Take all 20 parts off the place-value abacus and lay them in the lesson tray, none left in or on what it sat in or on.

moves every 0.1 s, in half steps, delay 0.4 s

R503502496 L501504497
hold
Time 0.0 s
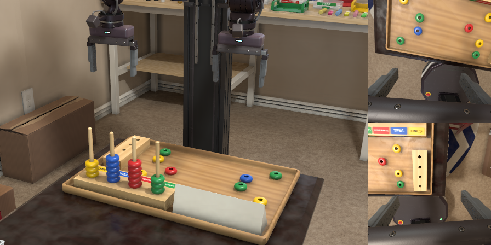C522 R453591570500600499405500532110e416514626 L536591552498600502405497532110e565538635

Re472494524
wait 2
Re470496521 Le515504517
hold
R500504496
hold
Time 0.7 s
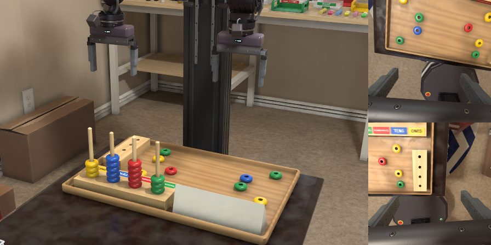C522 R453591570500600499405500532110e415513626 L537591552498600501405498532110e565538635

hold
R495512489496500502496e469494528 L492510488496500502496
R488518484491502504488e463492533 L483518477491502504488
R481522478485502505500e460494546 L471524467485502505500
R478526473479502508477 L463526460479502508477
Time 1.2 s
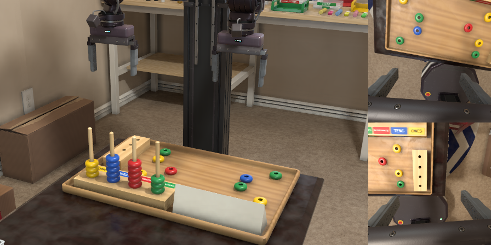C522 R453591570500600499405500532110e414513625 L537591552498600501405498532110e565539635

R473532466476504509500 L455532453476504509500
R469536464472506511489 L449536444472504511480e532500493
R466536461470506512500 L448538441470504512500
R467534463472504511489 L448536443470504512489
R467534463470504512500 L449536444469504510500
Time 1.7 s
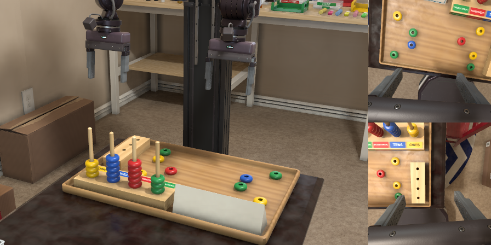C522 R448596565494598484406499534087e410513630 L527597544492599486406497535087e567540632

R466536465470504512490 L447538445469504510491
R467534467472504511500 L450538446472504511500
R467530467474504510494 L453538447474504510493
R471528472476502509500 L462534452476502509500
R478524477479502508497 L469528462479502508497
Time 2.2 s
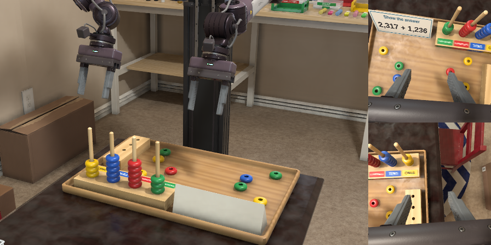C522 R438605556482589459408499538055e406513636 L512606530481590460408498539056e569540625

R485518483485502505500 L476520474486502504500
R491514486490502502500 L484512481490502502500
R496510491495500503500 L492510488
R499506494
hold
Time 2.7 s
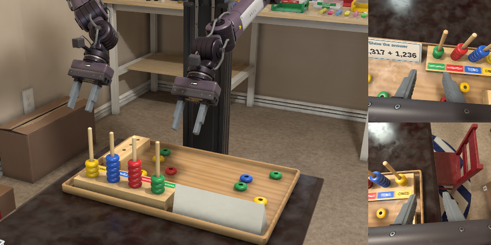C522 R431611550474578443409500541046e407514635 L501613520473579445409498542046e565539617

hold
hold
hold
R500506496 L500506496
R501508493 L501510493
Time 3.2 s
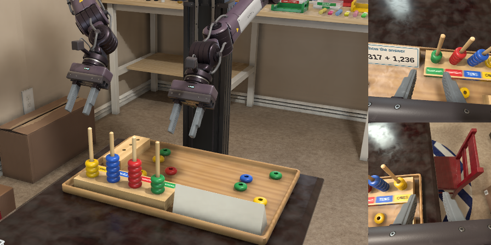C522 R431612549473576441409500541046e408514635 L500614519472577443409499542046e564539616

L502510490
hold
hold
L501506497
hold
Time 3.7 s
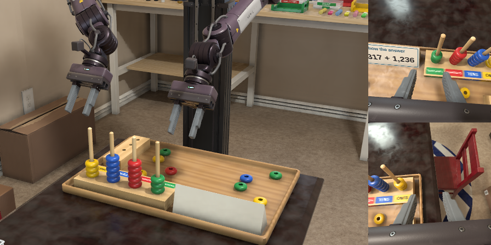C522 R431612549473576441409500541046e408514635 L500614518472577443409499542046e564539615

hold
Re476490514 Le506510522
hold
Re474496519 Le508516523
R500502496e474500524 L502502495e508518523
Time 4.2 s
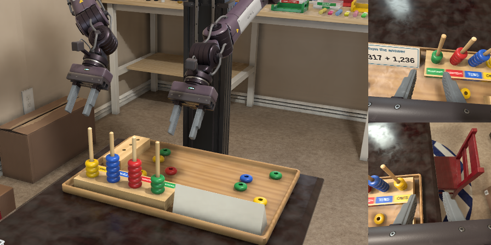C522 R431612549473576441409500541046e408514635 L500614518472577443409499542046e564539615

Re474502524 Le510522522
Re473500522 Le510522522
Re471502523 Le508526523
Re470504525 Le510528522
Re470506525 Le510530522
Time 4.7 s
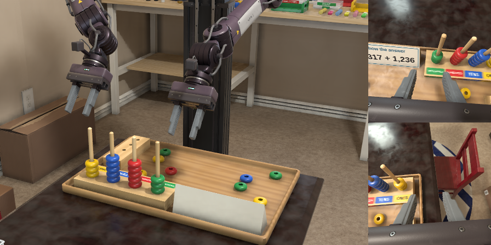C522 R431612549473576441409500541046e406516635 L500614518472577443409499542046e565543616

Re471508527 Le510532522
Re471510527 Le511534519
Re471510527 Le513536518
Re469512528 Le513538518
Re472514529 Le512540516
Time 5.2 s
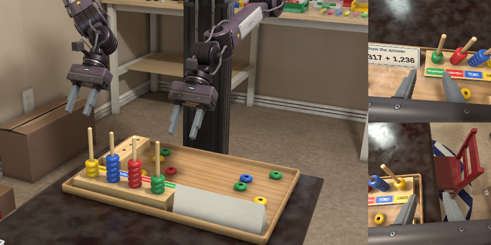C522 R431612549473576441409500541046e403521637 L500614518472577443409499542046e566551618

R500502496e472514529 Le511540515
Re473514531 Le510540513
Re474516530 Le511540510
Re474516530 Le512540507
Re476518529 Le514540507
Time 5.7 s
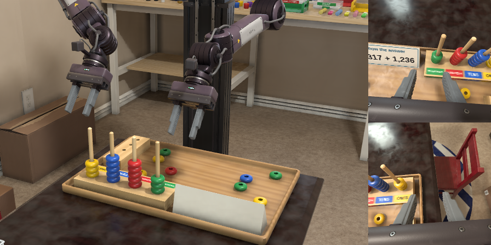C522 R431612549473576441409500541046e400528639 L500614519472577443409499542046e568562620

Re477518531 Le513540505
Re479518530 Le514540502
Re478520528 Le515540499
Re480520527 Le514540498
Re482522526 Le515540495
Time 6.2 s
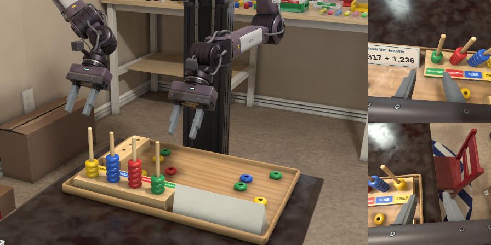C522 R431612549473576441409500541046e397536642 L500614519472577443409499542046e568573621

Re482524526 Le517540490
Re483526526 Le518540487
Re485526525 Le519540484
Re486526522 Le518538482
Re487526519 Le519538480
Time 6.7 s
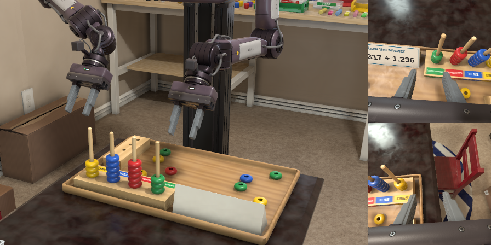C522 R431612549473576441409500541046e396546643 L500615519472577443409499542046e568584621

Re486528518 Le522538476
Re488530517 Le523538474
R503504496e489530514 Le524536471
Re490528511 Le526536470
Re489528510 Le525536468
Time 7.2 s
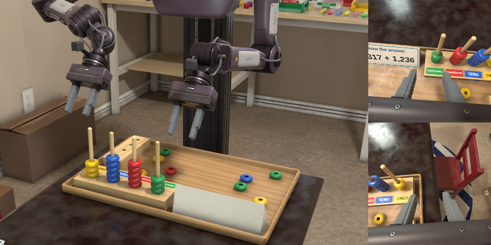C522 R431612549473576441409500541046e396558642 L500615519472577443409499542046e567596619

Re490528507 Le526534466
Re488522508 Le526530466
Re487516510 Le527524467
Re486510513 Le525520468
Re485504514 Le526516470
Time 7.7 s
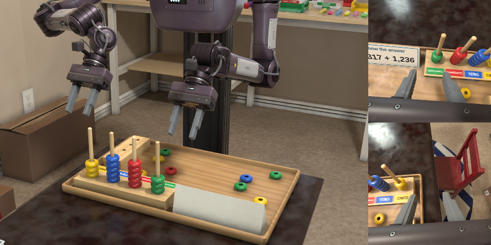C522 R431612549473576441409500541046e397569638 L500615519472577443409499542046e566607616

Re477490513 Le526514470
Re473474513 Le527512472
Re472472516 Le525510473
R501504497 L502504495
Re478482524 Le526504476
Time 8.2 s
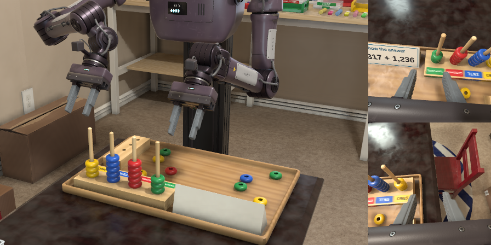C522 R431612549473576441409500541046e397573633 L500615519472577443409499542046e565613613

hold
hold
hold
hold
L497512488
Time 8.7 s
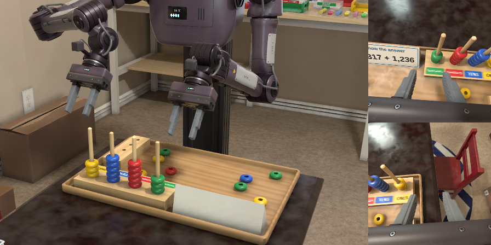C522 R431612549473576441409500541046e395569631 L500615519472578443409499542046e565616611

L490522483
L482530480
L477538475
L477544471498500501500
L477544471
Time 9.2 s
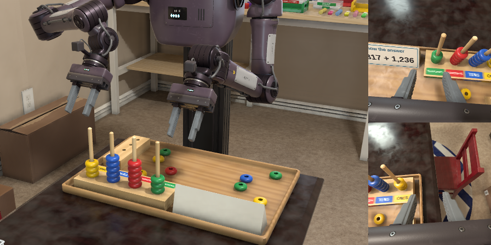C522 R431612549473576441409500541046e395569631 L499617517472578443409499542046e565616611

L479538475
L483530477
R501504497 L487524482
L494516487
L498510492
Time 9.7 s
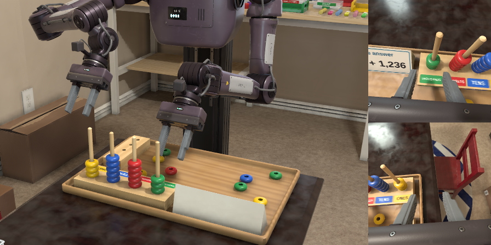C522 R431612549473576441409500541046e395569631 L492628511472577443409499542046e562615608

hold
hold
hold
hold
L502502495
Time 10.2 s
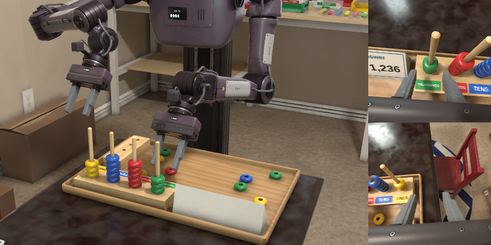C522 R431613549473576441409500541046e395569631 L490631509472577443409499542046e561615607

L502500495
L502498495
L502500495
hold
hold
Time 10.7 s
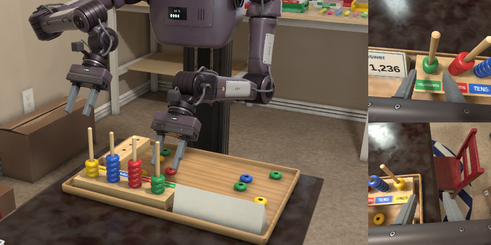C522 R431613549473576441409500541046e395569631 L490631509472577443409499542046e561615607

L497510484
L492516473
L487518464e485494478
L486520460e483494477
L489518468e492494477
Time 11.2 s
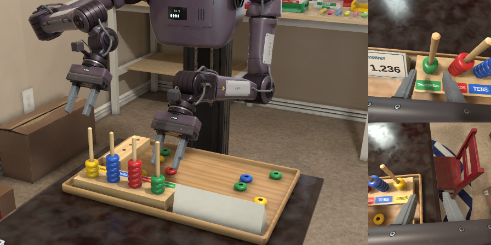C522 R431613549473576441409500541046e395569631 L490631508472577443409499542046e560614606

R503502496 L495512476500500500500e500494482
L498508487e506496488
Le510500493
hold
hold
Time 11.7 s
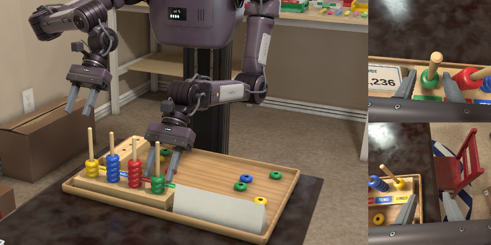C522 R431613549473576441409500541046e395569631 L486635501472577443410499543046e554613602

L502502495500500500497
hold
hold
L501504497500500500497
hold
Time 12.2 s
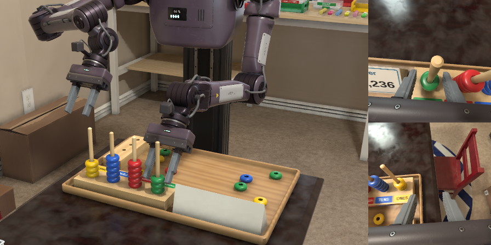C522 R431613549473576441409500541046e395569631 L486635500472577443410499543046e554613602

L502504495500500500497
hold
L502502495500500500497
hold
L503502496500500500497
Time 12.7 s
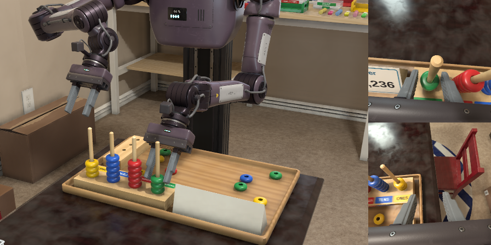C522 R431613549473576441409500541046e395569631 L486636501472577443410499543037e554613602

hold
hold
L502504495
hold
hold
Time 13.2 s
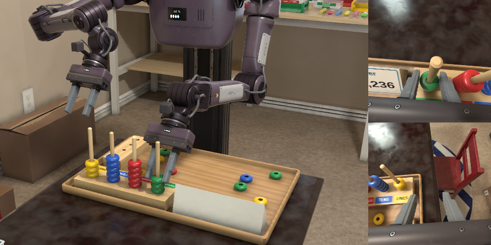C522 R431613549473576441409500541046e395569631 L486635501472577443410499543034e554613602

hold
Le529496482
Le545492470
Le548490466
Le545488463
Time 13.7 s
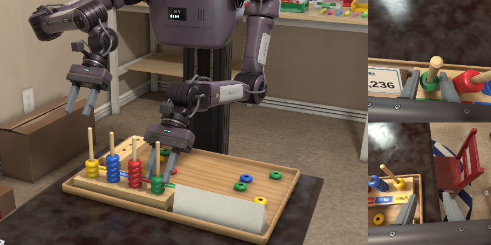C522 R431613549473576441409500541046e395569631 L486635500472577443410499543034e554613602

Le542486462
Le541482461
Le537478460
L503496496e526482470
L503484496e508492485
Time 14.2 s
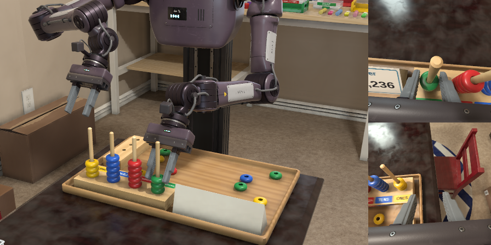C522 R431613549473576441409500541046e395569631 L486635500472577443410499543034e564610594

L501466497e493498494
L499448498e483500497
L499432498e472498498
L500420496e461498497
L501412497e451496495
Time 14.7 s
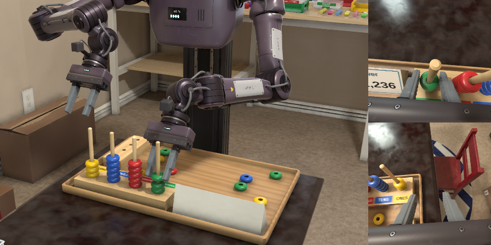C522 R431613549473576441409500541046e395569631 L486631500472577443410499543034e568608588

L502408499e444492494
L522424500
L555452505
L579486509
L589512511
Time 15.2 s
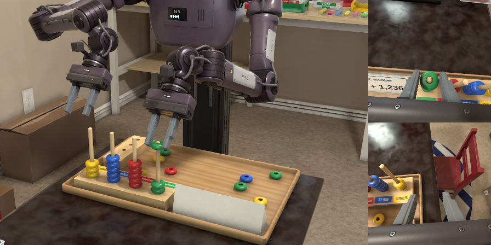C522 R431613549473576441409500541046e395569631 L486608501472577443410499543034e557607588

L591530510
L588540509
L584548509
L585554511
L587556510
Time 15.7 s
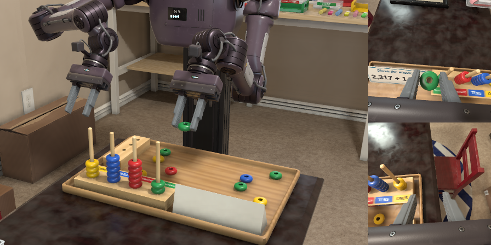C522 R431613549473576441409500541046e395569631 L506605504472577443410499543034e552612600

L587556510
L587556510e491504542
L587556510e499502531
L583562511e512504530
L576570510
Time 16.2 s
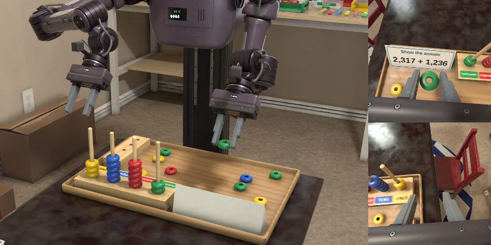C522 R431613549473576441409500541046e395569631 L530618508471577443410499543034e550615614

L557574508
L538576506
L521572503
L508562498
L500546496
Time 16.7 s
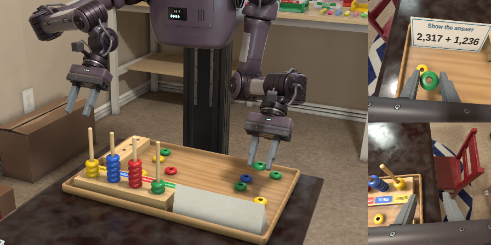C522 R431613549473576441409500541046e395569631 L550635511472577443410499543034e556617620

L501532497
L502520499
hold
hold
hold
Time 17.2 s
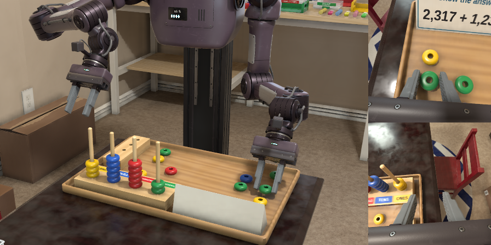C522 R431613549473576441409500541046e395569631 L552649511472577443410499543034e564618626

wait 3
L499506498
hold
hold
L503504496500500500508
hold
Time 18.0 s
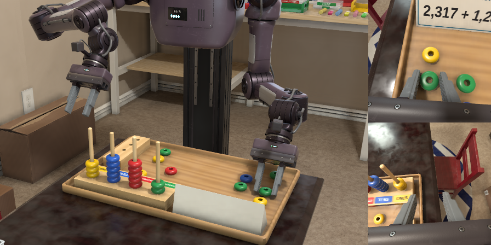C522 R431613549473576441409500541046e395569631 L552650512472577443410499543034e564618626

hold
hold
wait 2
L502488499
L499470498
L492456497
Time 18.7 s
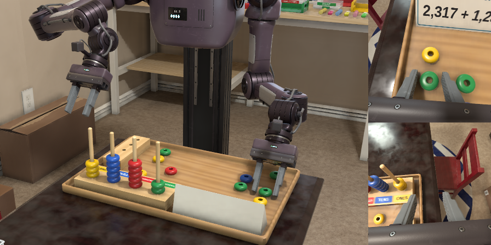C522 R431613549473576441409500541046e395569631 L552650511472577443410499543042e564618627

L479450499
L449458500
L418474499502500499504
L403486502
L402494503501500502503
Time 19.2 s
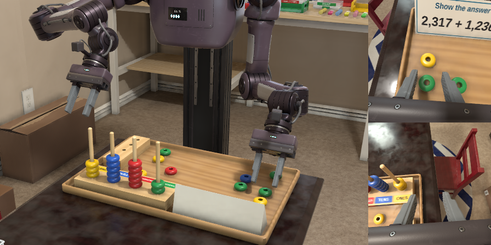C522 R431613549473576441409500541046e395569631 L550640512472577442410499543042e560617624

L402496503
L403496502
L404498503
L407498504
L407502500
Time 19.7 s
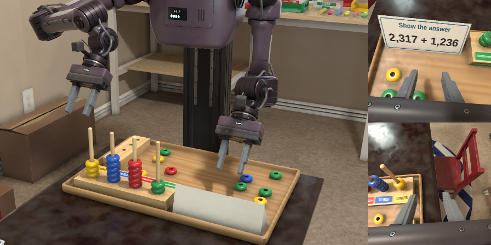C522 R431613549473576441409500541046e395569631 L524635513472577443409499543046e566618624

L408504488
L424512465
L444518447
L463520445
L478520449
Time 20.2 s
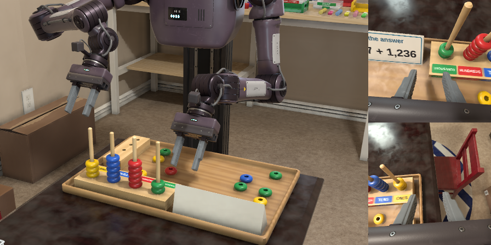C522 R431613549473576441409500541046e395569631 L497634514472577443409498542045e571615609

L488514461
L492508475
L498506486
hold
hold
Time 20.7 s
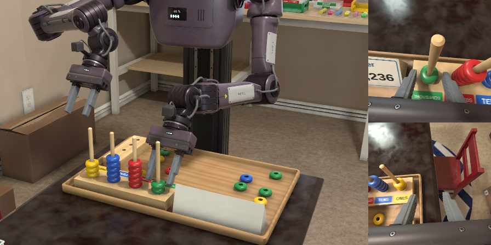C522 R431613549473576441409500541046e395569631 L486639502472577443410499543045e562612598

hold
hold
hold
L502502495
hold
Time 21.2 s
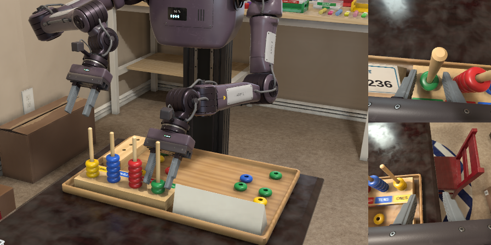C522 R431613549473576441409500541046e395569631 L486639501472577443410498543045e562612597

hold
L500504496
hold
L500504496500500500497
hold
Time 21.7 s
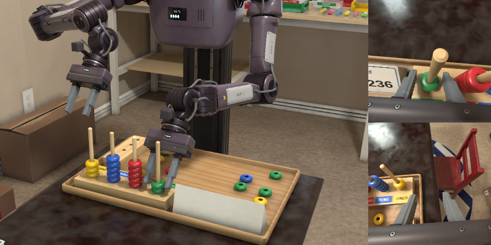C522 R431613549473576441409500541046e395569631 L486639500472577443410498543045e562612597

hold
L503502496
hold
L503504496500500500497
hold
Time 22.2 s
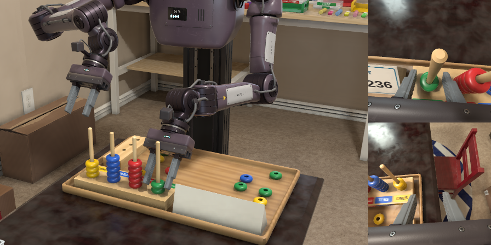C522 R431613549473576441409500541046e395569631 L486639500472577443410498543045e561612597

L500504496500500500497
L500502496
L500502496500500500497
hold
L503504496500500500497
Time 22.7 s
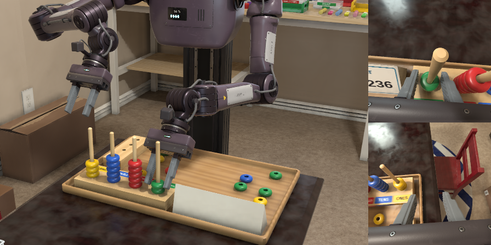C522 R431613549473576441409500541046e395569631 L486639500472577443410498543036e562612597

hold
hold
hold
hold
Le515494486
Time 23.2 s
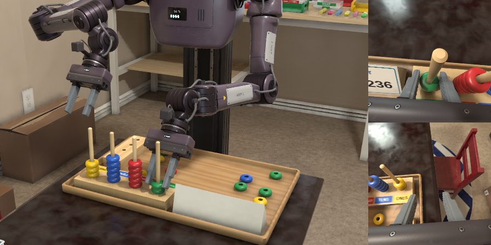C522 R431613549473576441409500541046e395569631 L486639500472577443410498543034e562612597

L500502496e531488472
Le537482462
Le538478460
Le536476459
Le531474459
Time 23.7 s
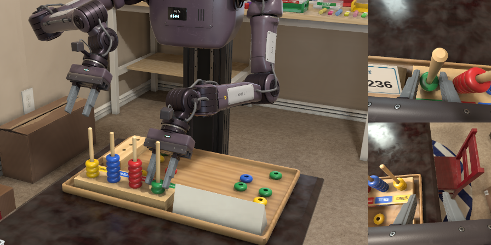C522 R431613549473576441409500541046e395569631 L486639500472577443410498543034e564611594

Le529470458
L501500497e522472463
L503490496e509484478
L503474496e497496493
L503456496
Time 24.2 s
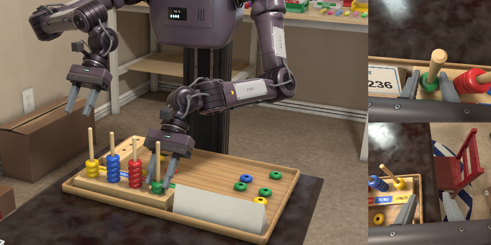C522 R431613549473576441409500541046e395569631 L486639500472577443410499543034e573604583

L501442497
L501428497
L501416497
L501410497
L504410498
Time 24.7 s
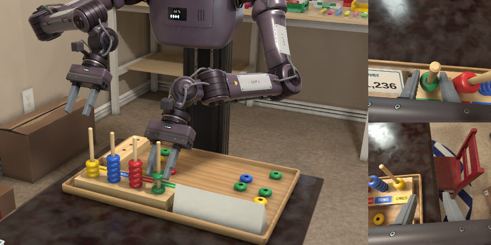C522 R431613549473576441409500541046e395569631 L486629500471577443410498543034e573603581

L519420502
L540440510
L566480517
L584512522
L590528526
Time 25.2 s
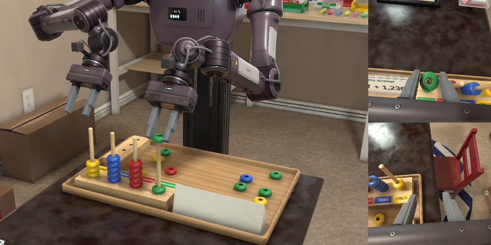C522 R430613549473576441409500541046e395569631 L488605501471577443410498543034e557605584

L590534526
L587540525
L587546525
L585552524
L581554521
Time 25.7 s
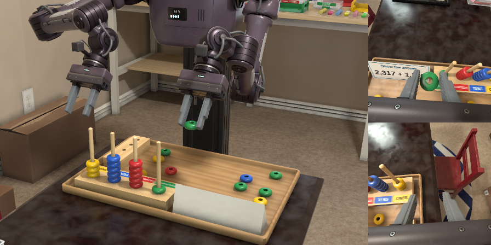C522 R431613549473576441409500541046e395569631 L510605508471577443410498543034e550612601

L580554519e499506545
L579554522e509506538
L580554524e519508540
L578556525e536510547
L575560522502500499500e563512563
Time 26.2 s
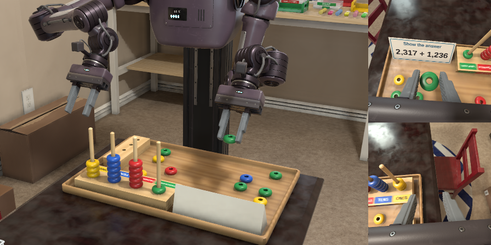C522 R431613549473576441409500541046e395569631 L533617515471577443410498543034e548615614

L567566519e560506571
L548572513e533500575
L529572506
L514564502
L506552499
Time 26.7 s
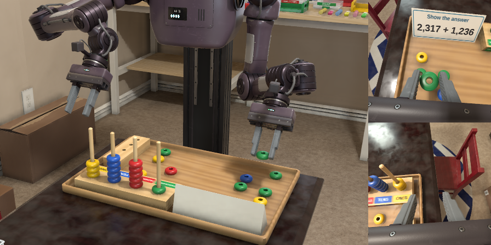C522 R431612549473576441409500541046e395569631 L554632521472577443410499543034e564617625

L502540499
L502526499
L502514499
L501508497
hold
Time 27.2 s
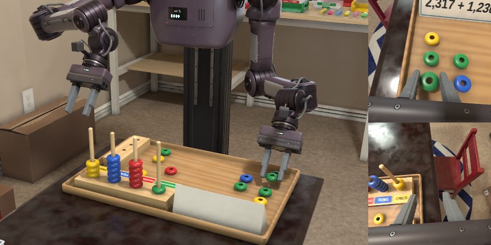C522 R431613549473576441409500541046e395569631 L558647523472577443410498543034e568617635

L501504497
hold
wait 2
L499504498
hold
hold
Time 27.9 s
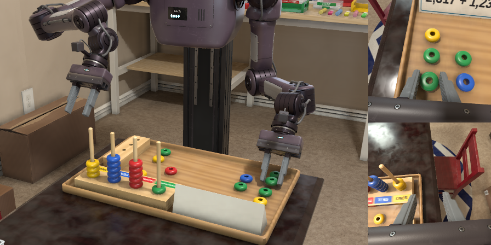C522 R431613549473576441409500541046e395569631 L558648523472577443410499543034e568617635

L502504499500500500508
hold
hold
hold
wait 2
L500492496
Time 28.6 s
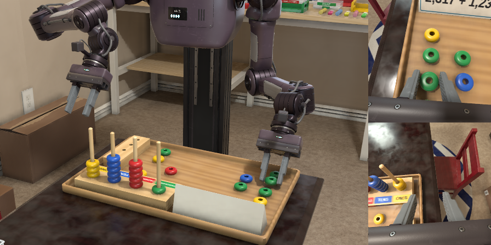C522 R431613549473576441409500541046e395569631 L558648523472577443410499543042e568617636

L500476496
L496462495
L486458498
L461462492
L437474488
L421486487
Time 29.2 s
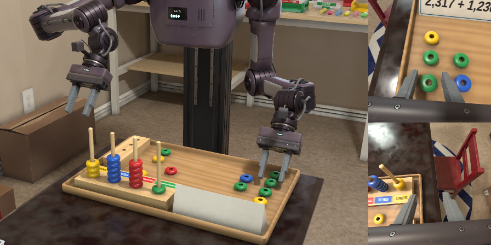C522 R431613549473576441409500541046e395569631 L557644523472577443410499543042e567617633

L414494488500500500505
L413498488
L412502491500500500503
L412502491
L413500490
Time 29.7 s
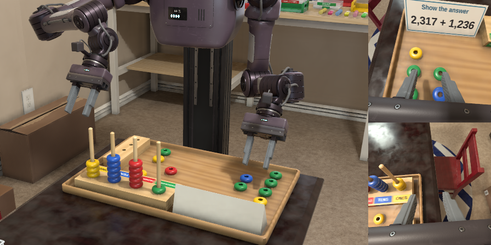C522 R431613549473576441409500541046e395569631 L542635521472577443410499543042e566617632

L415500489
L417502489
L416500487
L416500482
L427512464
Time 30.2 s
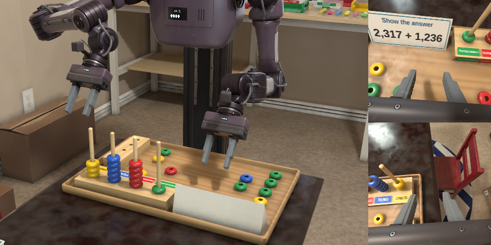C522 R431613549473576441409500541046e395569631 L516635519472577443409499543047e576617622

L441522446
L455526444
L470526446
L480524454
L486518462
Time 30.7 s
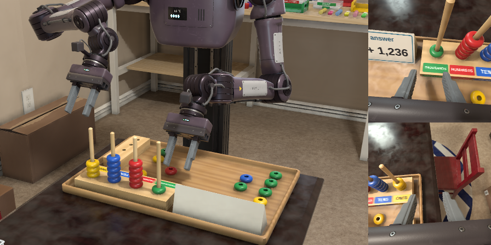C522 R431613549473576441409500541046e395569631 L494636514473577443409499542045e571614604

L492512473
L496508482
L499506489
hold
hold
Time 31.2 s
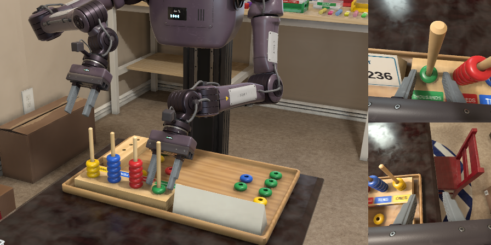C522 R431613549473576441409500541046e395569631 L487642502472577443409499542045e564612597

hold
hold
hold
L502502495
hold
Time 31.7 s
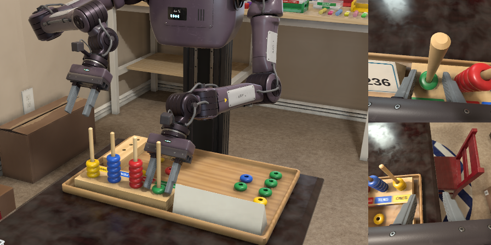C522 R431613549473576441409500541046e395569631 L486642501472577443410499543045e564611596

hold
hold
L503504496500500500497
hold
hold
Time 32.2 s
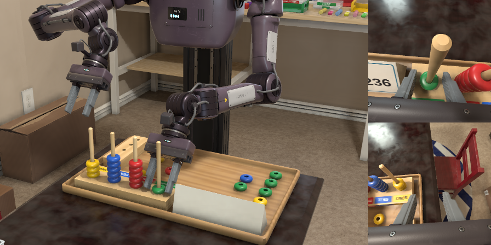C522 R431613549473576441409500541046e395569631 L486642501472577443410499543045e564611596

hold
hold
L500504496500500500497
hold
L501502497500500500497
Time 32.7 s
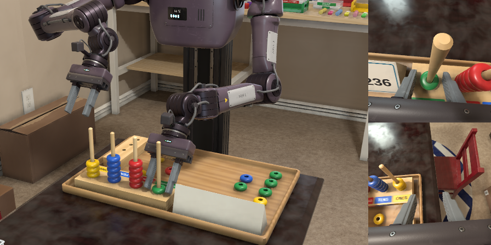C522 R431613549473576441409500541046e395569631 L486642501472577443410499543042e564611596

hold
L503504496500500500497
L502504495
L502504495500500500497
hold
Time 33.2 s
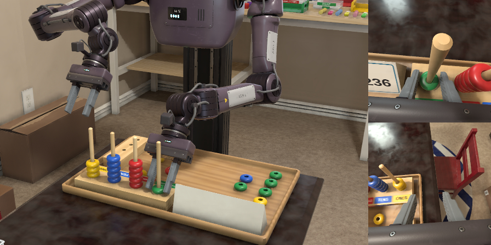C522 R431613549473576441409500541046e395569631 L486642501472577443410499543036e564611596

hold
hold
hold
Le515496489
Le529488473
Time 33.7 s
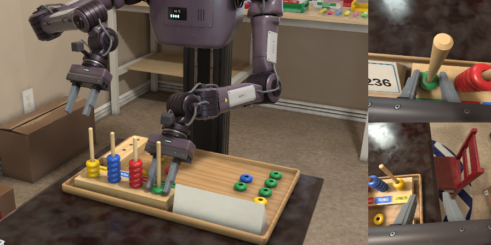C522 R431613549473576441409500541046e395569631 L486642501472577443410499543034e564611596

L500504496e537482462
Le537478460
Le532474460
Le529472459
L501500497e525474464
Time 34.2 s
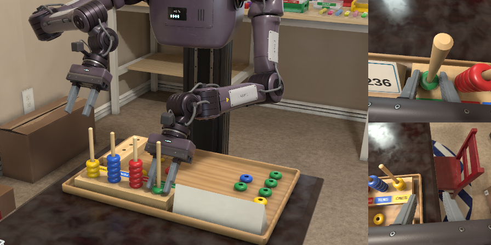C522 R431613549473576441409500541046e395569631 L486642501472577442410499543034e568609591

L503492496e513484481
L501478497e499496494
L501466497e493500499
L501456497
L503448496
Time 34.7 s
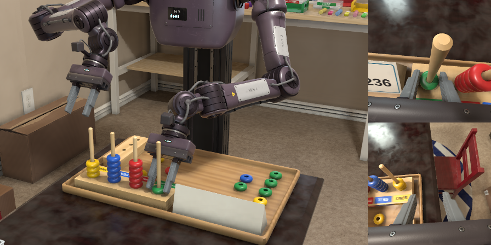C522 R431613549473576441409500541046e395569631 L487642501472577443410499543034e575603583

L503440496
L503438496
L501438497
L501438497
L501440497
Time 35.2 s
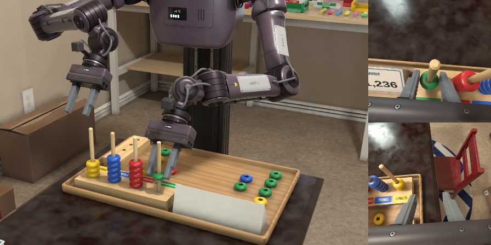C522 R431613549473576441409500541046e395569631 L487629501472577443410499543034e572604583

L501444497
L502450499
L508454503
L520466510
L542490524
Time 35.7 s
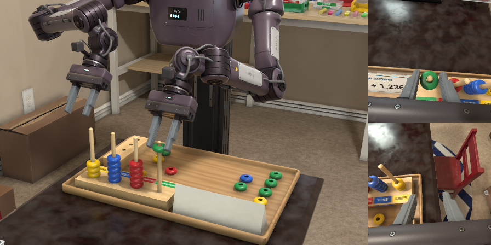C522 R431613549473576441409500541046e395569631 L487611501472577443410499543034e561605585

L561508535
L573516541
L579522545
L579532545e481524582
L576538544e486518582
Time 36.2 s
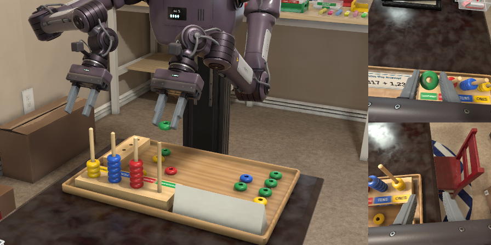C522 R431613549473576441409500541046e395569631 L494603505472577443410499543034e554610594

L573544543e500514584
L572550543e512510585
L571550542e517508583
L571550542e521504576
L571552542e538500575
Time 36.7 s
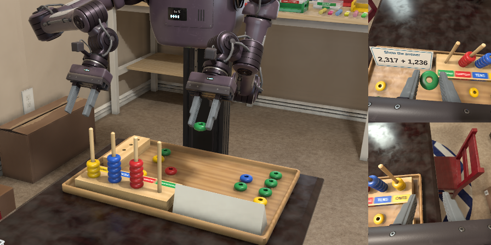C522 R431613549473576441409500541046e395569631 L515609518472577442410499543034e551616616

L572554539e558498581
L572552539e565490584
L568554536e561482591
L558562530e554472596
L543570521e540468589
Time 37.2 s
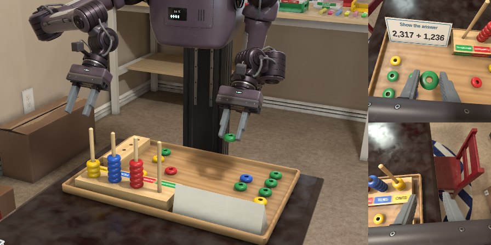C522 R431613549473576441409500541046e395569631 L534623531472577442410499543034e560617634

L528566513e524470575
L514558507e512474558
L504548500e504478545
L502538499
L499528498
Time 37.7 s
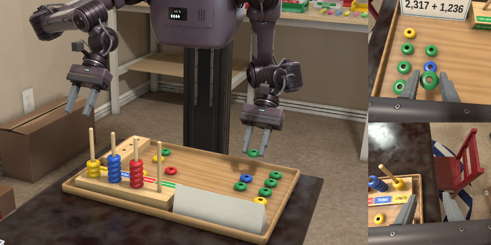C522 R431613549473576441409500541046e395569631 L549639539472577443410499543034e573612652

L501516497
hold
L502506499
hold
hold
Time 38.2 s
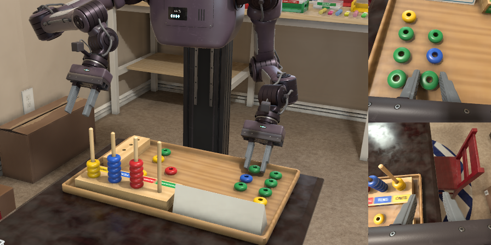C522 R431613549473576441409500541046e395569631 L550649540472577443410499543034e574611656

L503502496502500499508
hold
hold
hold
hold
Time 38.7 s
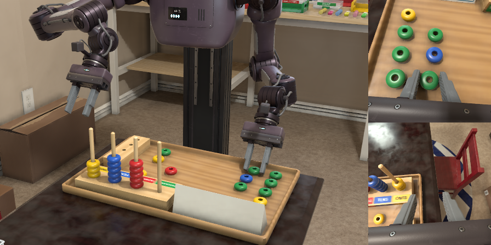C522 R431613549473576441409500541046e395569631 L549649540472577443410499543034e574611656

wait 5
L504504498
hold
L502504499
hold
hold
L504488498
L502470499
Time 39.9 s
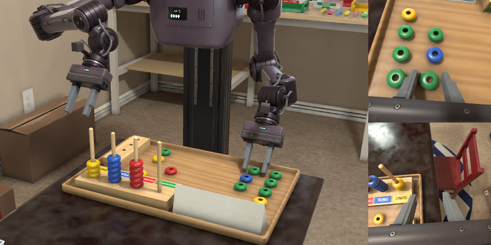C522 R431613549473576441409500541046e395569631 L550649540472577443410499543042e574611656

L495454494
L486448489
L461452483
L436462477500500500500
L418470472
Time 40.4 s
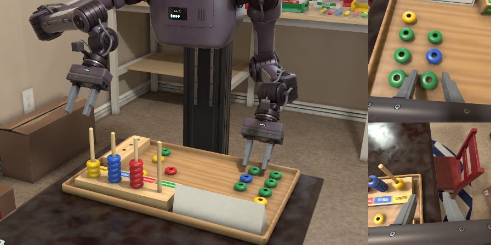C522 R431613549473576441409500541046e395569631 L549644541472577443410499543042e573611654

L411478471498500501505
L410484474
L411488476500500500503
L410486474
L412484473
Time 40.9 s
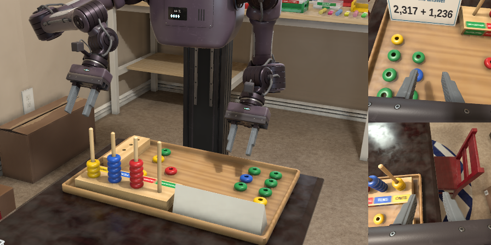C522 R431613549473576441409500541046e395569631 L532633536472577443410499543042e574614645

L412482473500500500500
L411482471
L410480470
L409480468501502502500
L415488456
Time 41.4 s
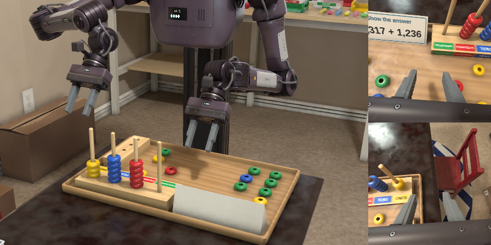C522 R431613549473576441409500541046e395569631 L506628530473577442409499542045e582615618

L427500444
L448512438
L465518439
L477518447
L484514457
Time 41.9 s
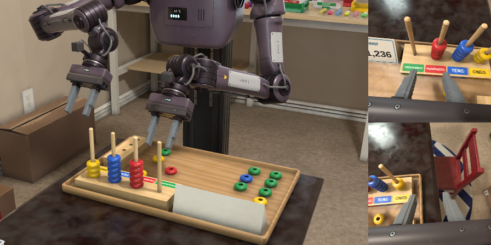C522 R431613549473576441409500541046e395569631 L481624521472577443410499543045e567612598

L491510471
L494508483
hold
hold
hold
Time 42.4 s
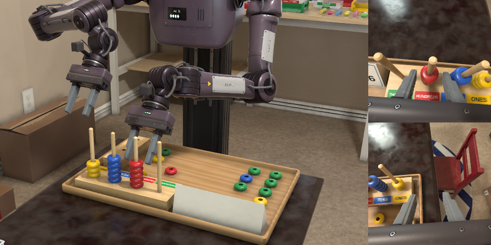C522 R431613549473576441409500541046e395569631 L473628508472577443410499543045e558609592

hold
hold
L499502494
hold
hold
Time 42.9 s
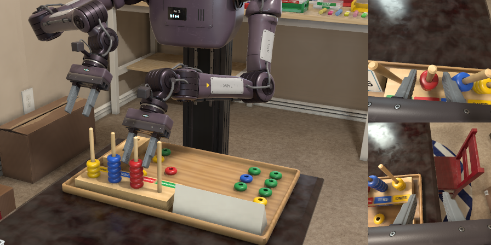C522 R431613549473576441409500541046e395569631 L473629507472577443410499543045e558609592

hold
L501502497500500500497
hold
hold
hold
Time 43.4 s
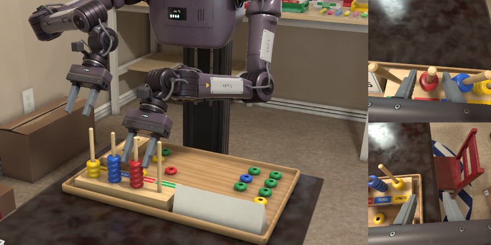C522 R431613549473576441409500541046e395569631 L472629507472577443410499543045e557609592

L503504496500500500497
hold
L500502496500500500497
hold
L500502496500500500497
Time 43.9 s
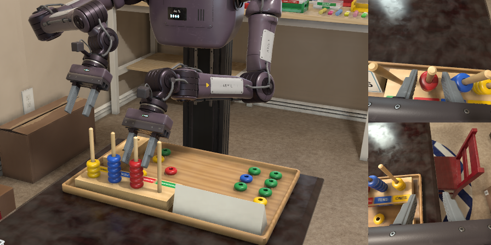C522 R431613549473576441409500541046e395569631 L472628507472577443410499543039e558609592

L501504497
L501504497500500500497
hold
hold
hold
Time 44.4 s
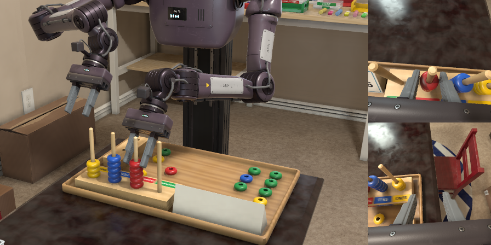C522 R431613549473576441409500541046e395569631 L472629507472577443410499543035e558609592

L500492496
L500478496
L500462496
L502454495
L500446496
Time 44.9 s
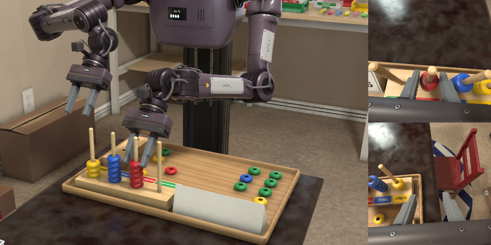C522 R431613549473576441409500541046e395569631 L473628507472577443410499543034e558609592

L498438496
L498440496
L500446496
L507452497
L521462497
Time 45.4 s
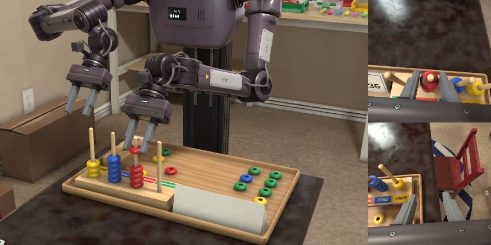C522 R431613549473576441409500541046e395569631 L472616507472577443410499543034e554607590

L545480501
L568498503
L585512502
L593518500
L592526494
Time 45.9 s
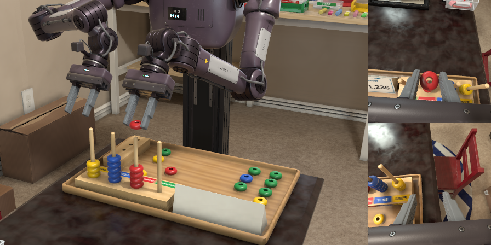C522 R430613549473576441409500541046e395569631 L475602507472577443410499543034e552607590

L589534487
L585540473
L582546463
L579552460
L579552460
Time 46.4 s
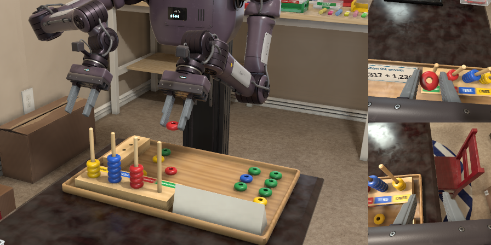C522 R431613549473576441409500541046e395569631 L499606507471577443410499543034e556614604

L581552461
L584552462e504502503
L585554464e508502498
L581558466e506502499
L567564473e509502505
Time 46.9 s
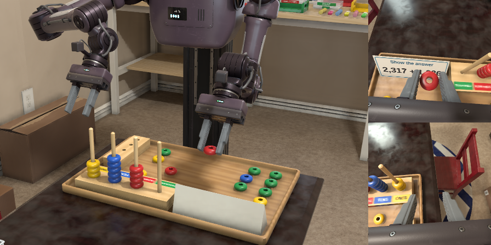C522 R431613549473576441409500541046e395569631 L521619499471577443410498543034e549614610

L551568478
L533568486
L519566493
L507556497
L501542497
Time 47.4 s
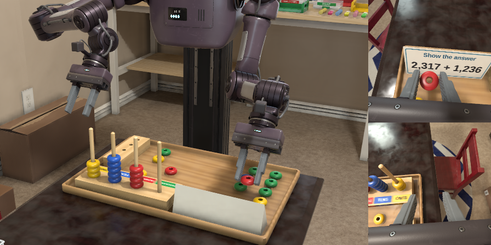C522 R431613549473576441409500541046e395569631 L540634491471577443410498543034e551613606

L499530498
L499520498
L501512497
hold
hold
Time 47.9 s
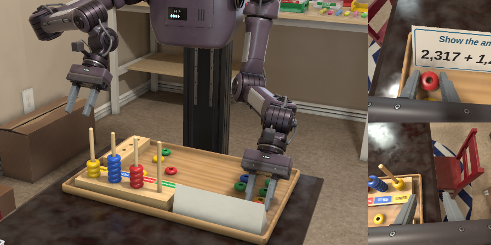C522 R431613549473576441409500541046e395569631 L544648489472577443410499543034e555614607

L501504497502500499508
hold
L503504496500500500500
hold
hold
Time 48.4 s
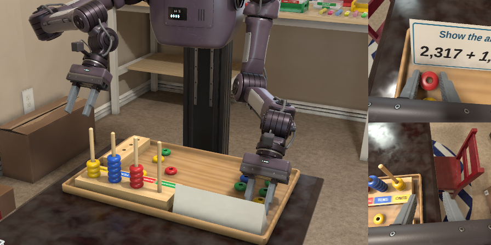C522 R431613549473576441409500541046e395569631 L543650490472577443410499543034e555615607

hold
hold
hold
hold
L501506497
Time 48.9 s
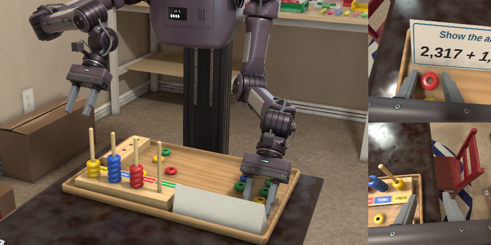C522 R431613549473576441409500541046e395569631 L543649490472577443410499543042e555615607

L501508497
hold
hold
hold
L504490500
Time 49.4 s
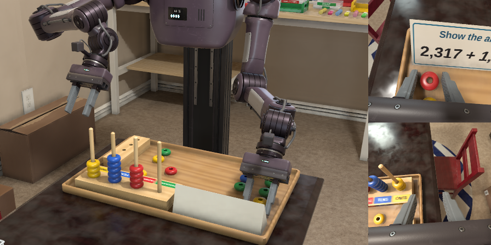C522 R431613549473576441409500541046e395569631 L543649490472577443410499543042e555615607

L504472505
L502458510
L498450514
L476448525
L447456534
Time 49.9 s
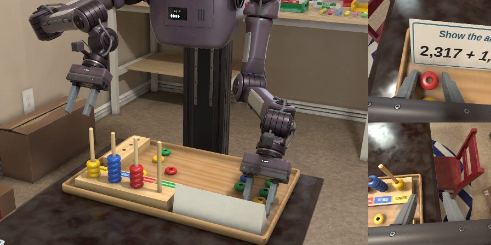C522 R431613549473576441409500541046e395569631 L544647490472577443410499543042e554615608

L428472539
L417484540500500500505
L414490539
L413490537501500502503
L412490538
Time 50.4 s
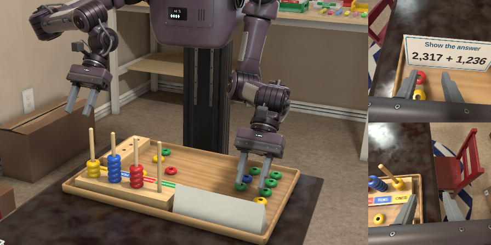C522 R431613549473576441409500541046e395569631 L536633498472577443410499543042e551615614

L412492539
L414492539
L414492539
L414490539
L414494534
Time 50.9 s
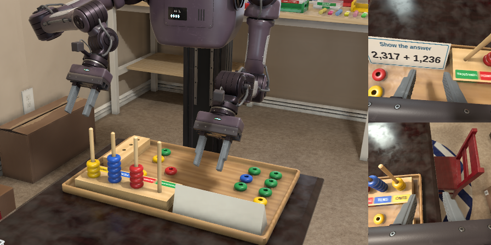C522 R431613549473576441409500541046e395569631 L511629509472577443409499543046e562617617

L418502508
L423512479
L443518454
L466522443
L480520448
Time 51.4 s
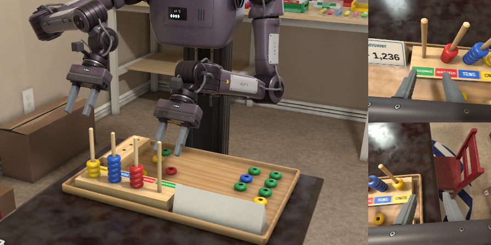C522 R431613549473576441409500541046e395569631 L486627521472577443409499542045e567614604

L486516456
L490510469
L495506480
hold
hold
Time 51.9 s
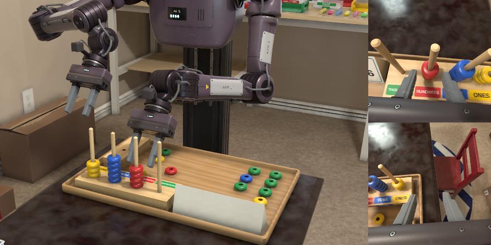C522 R431613549473576441409500541046e395569631 L474632510472577443410499543045e556611597

hold
hold
hold
hold
L500500496
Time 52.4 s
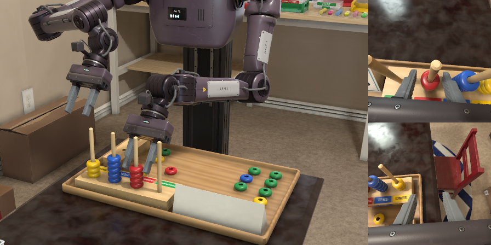C522 R431613549473576441409500541046e395569631 L473632507472577443410498543045e555611596

hold
hold
hold
L500502496500500500497
hold
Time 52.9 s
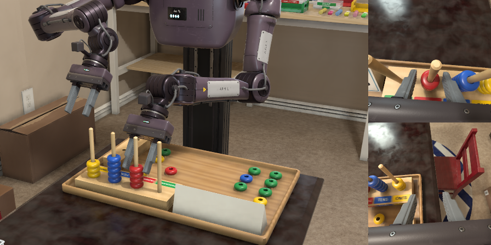C522 R431613549473576441409500541046e395569631 L473632507472577443410498543045e555611596

hold
hold
hold
L500504496500500500497
hold
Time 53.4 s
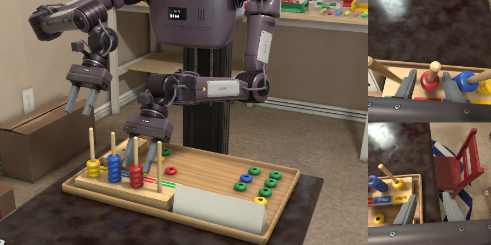C522 R431613549473576441409500541046e395569631 L473632507472577443410499543045e555611596

L501502497500500500497
hold
L503504496500500500497
hold
L502504495502500499497
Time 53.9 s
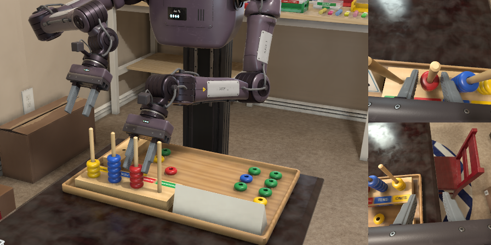C522 R431613549473576441409500541046e395569631 L473632507472577443410499543036e555611596

hold
L500504496500500500500
hold
hold
L502492495
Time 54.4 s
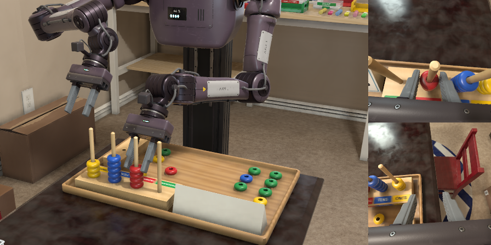C522 R431613549473576441409500541046e395569631 L473632507472577443410499543034e555610596

L502482495
L500468496
L500460496
L500454496
L500448496
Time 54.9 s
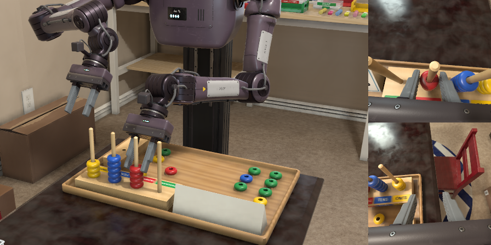C522 R431613549473576441409500541046e395569631 L473631507472577443410499543034e555610595

L499444494
L499444494
L500448496
L501452497
L508456498
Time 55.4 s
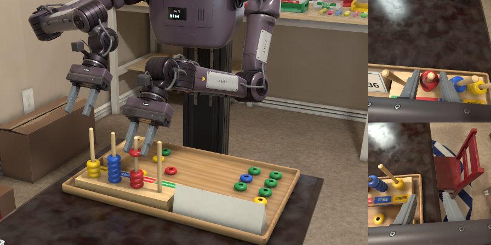C522 R431613549473576441409500541046e395569631 L473618507472577443410499543034e552608592

L522464500
L546482503
L565502507
L580514506
L588522503
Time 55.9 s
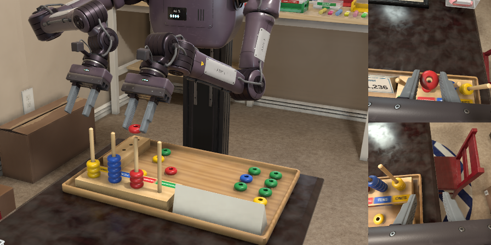C522 R430613549473576441409500541046e395569631 L474604507472577443410499543034e551607589

L587534492
L584542480
L581550470
L578556468
L574560465
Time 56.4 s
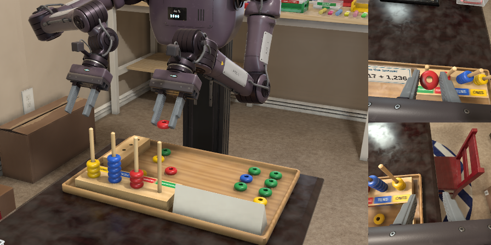C522 R431613549473576441409500541046e395569631 L494606509472577443410499543034e556613602

L573560463
L572562466
L571564468e512504512
L562570473
L551576478
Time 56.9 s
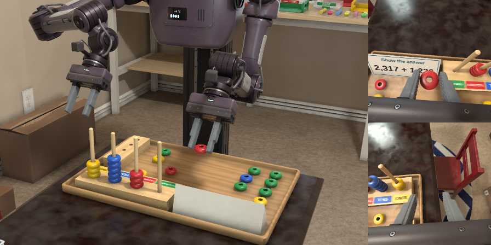C522 R431613549473576441409500541046e395569631 L515620502471577443410498543034e550615613

L531572485
L518564491
L507554497
L504544498
L503530496
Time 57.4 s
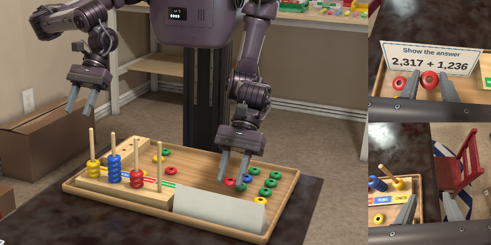C522 R431613549473576441409500541046e395569631 L530638495471577443410498543034e550615613

L503518496
L503510496
hold
hold
hold
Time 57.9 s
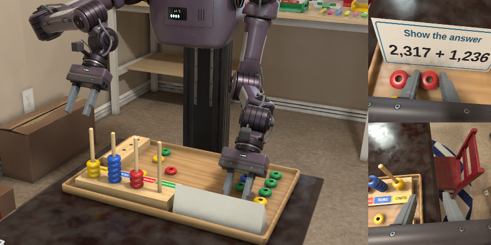C522 R431613549473576441409500541046e395569631 L531649495472577443410499543034e553615614

hold
hold
L504506498
hold
hold
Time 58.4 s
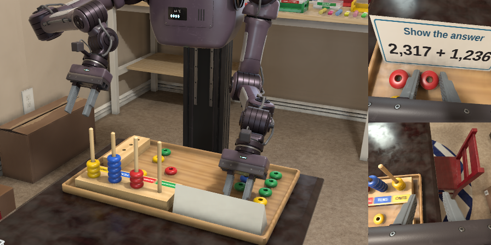C522 R431613549473576441409500541046e395569631 L531650495472577443410499543034e553615614

hold
L501506497500500500508
hold
hold
hold
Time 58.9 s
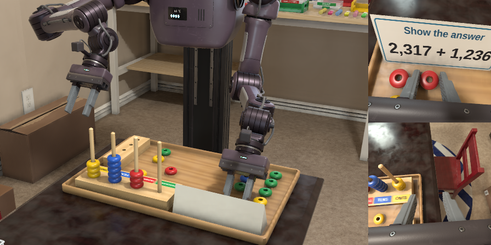C522 R431613549473576441409500541046e395569631 L531650495472577443410499543034e553615614

hold
hold
L504490500
L504474505
L504460509
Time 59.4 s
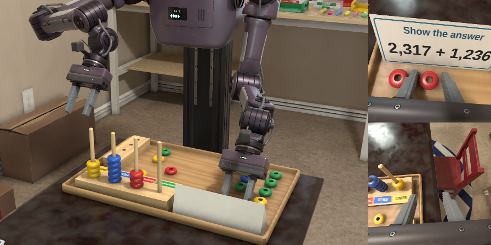C522 R431613549473576441409500541046e395569631 L531650495472577443410499543042e553615614

L502450513
L479448521
L452454529
L431470533
L420488536502500499505
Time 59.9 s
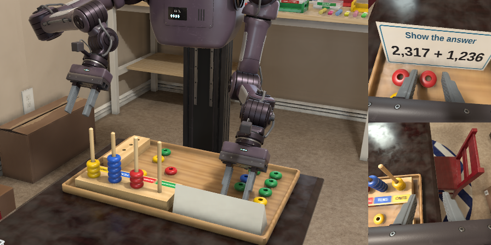C522 R431613549473576441409500541046e395569631 L532642497472577443410499543042e551615616

L415496540
L417496544500500500504
L416494542
L416492538
L416490538
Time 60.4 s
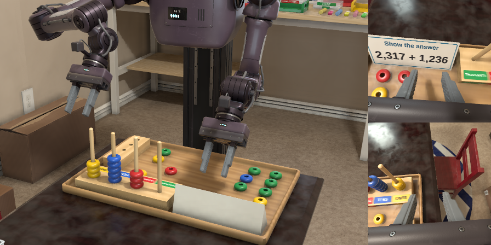C522 R431613549473576441409500541046e395569631 L514632507472577443410499543042e558617619

L416492533
L420504505
L427516473
L444522451
L466522443
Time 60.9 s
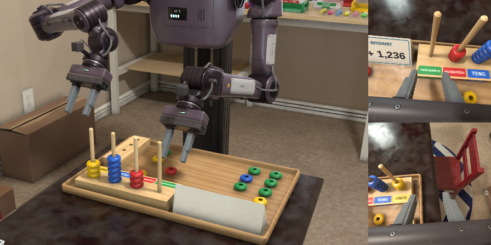C522 R431613549473576441409500541046e395569631 L490629520472577443409499542046e567615609

L481518447
L487514458
L493510470
L496506482
L499504489
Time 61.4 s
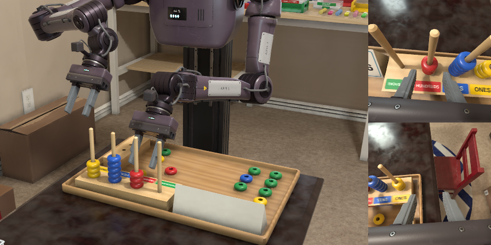C522 R430613549473576441409500541046e395569631 L475634512473578443409499542046e555612600

hold
L500502496
hold
hold
hold
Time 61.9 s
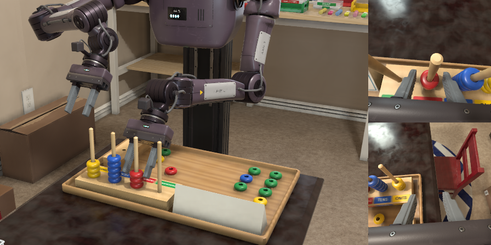C522 R431613549473576441409500541046e395569631 L473636507472577443410499543046e552611599

L500502496
hold
hold
hold
L502502495500500500497
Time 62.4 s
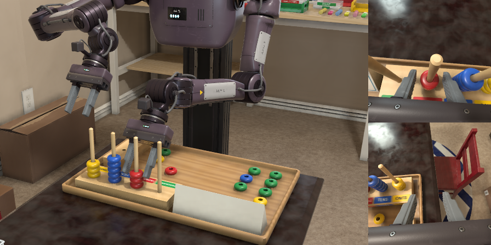C522 R431613549473576441409500541046e395569631 L473635507472577443410499543046e552611599

hold
hold
hold
L500504496500500500497
hold
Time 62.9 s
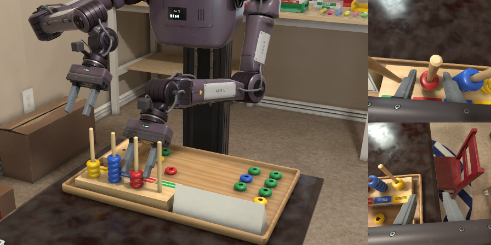C522 R431613549473576441409500541046e395569631 L473635507472577443410499543046e552611599

L500502496500500500497
hold
L501504497500500500497
L501504497
L501504497500500500497
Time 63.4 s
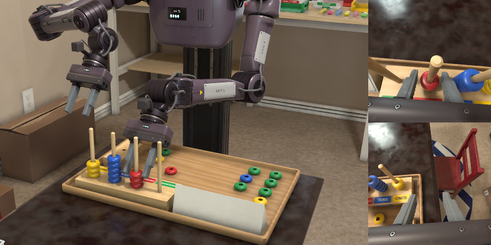C522 R431613549473576441409500541046e395569631 L473635507472577443410499543038e552611598

L502502495
L502502495500500500497
hold
hold
hold
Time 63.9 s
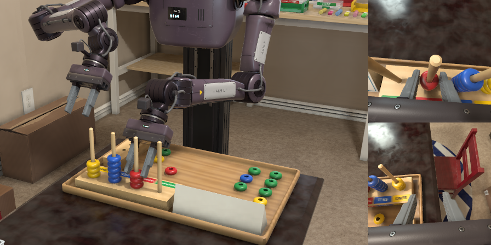C522 R431613549473576441409500541046e395569631 L473635507472577443410499543035e552611599

L500492496
L500478496
L498466496
L498458496
L500448496
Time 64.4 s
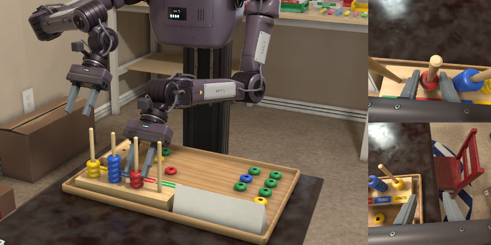C522 R431613549473576441409500541046e395569631 L473635507472577443410499543034e552611598

L500440496
L500438496
L500438496
L500444496
L501450497
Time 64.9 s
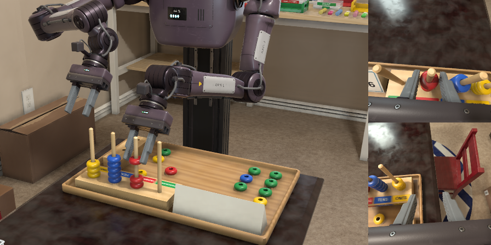C522 R431613549473576441409500541046e395569631 L473623507472577443410499543034e551609595

L509454500
L521460503
L545480507
L565502511
L579522509
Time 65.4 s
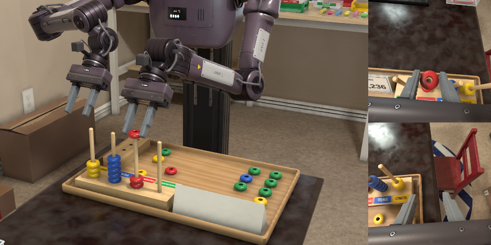C522 R431613549473576441409500541046e395569631 L473607507472577443410499543034e550606590

L585534502
L580548491
L569556483
L567564473
L568566466
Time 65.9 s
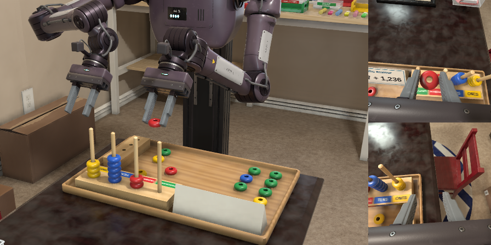C522 R431613549473576441409500541046e395569631 L489605510472577443410499543034e557612599

L567568464
L564568467
L556574473
L543578479e518506520
L529576486e526508518
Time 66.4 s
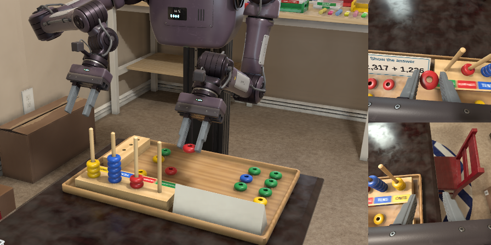C522 R431613549473576441409500541046e395569631 L508622505472577443410499543034e552615614

L521568492e525506519
L512556497e518506520
L505544497e515504517
L503530496e514504515
L503520496e513504514
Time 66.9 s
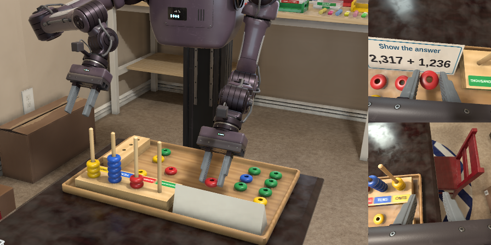C522 R431613549473576441409500541046e395569631 L519641500472577443410499543034e551616618

Le511504515
L504506498
hold
hold
hold
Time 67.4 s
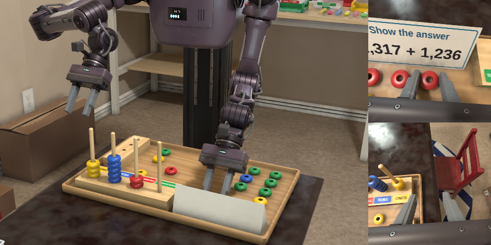C522 R431613549473576441409500541046e395569631 L519649500472577443410499543034e552616618

hold
L503506496
L505506496
hold
hold
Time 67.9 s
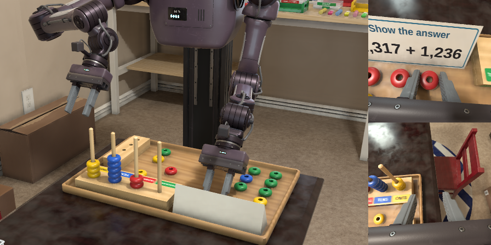C522 R431613549473576441409500541046e395569631 L519649501472577443410499543034e552616618

hold
L503504496500500500508
hold
hold
hold
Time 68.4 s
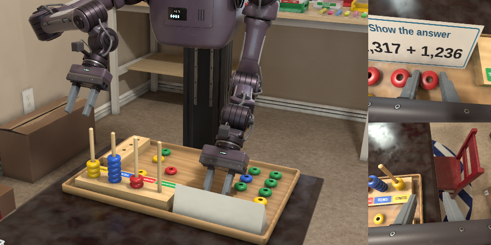C522 R431613549473576441409500541046e395569631 L520649500472577443410499543034e552616618

hold
hold
L504492500
L505476502
L505460506
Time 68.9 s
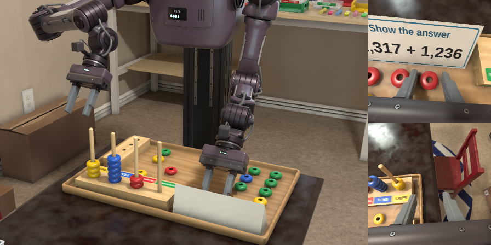C522 R431613549473576441409500541046e395569631 L520649501472577443410499543042e552616619

L501452511
L478452519
L452460529502500499505
L434476534
L424492536500500500503
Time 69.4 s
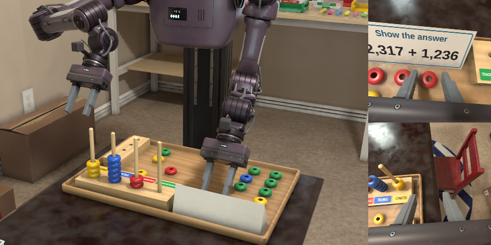C522 R431613549473576441409500541046e395569631 L520642502472577442410499543042e552616620

L420500540
L418498541
L417496540
L418498532
L426510502
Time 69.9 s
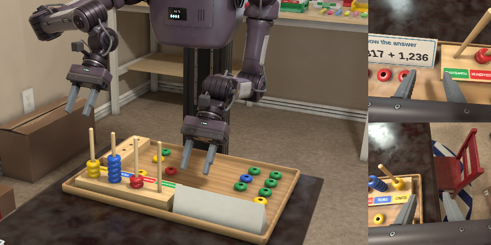C522 R431613549473576441409500541046e395569631 L503634512472577443410499543047e560617619

L433520470
L449522449
L469520444
L480518450
L486516460
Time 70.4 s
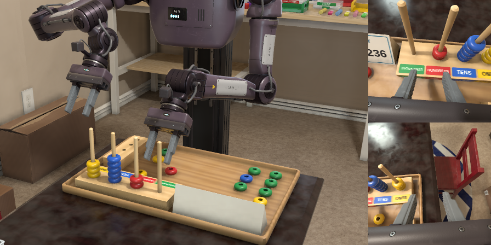C522 R431613549473576441409500541046e395569631 L481634520473577443409499542045e558615607

L491510471
L496506482
L498504490
hold
hold
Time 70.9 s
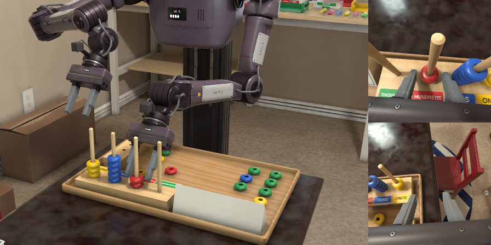C522 R431613549473576441409500541046e395569631 L473639508472577443410499543045e550612602

hold
L503502496500500500497
hold
hold
L500504496
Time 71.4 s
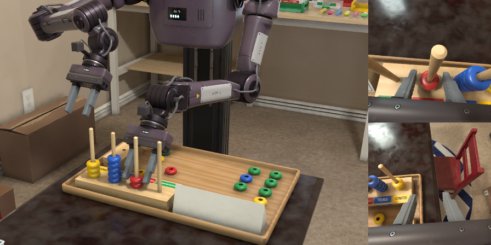C522 R431613549473576441409500541046e395569631 L473639507472577443410499543045e549612602

L500504496500500500497
hold
L500504496500500500497
hold
L501502497501500502497
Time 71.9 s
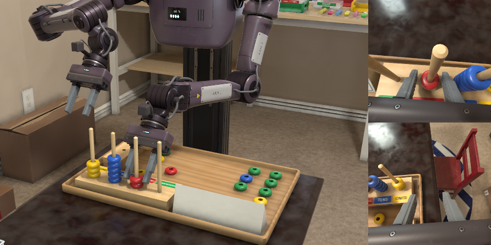C522 R431613549473576441409500541046e395569631 L473639507472577443410499543039e549612602

hold
L502504495500500500497
L502504495
hold
hold
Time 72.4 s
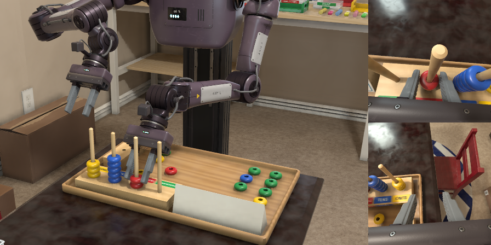C522 R431613549473576441409500541046e395569631 L473639507472577443410498543035e549612602

hold
hold
L500502496
hold
L500502496
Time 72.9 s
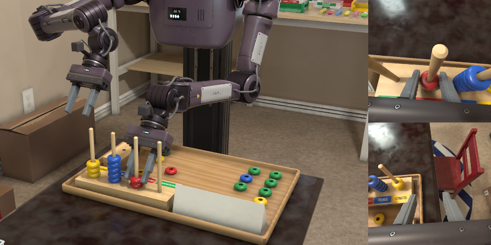C522 R431613549473576441409500541046e395569631 L473639507472577443410499543034e549612602

hold
hold
L500492496
L501482497
L501470497
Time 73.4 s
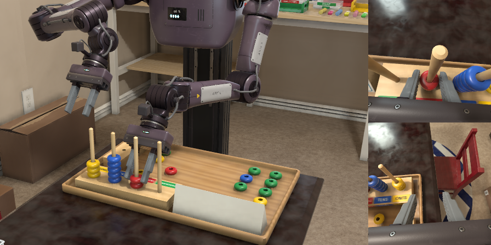C522 R431613549473576441409500541046e395569631 L473639507472577443410499543034e549612602

L499462498
L498452496
L500446496
L500444496
L500446496
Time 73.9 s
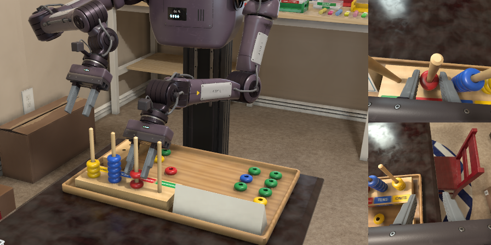C522 R431613549473576441409500541046e395569631 L473633507472577443410499543034e549611600

L500444496
L500444496
L500448496
L503452496
L511458499
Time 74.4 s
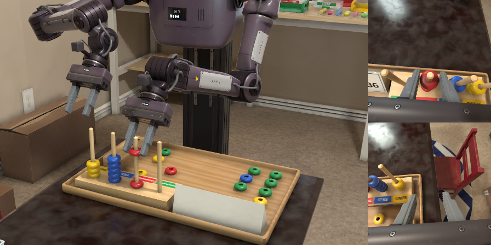C522 R431613549473576441409500541046e395569631 L472618507472577443410499543034e548609595

L522466505
L543486515
L564508523
L574532520
L575552513
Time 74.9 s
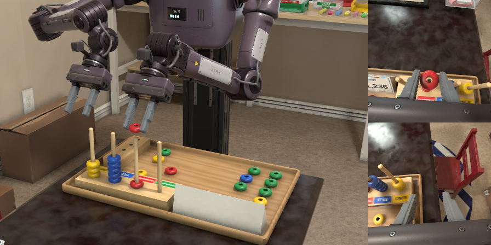C522 R430613549473576441409500541046e395569631 L474604508472577443410499543034e549607590

L570566502
L565574491
L560580487
L558584483
L552586484
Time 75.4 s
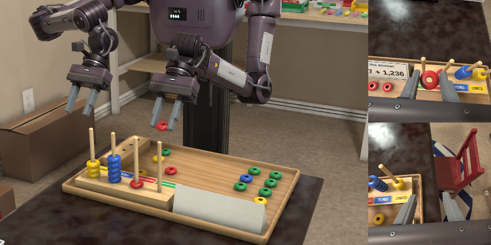C522 R431613549473576441409500541046e395569631 L492611513472577443410499543034e559615605

L544586486
L530578488
L518568491
L510556493
L506544493
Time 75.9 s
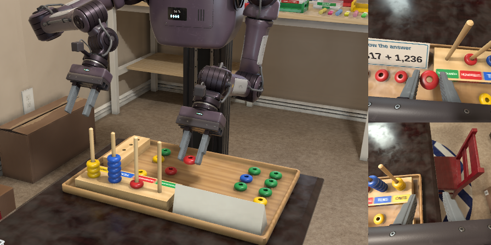C522 R431613549473576441409500541046e395569631 L507633511471577443410498543034e553617623

L504530494e528504502
L504520494e533504500
L503512496
hold
hold
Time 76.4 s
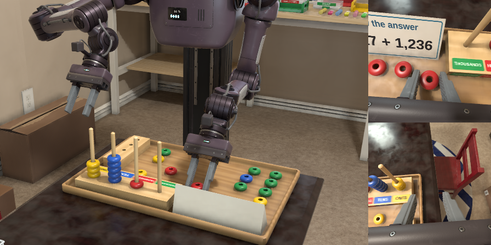C522 R431613549473576441409500541046e395569631 L510648510472577443410499543034e554617625

hold
L503504496502500499508
hold
L502504495500500500500
hold
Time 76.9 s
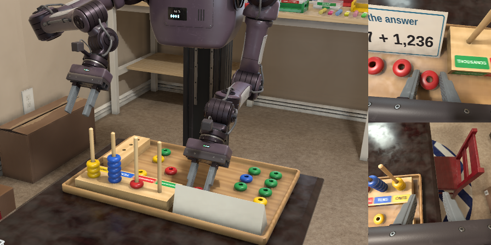C522 R431613549473576441409500541046e395569631 L510649510472577443410499543034e555617625

hold
hold
hold
hold
L505490497
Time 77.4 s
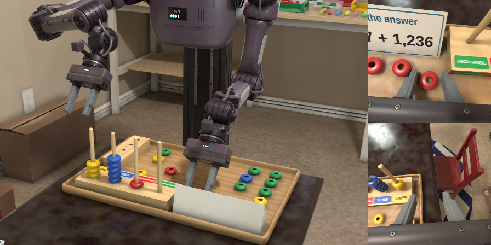C522 R431613549473576441409500541046e395569631 L510650510472577443410499543042e555617625

L507474501
L507460506
L502452508
L478452515
L451458523500500500505
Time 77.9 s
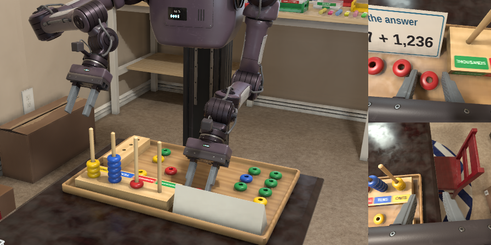C522 R431613549473576441409500541046e395569631 L510647510472577443410499543042e555617625

L433474527
L424492527500500500504
L418502523
L417504513
L427516486
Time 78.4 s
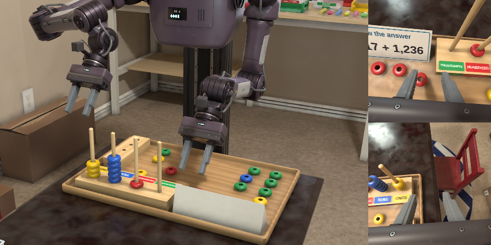C522 R431613549473576441409500541046e395569631 L503634516472577443410499543042e560617622

L438528459500500500500
L452530445
L468526442
L479522450
L484518461
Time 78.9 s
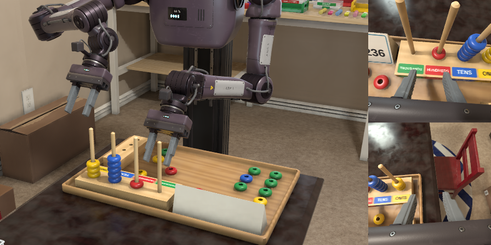C522 R431613549473576441409500541046e395569631 L481636519472577443410499543046e556615610

L491512476
L495506485
hold
L501504493
L502504495
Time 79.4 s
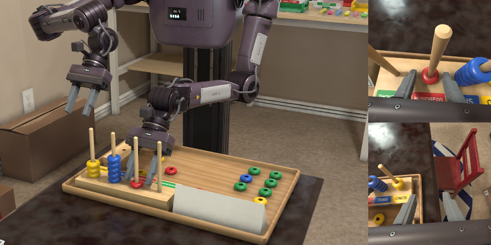C522 R431613549473576441409500541046e395569631 L473642508472577443410499543046e548612604

hold
L501504497500500500497
hold
hold
hold
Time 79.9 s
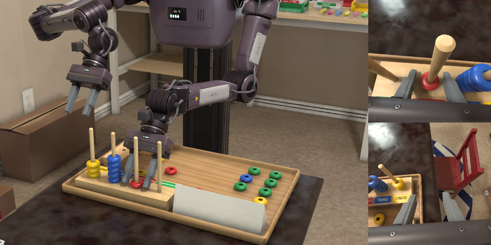C522 R431613549473576441409500541046e395569631 L473642507472577443410499543046e547612604

L502502495500500500497
L502502495500500500497
L500504496500500500497
L500504496500500500497
L500504496500500500497
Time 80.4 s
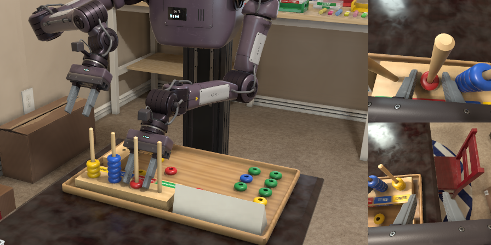C522 R431613549473576441409500541046e395569631 L473642507472577443410499543042e547612604

L501502497500500500497
L501502497500500500497
L503504496500500500497
hold
hold
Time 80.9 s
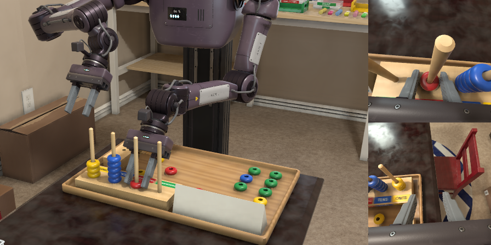C522 R431613549473576441409500541046e395569631 L473642507472577443410499543035e547612604

L502504495502500499497
hold
hold
hold
Le515500489
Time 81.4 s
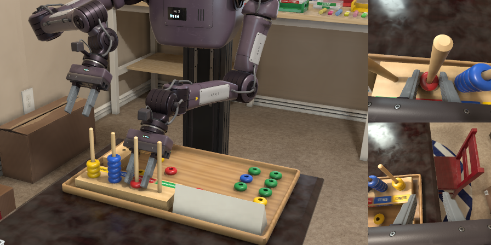C522 R430613549473576441409500541046e395569631 L473642507472577443410499543034e547612604

Le531498476
Le542496467
Le544494462
Le543492460
Le540488459
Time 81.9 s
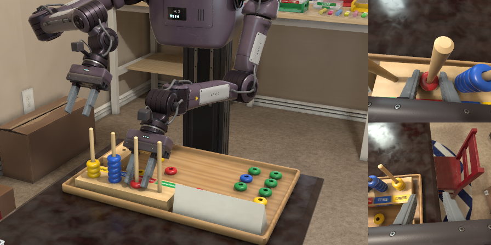C522 R431613549473576441409500541046e395569631 L473642507472577443410499543034e549612602

L503500496e534486464
L501490497e519488475
L502478499
L500464500
L500456500
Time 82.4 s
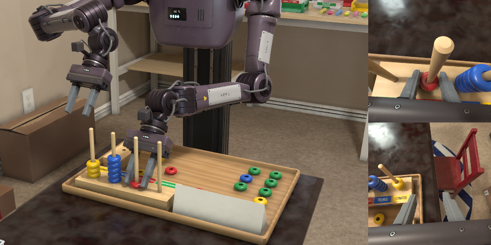C522 R431613549473576441409500541046e395569631 L473642506472577443410499543034e559610593

L499444498
L498440496
L497438495
L499436494
L500434496
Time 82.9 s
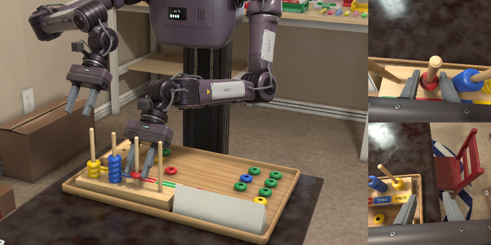C522 R431613549473576441409500541046e395569631 L473633507472577443410499543035e558609592

L501436497
L500442496
L504448494
L512456497
L525466501
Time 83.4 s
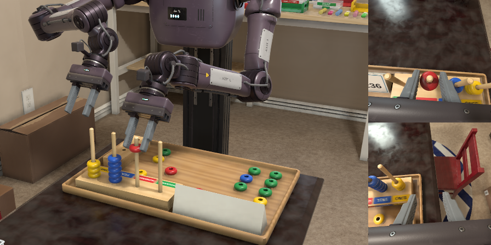C522 R431613549473576441409500541046e395569631 L473614507472577443410499543034e554607589

L549484505
L570504507
L582520505
L587528501
L586536499
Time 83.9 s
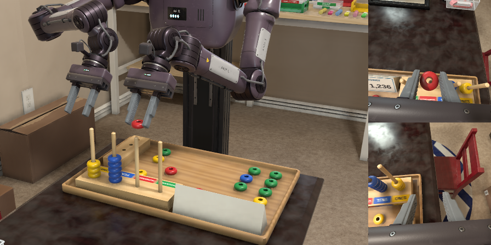C522 R430613549473576441409500541046e395569631 L477602507472577443410499543034e552607590

L583546498
L582554496
L581558493
L580558486
L581556484
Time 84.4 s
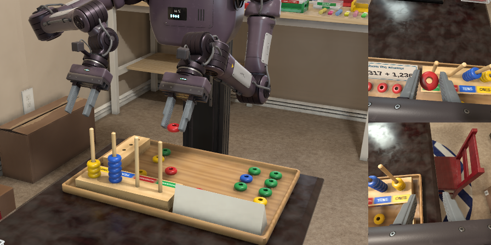C522 R431613549473576441409500541046e395569631 L500608509472577443410499543034e558615606

L582558486e505504538
L579562489e509504533
L569570492
L552576493
L531572494
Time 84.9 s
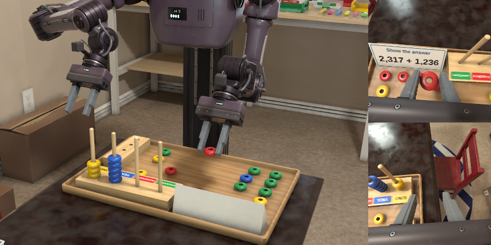C522 R431613549473576441409500541046e395569631 L521624508471577443410498543034e553616619

L516564497
L507552497
L503542496
L505528496
L505516496
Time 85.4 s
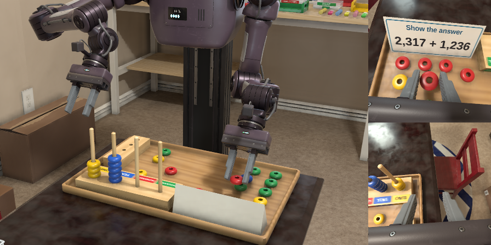C522 R431613549473576441409500541046e395569631 L534642506472577443410499543034e556617623

hold
hold
hold
hold
hold
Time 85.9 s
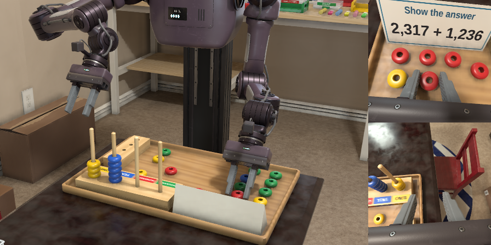C522 R431613549473576441409500541046e395569631 L534649506472577443410499543034e559617623

L502506499
hold
L504504498
hold
hold
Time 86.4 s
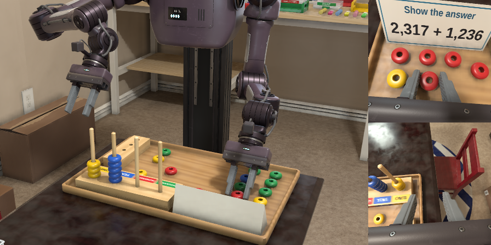C522 R431613549473576441409500541046e395569631 L534649506472577443410499543034e559617624

L503506496500500500508
hold
hold
hold
hold
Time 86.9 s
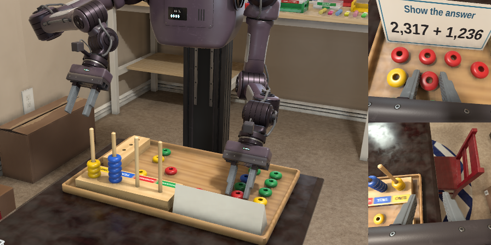C522 R431613549473576441409500541046e395569631 L534649506472577443410499543034e559617624

hold
hold
hold
R496502500e477480535 L504490500
R488502503e471472542 L506476504
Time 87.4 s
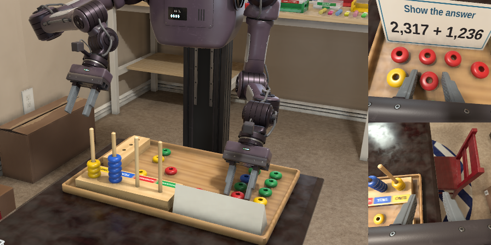C522 R431613549473576441409500541046e395569631 L534649506472577443410499543042e559617624

R481500507e467470551 L506460508
R476500509e468474559 L503450512
R469500515e467476571 L480448518
R466500516 L456452523
R465502515 L433466523
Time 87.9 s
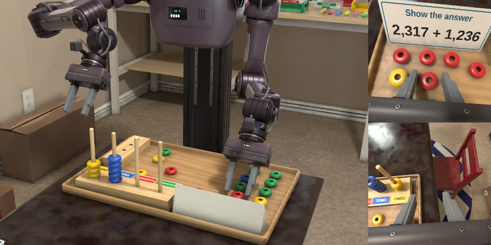C522 R429613550473576441409500541046e392566634 L535645507472577443410499543042e557617625

R466502512 L421480520500500500504
R473502508499500498500 L417488522
R479502508 L418490523
R485502505 L418486523
R490502502 L418484523
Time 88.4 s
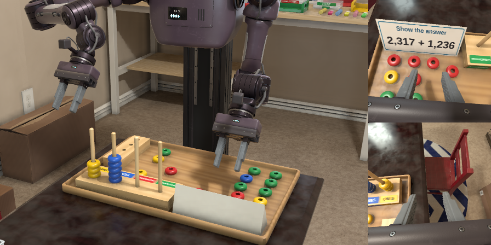C522 R419612554473576441409500541046e388562645 L523632514472577443410499543042e561617626

R496502500502502499500 L417484522
L415486522
L415486522
L416486520
L414484519
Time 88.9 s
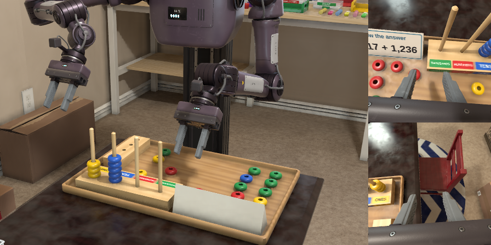C522 R414612557474576441409501541046e386560651 L499627522472577443410499543046e573616613

L413486513
L418498486
L431512457
L452520445
L471520443
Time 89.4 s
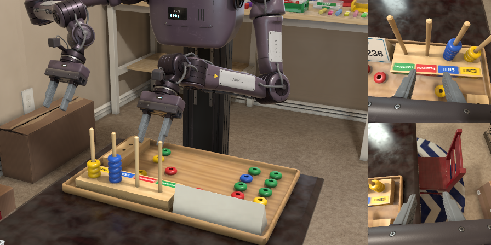C522 R414612557474577441409501542046e386560650 L475623529473577443410499543046e567611594

L480516450
L486514460
L492510473
L495508485
L498506492
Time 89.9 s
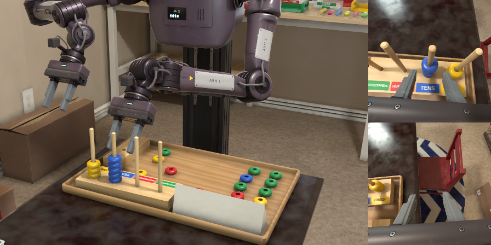C522 R414612557474577441409501542046e386560650 L461627518473577443410500543046e553608591

hold
L500502496
hold
hold
hold
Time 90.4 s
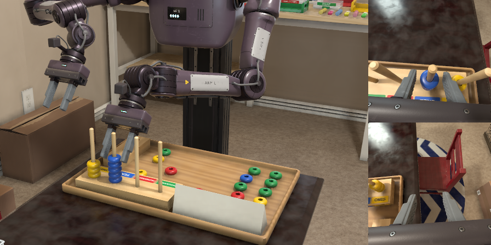C522 R414612557474577441409501542046e386560650 L459628513472577443410499543046e550607590

hold
L498500496
hold
hold
hold
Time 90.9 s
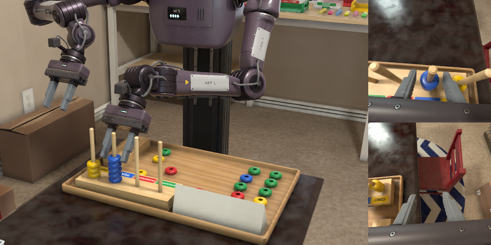C522 R414612557474577441409501542046e386560650 L459628513472577443410499543046e550607590

L501502497501500502497
hold
L500504496500500500500
L500504496
L501502497500500500497
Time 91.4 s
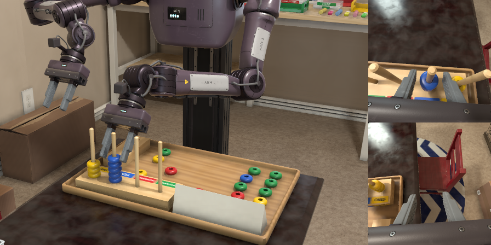C522 R414612557474577441409501542046e386560650 L459628513472577443410499543046e550607590

L501502497
L501504497500500500497
hold
L500502496502500499497
hold
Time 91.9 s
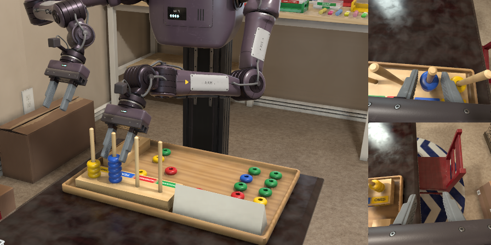C522 R414612557474577441409501542046e386560650 L459628513472577443410499543040e550607590

L501502497500500500497
hold
hold
hold
L500490496500500500497
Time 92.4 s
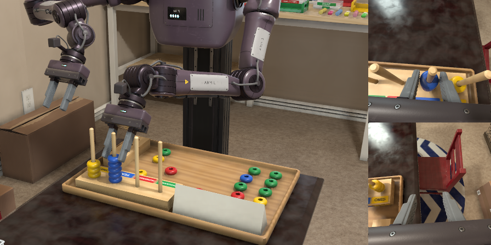C522 R414612557474577441409501542046e386560650 L459628513472577443410499543035e550607590

L500478496
L500466496
L499458494
L499446494
L498440496
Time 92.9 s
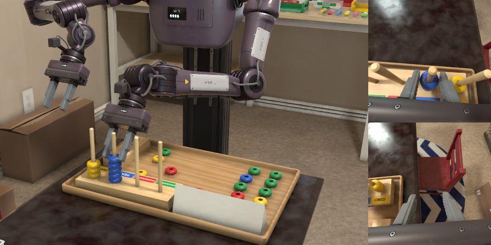C522 R414612557474577441409501542046e386560650 L459626513472577443410499543034e550606589

L498442496
L501446497
L507454501
L519464507
L538484515
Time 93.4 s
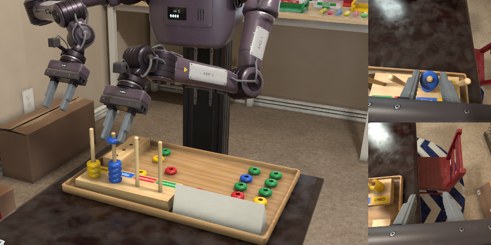C522 R414612557474577441409501542046e386560650 L459612513472577443410499543034e547604586

L555506523
L568524523
L572538521
L567552515
L561562507
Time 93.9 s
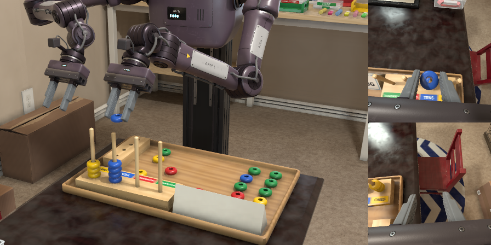C522 R414612557474577441409501542046e386560650 L465603516472577443410499543034e552605587

L555568500
L556572496
L556572498
L554572501
L545574501
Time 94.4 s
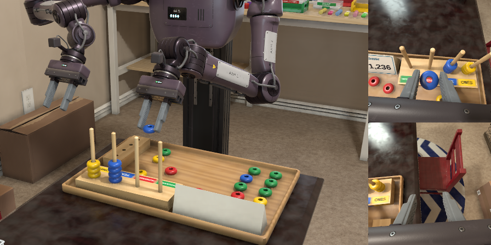C522 R414612557474577441409501542046e386560650 L483615521472577443410499543034e566613601

L533574500
L521568497
L512558497
L507548497
L505538496
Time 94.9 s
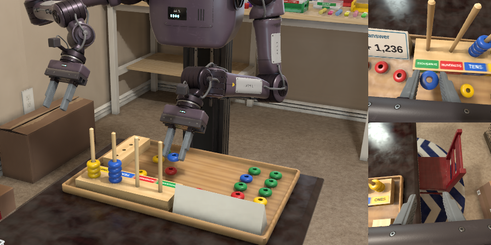C522 R414612557474577441409501542046e386560650 L497635522472577443410499543034e574616616

L502526495
L502516495
hold
L502504495
hold
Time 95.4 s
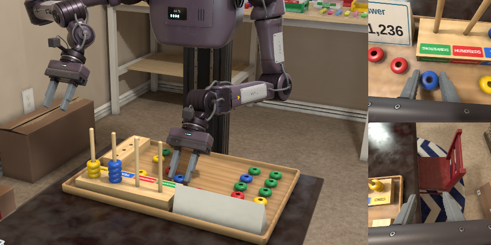C522 R414612557474577441409501542046e386560650 L499648522472577443410499543034e577616617

hold
L500502496500500500508
hold
hold
hold
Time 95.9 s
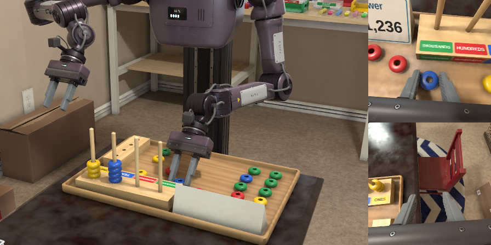C522 R414612557474577441409501542046e386560650 L499650522472577443410499543034e577616617

hold
hold
hold
L504488498
L504472503
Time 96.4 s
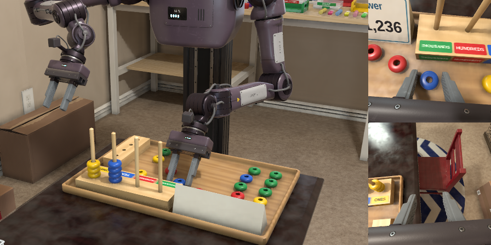C522 R414612557474577441409501542046e386560650 L499650522472577443410499543042e577616617

L503456505
L497446508
L476442509
L451444510500500500505
L430456511
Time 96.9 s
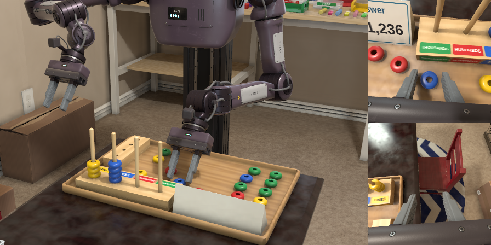C522 R414612557474577441409501542046e386560650 L499645524472577443410499543042e577616618

L417468511500500500504
L413476508
L411478500
L415490479
L425504454
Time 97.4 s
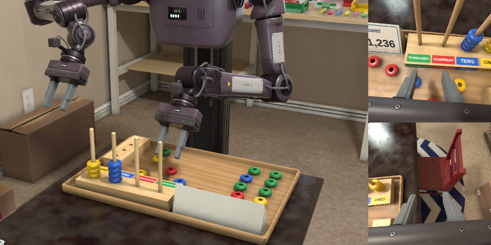C522 R414612557474577441409501542046e386560650 L486630528472577443410499543042e573614604

L444516443
L465520439
L478520449
L484516461
L491510476
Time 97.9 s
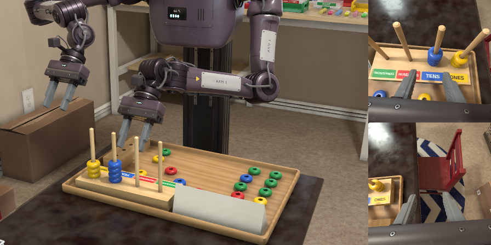C522 R414612557474577441409501542046e386560650 L464628523473577443409500542046e556609593

L495506485
L498506490
hold
hold
L501502497
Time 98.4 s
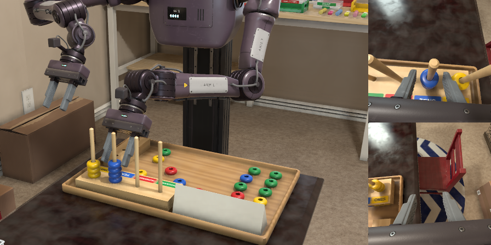C522 R414612557474577441409501542046e386560650 L459632513472577443410499543046e549607592

L501502497501500502497
hold
hold
hold
L501504497500500500497
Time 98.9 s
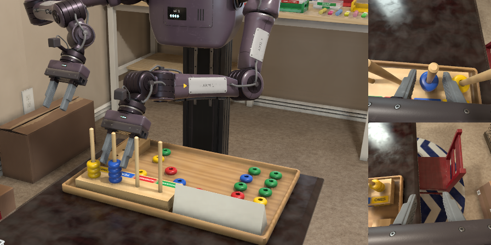C522 R414612557474577441409501542046e386560650 L459632513472577443410499543046e549607592

hold
L500502496502500499497
L500502496
L501502497500500500497
L501504497
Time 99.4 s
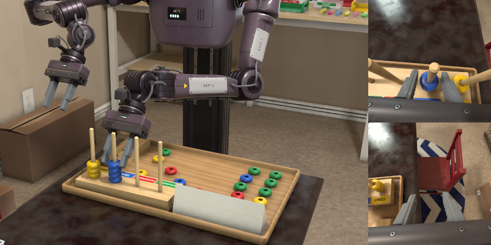C522 R414612557474577441409501542046e386560650 L459632513472577443410499543040e549608592

L500504496500500500497
hold
hold
hold
L501494497500500500497
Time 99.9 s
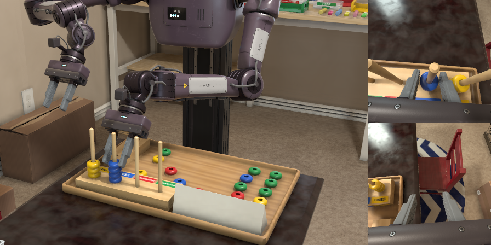C522 R414612557474577441409501542046e386560650 L459632513472577443410499543035e549607592

L499482498
L499468498
L499460498
L500454496
L500448496
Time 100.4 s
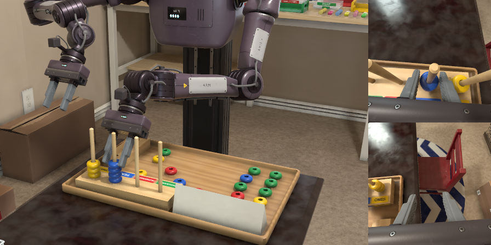C522 R414612557474577441409501542046e386560650 L459631513472577443410499543034e549607591

L500444496
L499444498
L496448497
L499454498
L508460503
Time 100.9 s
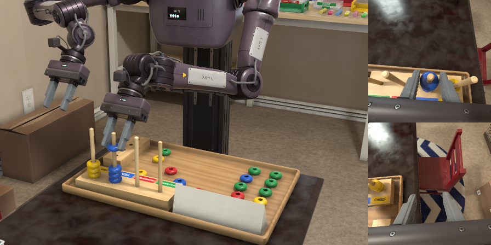C522 R414612557474577441409501542046e386560650 L459617513472577443410499543034e547605588

L521466508
L543484517
L563506530
L576526539
L578540543
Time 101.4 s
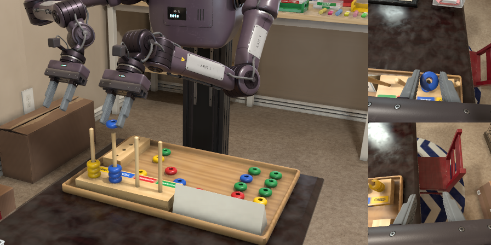C522 R414612557474577441409501542046e386560650 L460604514472577443410499543034e546603585

L575552542
L573560538
L571566533
L568568532
L568566532
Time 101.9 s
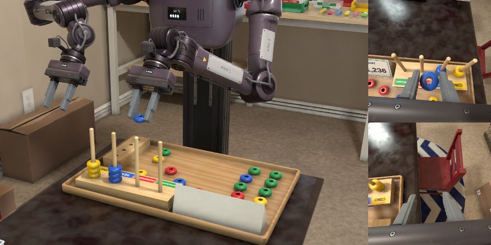C522 R414612557474577441409501542046e386560650 L478608524472577443409499543034e565611596

L566566531
L555568523e587478521
L543572515e580474504
L529570506e559478494
L517564499e538484486
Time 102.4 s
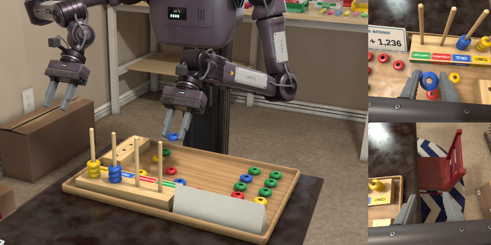C522 R414612557474577441409501542046e386560650 L498626535472577443409499542034e584614617

L508554494e526488481
L506542493e521490479
L504528494e517492481
L504518494e514494482
Le512494483
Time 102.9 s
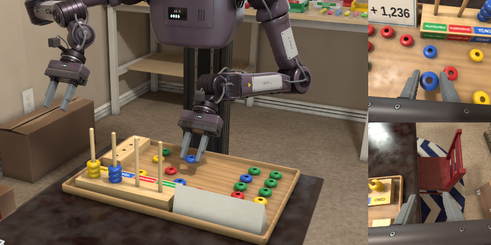C522 R414612557474577441409501542046e386560650 L507644539472577443410499543034e594612624

hold
hold
hold
L501502493500500500508
hold
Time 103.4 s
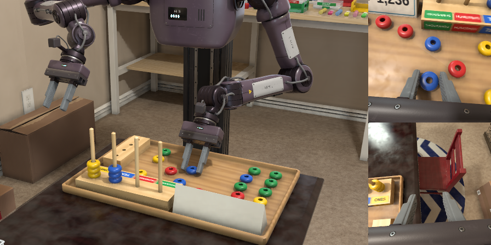C522 R414612557474577441409501542046e386560650 L507649539472577443409499542034e594612624

hold
hold
hold
hold
hold
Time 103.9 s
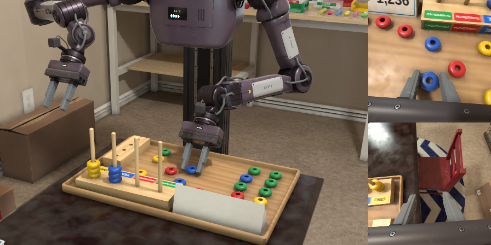C522 R414612557474577441409501542046e386560650 L507649539472577443409499542034e594612624

hold
L502488495
L501472493
L498458490
L490452489
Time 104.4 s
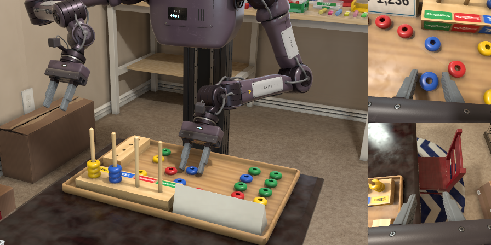C522 R414612557474577441409501542046e386560650 L507649539472577443409499542042e594612624

L466452485
L441458477498500501505
L425468473
L419478474500502500503
L415484476
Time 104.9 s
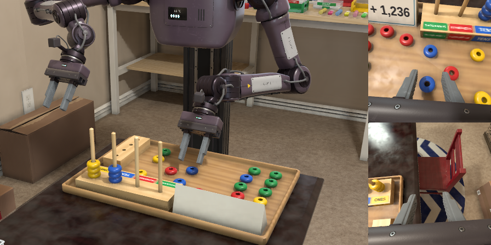C522 R414612557474577441409501542046e386560650 L505639539472577443409499542042e590613621

L413484475
L416484471
L418488468
L428498455
L439510442501500502500
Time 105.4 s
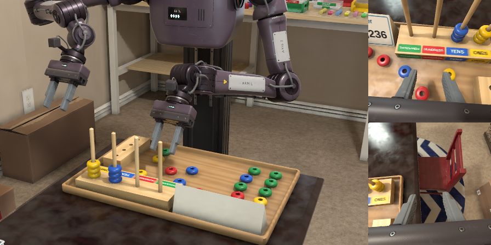C522 R414612557474577441409501542046e386560650 L483632534472577443410499543045e575613602

L456518441
L470520446
L479520452
L486516462
L492512475
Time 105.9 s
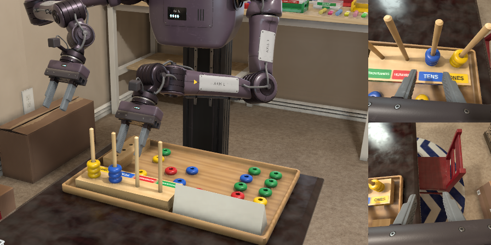C522 R414612557474577441409501542046e386560650 L463631523472577443409499542045e555610594

L496508486
hold
hold
L501504497
hold
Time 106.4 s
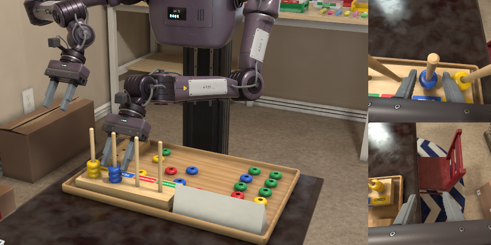C522 R414612557474577441409501542046e386560650 L458635514472577443410499543045e549608593

hold
hold
L500504496500500500497
hold
L501502497
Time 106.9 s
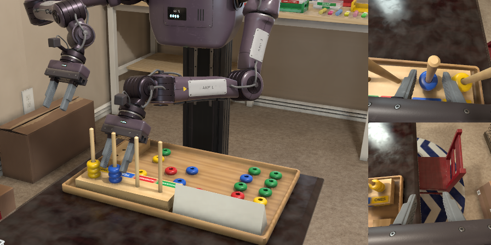C522 R414612557474577441409501542046e386560650 L458635513472577443410499543045e549608593

L501502497
hold
L500504496500500500497
hold
L501502497500500500497
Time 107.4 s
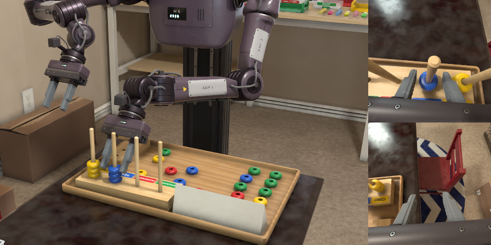C522 R414612557474577441409501542046e386560650 L459635513472577443410499543043e549608593

hold
L501502497502500499497
hold
L500502496500500500497
hold
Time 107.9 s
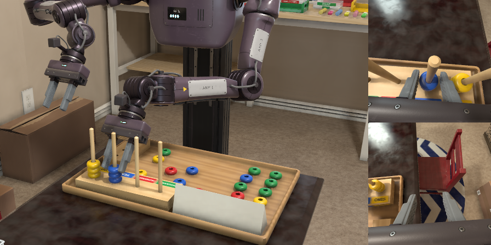C522 R414612557474577441409501542046e386560650 L459635513472577442410499543036e549608592

hold
hold
hold
L500492496
L500480496
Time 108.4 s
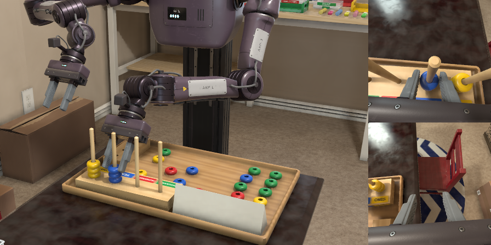C522 R414612557474577441409501542046e386560650 L459635513472577443410499543034e549608592

L501466497
L503458496
L503450496
L501444497
L499438498
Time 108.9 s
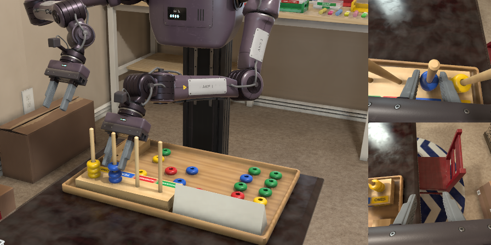C522 R414612557474577441409501542046e386560650 L459632513472577443410499543034e549607592

L496436497
L498440496
L501446497
L510454502
L520460508
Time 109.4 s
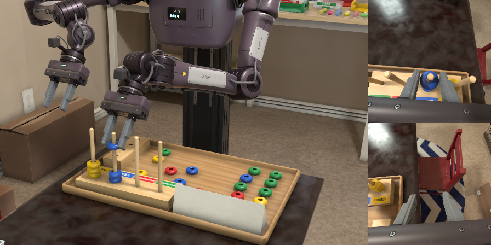C522 R414612557474577441409501542046e386560650 L459616513472577443410499543034e547605588

L537482522
L555502536
L569518543
L576528548
L574540549
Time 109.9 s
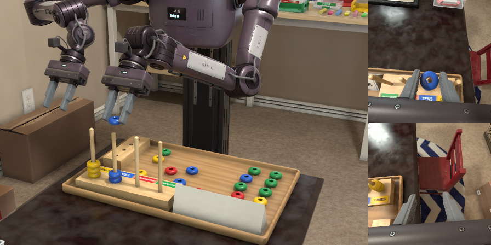C522 R414612557474577441409501542046e386560650 L462602515472577443410499543034e549604586

L569546547
L565552544
L564556542
L564556541
L563554539
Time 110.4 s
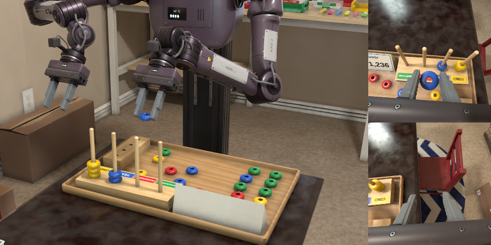C522 R414612557474577441409501542046e386560650 L481608528472577442409499542034e570611596

L562556537
L560558533
L552564526498502501500
L541570516
L527570505500500500500
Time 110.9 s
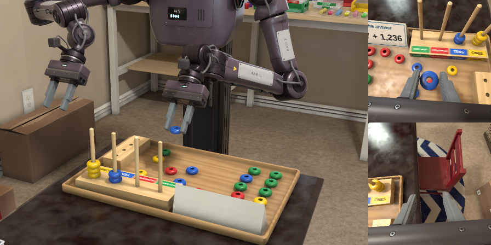C522 R414612557474577441409501542046e386560650 L499623541473577443409499542034e592611613

L515562495
L508552489
L505544491
L504530489
L504518489
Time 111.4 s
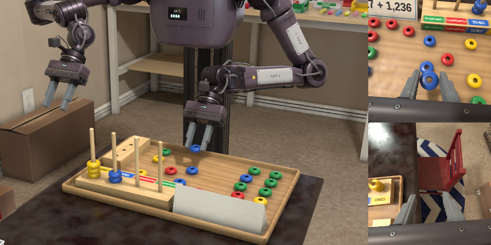C522 R414612557474577441409501542046e386560650 L510641549473577442409500542034e605605620

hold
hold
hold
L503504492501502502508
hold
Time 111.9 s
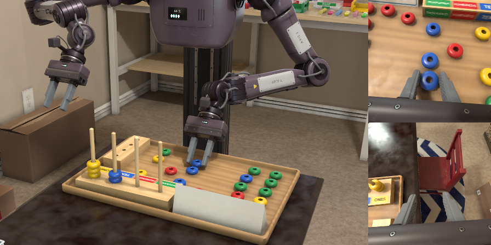C522 R414612557474577441409501542046e386560650 L511649549473577442409500542034e606605620

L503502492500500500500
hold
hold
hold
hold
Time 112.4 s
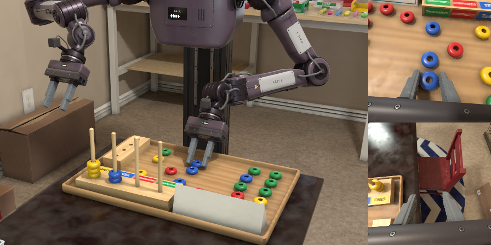C522 R414612557474577441409501542046e386560650 L511649549472577442409499542042e606605621

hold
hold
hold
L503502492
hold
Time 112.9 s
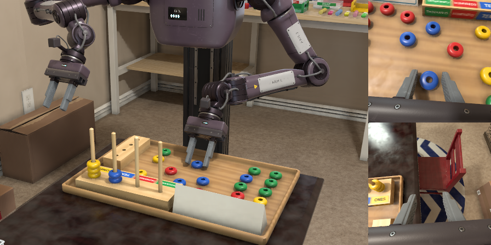C522 R414612557474577441409501542046e386560650 L511649549473577442409499542042e606605621

hold
L503488492
L503472492
L497458488
L485450483
L459454471
L434466463501500502505
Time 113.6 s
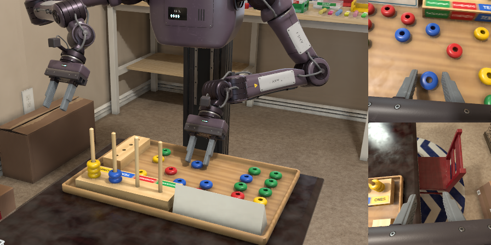C522 R414612557474577441409501542046e386560650 L511646549473577442409500542042e606605621

L419478456
L413486453500502500503
L410490454
L409492457
L411496456
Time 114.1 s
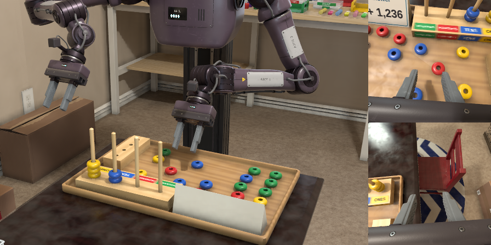C522 R414612557474577442409501542046e386560650 L497635543473577443409499542042e592611612

L412496451
L423502441
L437510433
L454518436
L467522440
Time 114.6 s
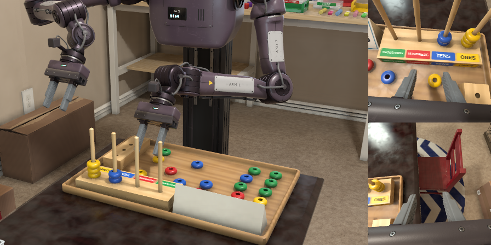C522 R414612557474577441409501542046e386560650 L472634532473577443410500543045e568612598

L479522450
L486516462
L494514474501500502500
L497510484
L500506491
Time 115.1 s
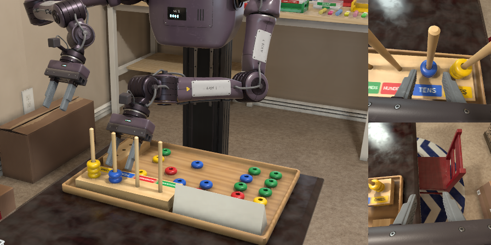C522 R414612557474577441409501542046e386560650 L460637517472577443410500543045e551609594

hold
L500504496
hold
hold
L501502497500500500497
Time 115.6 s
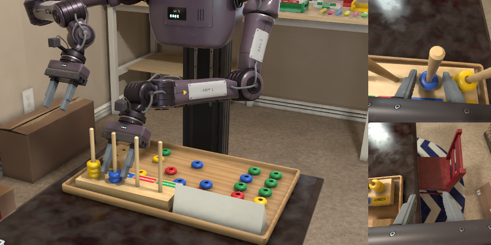C522 R414612557474577441409501542046e386560650 L459639513472577443410499543045e549608593

hold
L501504497
hold
L501504497500500500497
L501504497500500500497
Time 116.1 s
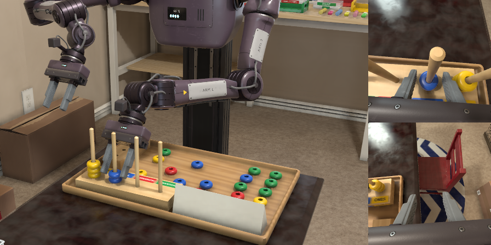C522 R414612557474577441409501542046e386560650 L459639513472577443410499543045e549608593

L501502497500500500497
L500502496500500500497
L500504496500500500497
L501504497500500500497
L501502497500500500497
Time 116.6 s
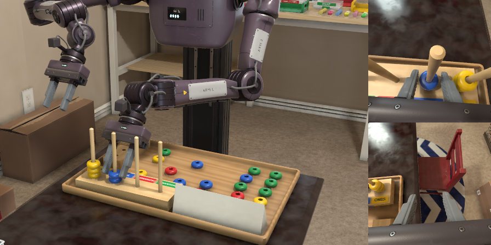C522 R414612557474577441409501542046e386560650 L459639513472577443410499543038e549608593

hold
L500502496500500500497
hold
hold
hold
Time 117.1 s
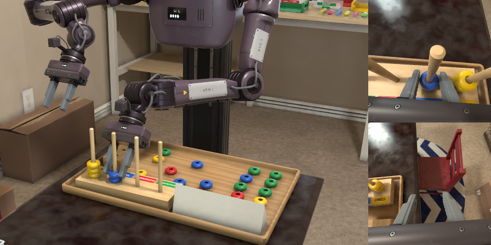C522 R414612557474577441409501542046e386560650 L459639513472577443410499543034e549608593

hold
hold
L500504496
hold
hold
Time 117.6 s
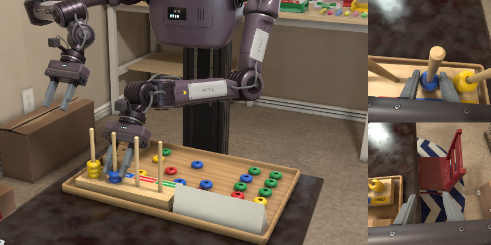C522 R414612557474577441409501542046e386560650 L459639513472577442410499543034e549608593

hold
L501492497
L501482497
L500470496
L500462496
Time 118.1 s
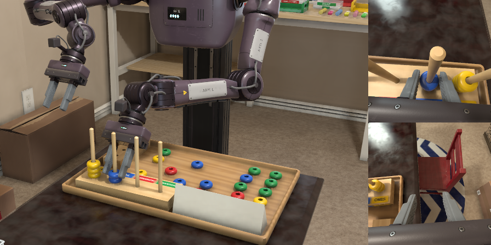C522 R414612557474577441409501542046e386560650 L459639513472577443410499543034e549608593

L498452496
L498444496
L498442496
L498444496
L498444496
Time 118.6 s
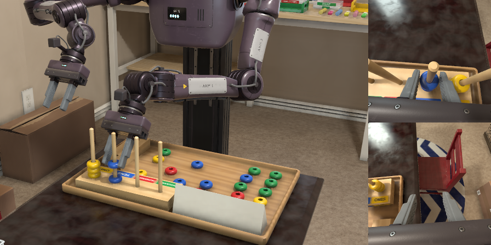C522 R414612557474577441409501542046e386560650 L459629513472577442410499543034e549607591

L498442496
L498446496
L499454498
L506458504
L518464509
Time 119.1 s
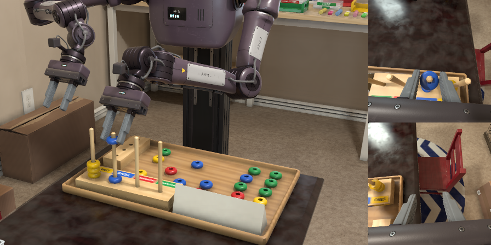C522 R414612557474577441409501542046e386560650 L458613513472577442410499543034e546604587

L535484523
L553506537
L564514547
L570516553503500501500
L570524555
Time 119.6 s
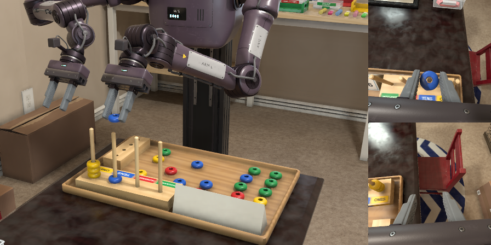C522 R414612557474577441409501542046e386560650 L462602516472577442410499543034e548604586

L570534553
L566544551
L562552546
L559554545
L558552543500500500500
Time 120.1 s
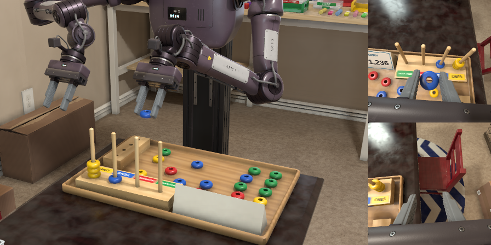C522 R414612557474577441409501542046e386560650 L481607531472577443410499543034e569611594

L560550542
L564550541
L565550540
L565552535500502500500
L557558526500500500500e591404426
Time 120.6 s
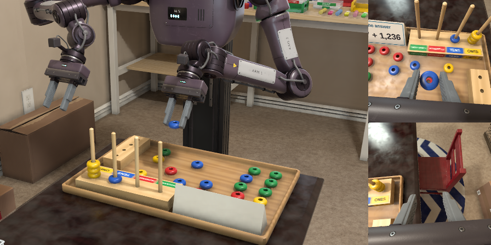C522 R414612557474577441409501542046e386560650 L499620545473577442409499542034e593609606

L547564515e564410410
L537566498500500500500e528448438
L520562491e501484469
L509550487
L505540487
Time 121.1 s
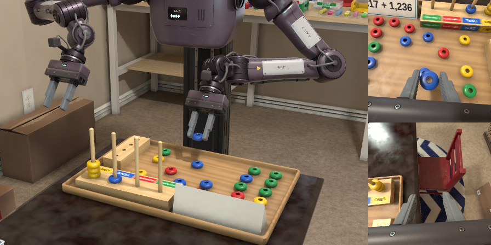C522 R414612557474577441409501542046e386560650 L514636557473577442409500542034e617593604

L501528488
L502516490
L502508490
hold
hold
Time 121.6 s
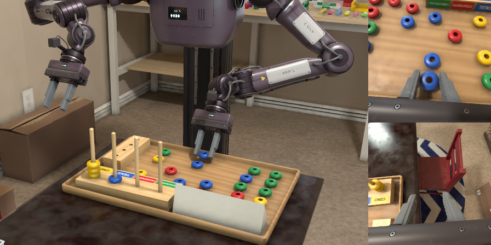C522 R414612557474577442409501542046e386560650 L516648558473577442409500542034e617591602

hold
L504504489501502502508
hold
L503502488
L501500488500500500500
hold
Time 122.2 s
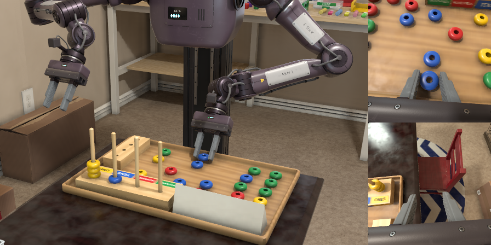C522 R414612557474577441409501542046e386560650 L516649558473577442409500542034e617591603

L503502488
hold
hold
hold
L503490488
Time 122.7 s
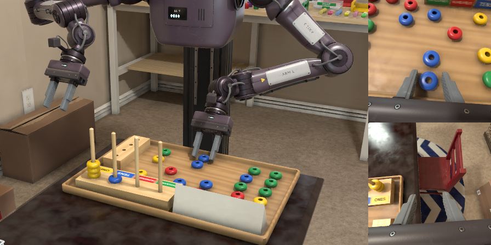C522 R414612557474577441409501542046e386560650 L516649558472577442409499542042e617591603

L502474486
L499458483
L489450477500500500500
L466458465
L441472455
L426484447
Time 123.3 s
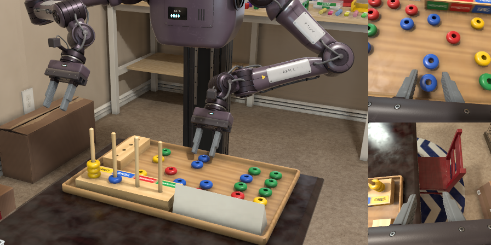C522 R414612557474577441409501542046e386560650 L515643558472577442410500543042e618590603

L420492443501502502505
L417494442
L417494442501502502504
L418494444
L419496446
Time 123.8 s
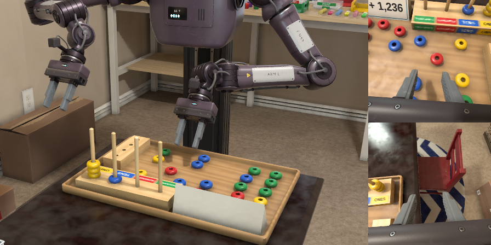C522 R414612557474577442409501542046e386560650 L499636549473577442409500542042e600605604

L419496446
L421500445
L430508440
L441516433
L457524432
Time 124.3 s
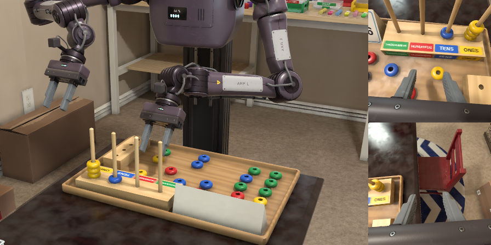C522 R414612557474577441409501542046e386560650 L476635535472577443410499543046e575611597

L471528439
L482526449
L490520460
L494514474
L499508483
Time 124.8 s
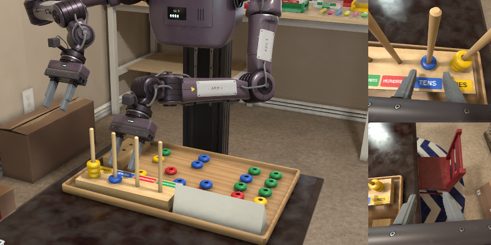C522 R414612557474577441409501542046e386560650 L461640519472577443410499543046e556609592

L499504489
hold
L501504497
hold
hold
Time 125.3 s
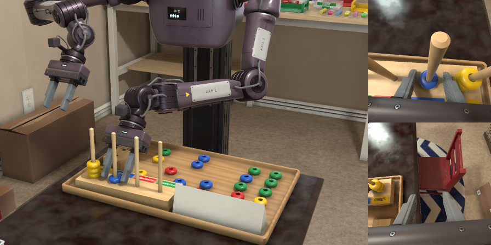C522 R414612557474577441409501542046e386560650 L459642513472577443410499543046e552607590

hold
L501504497500500500497
hold
hold
hold
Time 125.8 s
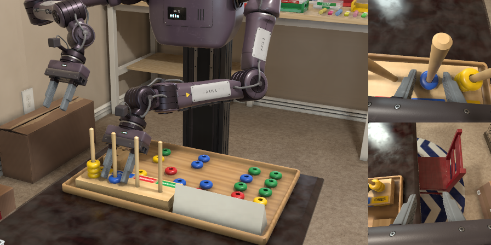C522 R414612557474577441409501542046e386560650 L459642513472577443410499543046e552607590

L501502497500500500497
hold
L500504496502500499497
hold
L500502496500500500497
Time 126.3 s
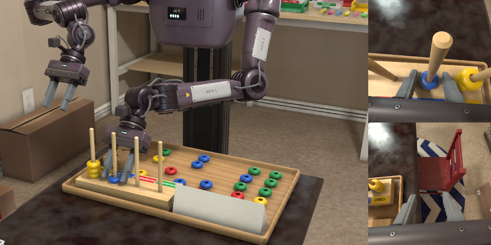C522 R414612557474577441409501542046e386560650 L459642513472577443410499543040e552607590

L501502497
L501502497500500500497
hold
hold
hold
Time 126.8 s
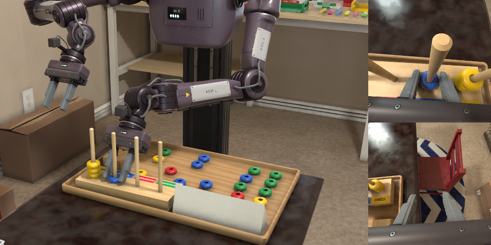C522 R414612557474577441409501542046e386560650 L459642513472577443410499543035e552607590

L501492497501500502497
L501480497
L501468497500500500500
L500458496
L500448496
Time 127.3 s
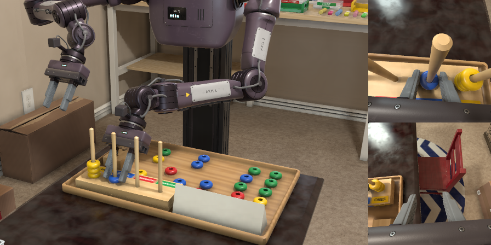C522 R414612557474577441409501542046e386560650 L459641513472577443410499543034e552607590

L500440496
L500436496
L500436496
L501438497
L501440497
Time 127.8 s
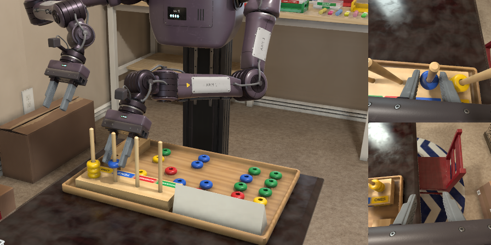C522 R414612557474577441409501542046e386560650 L459628513472577443410499543034e551606589

L498442496
L500448496
L505454502
L515462513
L531482532
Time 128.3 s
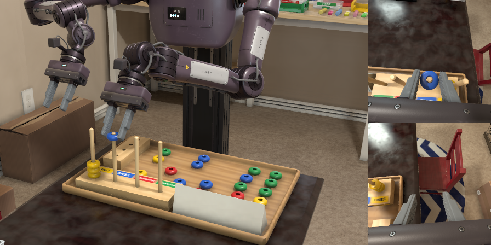C522 R414612557474577441409501542046e386560650 L459610513472577443410499543034e548604586

L546504549
L557520559
L561530564
L560540567
L557550568
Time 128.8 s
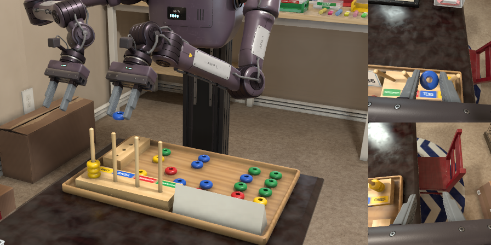C522 R414612557474577441409501542046e386560650 L465602520472577443410499543034e552605587

L555556565
L555558560
L554560558
L554560554
L552558553500500500500
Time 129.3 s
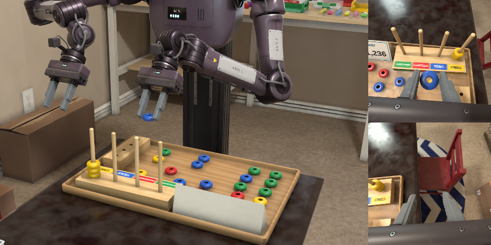C522 R414612557474577441409501542046e386560650 L482613539472577442410499543034e576610595

L548558550
L545566538
L535572528
L525570515
L513562505
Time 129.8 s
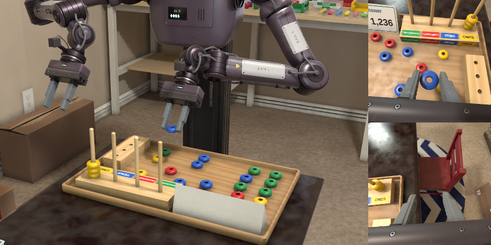C522 R414612557474577441409501542046e386560650 L496628556472576442410499543034e601598590

L504552498
L498540496
L497528495
L497516493
L495508494
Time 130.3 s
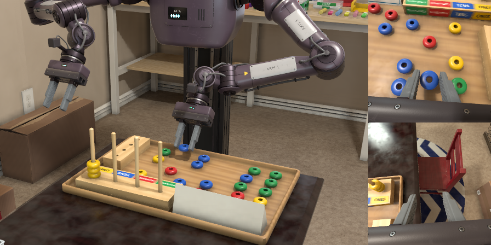C522 R414612557474577442409501542046e386560650 L502646562472576442409499542034e604585577

hold
hold
hold
L498502492501500502508
hold
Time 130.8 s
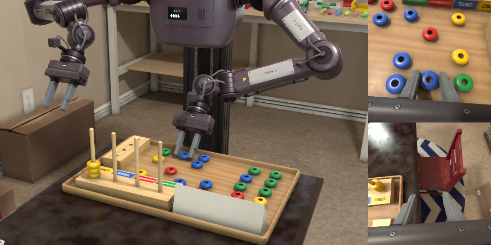C522 R414612557474577441409501542046e386560650 L502650562472577442410499543034e602585576

hold
hold
hold
hold
hold
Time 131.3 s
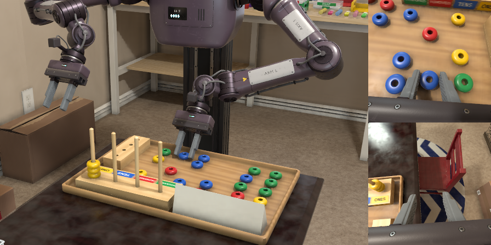C522 R414612557474577441409501542046e386560650 L502650562472576442410499543037e602585576

hold
L498486492
L498468492
L493454490
L483448484
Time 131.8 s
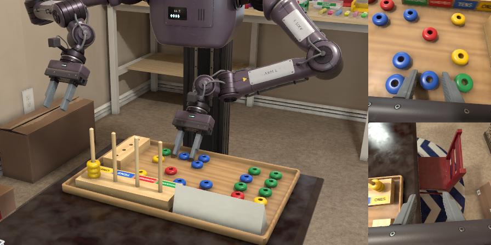C522 R414612557474577441409501542046e386560650 L502650562472576442410499543042e602585576

L460452472
L438462463
L423474455502500499500
L415484452502500499505
L412486451
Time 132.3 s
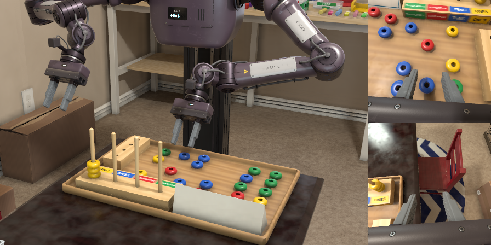C522 R414612557474577441409501542046e386560650 L498638560472577442410499543042e604590583

L412484451499502503504
L414484450
L416484449
L418486448500500500500
L419490446
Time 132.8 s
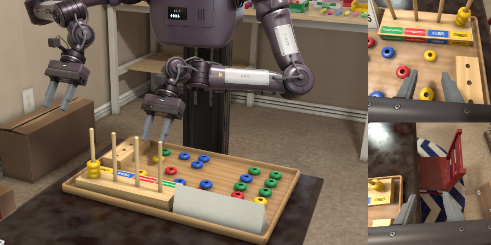C522 R414612557474577441409501542046e386560650 L476633549472577443410499543042e581606588

L427498440
L440508433
L457518432
L473522438
L482518449
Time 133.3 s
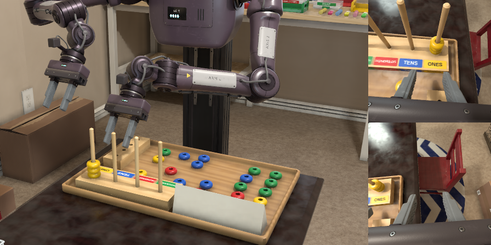C522 R414612557474577441409501542046e386560650 L453630535473578443410499543046e556605586

L487514459
L493510472
L499508483
hold
hold
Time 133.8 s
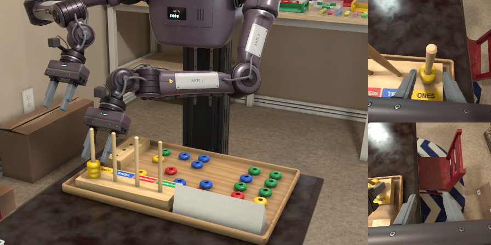C522 R414612557474577441409501542046e386560650 L445634521472578443410499543046e545602584

hold
hold
L501504497500500500497
hold
hold
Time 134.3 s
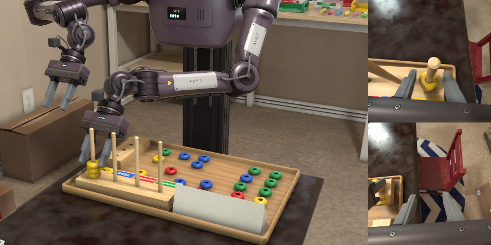C522 R414612557474577441409501542046e386560650 L444635519472577443410499543046e544601584

L499502498500500500497
hold
L501504497500500500497
L501504497
L501504497501500502497
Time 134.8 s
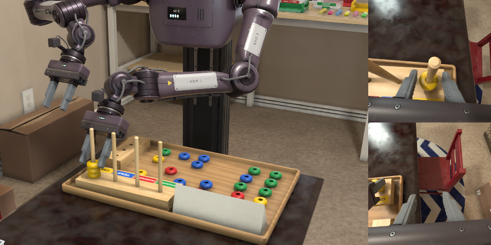C522 R414612557474577441409501542046e386560650 L444635519472577443410499543040e544601584

hold
L499504498500500500497
hold
hold
hold
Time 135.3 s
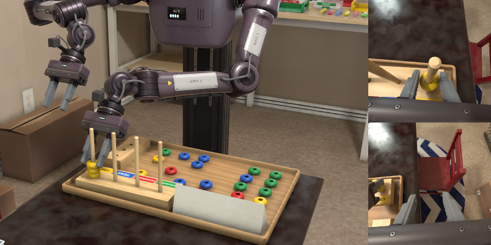C522 R414612557474577441409501542046e386560650 L444635519472577443410498543035e544601584

L501502497502500499497
hold
hold
hold
L500492500
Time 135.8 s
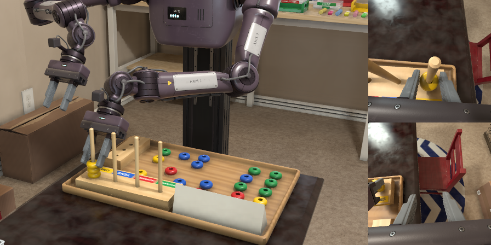C522 R414612557474577441409501542046e386560650 L444635519472577443410499543034e544601584

L502480499
L501468497
L501458497
L501446497
L500440496
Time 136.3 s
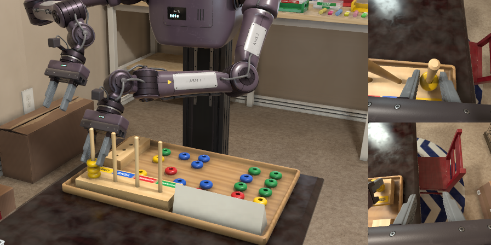C522 R414612557474577441409501542046e386560650 L444633519472577443410499543034e544601583

L500436496
L501438497
L501442497
L502448499
L508456503
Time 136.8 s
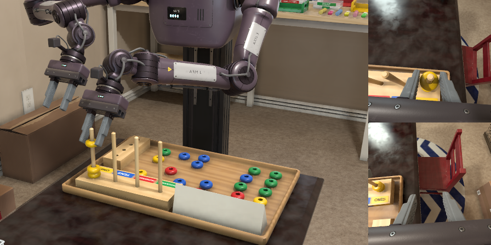C522 R414612557474577441409501542046e386560650 L444617519472577443410499543034e542599582

L517466507
L533488522
L546510536
L555530540
L558546543
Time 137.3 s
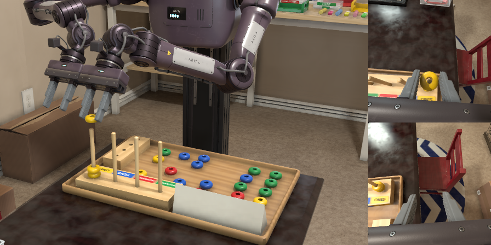C522 R414612557474577441409501542046e386560650 L446603520472577443410499543034e540598581

L556558542
L549564539
L546566536
L547568533
L547568533
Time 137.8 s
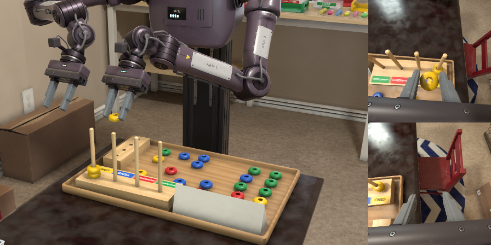C522 R414612557474577441409501542046e386560650 L461611532472577443410499543034e557606587

L544570532
L536574525
L527576514
L517570507
L511560504e507478463
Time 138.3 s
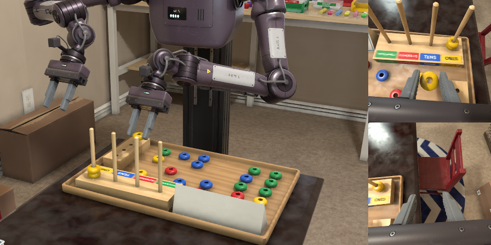C522 R414612557474577441409501542046e386560650 L474629542472577443410499543034e577607590

L504548500
L503538496
L499524498
L500514496
hold
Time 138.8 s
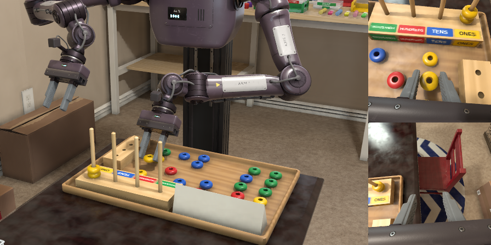C522 R414612557474577442409501542046e386560650 L478646545473577443409499542034e584604587

hold
hold
L499502498500500500508
hold
L500502496
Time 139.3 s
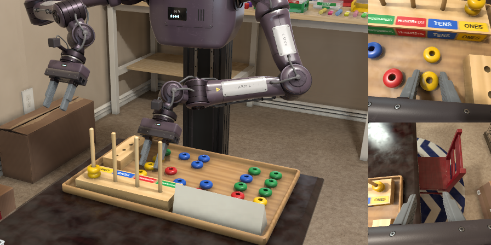C522 R414612557474577441409501542046e386560650 L478650545472577443410499543034e584604587

hold
L500502496
hold
hold
hold
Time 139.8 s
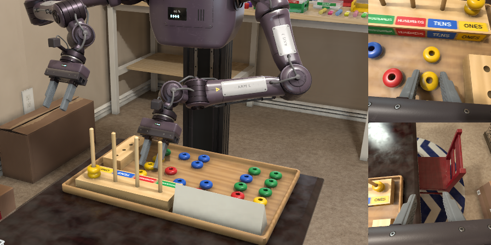C522 R414612557474577441409501542046e386560650 L478650545473577443410499543042e584604587

L500486496
L498470496
L493456494
L483448488501500502504
L457450480
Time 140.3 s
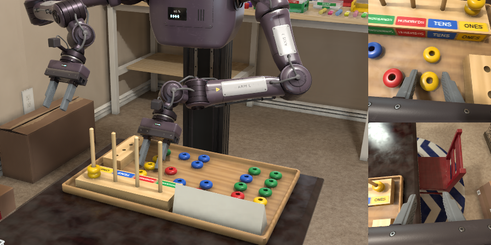C522 R414612557474577441409501542046e386560650 L478648545473577443409499543042e584604587

L432462473
L416474467
L411486462
L419498450
L431508438
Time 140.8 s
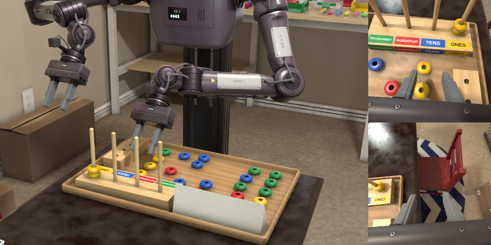C522 R414612557474577441409501542046e386560650 L469636542472577443410499543046e574607588

L449518434
L466524438
L478522449
L485516459
L492512473
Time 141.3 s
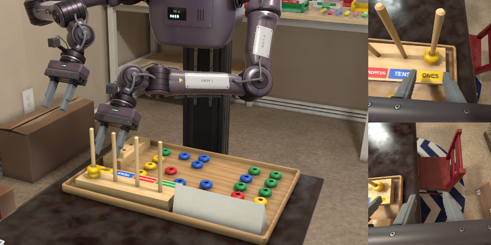C522 R414612557474577441409501542046e386560650 L448635528472577443409499542046e551603584

L497508484
hold
hold
L501504497
hold
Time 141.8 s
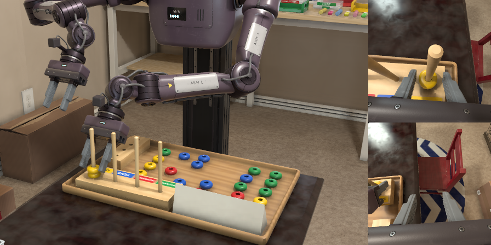C522 R414612557474577441409501542046e386560650 L444639519472577443410499543046e545601582

L499504498500500500497
hold
hold
L501504497500500500497
hold
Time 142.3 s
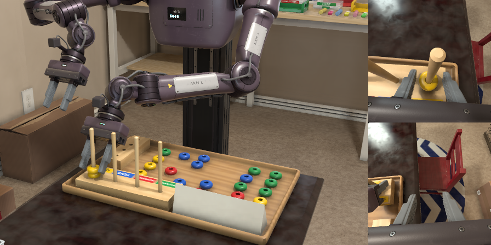C522 R414612557474577441409501542046e386560650 L444639519472577443410499543046e545601582

L501502497500500500497
L501502497
L501504497502500499497
L501504497
L501504497500500500497
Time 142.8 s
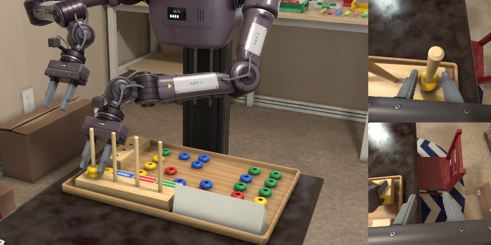C522 R414612557474577441409501542046e386560650 L444639519472577443410499543038e545601582

hold
L501504497500500500497
hold
hold
L501492497
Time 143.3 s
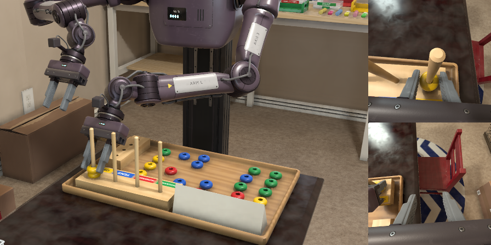C522 R414612557474577441409501542046e386560650 L444639519472577443410499543034e545600582

L501480497
L501470497
L501462497
L501452497
L502446499
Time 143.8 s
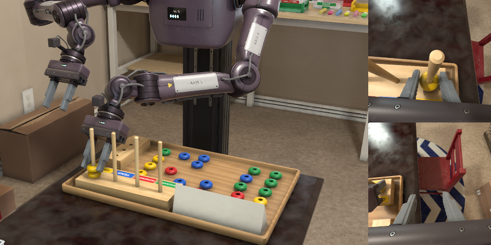C522 R414612557474577441409501542046e386560650 L444637519472577443409499543034e545600582

L500444500
L499444498
L499442498
L499444498
L501450497
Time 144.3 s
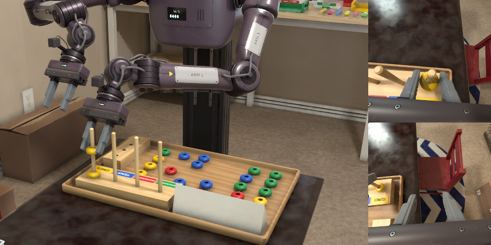C522 R414612557474577441409501542046e386560650 L445623519472577443410499543034e544600581

L503454496
L507456501
L517464507
L538484520
L558504530
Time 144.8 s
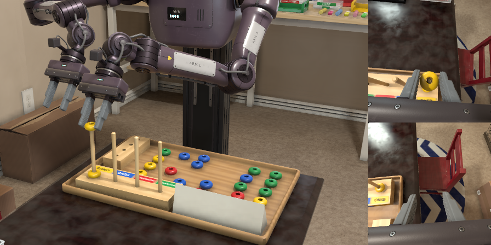C522 R414612557474577441409501542046e386560650 L445607519472577443410499543034e541598581

L571518537
L578528543
L576540544
L571550542
L568556541
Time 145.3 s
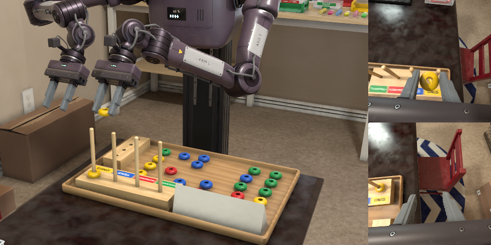C522 R414612557474577441409501542046e386560650 L457603526472577442410499543034e550603584

L566558542
L565558538
L565558533
L566560531
L562562533
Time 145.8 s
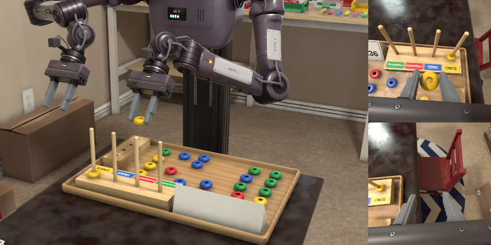C522 R414612557474577441409501542046e386560650 L476616538472577442410499543034e573610593

L552566526
L540568519e557436438
L524566509e530438428
L513564500e504456438
L504554498e490476456
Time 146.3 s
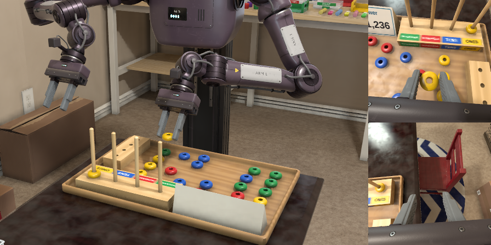C522 R414612557474577441409501542046e386560650 L493632548472577442409499543034e597603596

L501540497e485484465
L500526496e484490472
L499514494e485494478
L499506494e487494482
Le487494482
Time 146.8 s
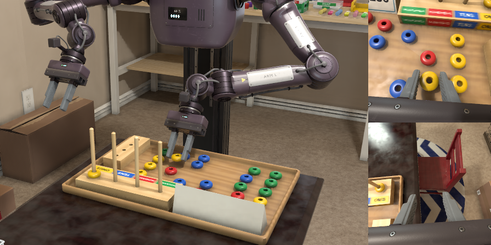C522 R414612557474577441409501542046e386560650 L497648551472577443409499542034e602594586

hold
hold
L497500495500500500508
hold
L499502494
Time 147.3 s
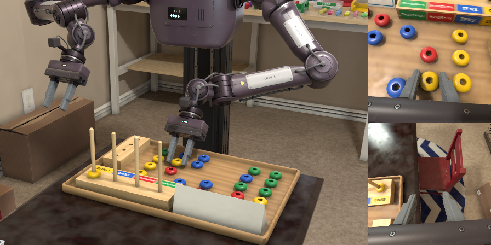C522 R414612557474577441409501542046e386560650 L497650551472577443409499542034e602594585

hold
hold
hold
L499486494
L498470492
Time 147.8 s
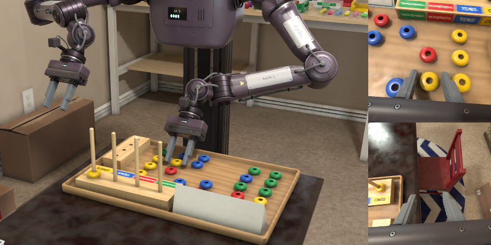C522 R414612557474577441409501542046e386560650 L497650551473577443409499542042e601594585

L495456489
L483448488
L460458481
L434472474501500502505
L417482469
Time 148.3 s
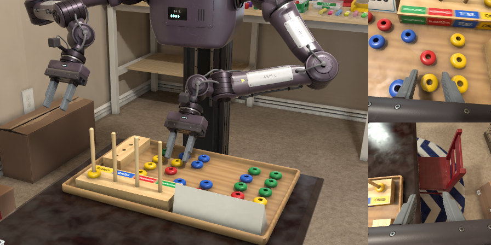C522 R414612557474577441409501542046e386560650 L496644550473577442409499543042e602596588

L409486468500500500503
L408490469
L412492469
L413494466
L413500462
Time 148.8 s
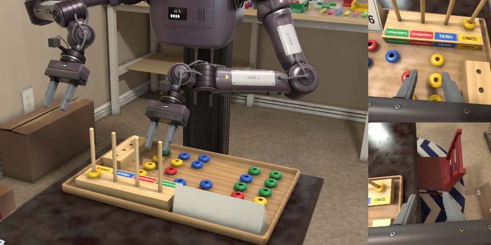C522 R414612557474577441409501542046e386560650 L478636544472577443409499542047e583605588

L423510450
L437520437
L456528435
L472532440
L482526453
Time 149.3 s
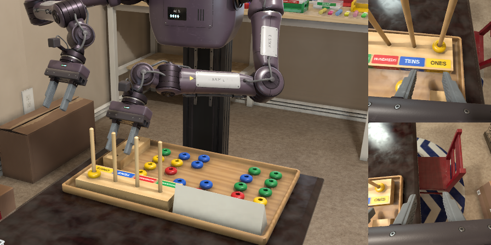C522 R414612557474577441409501542046e386560650 L454635535473577443409499542045e558604583

L487518464
L492514475
L497510484
hold
hold
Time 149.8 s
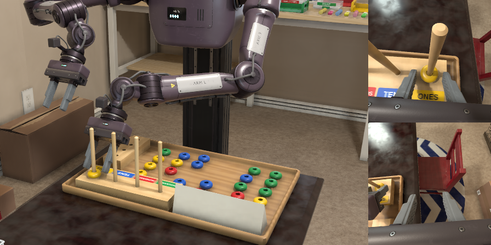C522 R414612557474577441409501542046e386560650 L445641521472577443409499542045e547600581

hold
hold
hold
L499506498
L499506498500500500497
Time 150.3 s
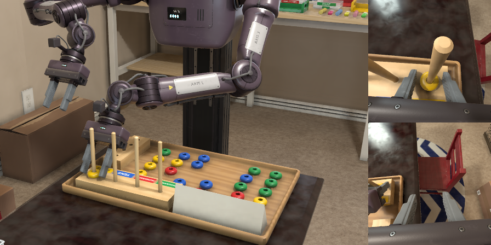C522 R414612557474577441409501542046e386560650 L445642519472577443409499542045e546599580

hold
hold
hold
hold
L499504498500500500497
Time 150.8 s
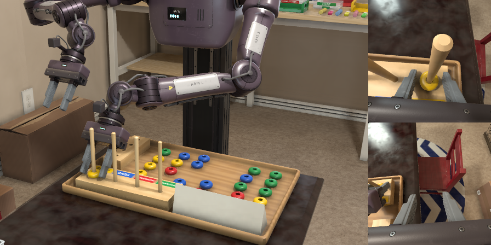C522 R414612557474577441409501542046e386560650 L445642519472577443409499542045e546599580

hold
L501504497500500500497
hold
L501504497503500501497
hold
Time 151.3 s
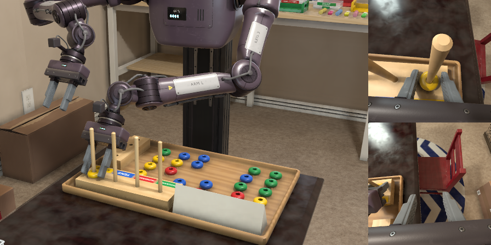C522 R414612557474577441409501542046e386560650 L444642519472577442409499542039e546599580

L499504498500502500497
hold
L501504497500500500500
hold
hold
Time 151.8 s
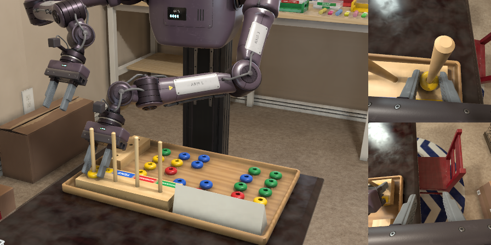C522 R414612557474577441409501542046e386560650 L444642519472577443410499543034e546599581

L502492499
L502480499
L499466498
L499458498
L499448498
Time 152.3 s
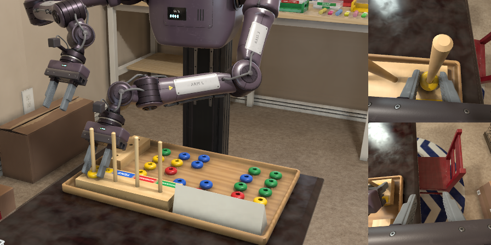C522 R414612557474577441409501542046e386560650 L445642519472577443410499543034e546599580

L502442499
L500438500
L499436498
L500436496
L500440496
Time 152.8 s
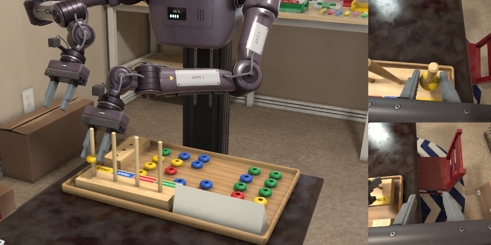C522 R414612557474577441409501542046e386560650 L445628519472577443410499543034e546599580

L499446498
L500450500
L509456500
L519464502
L539484512
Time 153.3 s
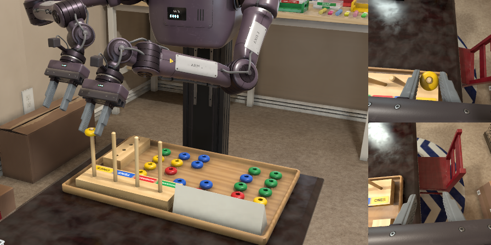C522 R414612557474577441409501542046e386560650 L444611520472577443410499543034e542597580

L559504521
L571522524
L574534520
L570550513
L565562507
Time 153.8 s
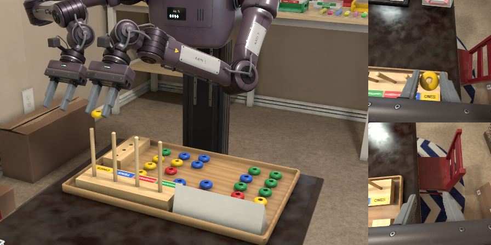C522 R414612557474577441409501542046e386560650 L453603523472577443410499543034e546601582

L561568502
L558570501
L555572500
L554572501e568490494
L545572501
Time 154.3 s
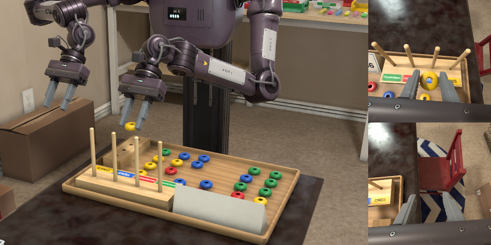C522 R414612557474577441409501542046e386560650 L471616527472577443410499543034e565609591

L535574499
L521572499
L513564498
L505552497
L503542496
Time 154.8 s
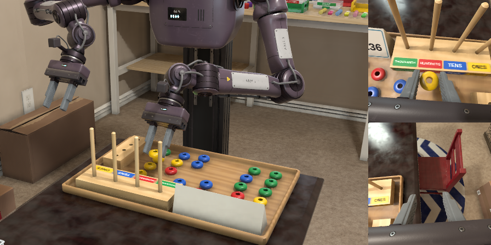C522 R414612557474577441409501542046e386560650 L484636528472577443410499543034e583608593

L500526496
L497514495
L498508496
hold
hold
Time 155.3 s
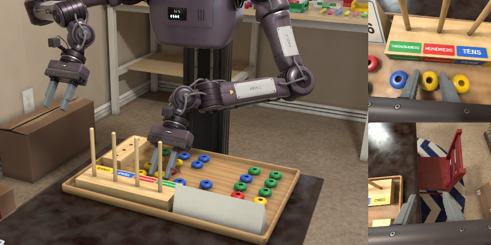C522 R414612557474577441409501542046e386560650 L486648528472577443410499543034e586606591

hold
L500502496500500500508
hold
hold
hold
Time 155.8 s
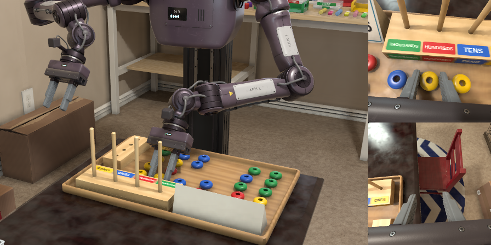C522 R414612557474577441409501542046e386560650 L486649528472577443410499543034e586606591

hold
hold
hold
hold
L501488497
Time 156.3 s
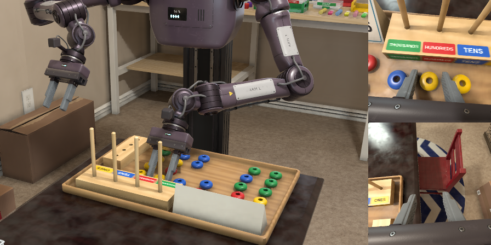C522 R414612557474577441409501542046e386560650 L486649528472577443410499543042e586606591

L504474498
L508462498
L517456499500500500504
L540464492
L565478483
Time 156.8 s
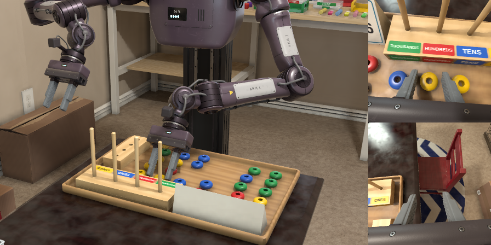C522 R414612557474577441409501542046e386560650 L486646528472577443410499543042e586606592

L577492476
L579500476e541494529
L582506477e542490529
L580512477e542486527
L558530483e540482514
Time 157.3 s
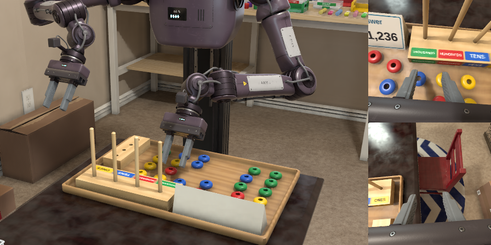C522 R414612557474577441409501542046e386560650 L499638526472577443410499543046e592608601

L530546488e533482500
L512548492e522486494
L505538496e514490496
L501528497e509494496
L500518496e505496497
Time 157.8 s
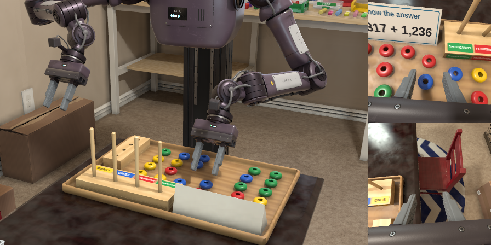C522 R414612557474577441409501542046e386560650 L515644521472577443410499543046e601605606

Le504496498
hold
hold
L501504497500500500497
hold
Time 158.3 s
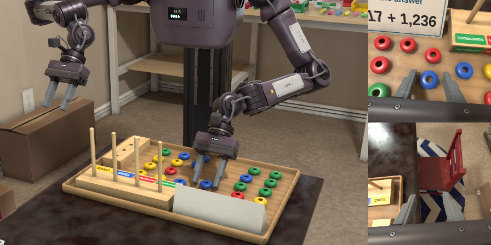C522 R414612557474577441409501542046e386560650 L516650521472577443410499543046e602605606

hold
hold
L503502496500500500497
hold
L500502496500500500497
hold
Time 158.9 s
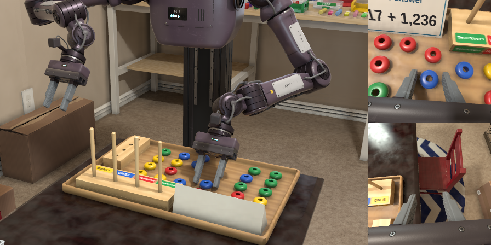C522 R414612557474577441409501542046e386560650 L516650521472577443410499543043e602604606

L501504497500500500497
hold
L501504497502500499497
hold
L500504496500500500500
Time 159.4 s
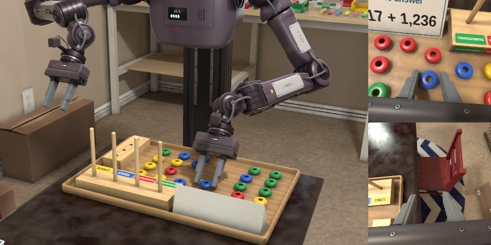C522 R414612557474577441409501542046e386560650 L516649521472577443410499543035e602604606

L502504495500500500497
hold
hold
hold
L501494497
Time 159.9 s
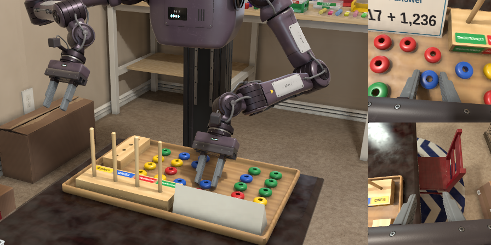C522 R414612557474577441409501542046e386560650 L516650521472577443410499543034e602605606

L501484497
L497474499
L492472506
L482478522
L473488537
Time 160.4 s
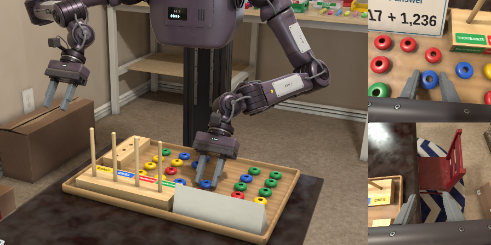C522 R414612557474577441409501542046e386560650 L516648521472577443410499543034e602605606

L470496543
L471504541
L476514534
L483524524
L491528513
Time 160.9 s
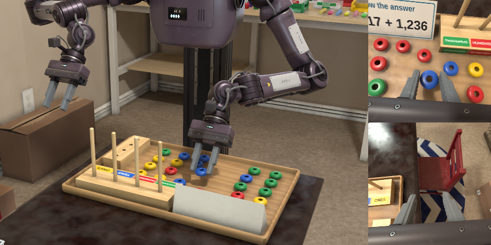C522 R414612557474577441409501542046e386560650 L511642528472577443410499543034e601606607

L497528504
L500520496
L502512495
L500506496
L500504496
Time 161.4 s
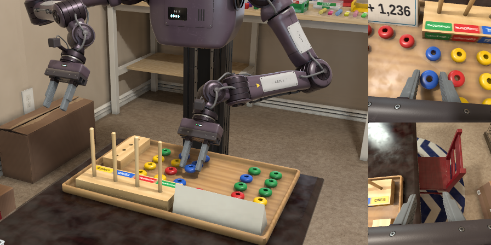C522 R414612557474577441409501542046e386560650 L506647536472577443409499542034e603603604

hold
hold
L502502495498500501508
hold
hold
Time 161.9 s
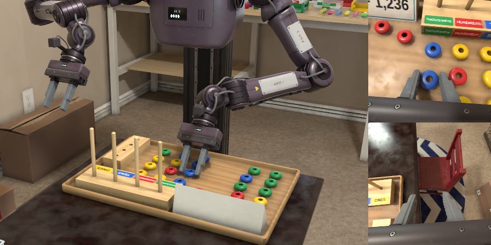C522 R414612557474577441409501542046e386560650 L506649536472577443410499543034e603603604

hold
hold
hold
L500490496
L502476495
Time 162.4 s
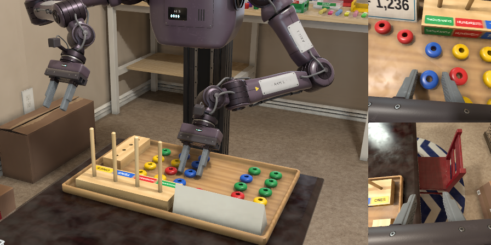C522 R414612557474577441409501542046e386560650 L506649536472577442409499542042e604603603

L501466493
L498458492498500501503e499496489
L494446483487500506500e518472458
L491438471477500511497e532446427
L486442460469500515500e523442418
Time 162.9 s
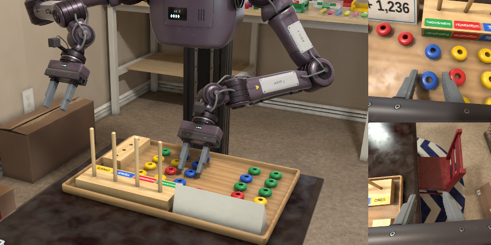C522 R414612557474577441409501542046e386560650 L506646536472577442409499543042e604603605

L478448453467500514500
L477454447467500514497
L475458443467502515497
L473462442467502515497
L468464442466500516497
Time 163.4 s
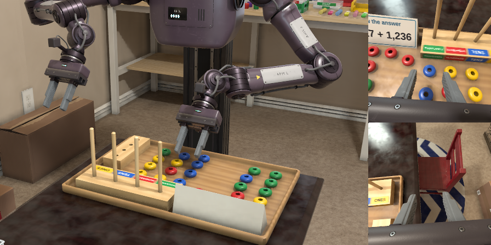C522 R414612557474577441409501542046e386560650 L502631530466562429410499543039e607594592

L469472439467500515497
L473480440469500515497
L476490445478500510497
L478498453491500504497e461508483
L484502461496500502497e470502483
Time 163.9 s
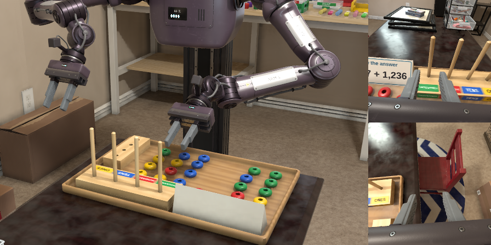C522 R414612557474577441409501542046e386560650 L494619516459532415410499543032e600595585

L490506469
L492506479
L496502486
L498502492
hold
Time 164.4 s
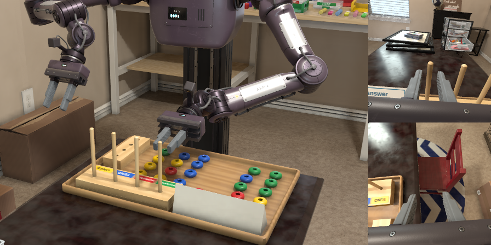C522 R414612557474577441409501542046e386560650 L489617504457518411410500543026e592597581

hold
L500504496500500500495
hold
L501504497
hold
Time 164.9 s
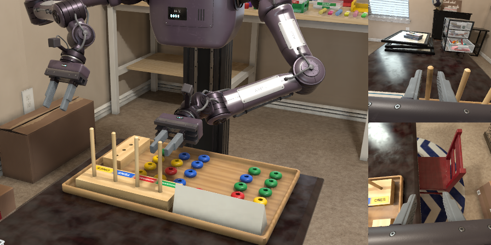C522 R414612557474577441409501542046e386560650 L488617502457518411410500543026e591597581

hold
L501504497500500500495
hold
L500504496500500500495
hold
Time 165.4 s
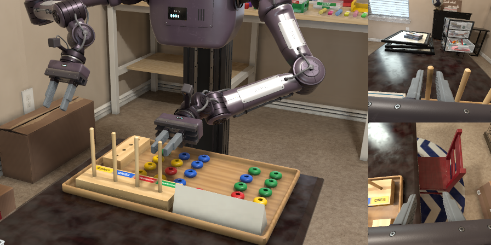C522 R414612557474577441409501542046e386560650 L488617502457518411410500543021e591597581

L500502496500500500497
hold
L501502497500500500497
hold
hold
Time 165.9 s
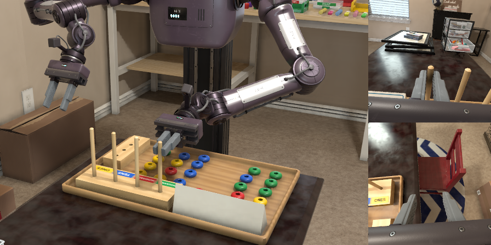C522 R414612557474577441409501542046e386560650 L488617502457518411410500543009e591597581

hold
hold
L501500497
L501496497
L500492496
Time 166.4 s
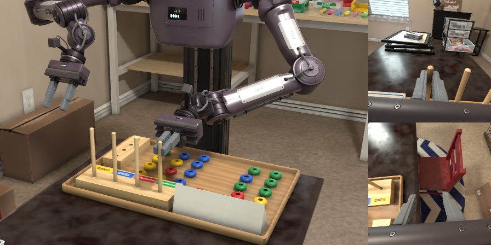C522 R414612557474577441409501542046e386560650 L488617502457518411410500543009e591597581

L502492495
L502496495501500502500
hold
hold
L499500498
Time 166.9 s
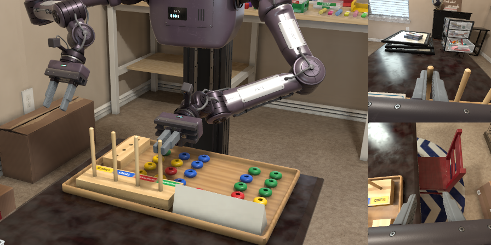C522 R414612557474577441409501542046e386560650 L488616502458518411410501543009e591596580

hold
L501504497
L501510497500500504500
L502512499
L500514500501500502517
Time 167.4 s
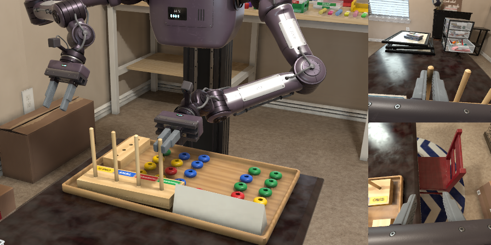C522 R414612557474577441409501542046e386560650 L488615502458519411410501543009e591596580

hold
hold
hold
hold
hold
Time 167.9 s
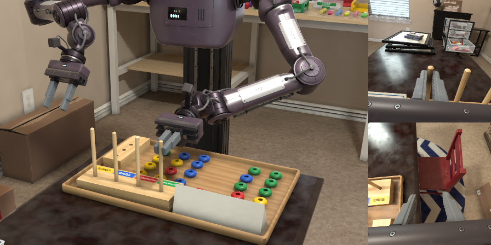C522 R414612557474577441409501542046e386560650 L488617502458518411410500543009e591597581

hold
hold
hold
R503504492500494500503 L503504501
R507508486497488499497 L505506506
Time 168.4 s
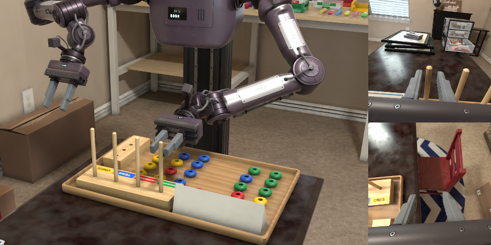C522 R414612557474577441409501542046e386560650 L488617502457518411410499543026e591597581

R507510483497484499500 L508506512
R509512482497480499493 L509504514
R513514481497476499500 L509504518
R514516478495474498490 L509504524
R515516475495472498500 L507502528500502500500
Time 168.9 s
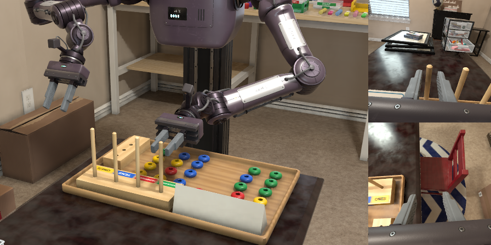C522 R415613555477576439407501536049e386560653 L488617503457518411410499543026e592597582

R516518473495468498497 L499502527500504500500
R517518470495466498500 L490504525500506500500e495504498
R517518470495466498500 L479504521500508500500e487504495
R519518469492464497500 L472502516500508500500
R519520469492464497495 L468504513500508500500
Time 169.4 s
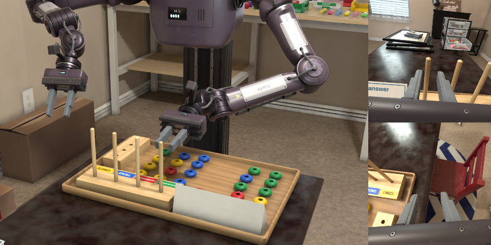C522 R418616550494574433401503512036e385560658 L490617510457518412410500544026e596597584

R519520471495466498500 L470504512500510500500
R519518471495466498497 L470504512500510500500
R519518469495464498500 L468504511500508500500
R517520470495464498500 L468504511500508500500
R518522472495466498500e502498486 L469504510500510500500
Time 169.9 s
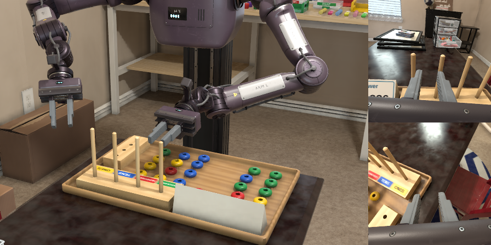C522 R423621542519569430403505478031e386562656 L484617516450518415414500550026e594598583

R520522473495466498500 L468504511500510500500
R520520473495466498500 L466504512500510500500
R521522474495466498503 L468504511500508500500
R524522475495464498500 L468504513501508502500e476506491
R524520475495464498500 L468504513501510502500
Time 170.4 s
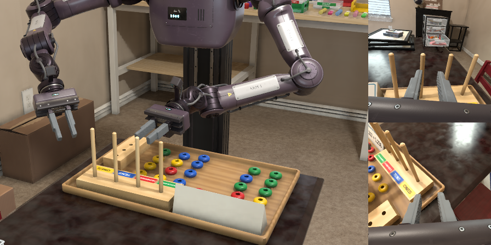C522 R428625535543565437416504447028e389565646 L475617520443518420418500558026e590599583

R525522477495466498500 L469504510500510500500
R525520479495468498503 L468502511500508500500
R525520479497480499495 L467502509500508500500
R525520479500492500500 L466502507500510500500
R526520481 L466502503500510500500
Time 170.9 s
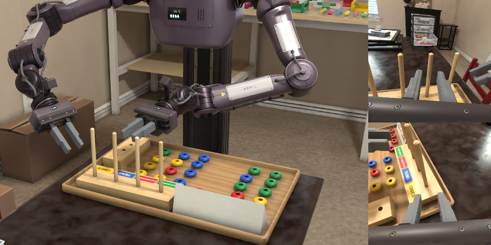C522 R434630529563561452438502421031e395567630 L466617524436518425424500565026e586599581

R526520481500500500505 L468502498500508500500
R524524484 L469502490
R520524486 L471502485
R514524487 L474502482
R508522489 L477504480
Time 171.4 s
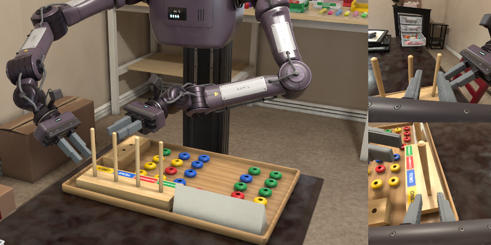C522 R441635524569560460449501414026e401568620 L456617527431518430429500571026e581600580

R505522496 L482504480
R504522498 L484502481e472496489
R501520497 L487502486
R500516496 L492504488
R501512497 L494504492
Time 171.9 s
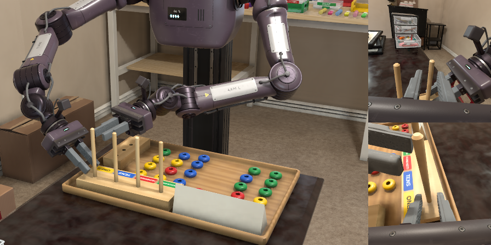C522 R445640521570559459449500414026e404571618 L448617523430518431430500571026e573601579

L495504494
R499514498
hold
hold
hold
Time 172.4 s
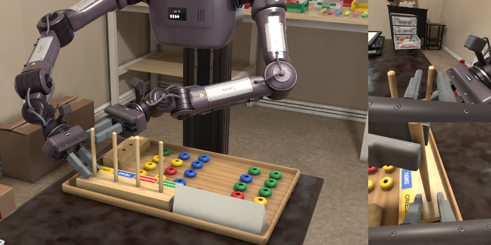C522 R446642521570559459449500414026e405572617 L445617520430518431430500571026e570600577

L501504497500500500474
hold
hold
hold
hold
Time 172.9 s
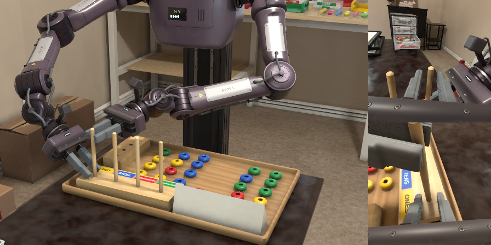C522 R445642521570559459449500414026e405572617 L445617520430518431430500571026e570600577

hold
hold
hold
L502502495
L502498495
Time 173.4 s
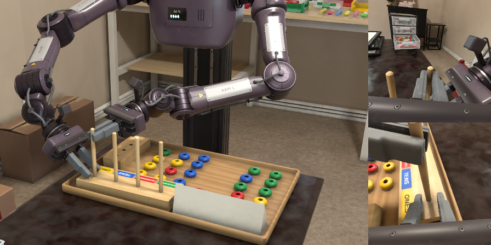C522 R445642521570559459449500414026e405572617 L445617520430518431430500572008e570600577

L502496495
L502492495
L503488496
L503492496
L501496497
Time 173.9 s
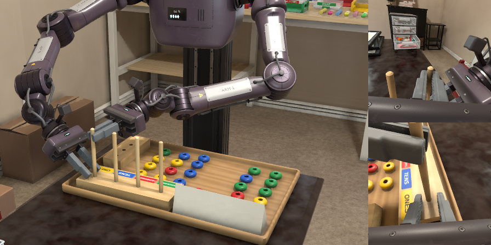C522 R445642521570558459449500414026e405572617 L445617520430518431430500572008e571600577

L500494496
hold
hold
hold
L501504497e490488487
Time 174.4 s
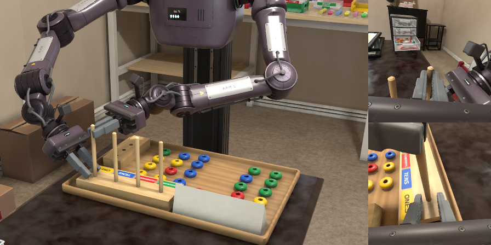C522 R445642521570559459449500414026e405572617 L445614520430518431430500572008e571599577

Le491468467
Le489456454
Le487452453
Le481450456
Le478446459
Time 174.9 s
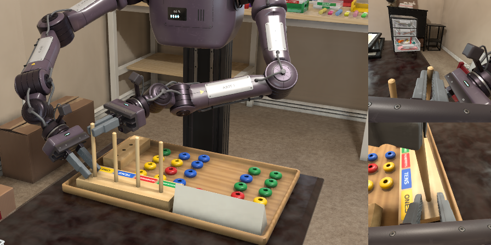C522 R445642521570559459449500414026e405572617 L445613520430518431430500572008e571596573

Le475446461
Le472444465
Le468442466
Le466442470
L500498496e474458482
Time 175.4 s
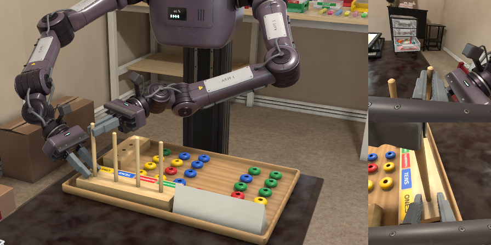C522 R445642521570559459449500414026e405572617 L445613520430518431430500572008e570582562

L498490496e485478492
L499482498e490486494
L501476497e495486494
L500472496e497484495
L500470496e496484495
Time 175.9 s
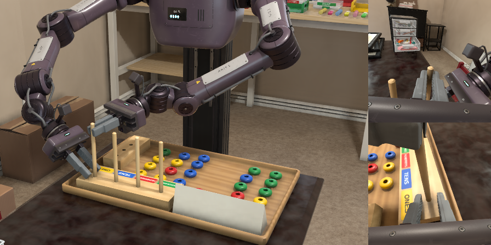C522 R445642521570559459449500414026e405572617 L445612520430518431430500572008e566570556

L503470496e497484495
L506472499e500484496
L519478502e509486496
L535486508502500499500e521484497
L547496515507498497500e533486500
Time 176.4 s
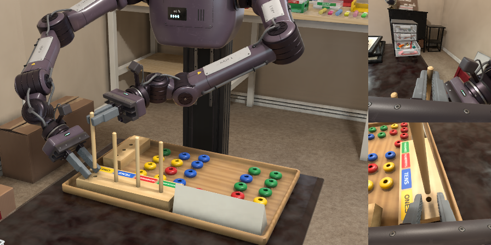C522 R445642521570559459449500414026e405572617 L446604520430518431430500571008e569567555

L557502517515496490500e544486504
L561510517522496485500e553490508
L564512514527496483500e555498514
L567516506530494479500e548506517
L568520499530494479500e532510516
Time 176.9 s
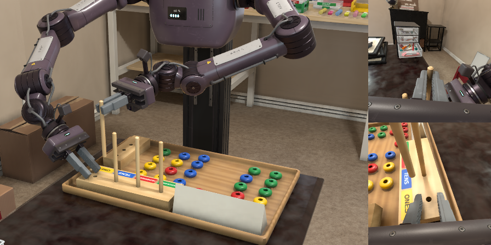C522 R445642521570559459449500414026e406572617 L454599523431522431429499571008e580563555

L567526492530494479500e516508510
L567532488532494478500e501504502
L568534485532492478500e491498495
L568536485532492478500e487492491
L567534483532492478500e482486486
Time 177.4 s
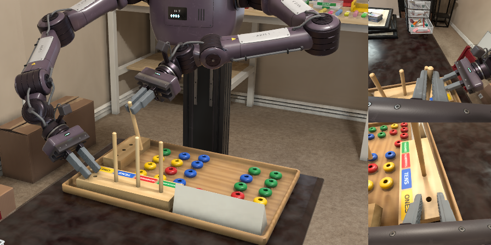C522 R445642521570559459449500414026e405572617 L472602526440550437425494566008e595564560

L568532485532492478500e482476484
L565532487532492478500e480470481
L563532488532494478500e481474483
L563532488532494478500e481470483
L564528485531494481500e481456483
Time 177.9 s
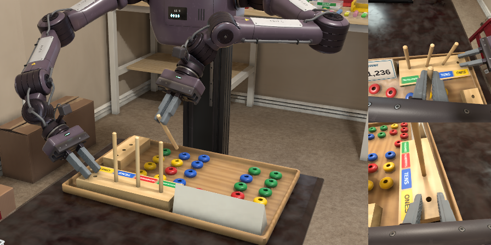C522 R445642521570559459449500414026e406572617 L491609523456576452420492560008e598561560

L564528485530494479500e481450483
L565528487530494479500e479450483
Re481496520 L562534486530494479500e472454482
L560540487530492479500e465460483
Re484494518 L552548489530492479500e456464481
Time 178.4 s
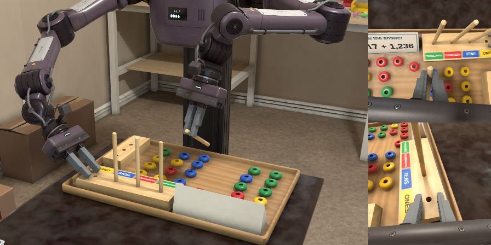C522 R445642521570559459449500414026e405572617 L509616520475593474415492552008e596552558

L545558492530494479500e444474480
L532564493527496483500e439484483
L520566491522496485500e432488483
L509568491513496490500e443492487
L502564495505498496500e466494494
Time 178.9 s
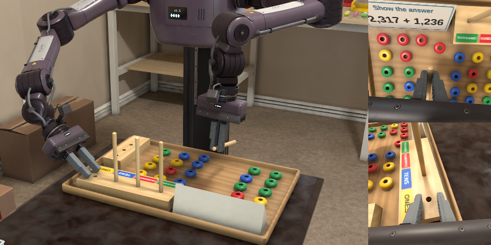C522 R445642521570559459449500414026e405571617 L525627517496600501411496545008e586544553

L500556496e484498499
L500548496
L500540496
L500532496
L500522496
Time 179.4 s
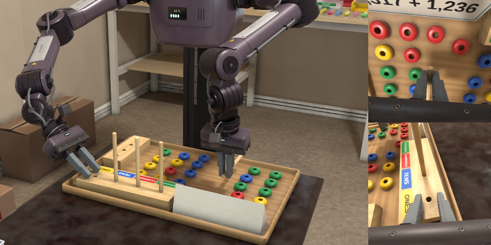C522 R445642521570559459449500414026e405571617 L528643516506599515409499542008e572545551

L500516496
hold
hold
hold
hold
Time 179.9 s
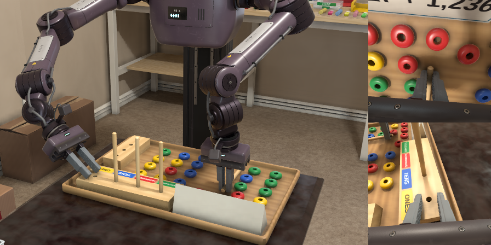C522 R445642521570559459449500414026e405571617 L528650516505599514409499542008e570548551

hold
L500506496
hold
L498508496
hold
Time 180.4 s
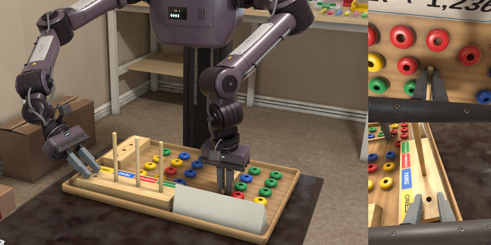C522 R445642521570559459449500414026e405571617 L528651516505599514409499542008e570549551

hold
L500504496502500499514
L500504496503500501507
hold
L500506496500500500500
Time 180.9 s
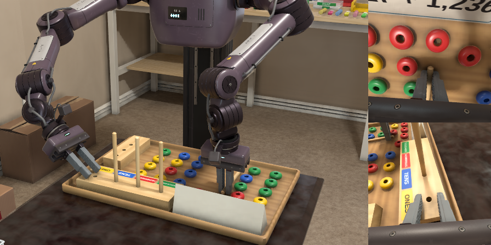C522 R445642521570559459449500414026e405571617 L528651516505599514409499542008e570549551

hold
hold
hold
hold
hold
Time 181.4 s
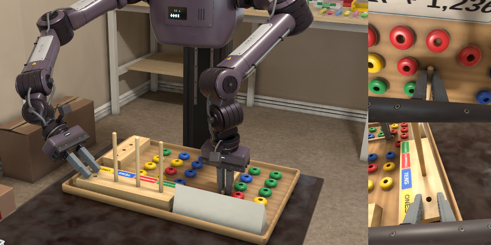C522 R445642521570559459449500414026e405571617 L528651516505599515409498542008e570549551

hold
R500506500 L499498498
R500498500 L497488499
R506490495 L499478498
R515484490 L501472497498500501500
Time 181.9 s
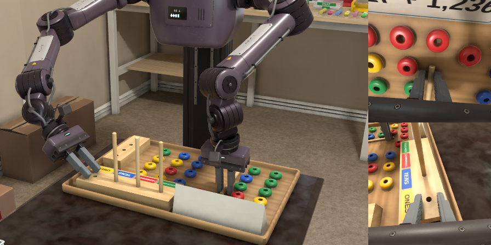C522 R445642521570559459449500414026e405571617 L528651516505599515409498542015e570549551

R526490485 L500466496494502505500
R533498482 L497460495487504510504
R537504480 L493454494478504515500
R537506480 L488452499474504519503e579458522
R535508481 L479454501472506520500
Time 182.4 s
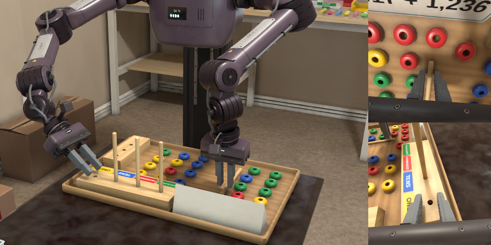C522 R448639521569559459449500414026e405570617 L528645516504599513409498542015e575544551

R532510483 L470458503472508520500
R520518486 L462464505470508521500
R509522491 L456470505471506523504
R502520495 L452480505473506522500
R500516496 L447486505472506520506
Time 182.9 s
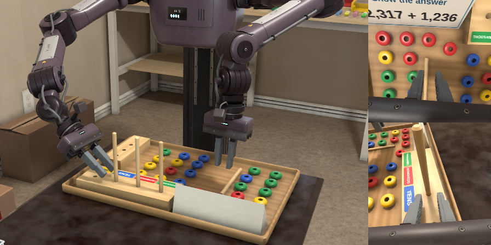C522 R458640516569559459449500414026e410572612 L525631517489599490412495547019e594537556

L446490508472506520500e506500504
R499512498 L446490508470506521508
L445488506470508521500
L448490507473508522500
L447490505473506522500
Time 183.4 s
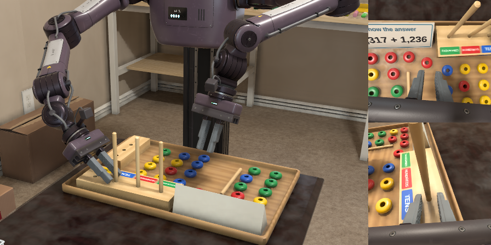C522 R460642515570559459449500414026e412573611 L511623519469588465417492555021e602539560

L444490504470506521500e484516490
L444492504470506521500e475514485
L445496502472506520500
L445500500472508520500
L445500497470508521500e448542478
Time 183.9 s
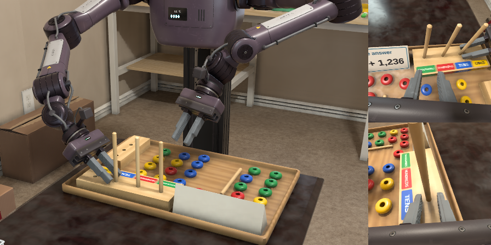C522 R460642515570559459449500414026e412573611 L496618522450567445422492562026e603544561

L444504498470506521500e440556482
L444506498470506521500e434566487
L444506494474506519500e434566492
L446504488478504515500
L451504481486504509500
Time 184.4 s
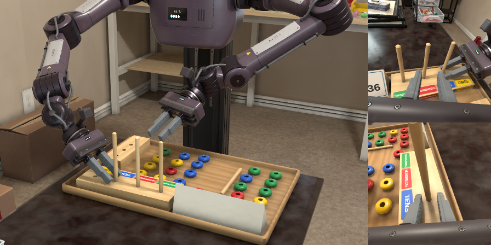C522 R460642515570559459449500414026e411573611 L481616523436540434427496568026e593554557

L457506474
L464508471
L469506473
L477504475
L484504481
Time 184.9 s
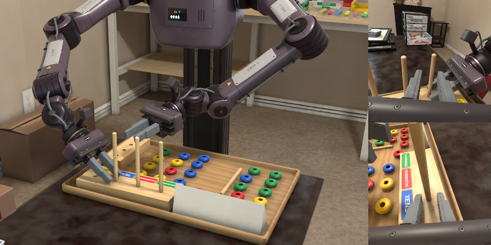C522 R460642515570559459449500414026e411573611 L467617520430518431430500571026e579566555

L490504485e479494497
L494504492e482492495
L497504495
hold
hold
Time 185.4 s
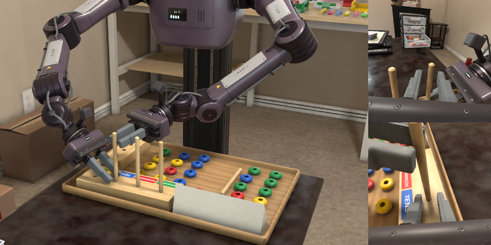C522 R460642515570559459449500414026e411573611 L460617514430518431430500572026e575567555

hold
L501504497500500500474
hold
hold
hold
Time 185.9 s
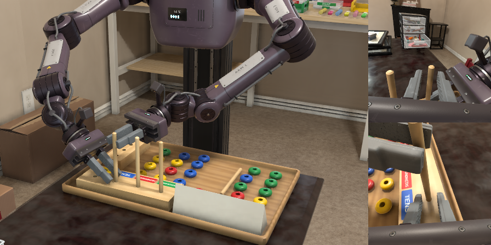C522 R460642515570559459449500414026e411573611 L459617514430518431430500572026e574566555

hold
hold
hold
hold
L502500495
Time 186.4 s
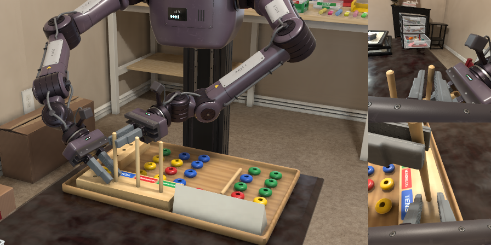C522 R460642515570559459449500414026e411573611 L459617514429518432430500572009e574566555

L502496495
L500492496
L500488496
L501492497
L500494496
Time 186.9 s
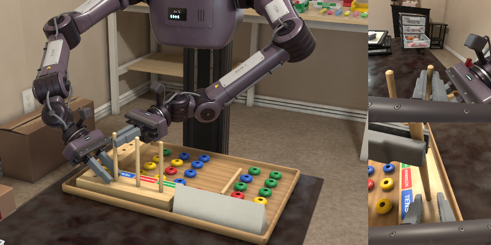C522 R460642515570559459449500414026e411573611 L459617514429518432430500572008e574566555

L498490496
L499488498
L499486498
L501486497
L501492497
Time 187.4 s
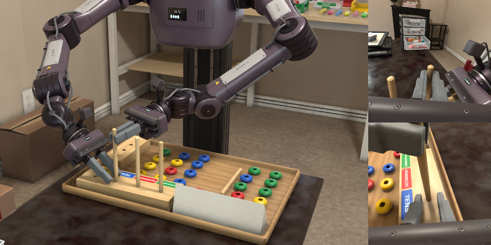C522 R460642515570559459449500414026e411573611 L459614514429518432430500572008e576565554

hold
hold
hold
hold
hold
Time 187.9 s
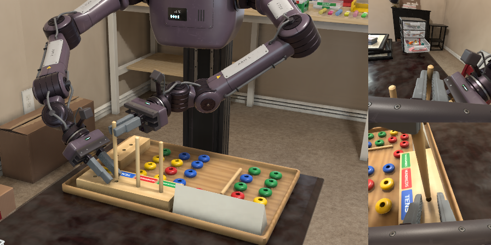C522 R460642515570559459449500414026e411573611 L459610514430518431430500572008e577563554

L499504498
hold
hold
hold
L501496497
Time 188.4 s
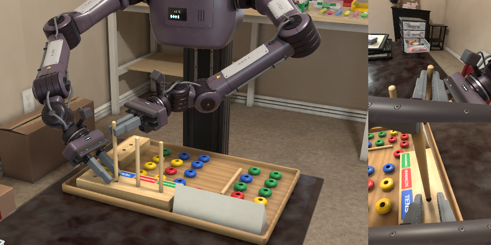C522 R460642515570559459449500414026e411573611 L459610514430518431430500572008e577563554

L503486496e493484494
L501478497e495480494
L499476498e497482495
L503474496e500484496
L505476497e503484496
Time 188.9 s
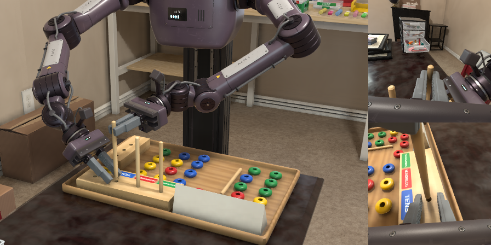C522 R460642515570559459449500414026e411573611 L459609514430518431430500572008e578562554

L515478504e508484498
L528484511502500499500e519482502
L539492517509498496500e531480505
L545502521517496490500e541480507
L550508521524494484500e545478512
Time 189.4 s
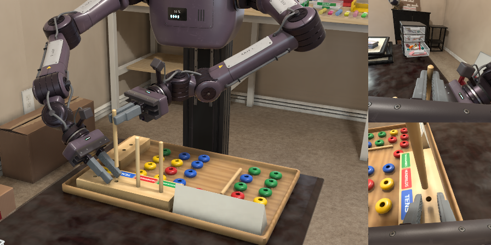C522 R460642515570559459449500414026e411573611 L460601515430518431430500572008e581558554

L553512519526494481500e542478513
L555518514528494480500
L557524508530494479500
L556528502532494478500
L554532497532494478500
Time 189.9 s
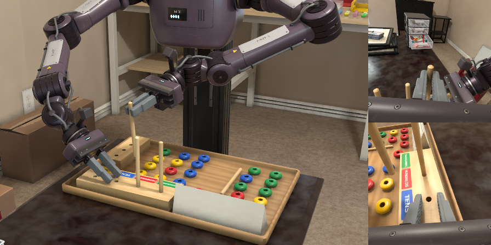C522 R460642515570559459449500414026e412573611 L472600521434534433428497569008e595553557

L554534492530494479500e488480493
L553538490530492479500
L554538492532492478500
L554534492532492478500
L552534493533494480500
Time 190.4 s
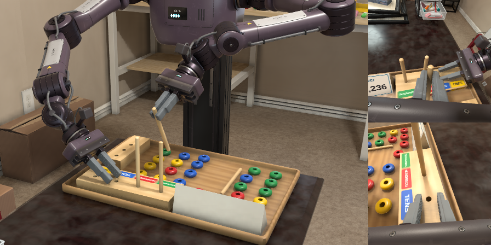C522 R460642515570559459449500414026e412573611 L487605523447563443423493564008e602550560

L550534494531494481500
L550532494530494479500
L551530496530494479500
L551534496530494479500
L548540495530494479500e460484481
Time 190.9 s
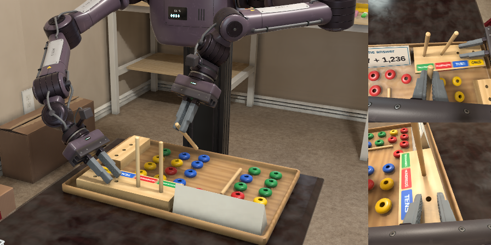C522 R460642515570559459449500414026e412573611 L502614521465585461418491556008e600547559

L541546494530494479500e452478478
L537550494530494479500e445480477
L530554497530494479500e438478476
L523558498528494480500e430480478
L517560499527494483500e425486482
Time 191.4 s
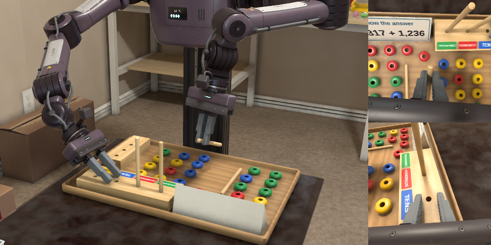C522 R460642515570559459449500414026e412573611 L515622520484598486413493549008e592545555

L510560498522494485500e425490487
L505558496e452502492
Re483502519 L502552495504500498500
L501546497
L502540499500500500500
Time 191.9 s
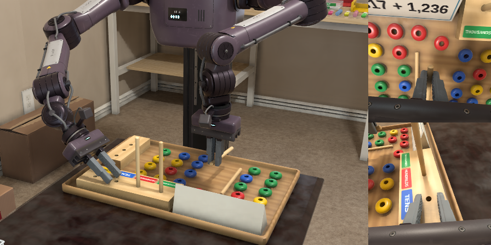C522 R459642515570559459449500414026e411573611 L522637520503599512410497543008e573543551

L498532496
L498528496
L498518496
L500510496
hold
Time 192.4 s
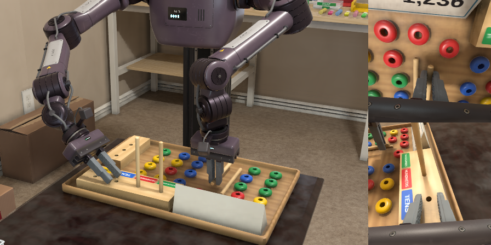C522 R460642515570559459449500414026e412573611 L522649520505599515409498542008e569549551

hold
hold
L498506496500500500514
L498506496500500500507
hold
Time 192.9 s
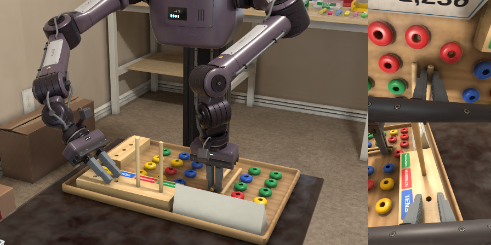C522 R460642515570559459449500414026e412573611 L522651520505599515409498542008e568550551

hold
hold
hold
hold
hold
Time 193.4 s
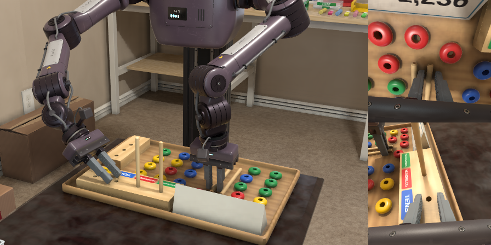C522 R460642515570559459449500414026e412573611 L522651520505599514409498542022e568550551

hold
R499504498 L501498497e504480498
R501496497 L501492497e505476497
R508486494 L501484497
R517484490 L501478497
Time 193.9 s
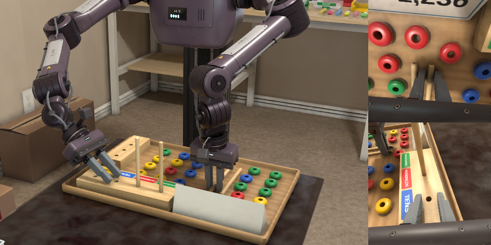C522 R460642515570559459449500414026e412573611 L522651520505599514409498542015e568550551

R528492484 L500472496494502505500
R534502484 L500470496485502511500
R538504482 L500466496479504517500
R537506480 L496462495474506519503
R534508479 L489462496472506520500
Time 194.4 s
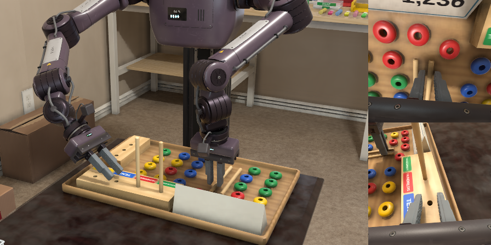C522 R462639514569559459449500414026e412572611 L522646520505599514409498542015e572546551

R530512484 L487462495472506520505
R519518489 L482464495472506520500e555480523
R509524491 L476466496470506521507e546480522
R504524494 L472470498470506521500
R500520496 L471472499472508520500
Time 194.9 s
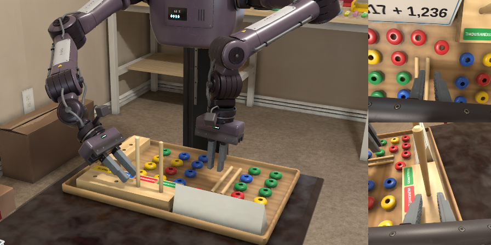C522 R472639510569559459449500414026e418573606 L521635519488599490412494547015e593541556

L463474497472508520500
L461482497472506520504
L458486496473506522500
L456488496471506523500
L456488496470506521500
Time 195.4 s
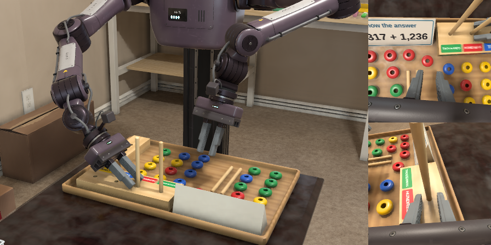C522 R474642509570559459449500414026e420575605 L514625519468588465417492555022e604540561

L457488498472506520500e497512499
L456490496472508520500e491514495
L455494495470508521500e485522492
L457498494470506521500e473530486
L458500491470506521500e465534481
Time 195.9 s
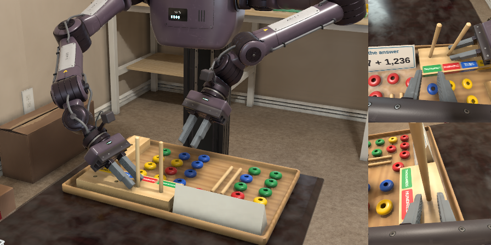C522 R474642509570559459449500414026e420575605 L501619519450567445422493562026e608545563

L459504488470506521500e458548482
L460506486470506521500e454558487
L460506481474506519500e449552486
L460504477478506515500
L463502473486502509500
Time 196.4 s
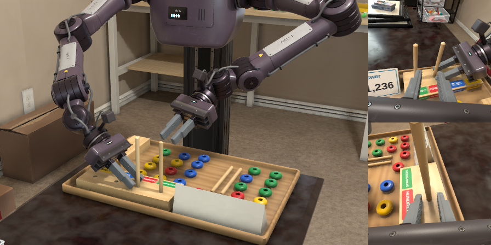C522 R474642509570559459449500414026e420575605 L490617519436540434427496568026e601555561

L469502473495500504500
L475504474
L480504476
L484504481
L487504482
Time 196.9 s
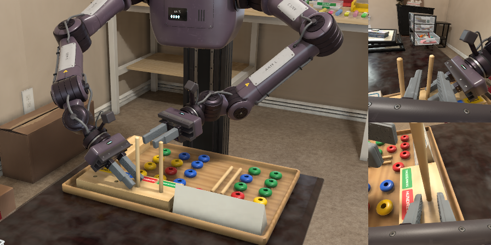C522 R474642509570559459449500414026e420575605 L479617513430518431430500571026e590564558

L490504487
L494504492
hold
hold
hold
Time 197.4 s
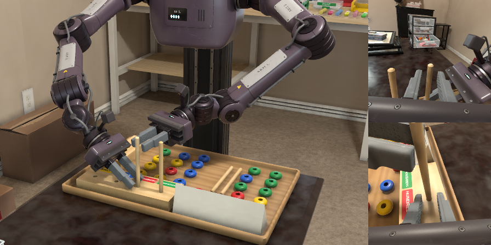C522 R474642509570559459449500414026e420575605 L474617508430518431430500571026e587565557

hold
hold
hold
hold
L503504496500500500474
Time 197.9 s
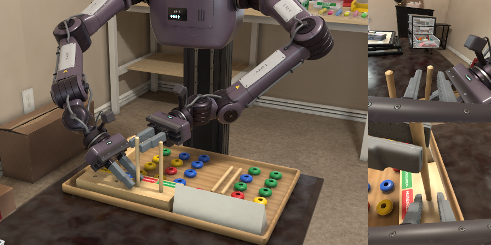C522 R474642509570559459449500414026e420575605 L474617508430518431430500571026e586565557

hold
L500504496
L498504496
hold
hold
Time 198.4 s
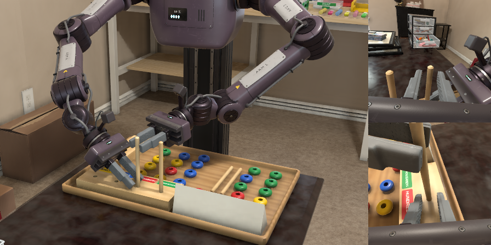C522 R474642509570559459449500414026e420575605 L474617508430518431430500571026e587565557

hold
hold
hold
hold
L501502497
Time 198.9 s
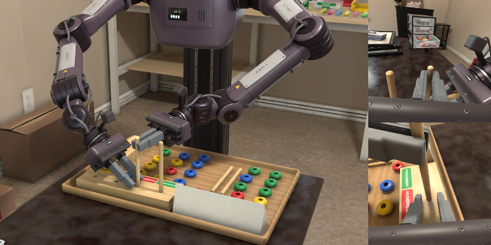C522 R474642509570559459449500414026e420575605 L474617508430518431430500571008e586565557

L500498496e496486495
L500494496
L500490496
L501494497
L501496497
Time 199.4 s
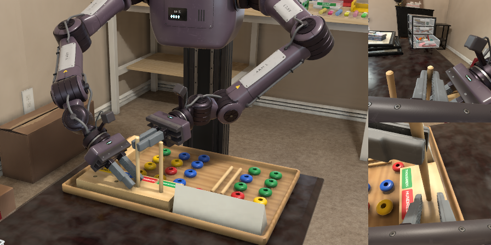C522 R474642509570559459449500414026e420575605 L474617508430518431430500571008e586564557

L501494497
L501490497
L500486496
L502484495
L500492496
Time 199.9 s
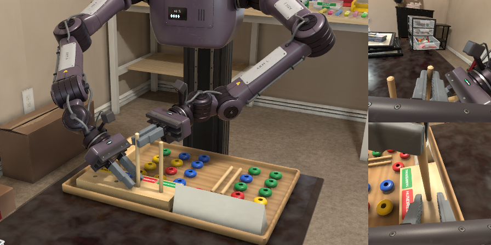C522 R474642509570559459449500414026e420574605 L474614508430518431430500571008e587563557

L499500498
L499504498
hold
L500504496
L500496496
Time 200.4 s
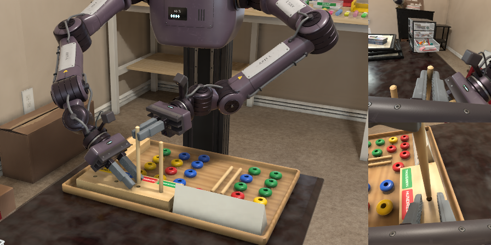C522 R474642509570559459449500414026e420574605 L474610508430518431430500571008e589561557

L498488496
L499480498e502480495
L500474496e505476496
L503476496e505480497
L504480500
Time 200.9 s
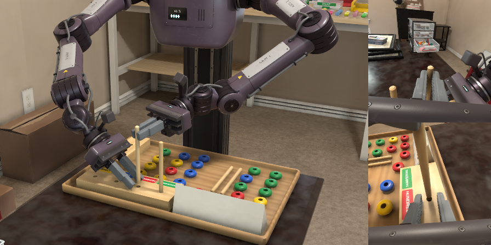C522 R474642509570559459449500414026e420574605 L474609508430518431430500571008e589560557

L510482506
L518480509502500499500
L526490517509498496500
L533500522517496490500
L537508527524496484500
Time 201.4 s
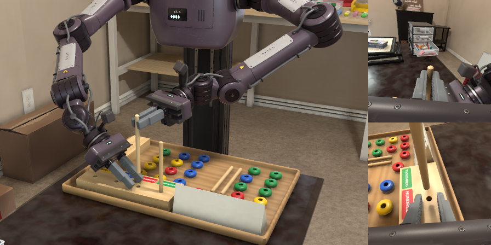C522 R474642509570559459449500414026e420575605 L474602508430518431430500571008e593556557

L541514525528496480500e530462512
L541520520530494479500
L541524516530494479500
L541528512530494479500
L541532507530494479500
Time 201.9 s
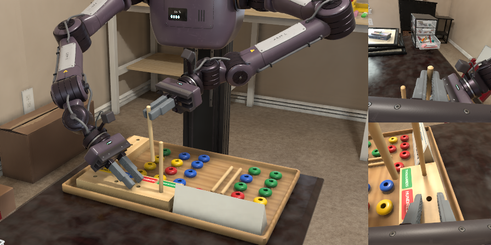C522 R474642509570559459449500414026e420575605 L483600515434534433428497569008e603550561

L540536505530492479500
L541536503532492478500
L540538501532494478500e472476482
L540540501530494479500e471476481
L539540503530494479500
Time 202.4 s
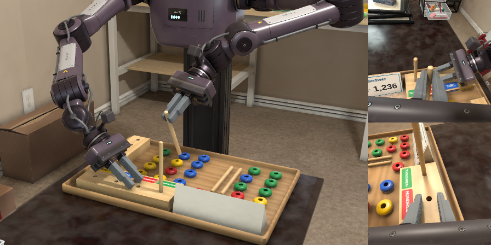C522 R474642509570559459449500414026e420575605 L494606519447562443423493564008e606545562

L539540503530492479500
L537538503531492481500
L534538502531494481500
L531542501530494479500
L529548501530494479500
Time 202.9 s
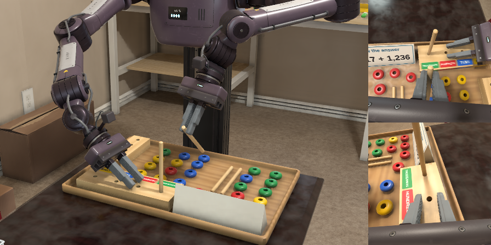C522 R474642509570559459449500414026e421574605 L505615521465585461418492556008e601542560

L523550502530494479500
L519552502530494479500e435496475
L514552502530494479500e427492477
L510552502530494479500e419490479
L507552501527494483500e420494485
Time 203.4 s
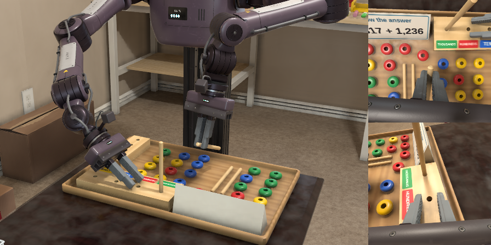C522 R474642509570559459449500414026e420574605 L514626522484598486413493549008e590543555

L504550498520496486500e429498491
L501550497512498492500e452506496
L501548497e478510500
L503538496
L503532496
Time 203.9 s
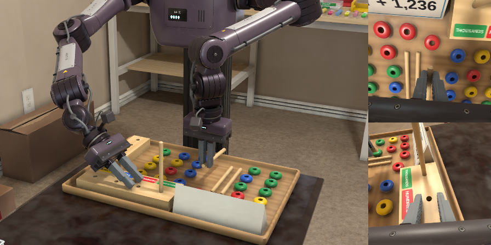C522 R474642509570559459449500414026e420574605 L516639523503599512409497542008e570544550

L501528497
L497522495
L499516494
L501512497
hold
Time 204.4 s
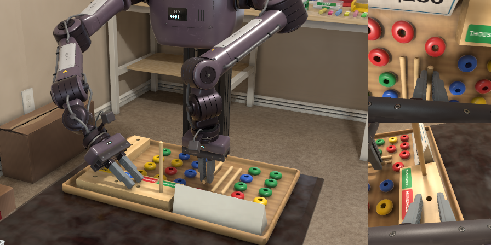C522 R474642509570559459449500414026e420575605 L517649523505599515409498542008e566548551

hold
hold
L500506496500500500514
L500506496500500500507
hold
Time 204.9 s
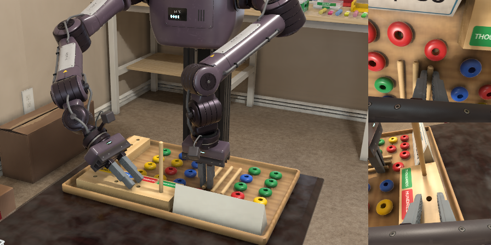C522 R474642509570559459449500414026e420575605 L517651523505599515409498542008e565549551

hold
hold
hold
hold
hold
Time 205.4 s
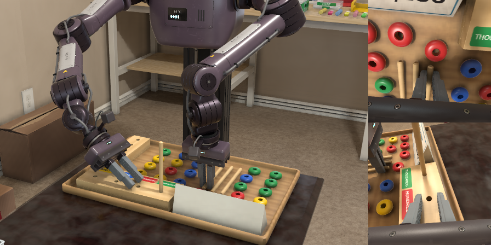C522 R474642509570559459449500414026e420575605 L517651522505599515409498542015e565549551

hold
R499506498 L498500496
R500498496 L498494496
R507488492 L498488496
R516482488 L501484497
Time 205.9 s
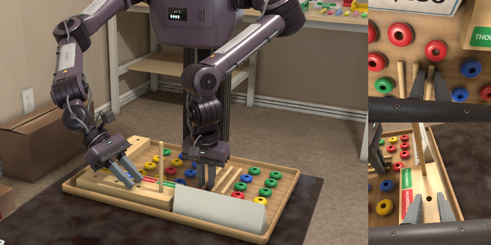C522 R474642509570559459449500414026e420575605 L517651522505599515409498542015e565549551

R525492484 L501478497494502505500
R535500481 L500474496485504511500
R539504479 L500472496478504515500
R539506479 L498470496474506519503
R535510481 L496468495472506520500
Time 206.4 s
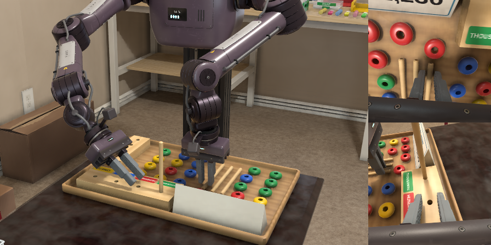C522 R476639508569559459449500414026e421573604 L517647522505599514409498542015e569547550

R531516481 L496468495470506521505
R520522486 L493468494470506521500e564480523
R511526490 L492470493473506522500e555482523
R503522492 L489470492473506522500
R500518491 L489470492472506520504
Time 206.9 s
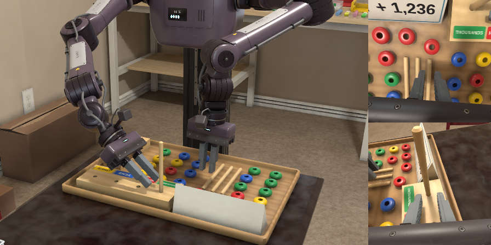C522 R486639504569559459449500414026e429574599 L516638522489599490412495548020e590542554

R501514493 L487468491472506520500
L484472490472506520500
L479476488470508521500
L475480485470508521500
L473480484472506520500e517506512
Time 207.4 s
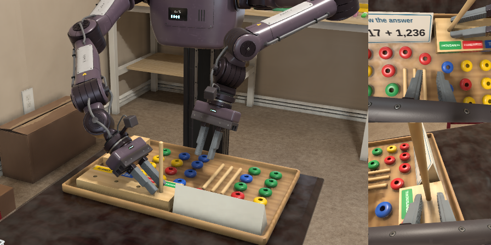C522 R488642503570559459449500414026e433574598 L514627521468588465417492555024e605541562

L473482484472506520505e511506508
L472486482470506521500
L473490480471506523500
L473496475471506523500
L471502472470506521497
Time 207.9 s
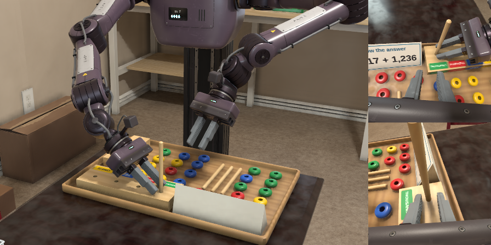C522 R488642502570559459449500414026e433574598 L507619518450568446422493562024e612544567

L472506473470506521500
L474506473470506521507
L476506472473506517500
L475504470478506515500e469538490
L476504472e475528494
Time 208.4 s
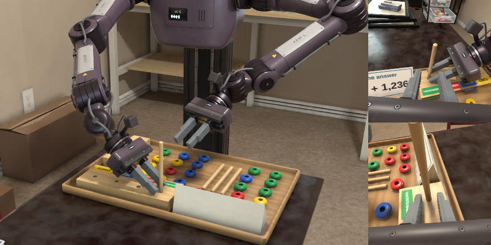C522 R488642503570559459449500414026e433575598 L499617513436539434427496568029e608553565

L478504473497500504500e478510491
L478504477
L482504482
L488502484
L491504486
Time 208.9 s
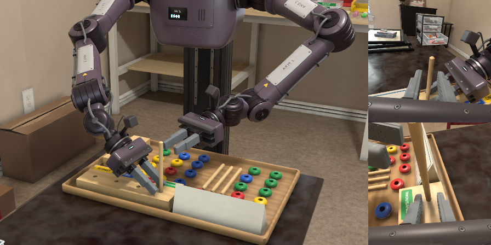C522 R488642503570559459449500414026e433574598 L492617506430518431430500572026e600562562

L493504490
L497506493
hold
hold
hold
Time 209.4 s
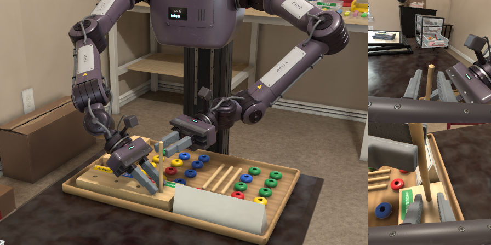C522 R488642503570559459449500414026e433574598 L488617502430518431430500571026e597562560

L500504496500500500474
hold
hold
hold
hold
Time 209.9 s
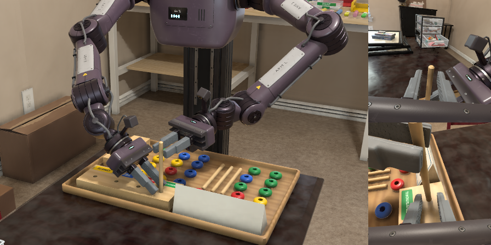C522 R488642503570559459449500414026e433574598 L488617502430518431430500571026e597563560

hold
hold
hold
L503502496
L503498496
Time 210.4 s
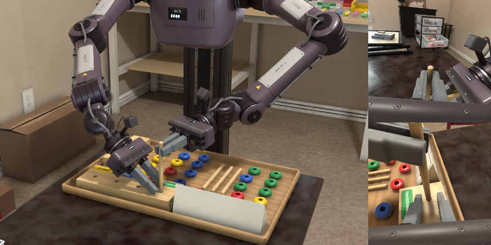C522 R488642503570559459449500414026e433574598 L488617502430518431430500572008e596563560

L503494496
L501490497
L501492497
L500494496
L500490496
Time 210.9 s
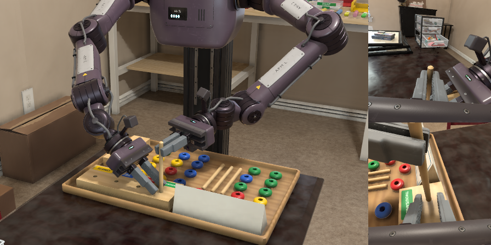C522 R488642502570559459449500414026e433574598 L488617502430519431430500572008e597562560

L499490498
L499488498
L501488497
L500494496
L500500496
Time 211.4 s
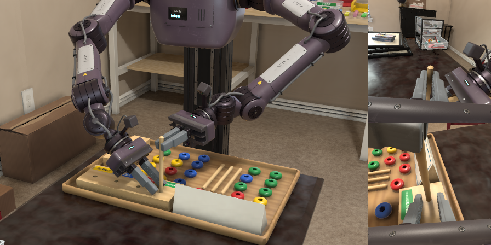C522 R488642503570559459449500414026e433574598 L488613502430518431430500571008e599560561

hold
hold
L500496496
L500488496
L501480497e505478497
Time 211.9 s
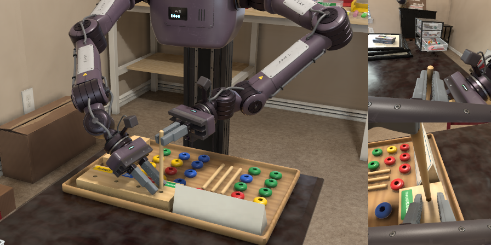C522 R488642503570559459449500414026e433574598 L488610502430518431430500571008e600559561

L501476497
L500478496
L502482499
L504482505
L509482509502500499500
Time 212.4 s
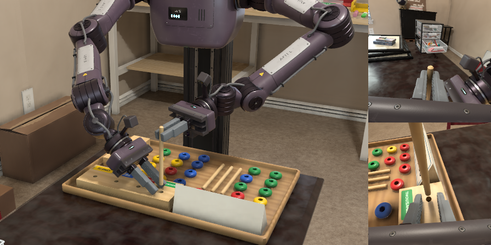C522 R488642503570559459449500414026e433574598 L488606502430518431430500571008e601556561

L515490517508498494500
R498512496 L519500526517496490500
R496506497 L522508532524496484500
R495498498 L524512531527496483500
R492486502 L525520530530494479500e512464506
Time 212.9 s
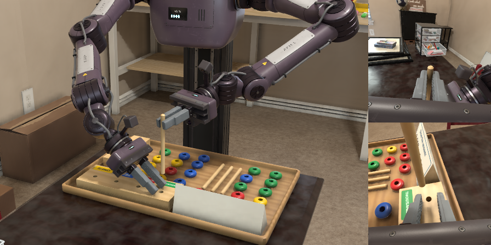C522 R488642503570559459449500414026e433574598 L489600504430520431430500571008e606553563

R488476503 L526526527530494479500
R477476511 L526530523530494479500
R463478520 L526536521530494479500
R451480528 L525540519530494479500
R447482532502502499505e418490557 L523540516530492479500
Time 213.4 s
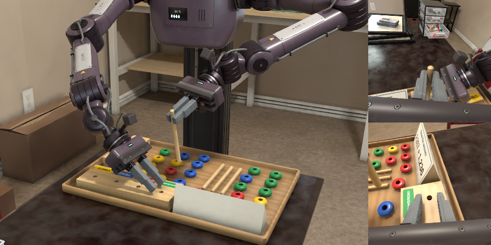C522 R486639504569559459449500414026e428574600 L496602513439546436426495567008e612546567

R442482532503506501500e417490564 L522542514532492478500
R440480533504512503507e421492571 L522542514532494478500
R442480532504516503500 L521542512530494479500
R442480532504516503505 L520542510530492479500
R440482533504516505500 L519546511530492479500
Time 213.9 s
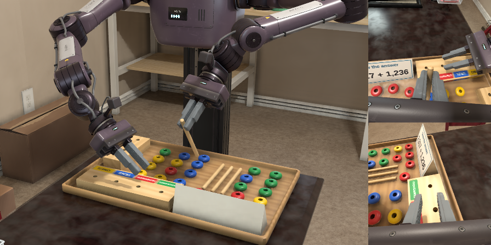C522 R474632512569560458448501415026e412572610 L502610519454573449421492561008e607542563

R440478533504516505505 L517546512530494479500
R442476536504516503500 L513546509531494481500e439488474
R443478538504518503504 L512546506531494481500
R442478536504518503500 L510546502530494479500
R442478536504516503505 L508548503530494479500
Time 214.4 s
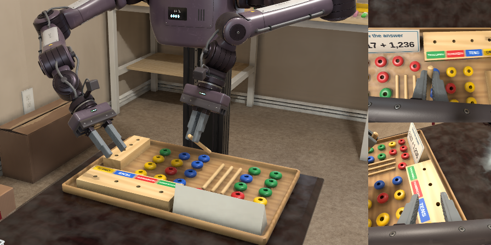C522 R457625522559564450435501424043e398569626 L507621523473592470416492553008e596541557

R440478537506516504500 L506548504530494479500
R442476536506516504504 L504546503528494480500e415498485
R447476532504516503500e474462576 L501546502525494484500e415492489
R455480530504514503500 L502544499520496486500e425496496
R463484524503512501500 L501544497512498492500e449502500
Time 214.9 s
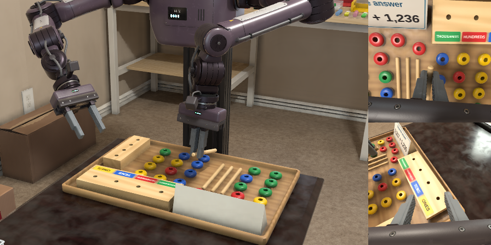C522 R441618534548567443423501436052e389564642 L510633524493600497411495546008e578544551

R471492518503508501504 L503544496
R477492513501506502500 L503536496
R484490508501506502500 L501528497
L500526500
R496502497 L501520497
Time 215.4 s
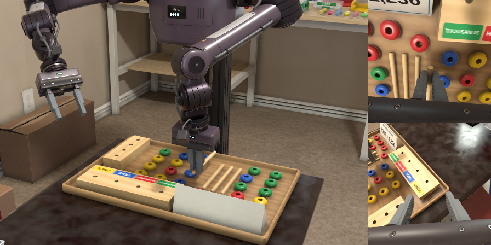C522 R428612543539570440415501447060e385559654 L510645525505599515409499542008e563546550

L500514496
L498510496
hold
hold
hold
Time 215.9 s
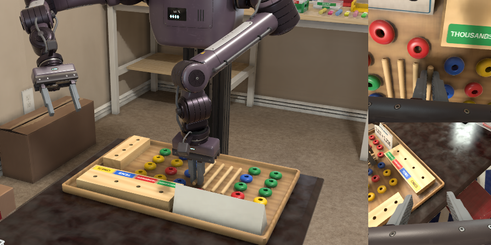C522 R425610545536570439414501450060e385557656 L511651525505599515409498542008e562549551

L501504497500500500514
L501504497500500500507
hold
hold
hold
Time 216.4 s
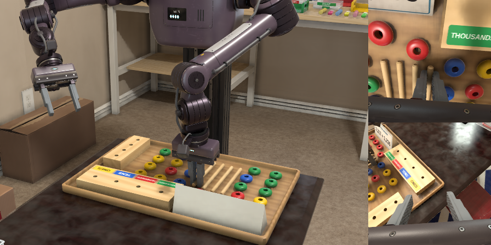C522 R425610545536570439414501449060e385557656 L511651525505599515409498542008e562549551

hold
hold
hold
hold
hold
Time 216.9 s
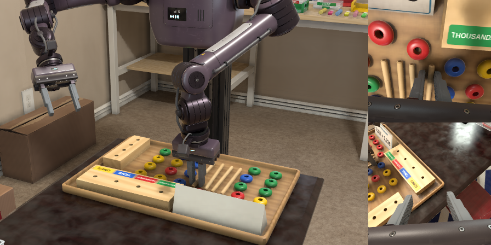C522 R425610545536570439414501449060e385557656 L511651525505599514409498542015e562549551

L499490498
L499476498
L501462497
L501452497
L502440495e509450500
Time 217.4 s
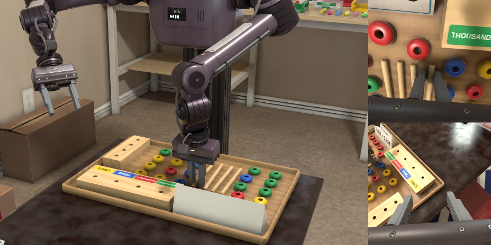C522 R425610545536570439414501449060e385557656 L511651525505599514409498542015e562549551

L506432493500500500508e510432502
L520426491495500503500e534430506
L537428489489500505520e565440511
L557440484486500507500e581450517
L574456483486500507525
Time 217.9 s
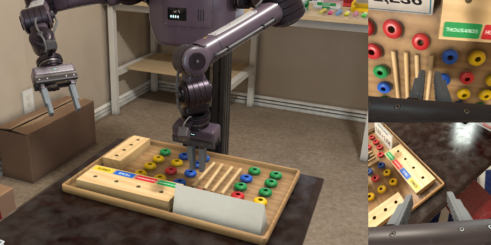C522 R425610545536570439414501449060e385557656 L511636525505599514409498542015e566538550

L584468480487500506500
L587474478487500506512
L587478478487500506500
L585478478487500506513e583488549
L585478478486500507500e579490553
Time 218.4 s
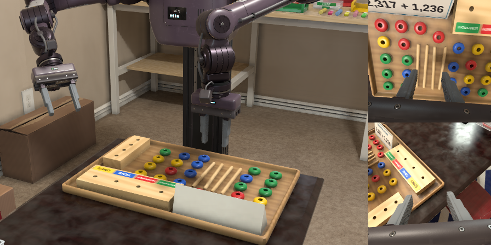C522 R425610545536570439414501449060e385557656 L526619522499600502409499542047e590529556

L583476478486500507509
L577480481487500506500
L569486483491500504506
L555488485493500503500
L544492486493500503503
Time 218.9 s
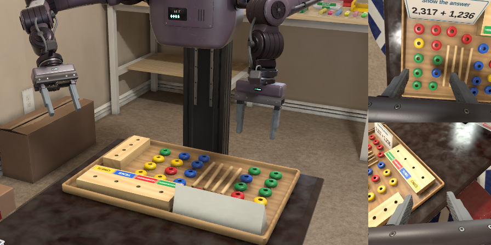C522 R425610545536570439414501449060e385557656 L550611516493599488409498542079e613529569

L534494488495500503500
L524498491496498502500
hold
L503504496
hold
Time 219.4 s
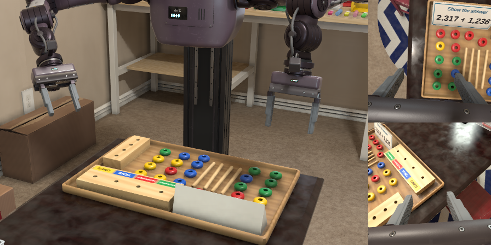C522 R425610545536570439414501450060e385557656 L566607513488597479410498543090e624533579

hold
hold
hold
hold
hold
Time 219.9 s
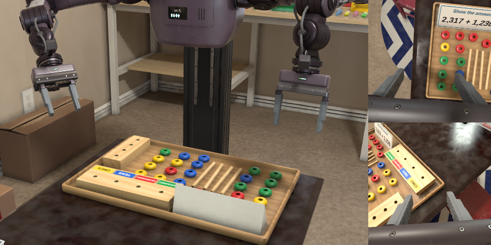C522 R425610545536570439414501449060e385557656 L568606512488597478409499542090e625533581

hold
hold
hold
hold
hold
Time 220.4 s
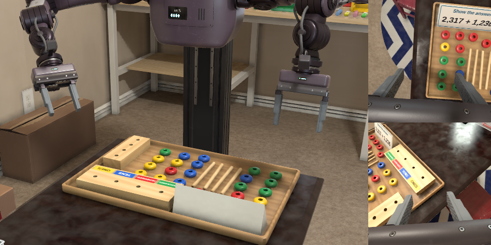C522 R425610545536570439414501449060e385557656 L568606512488597478409499542090e625533581

done
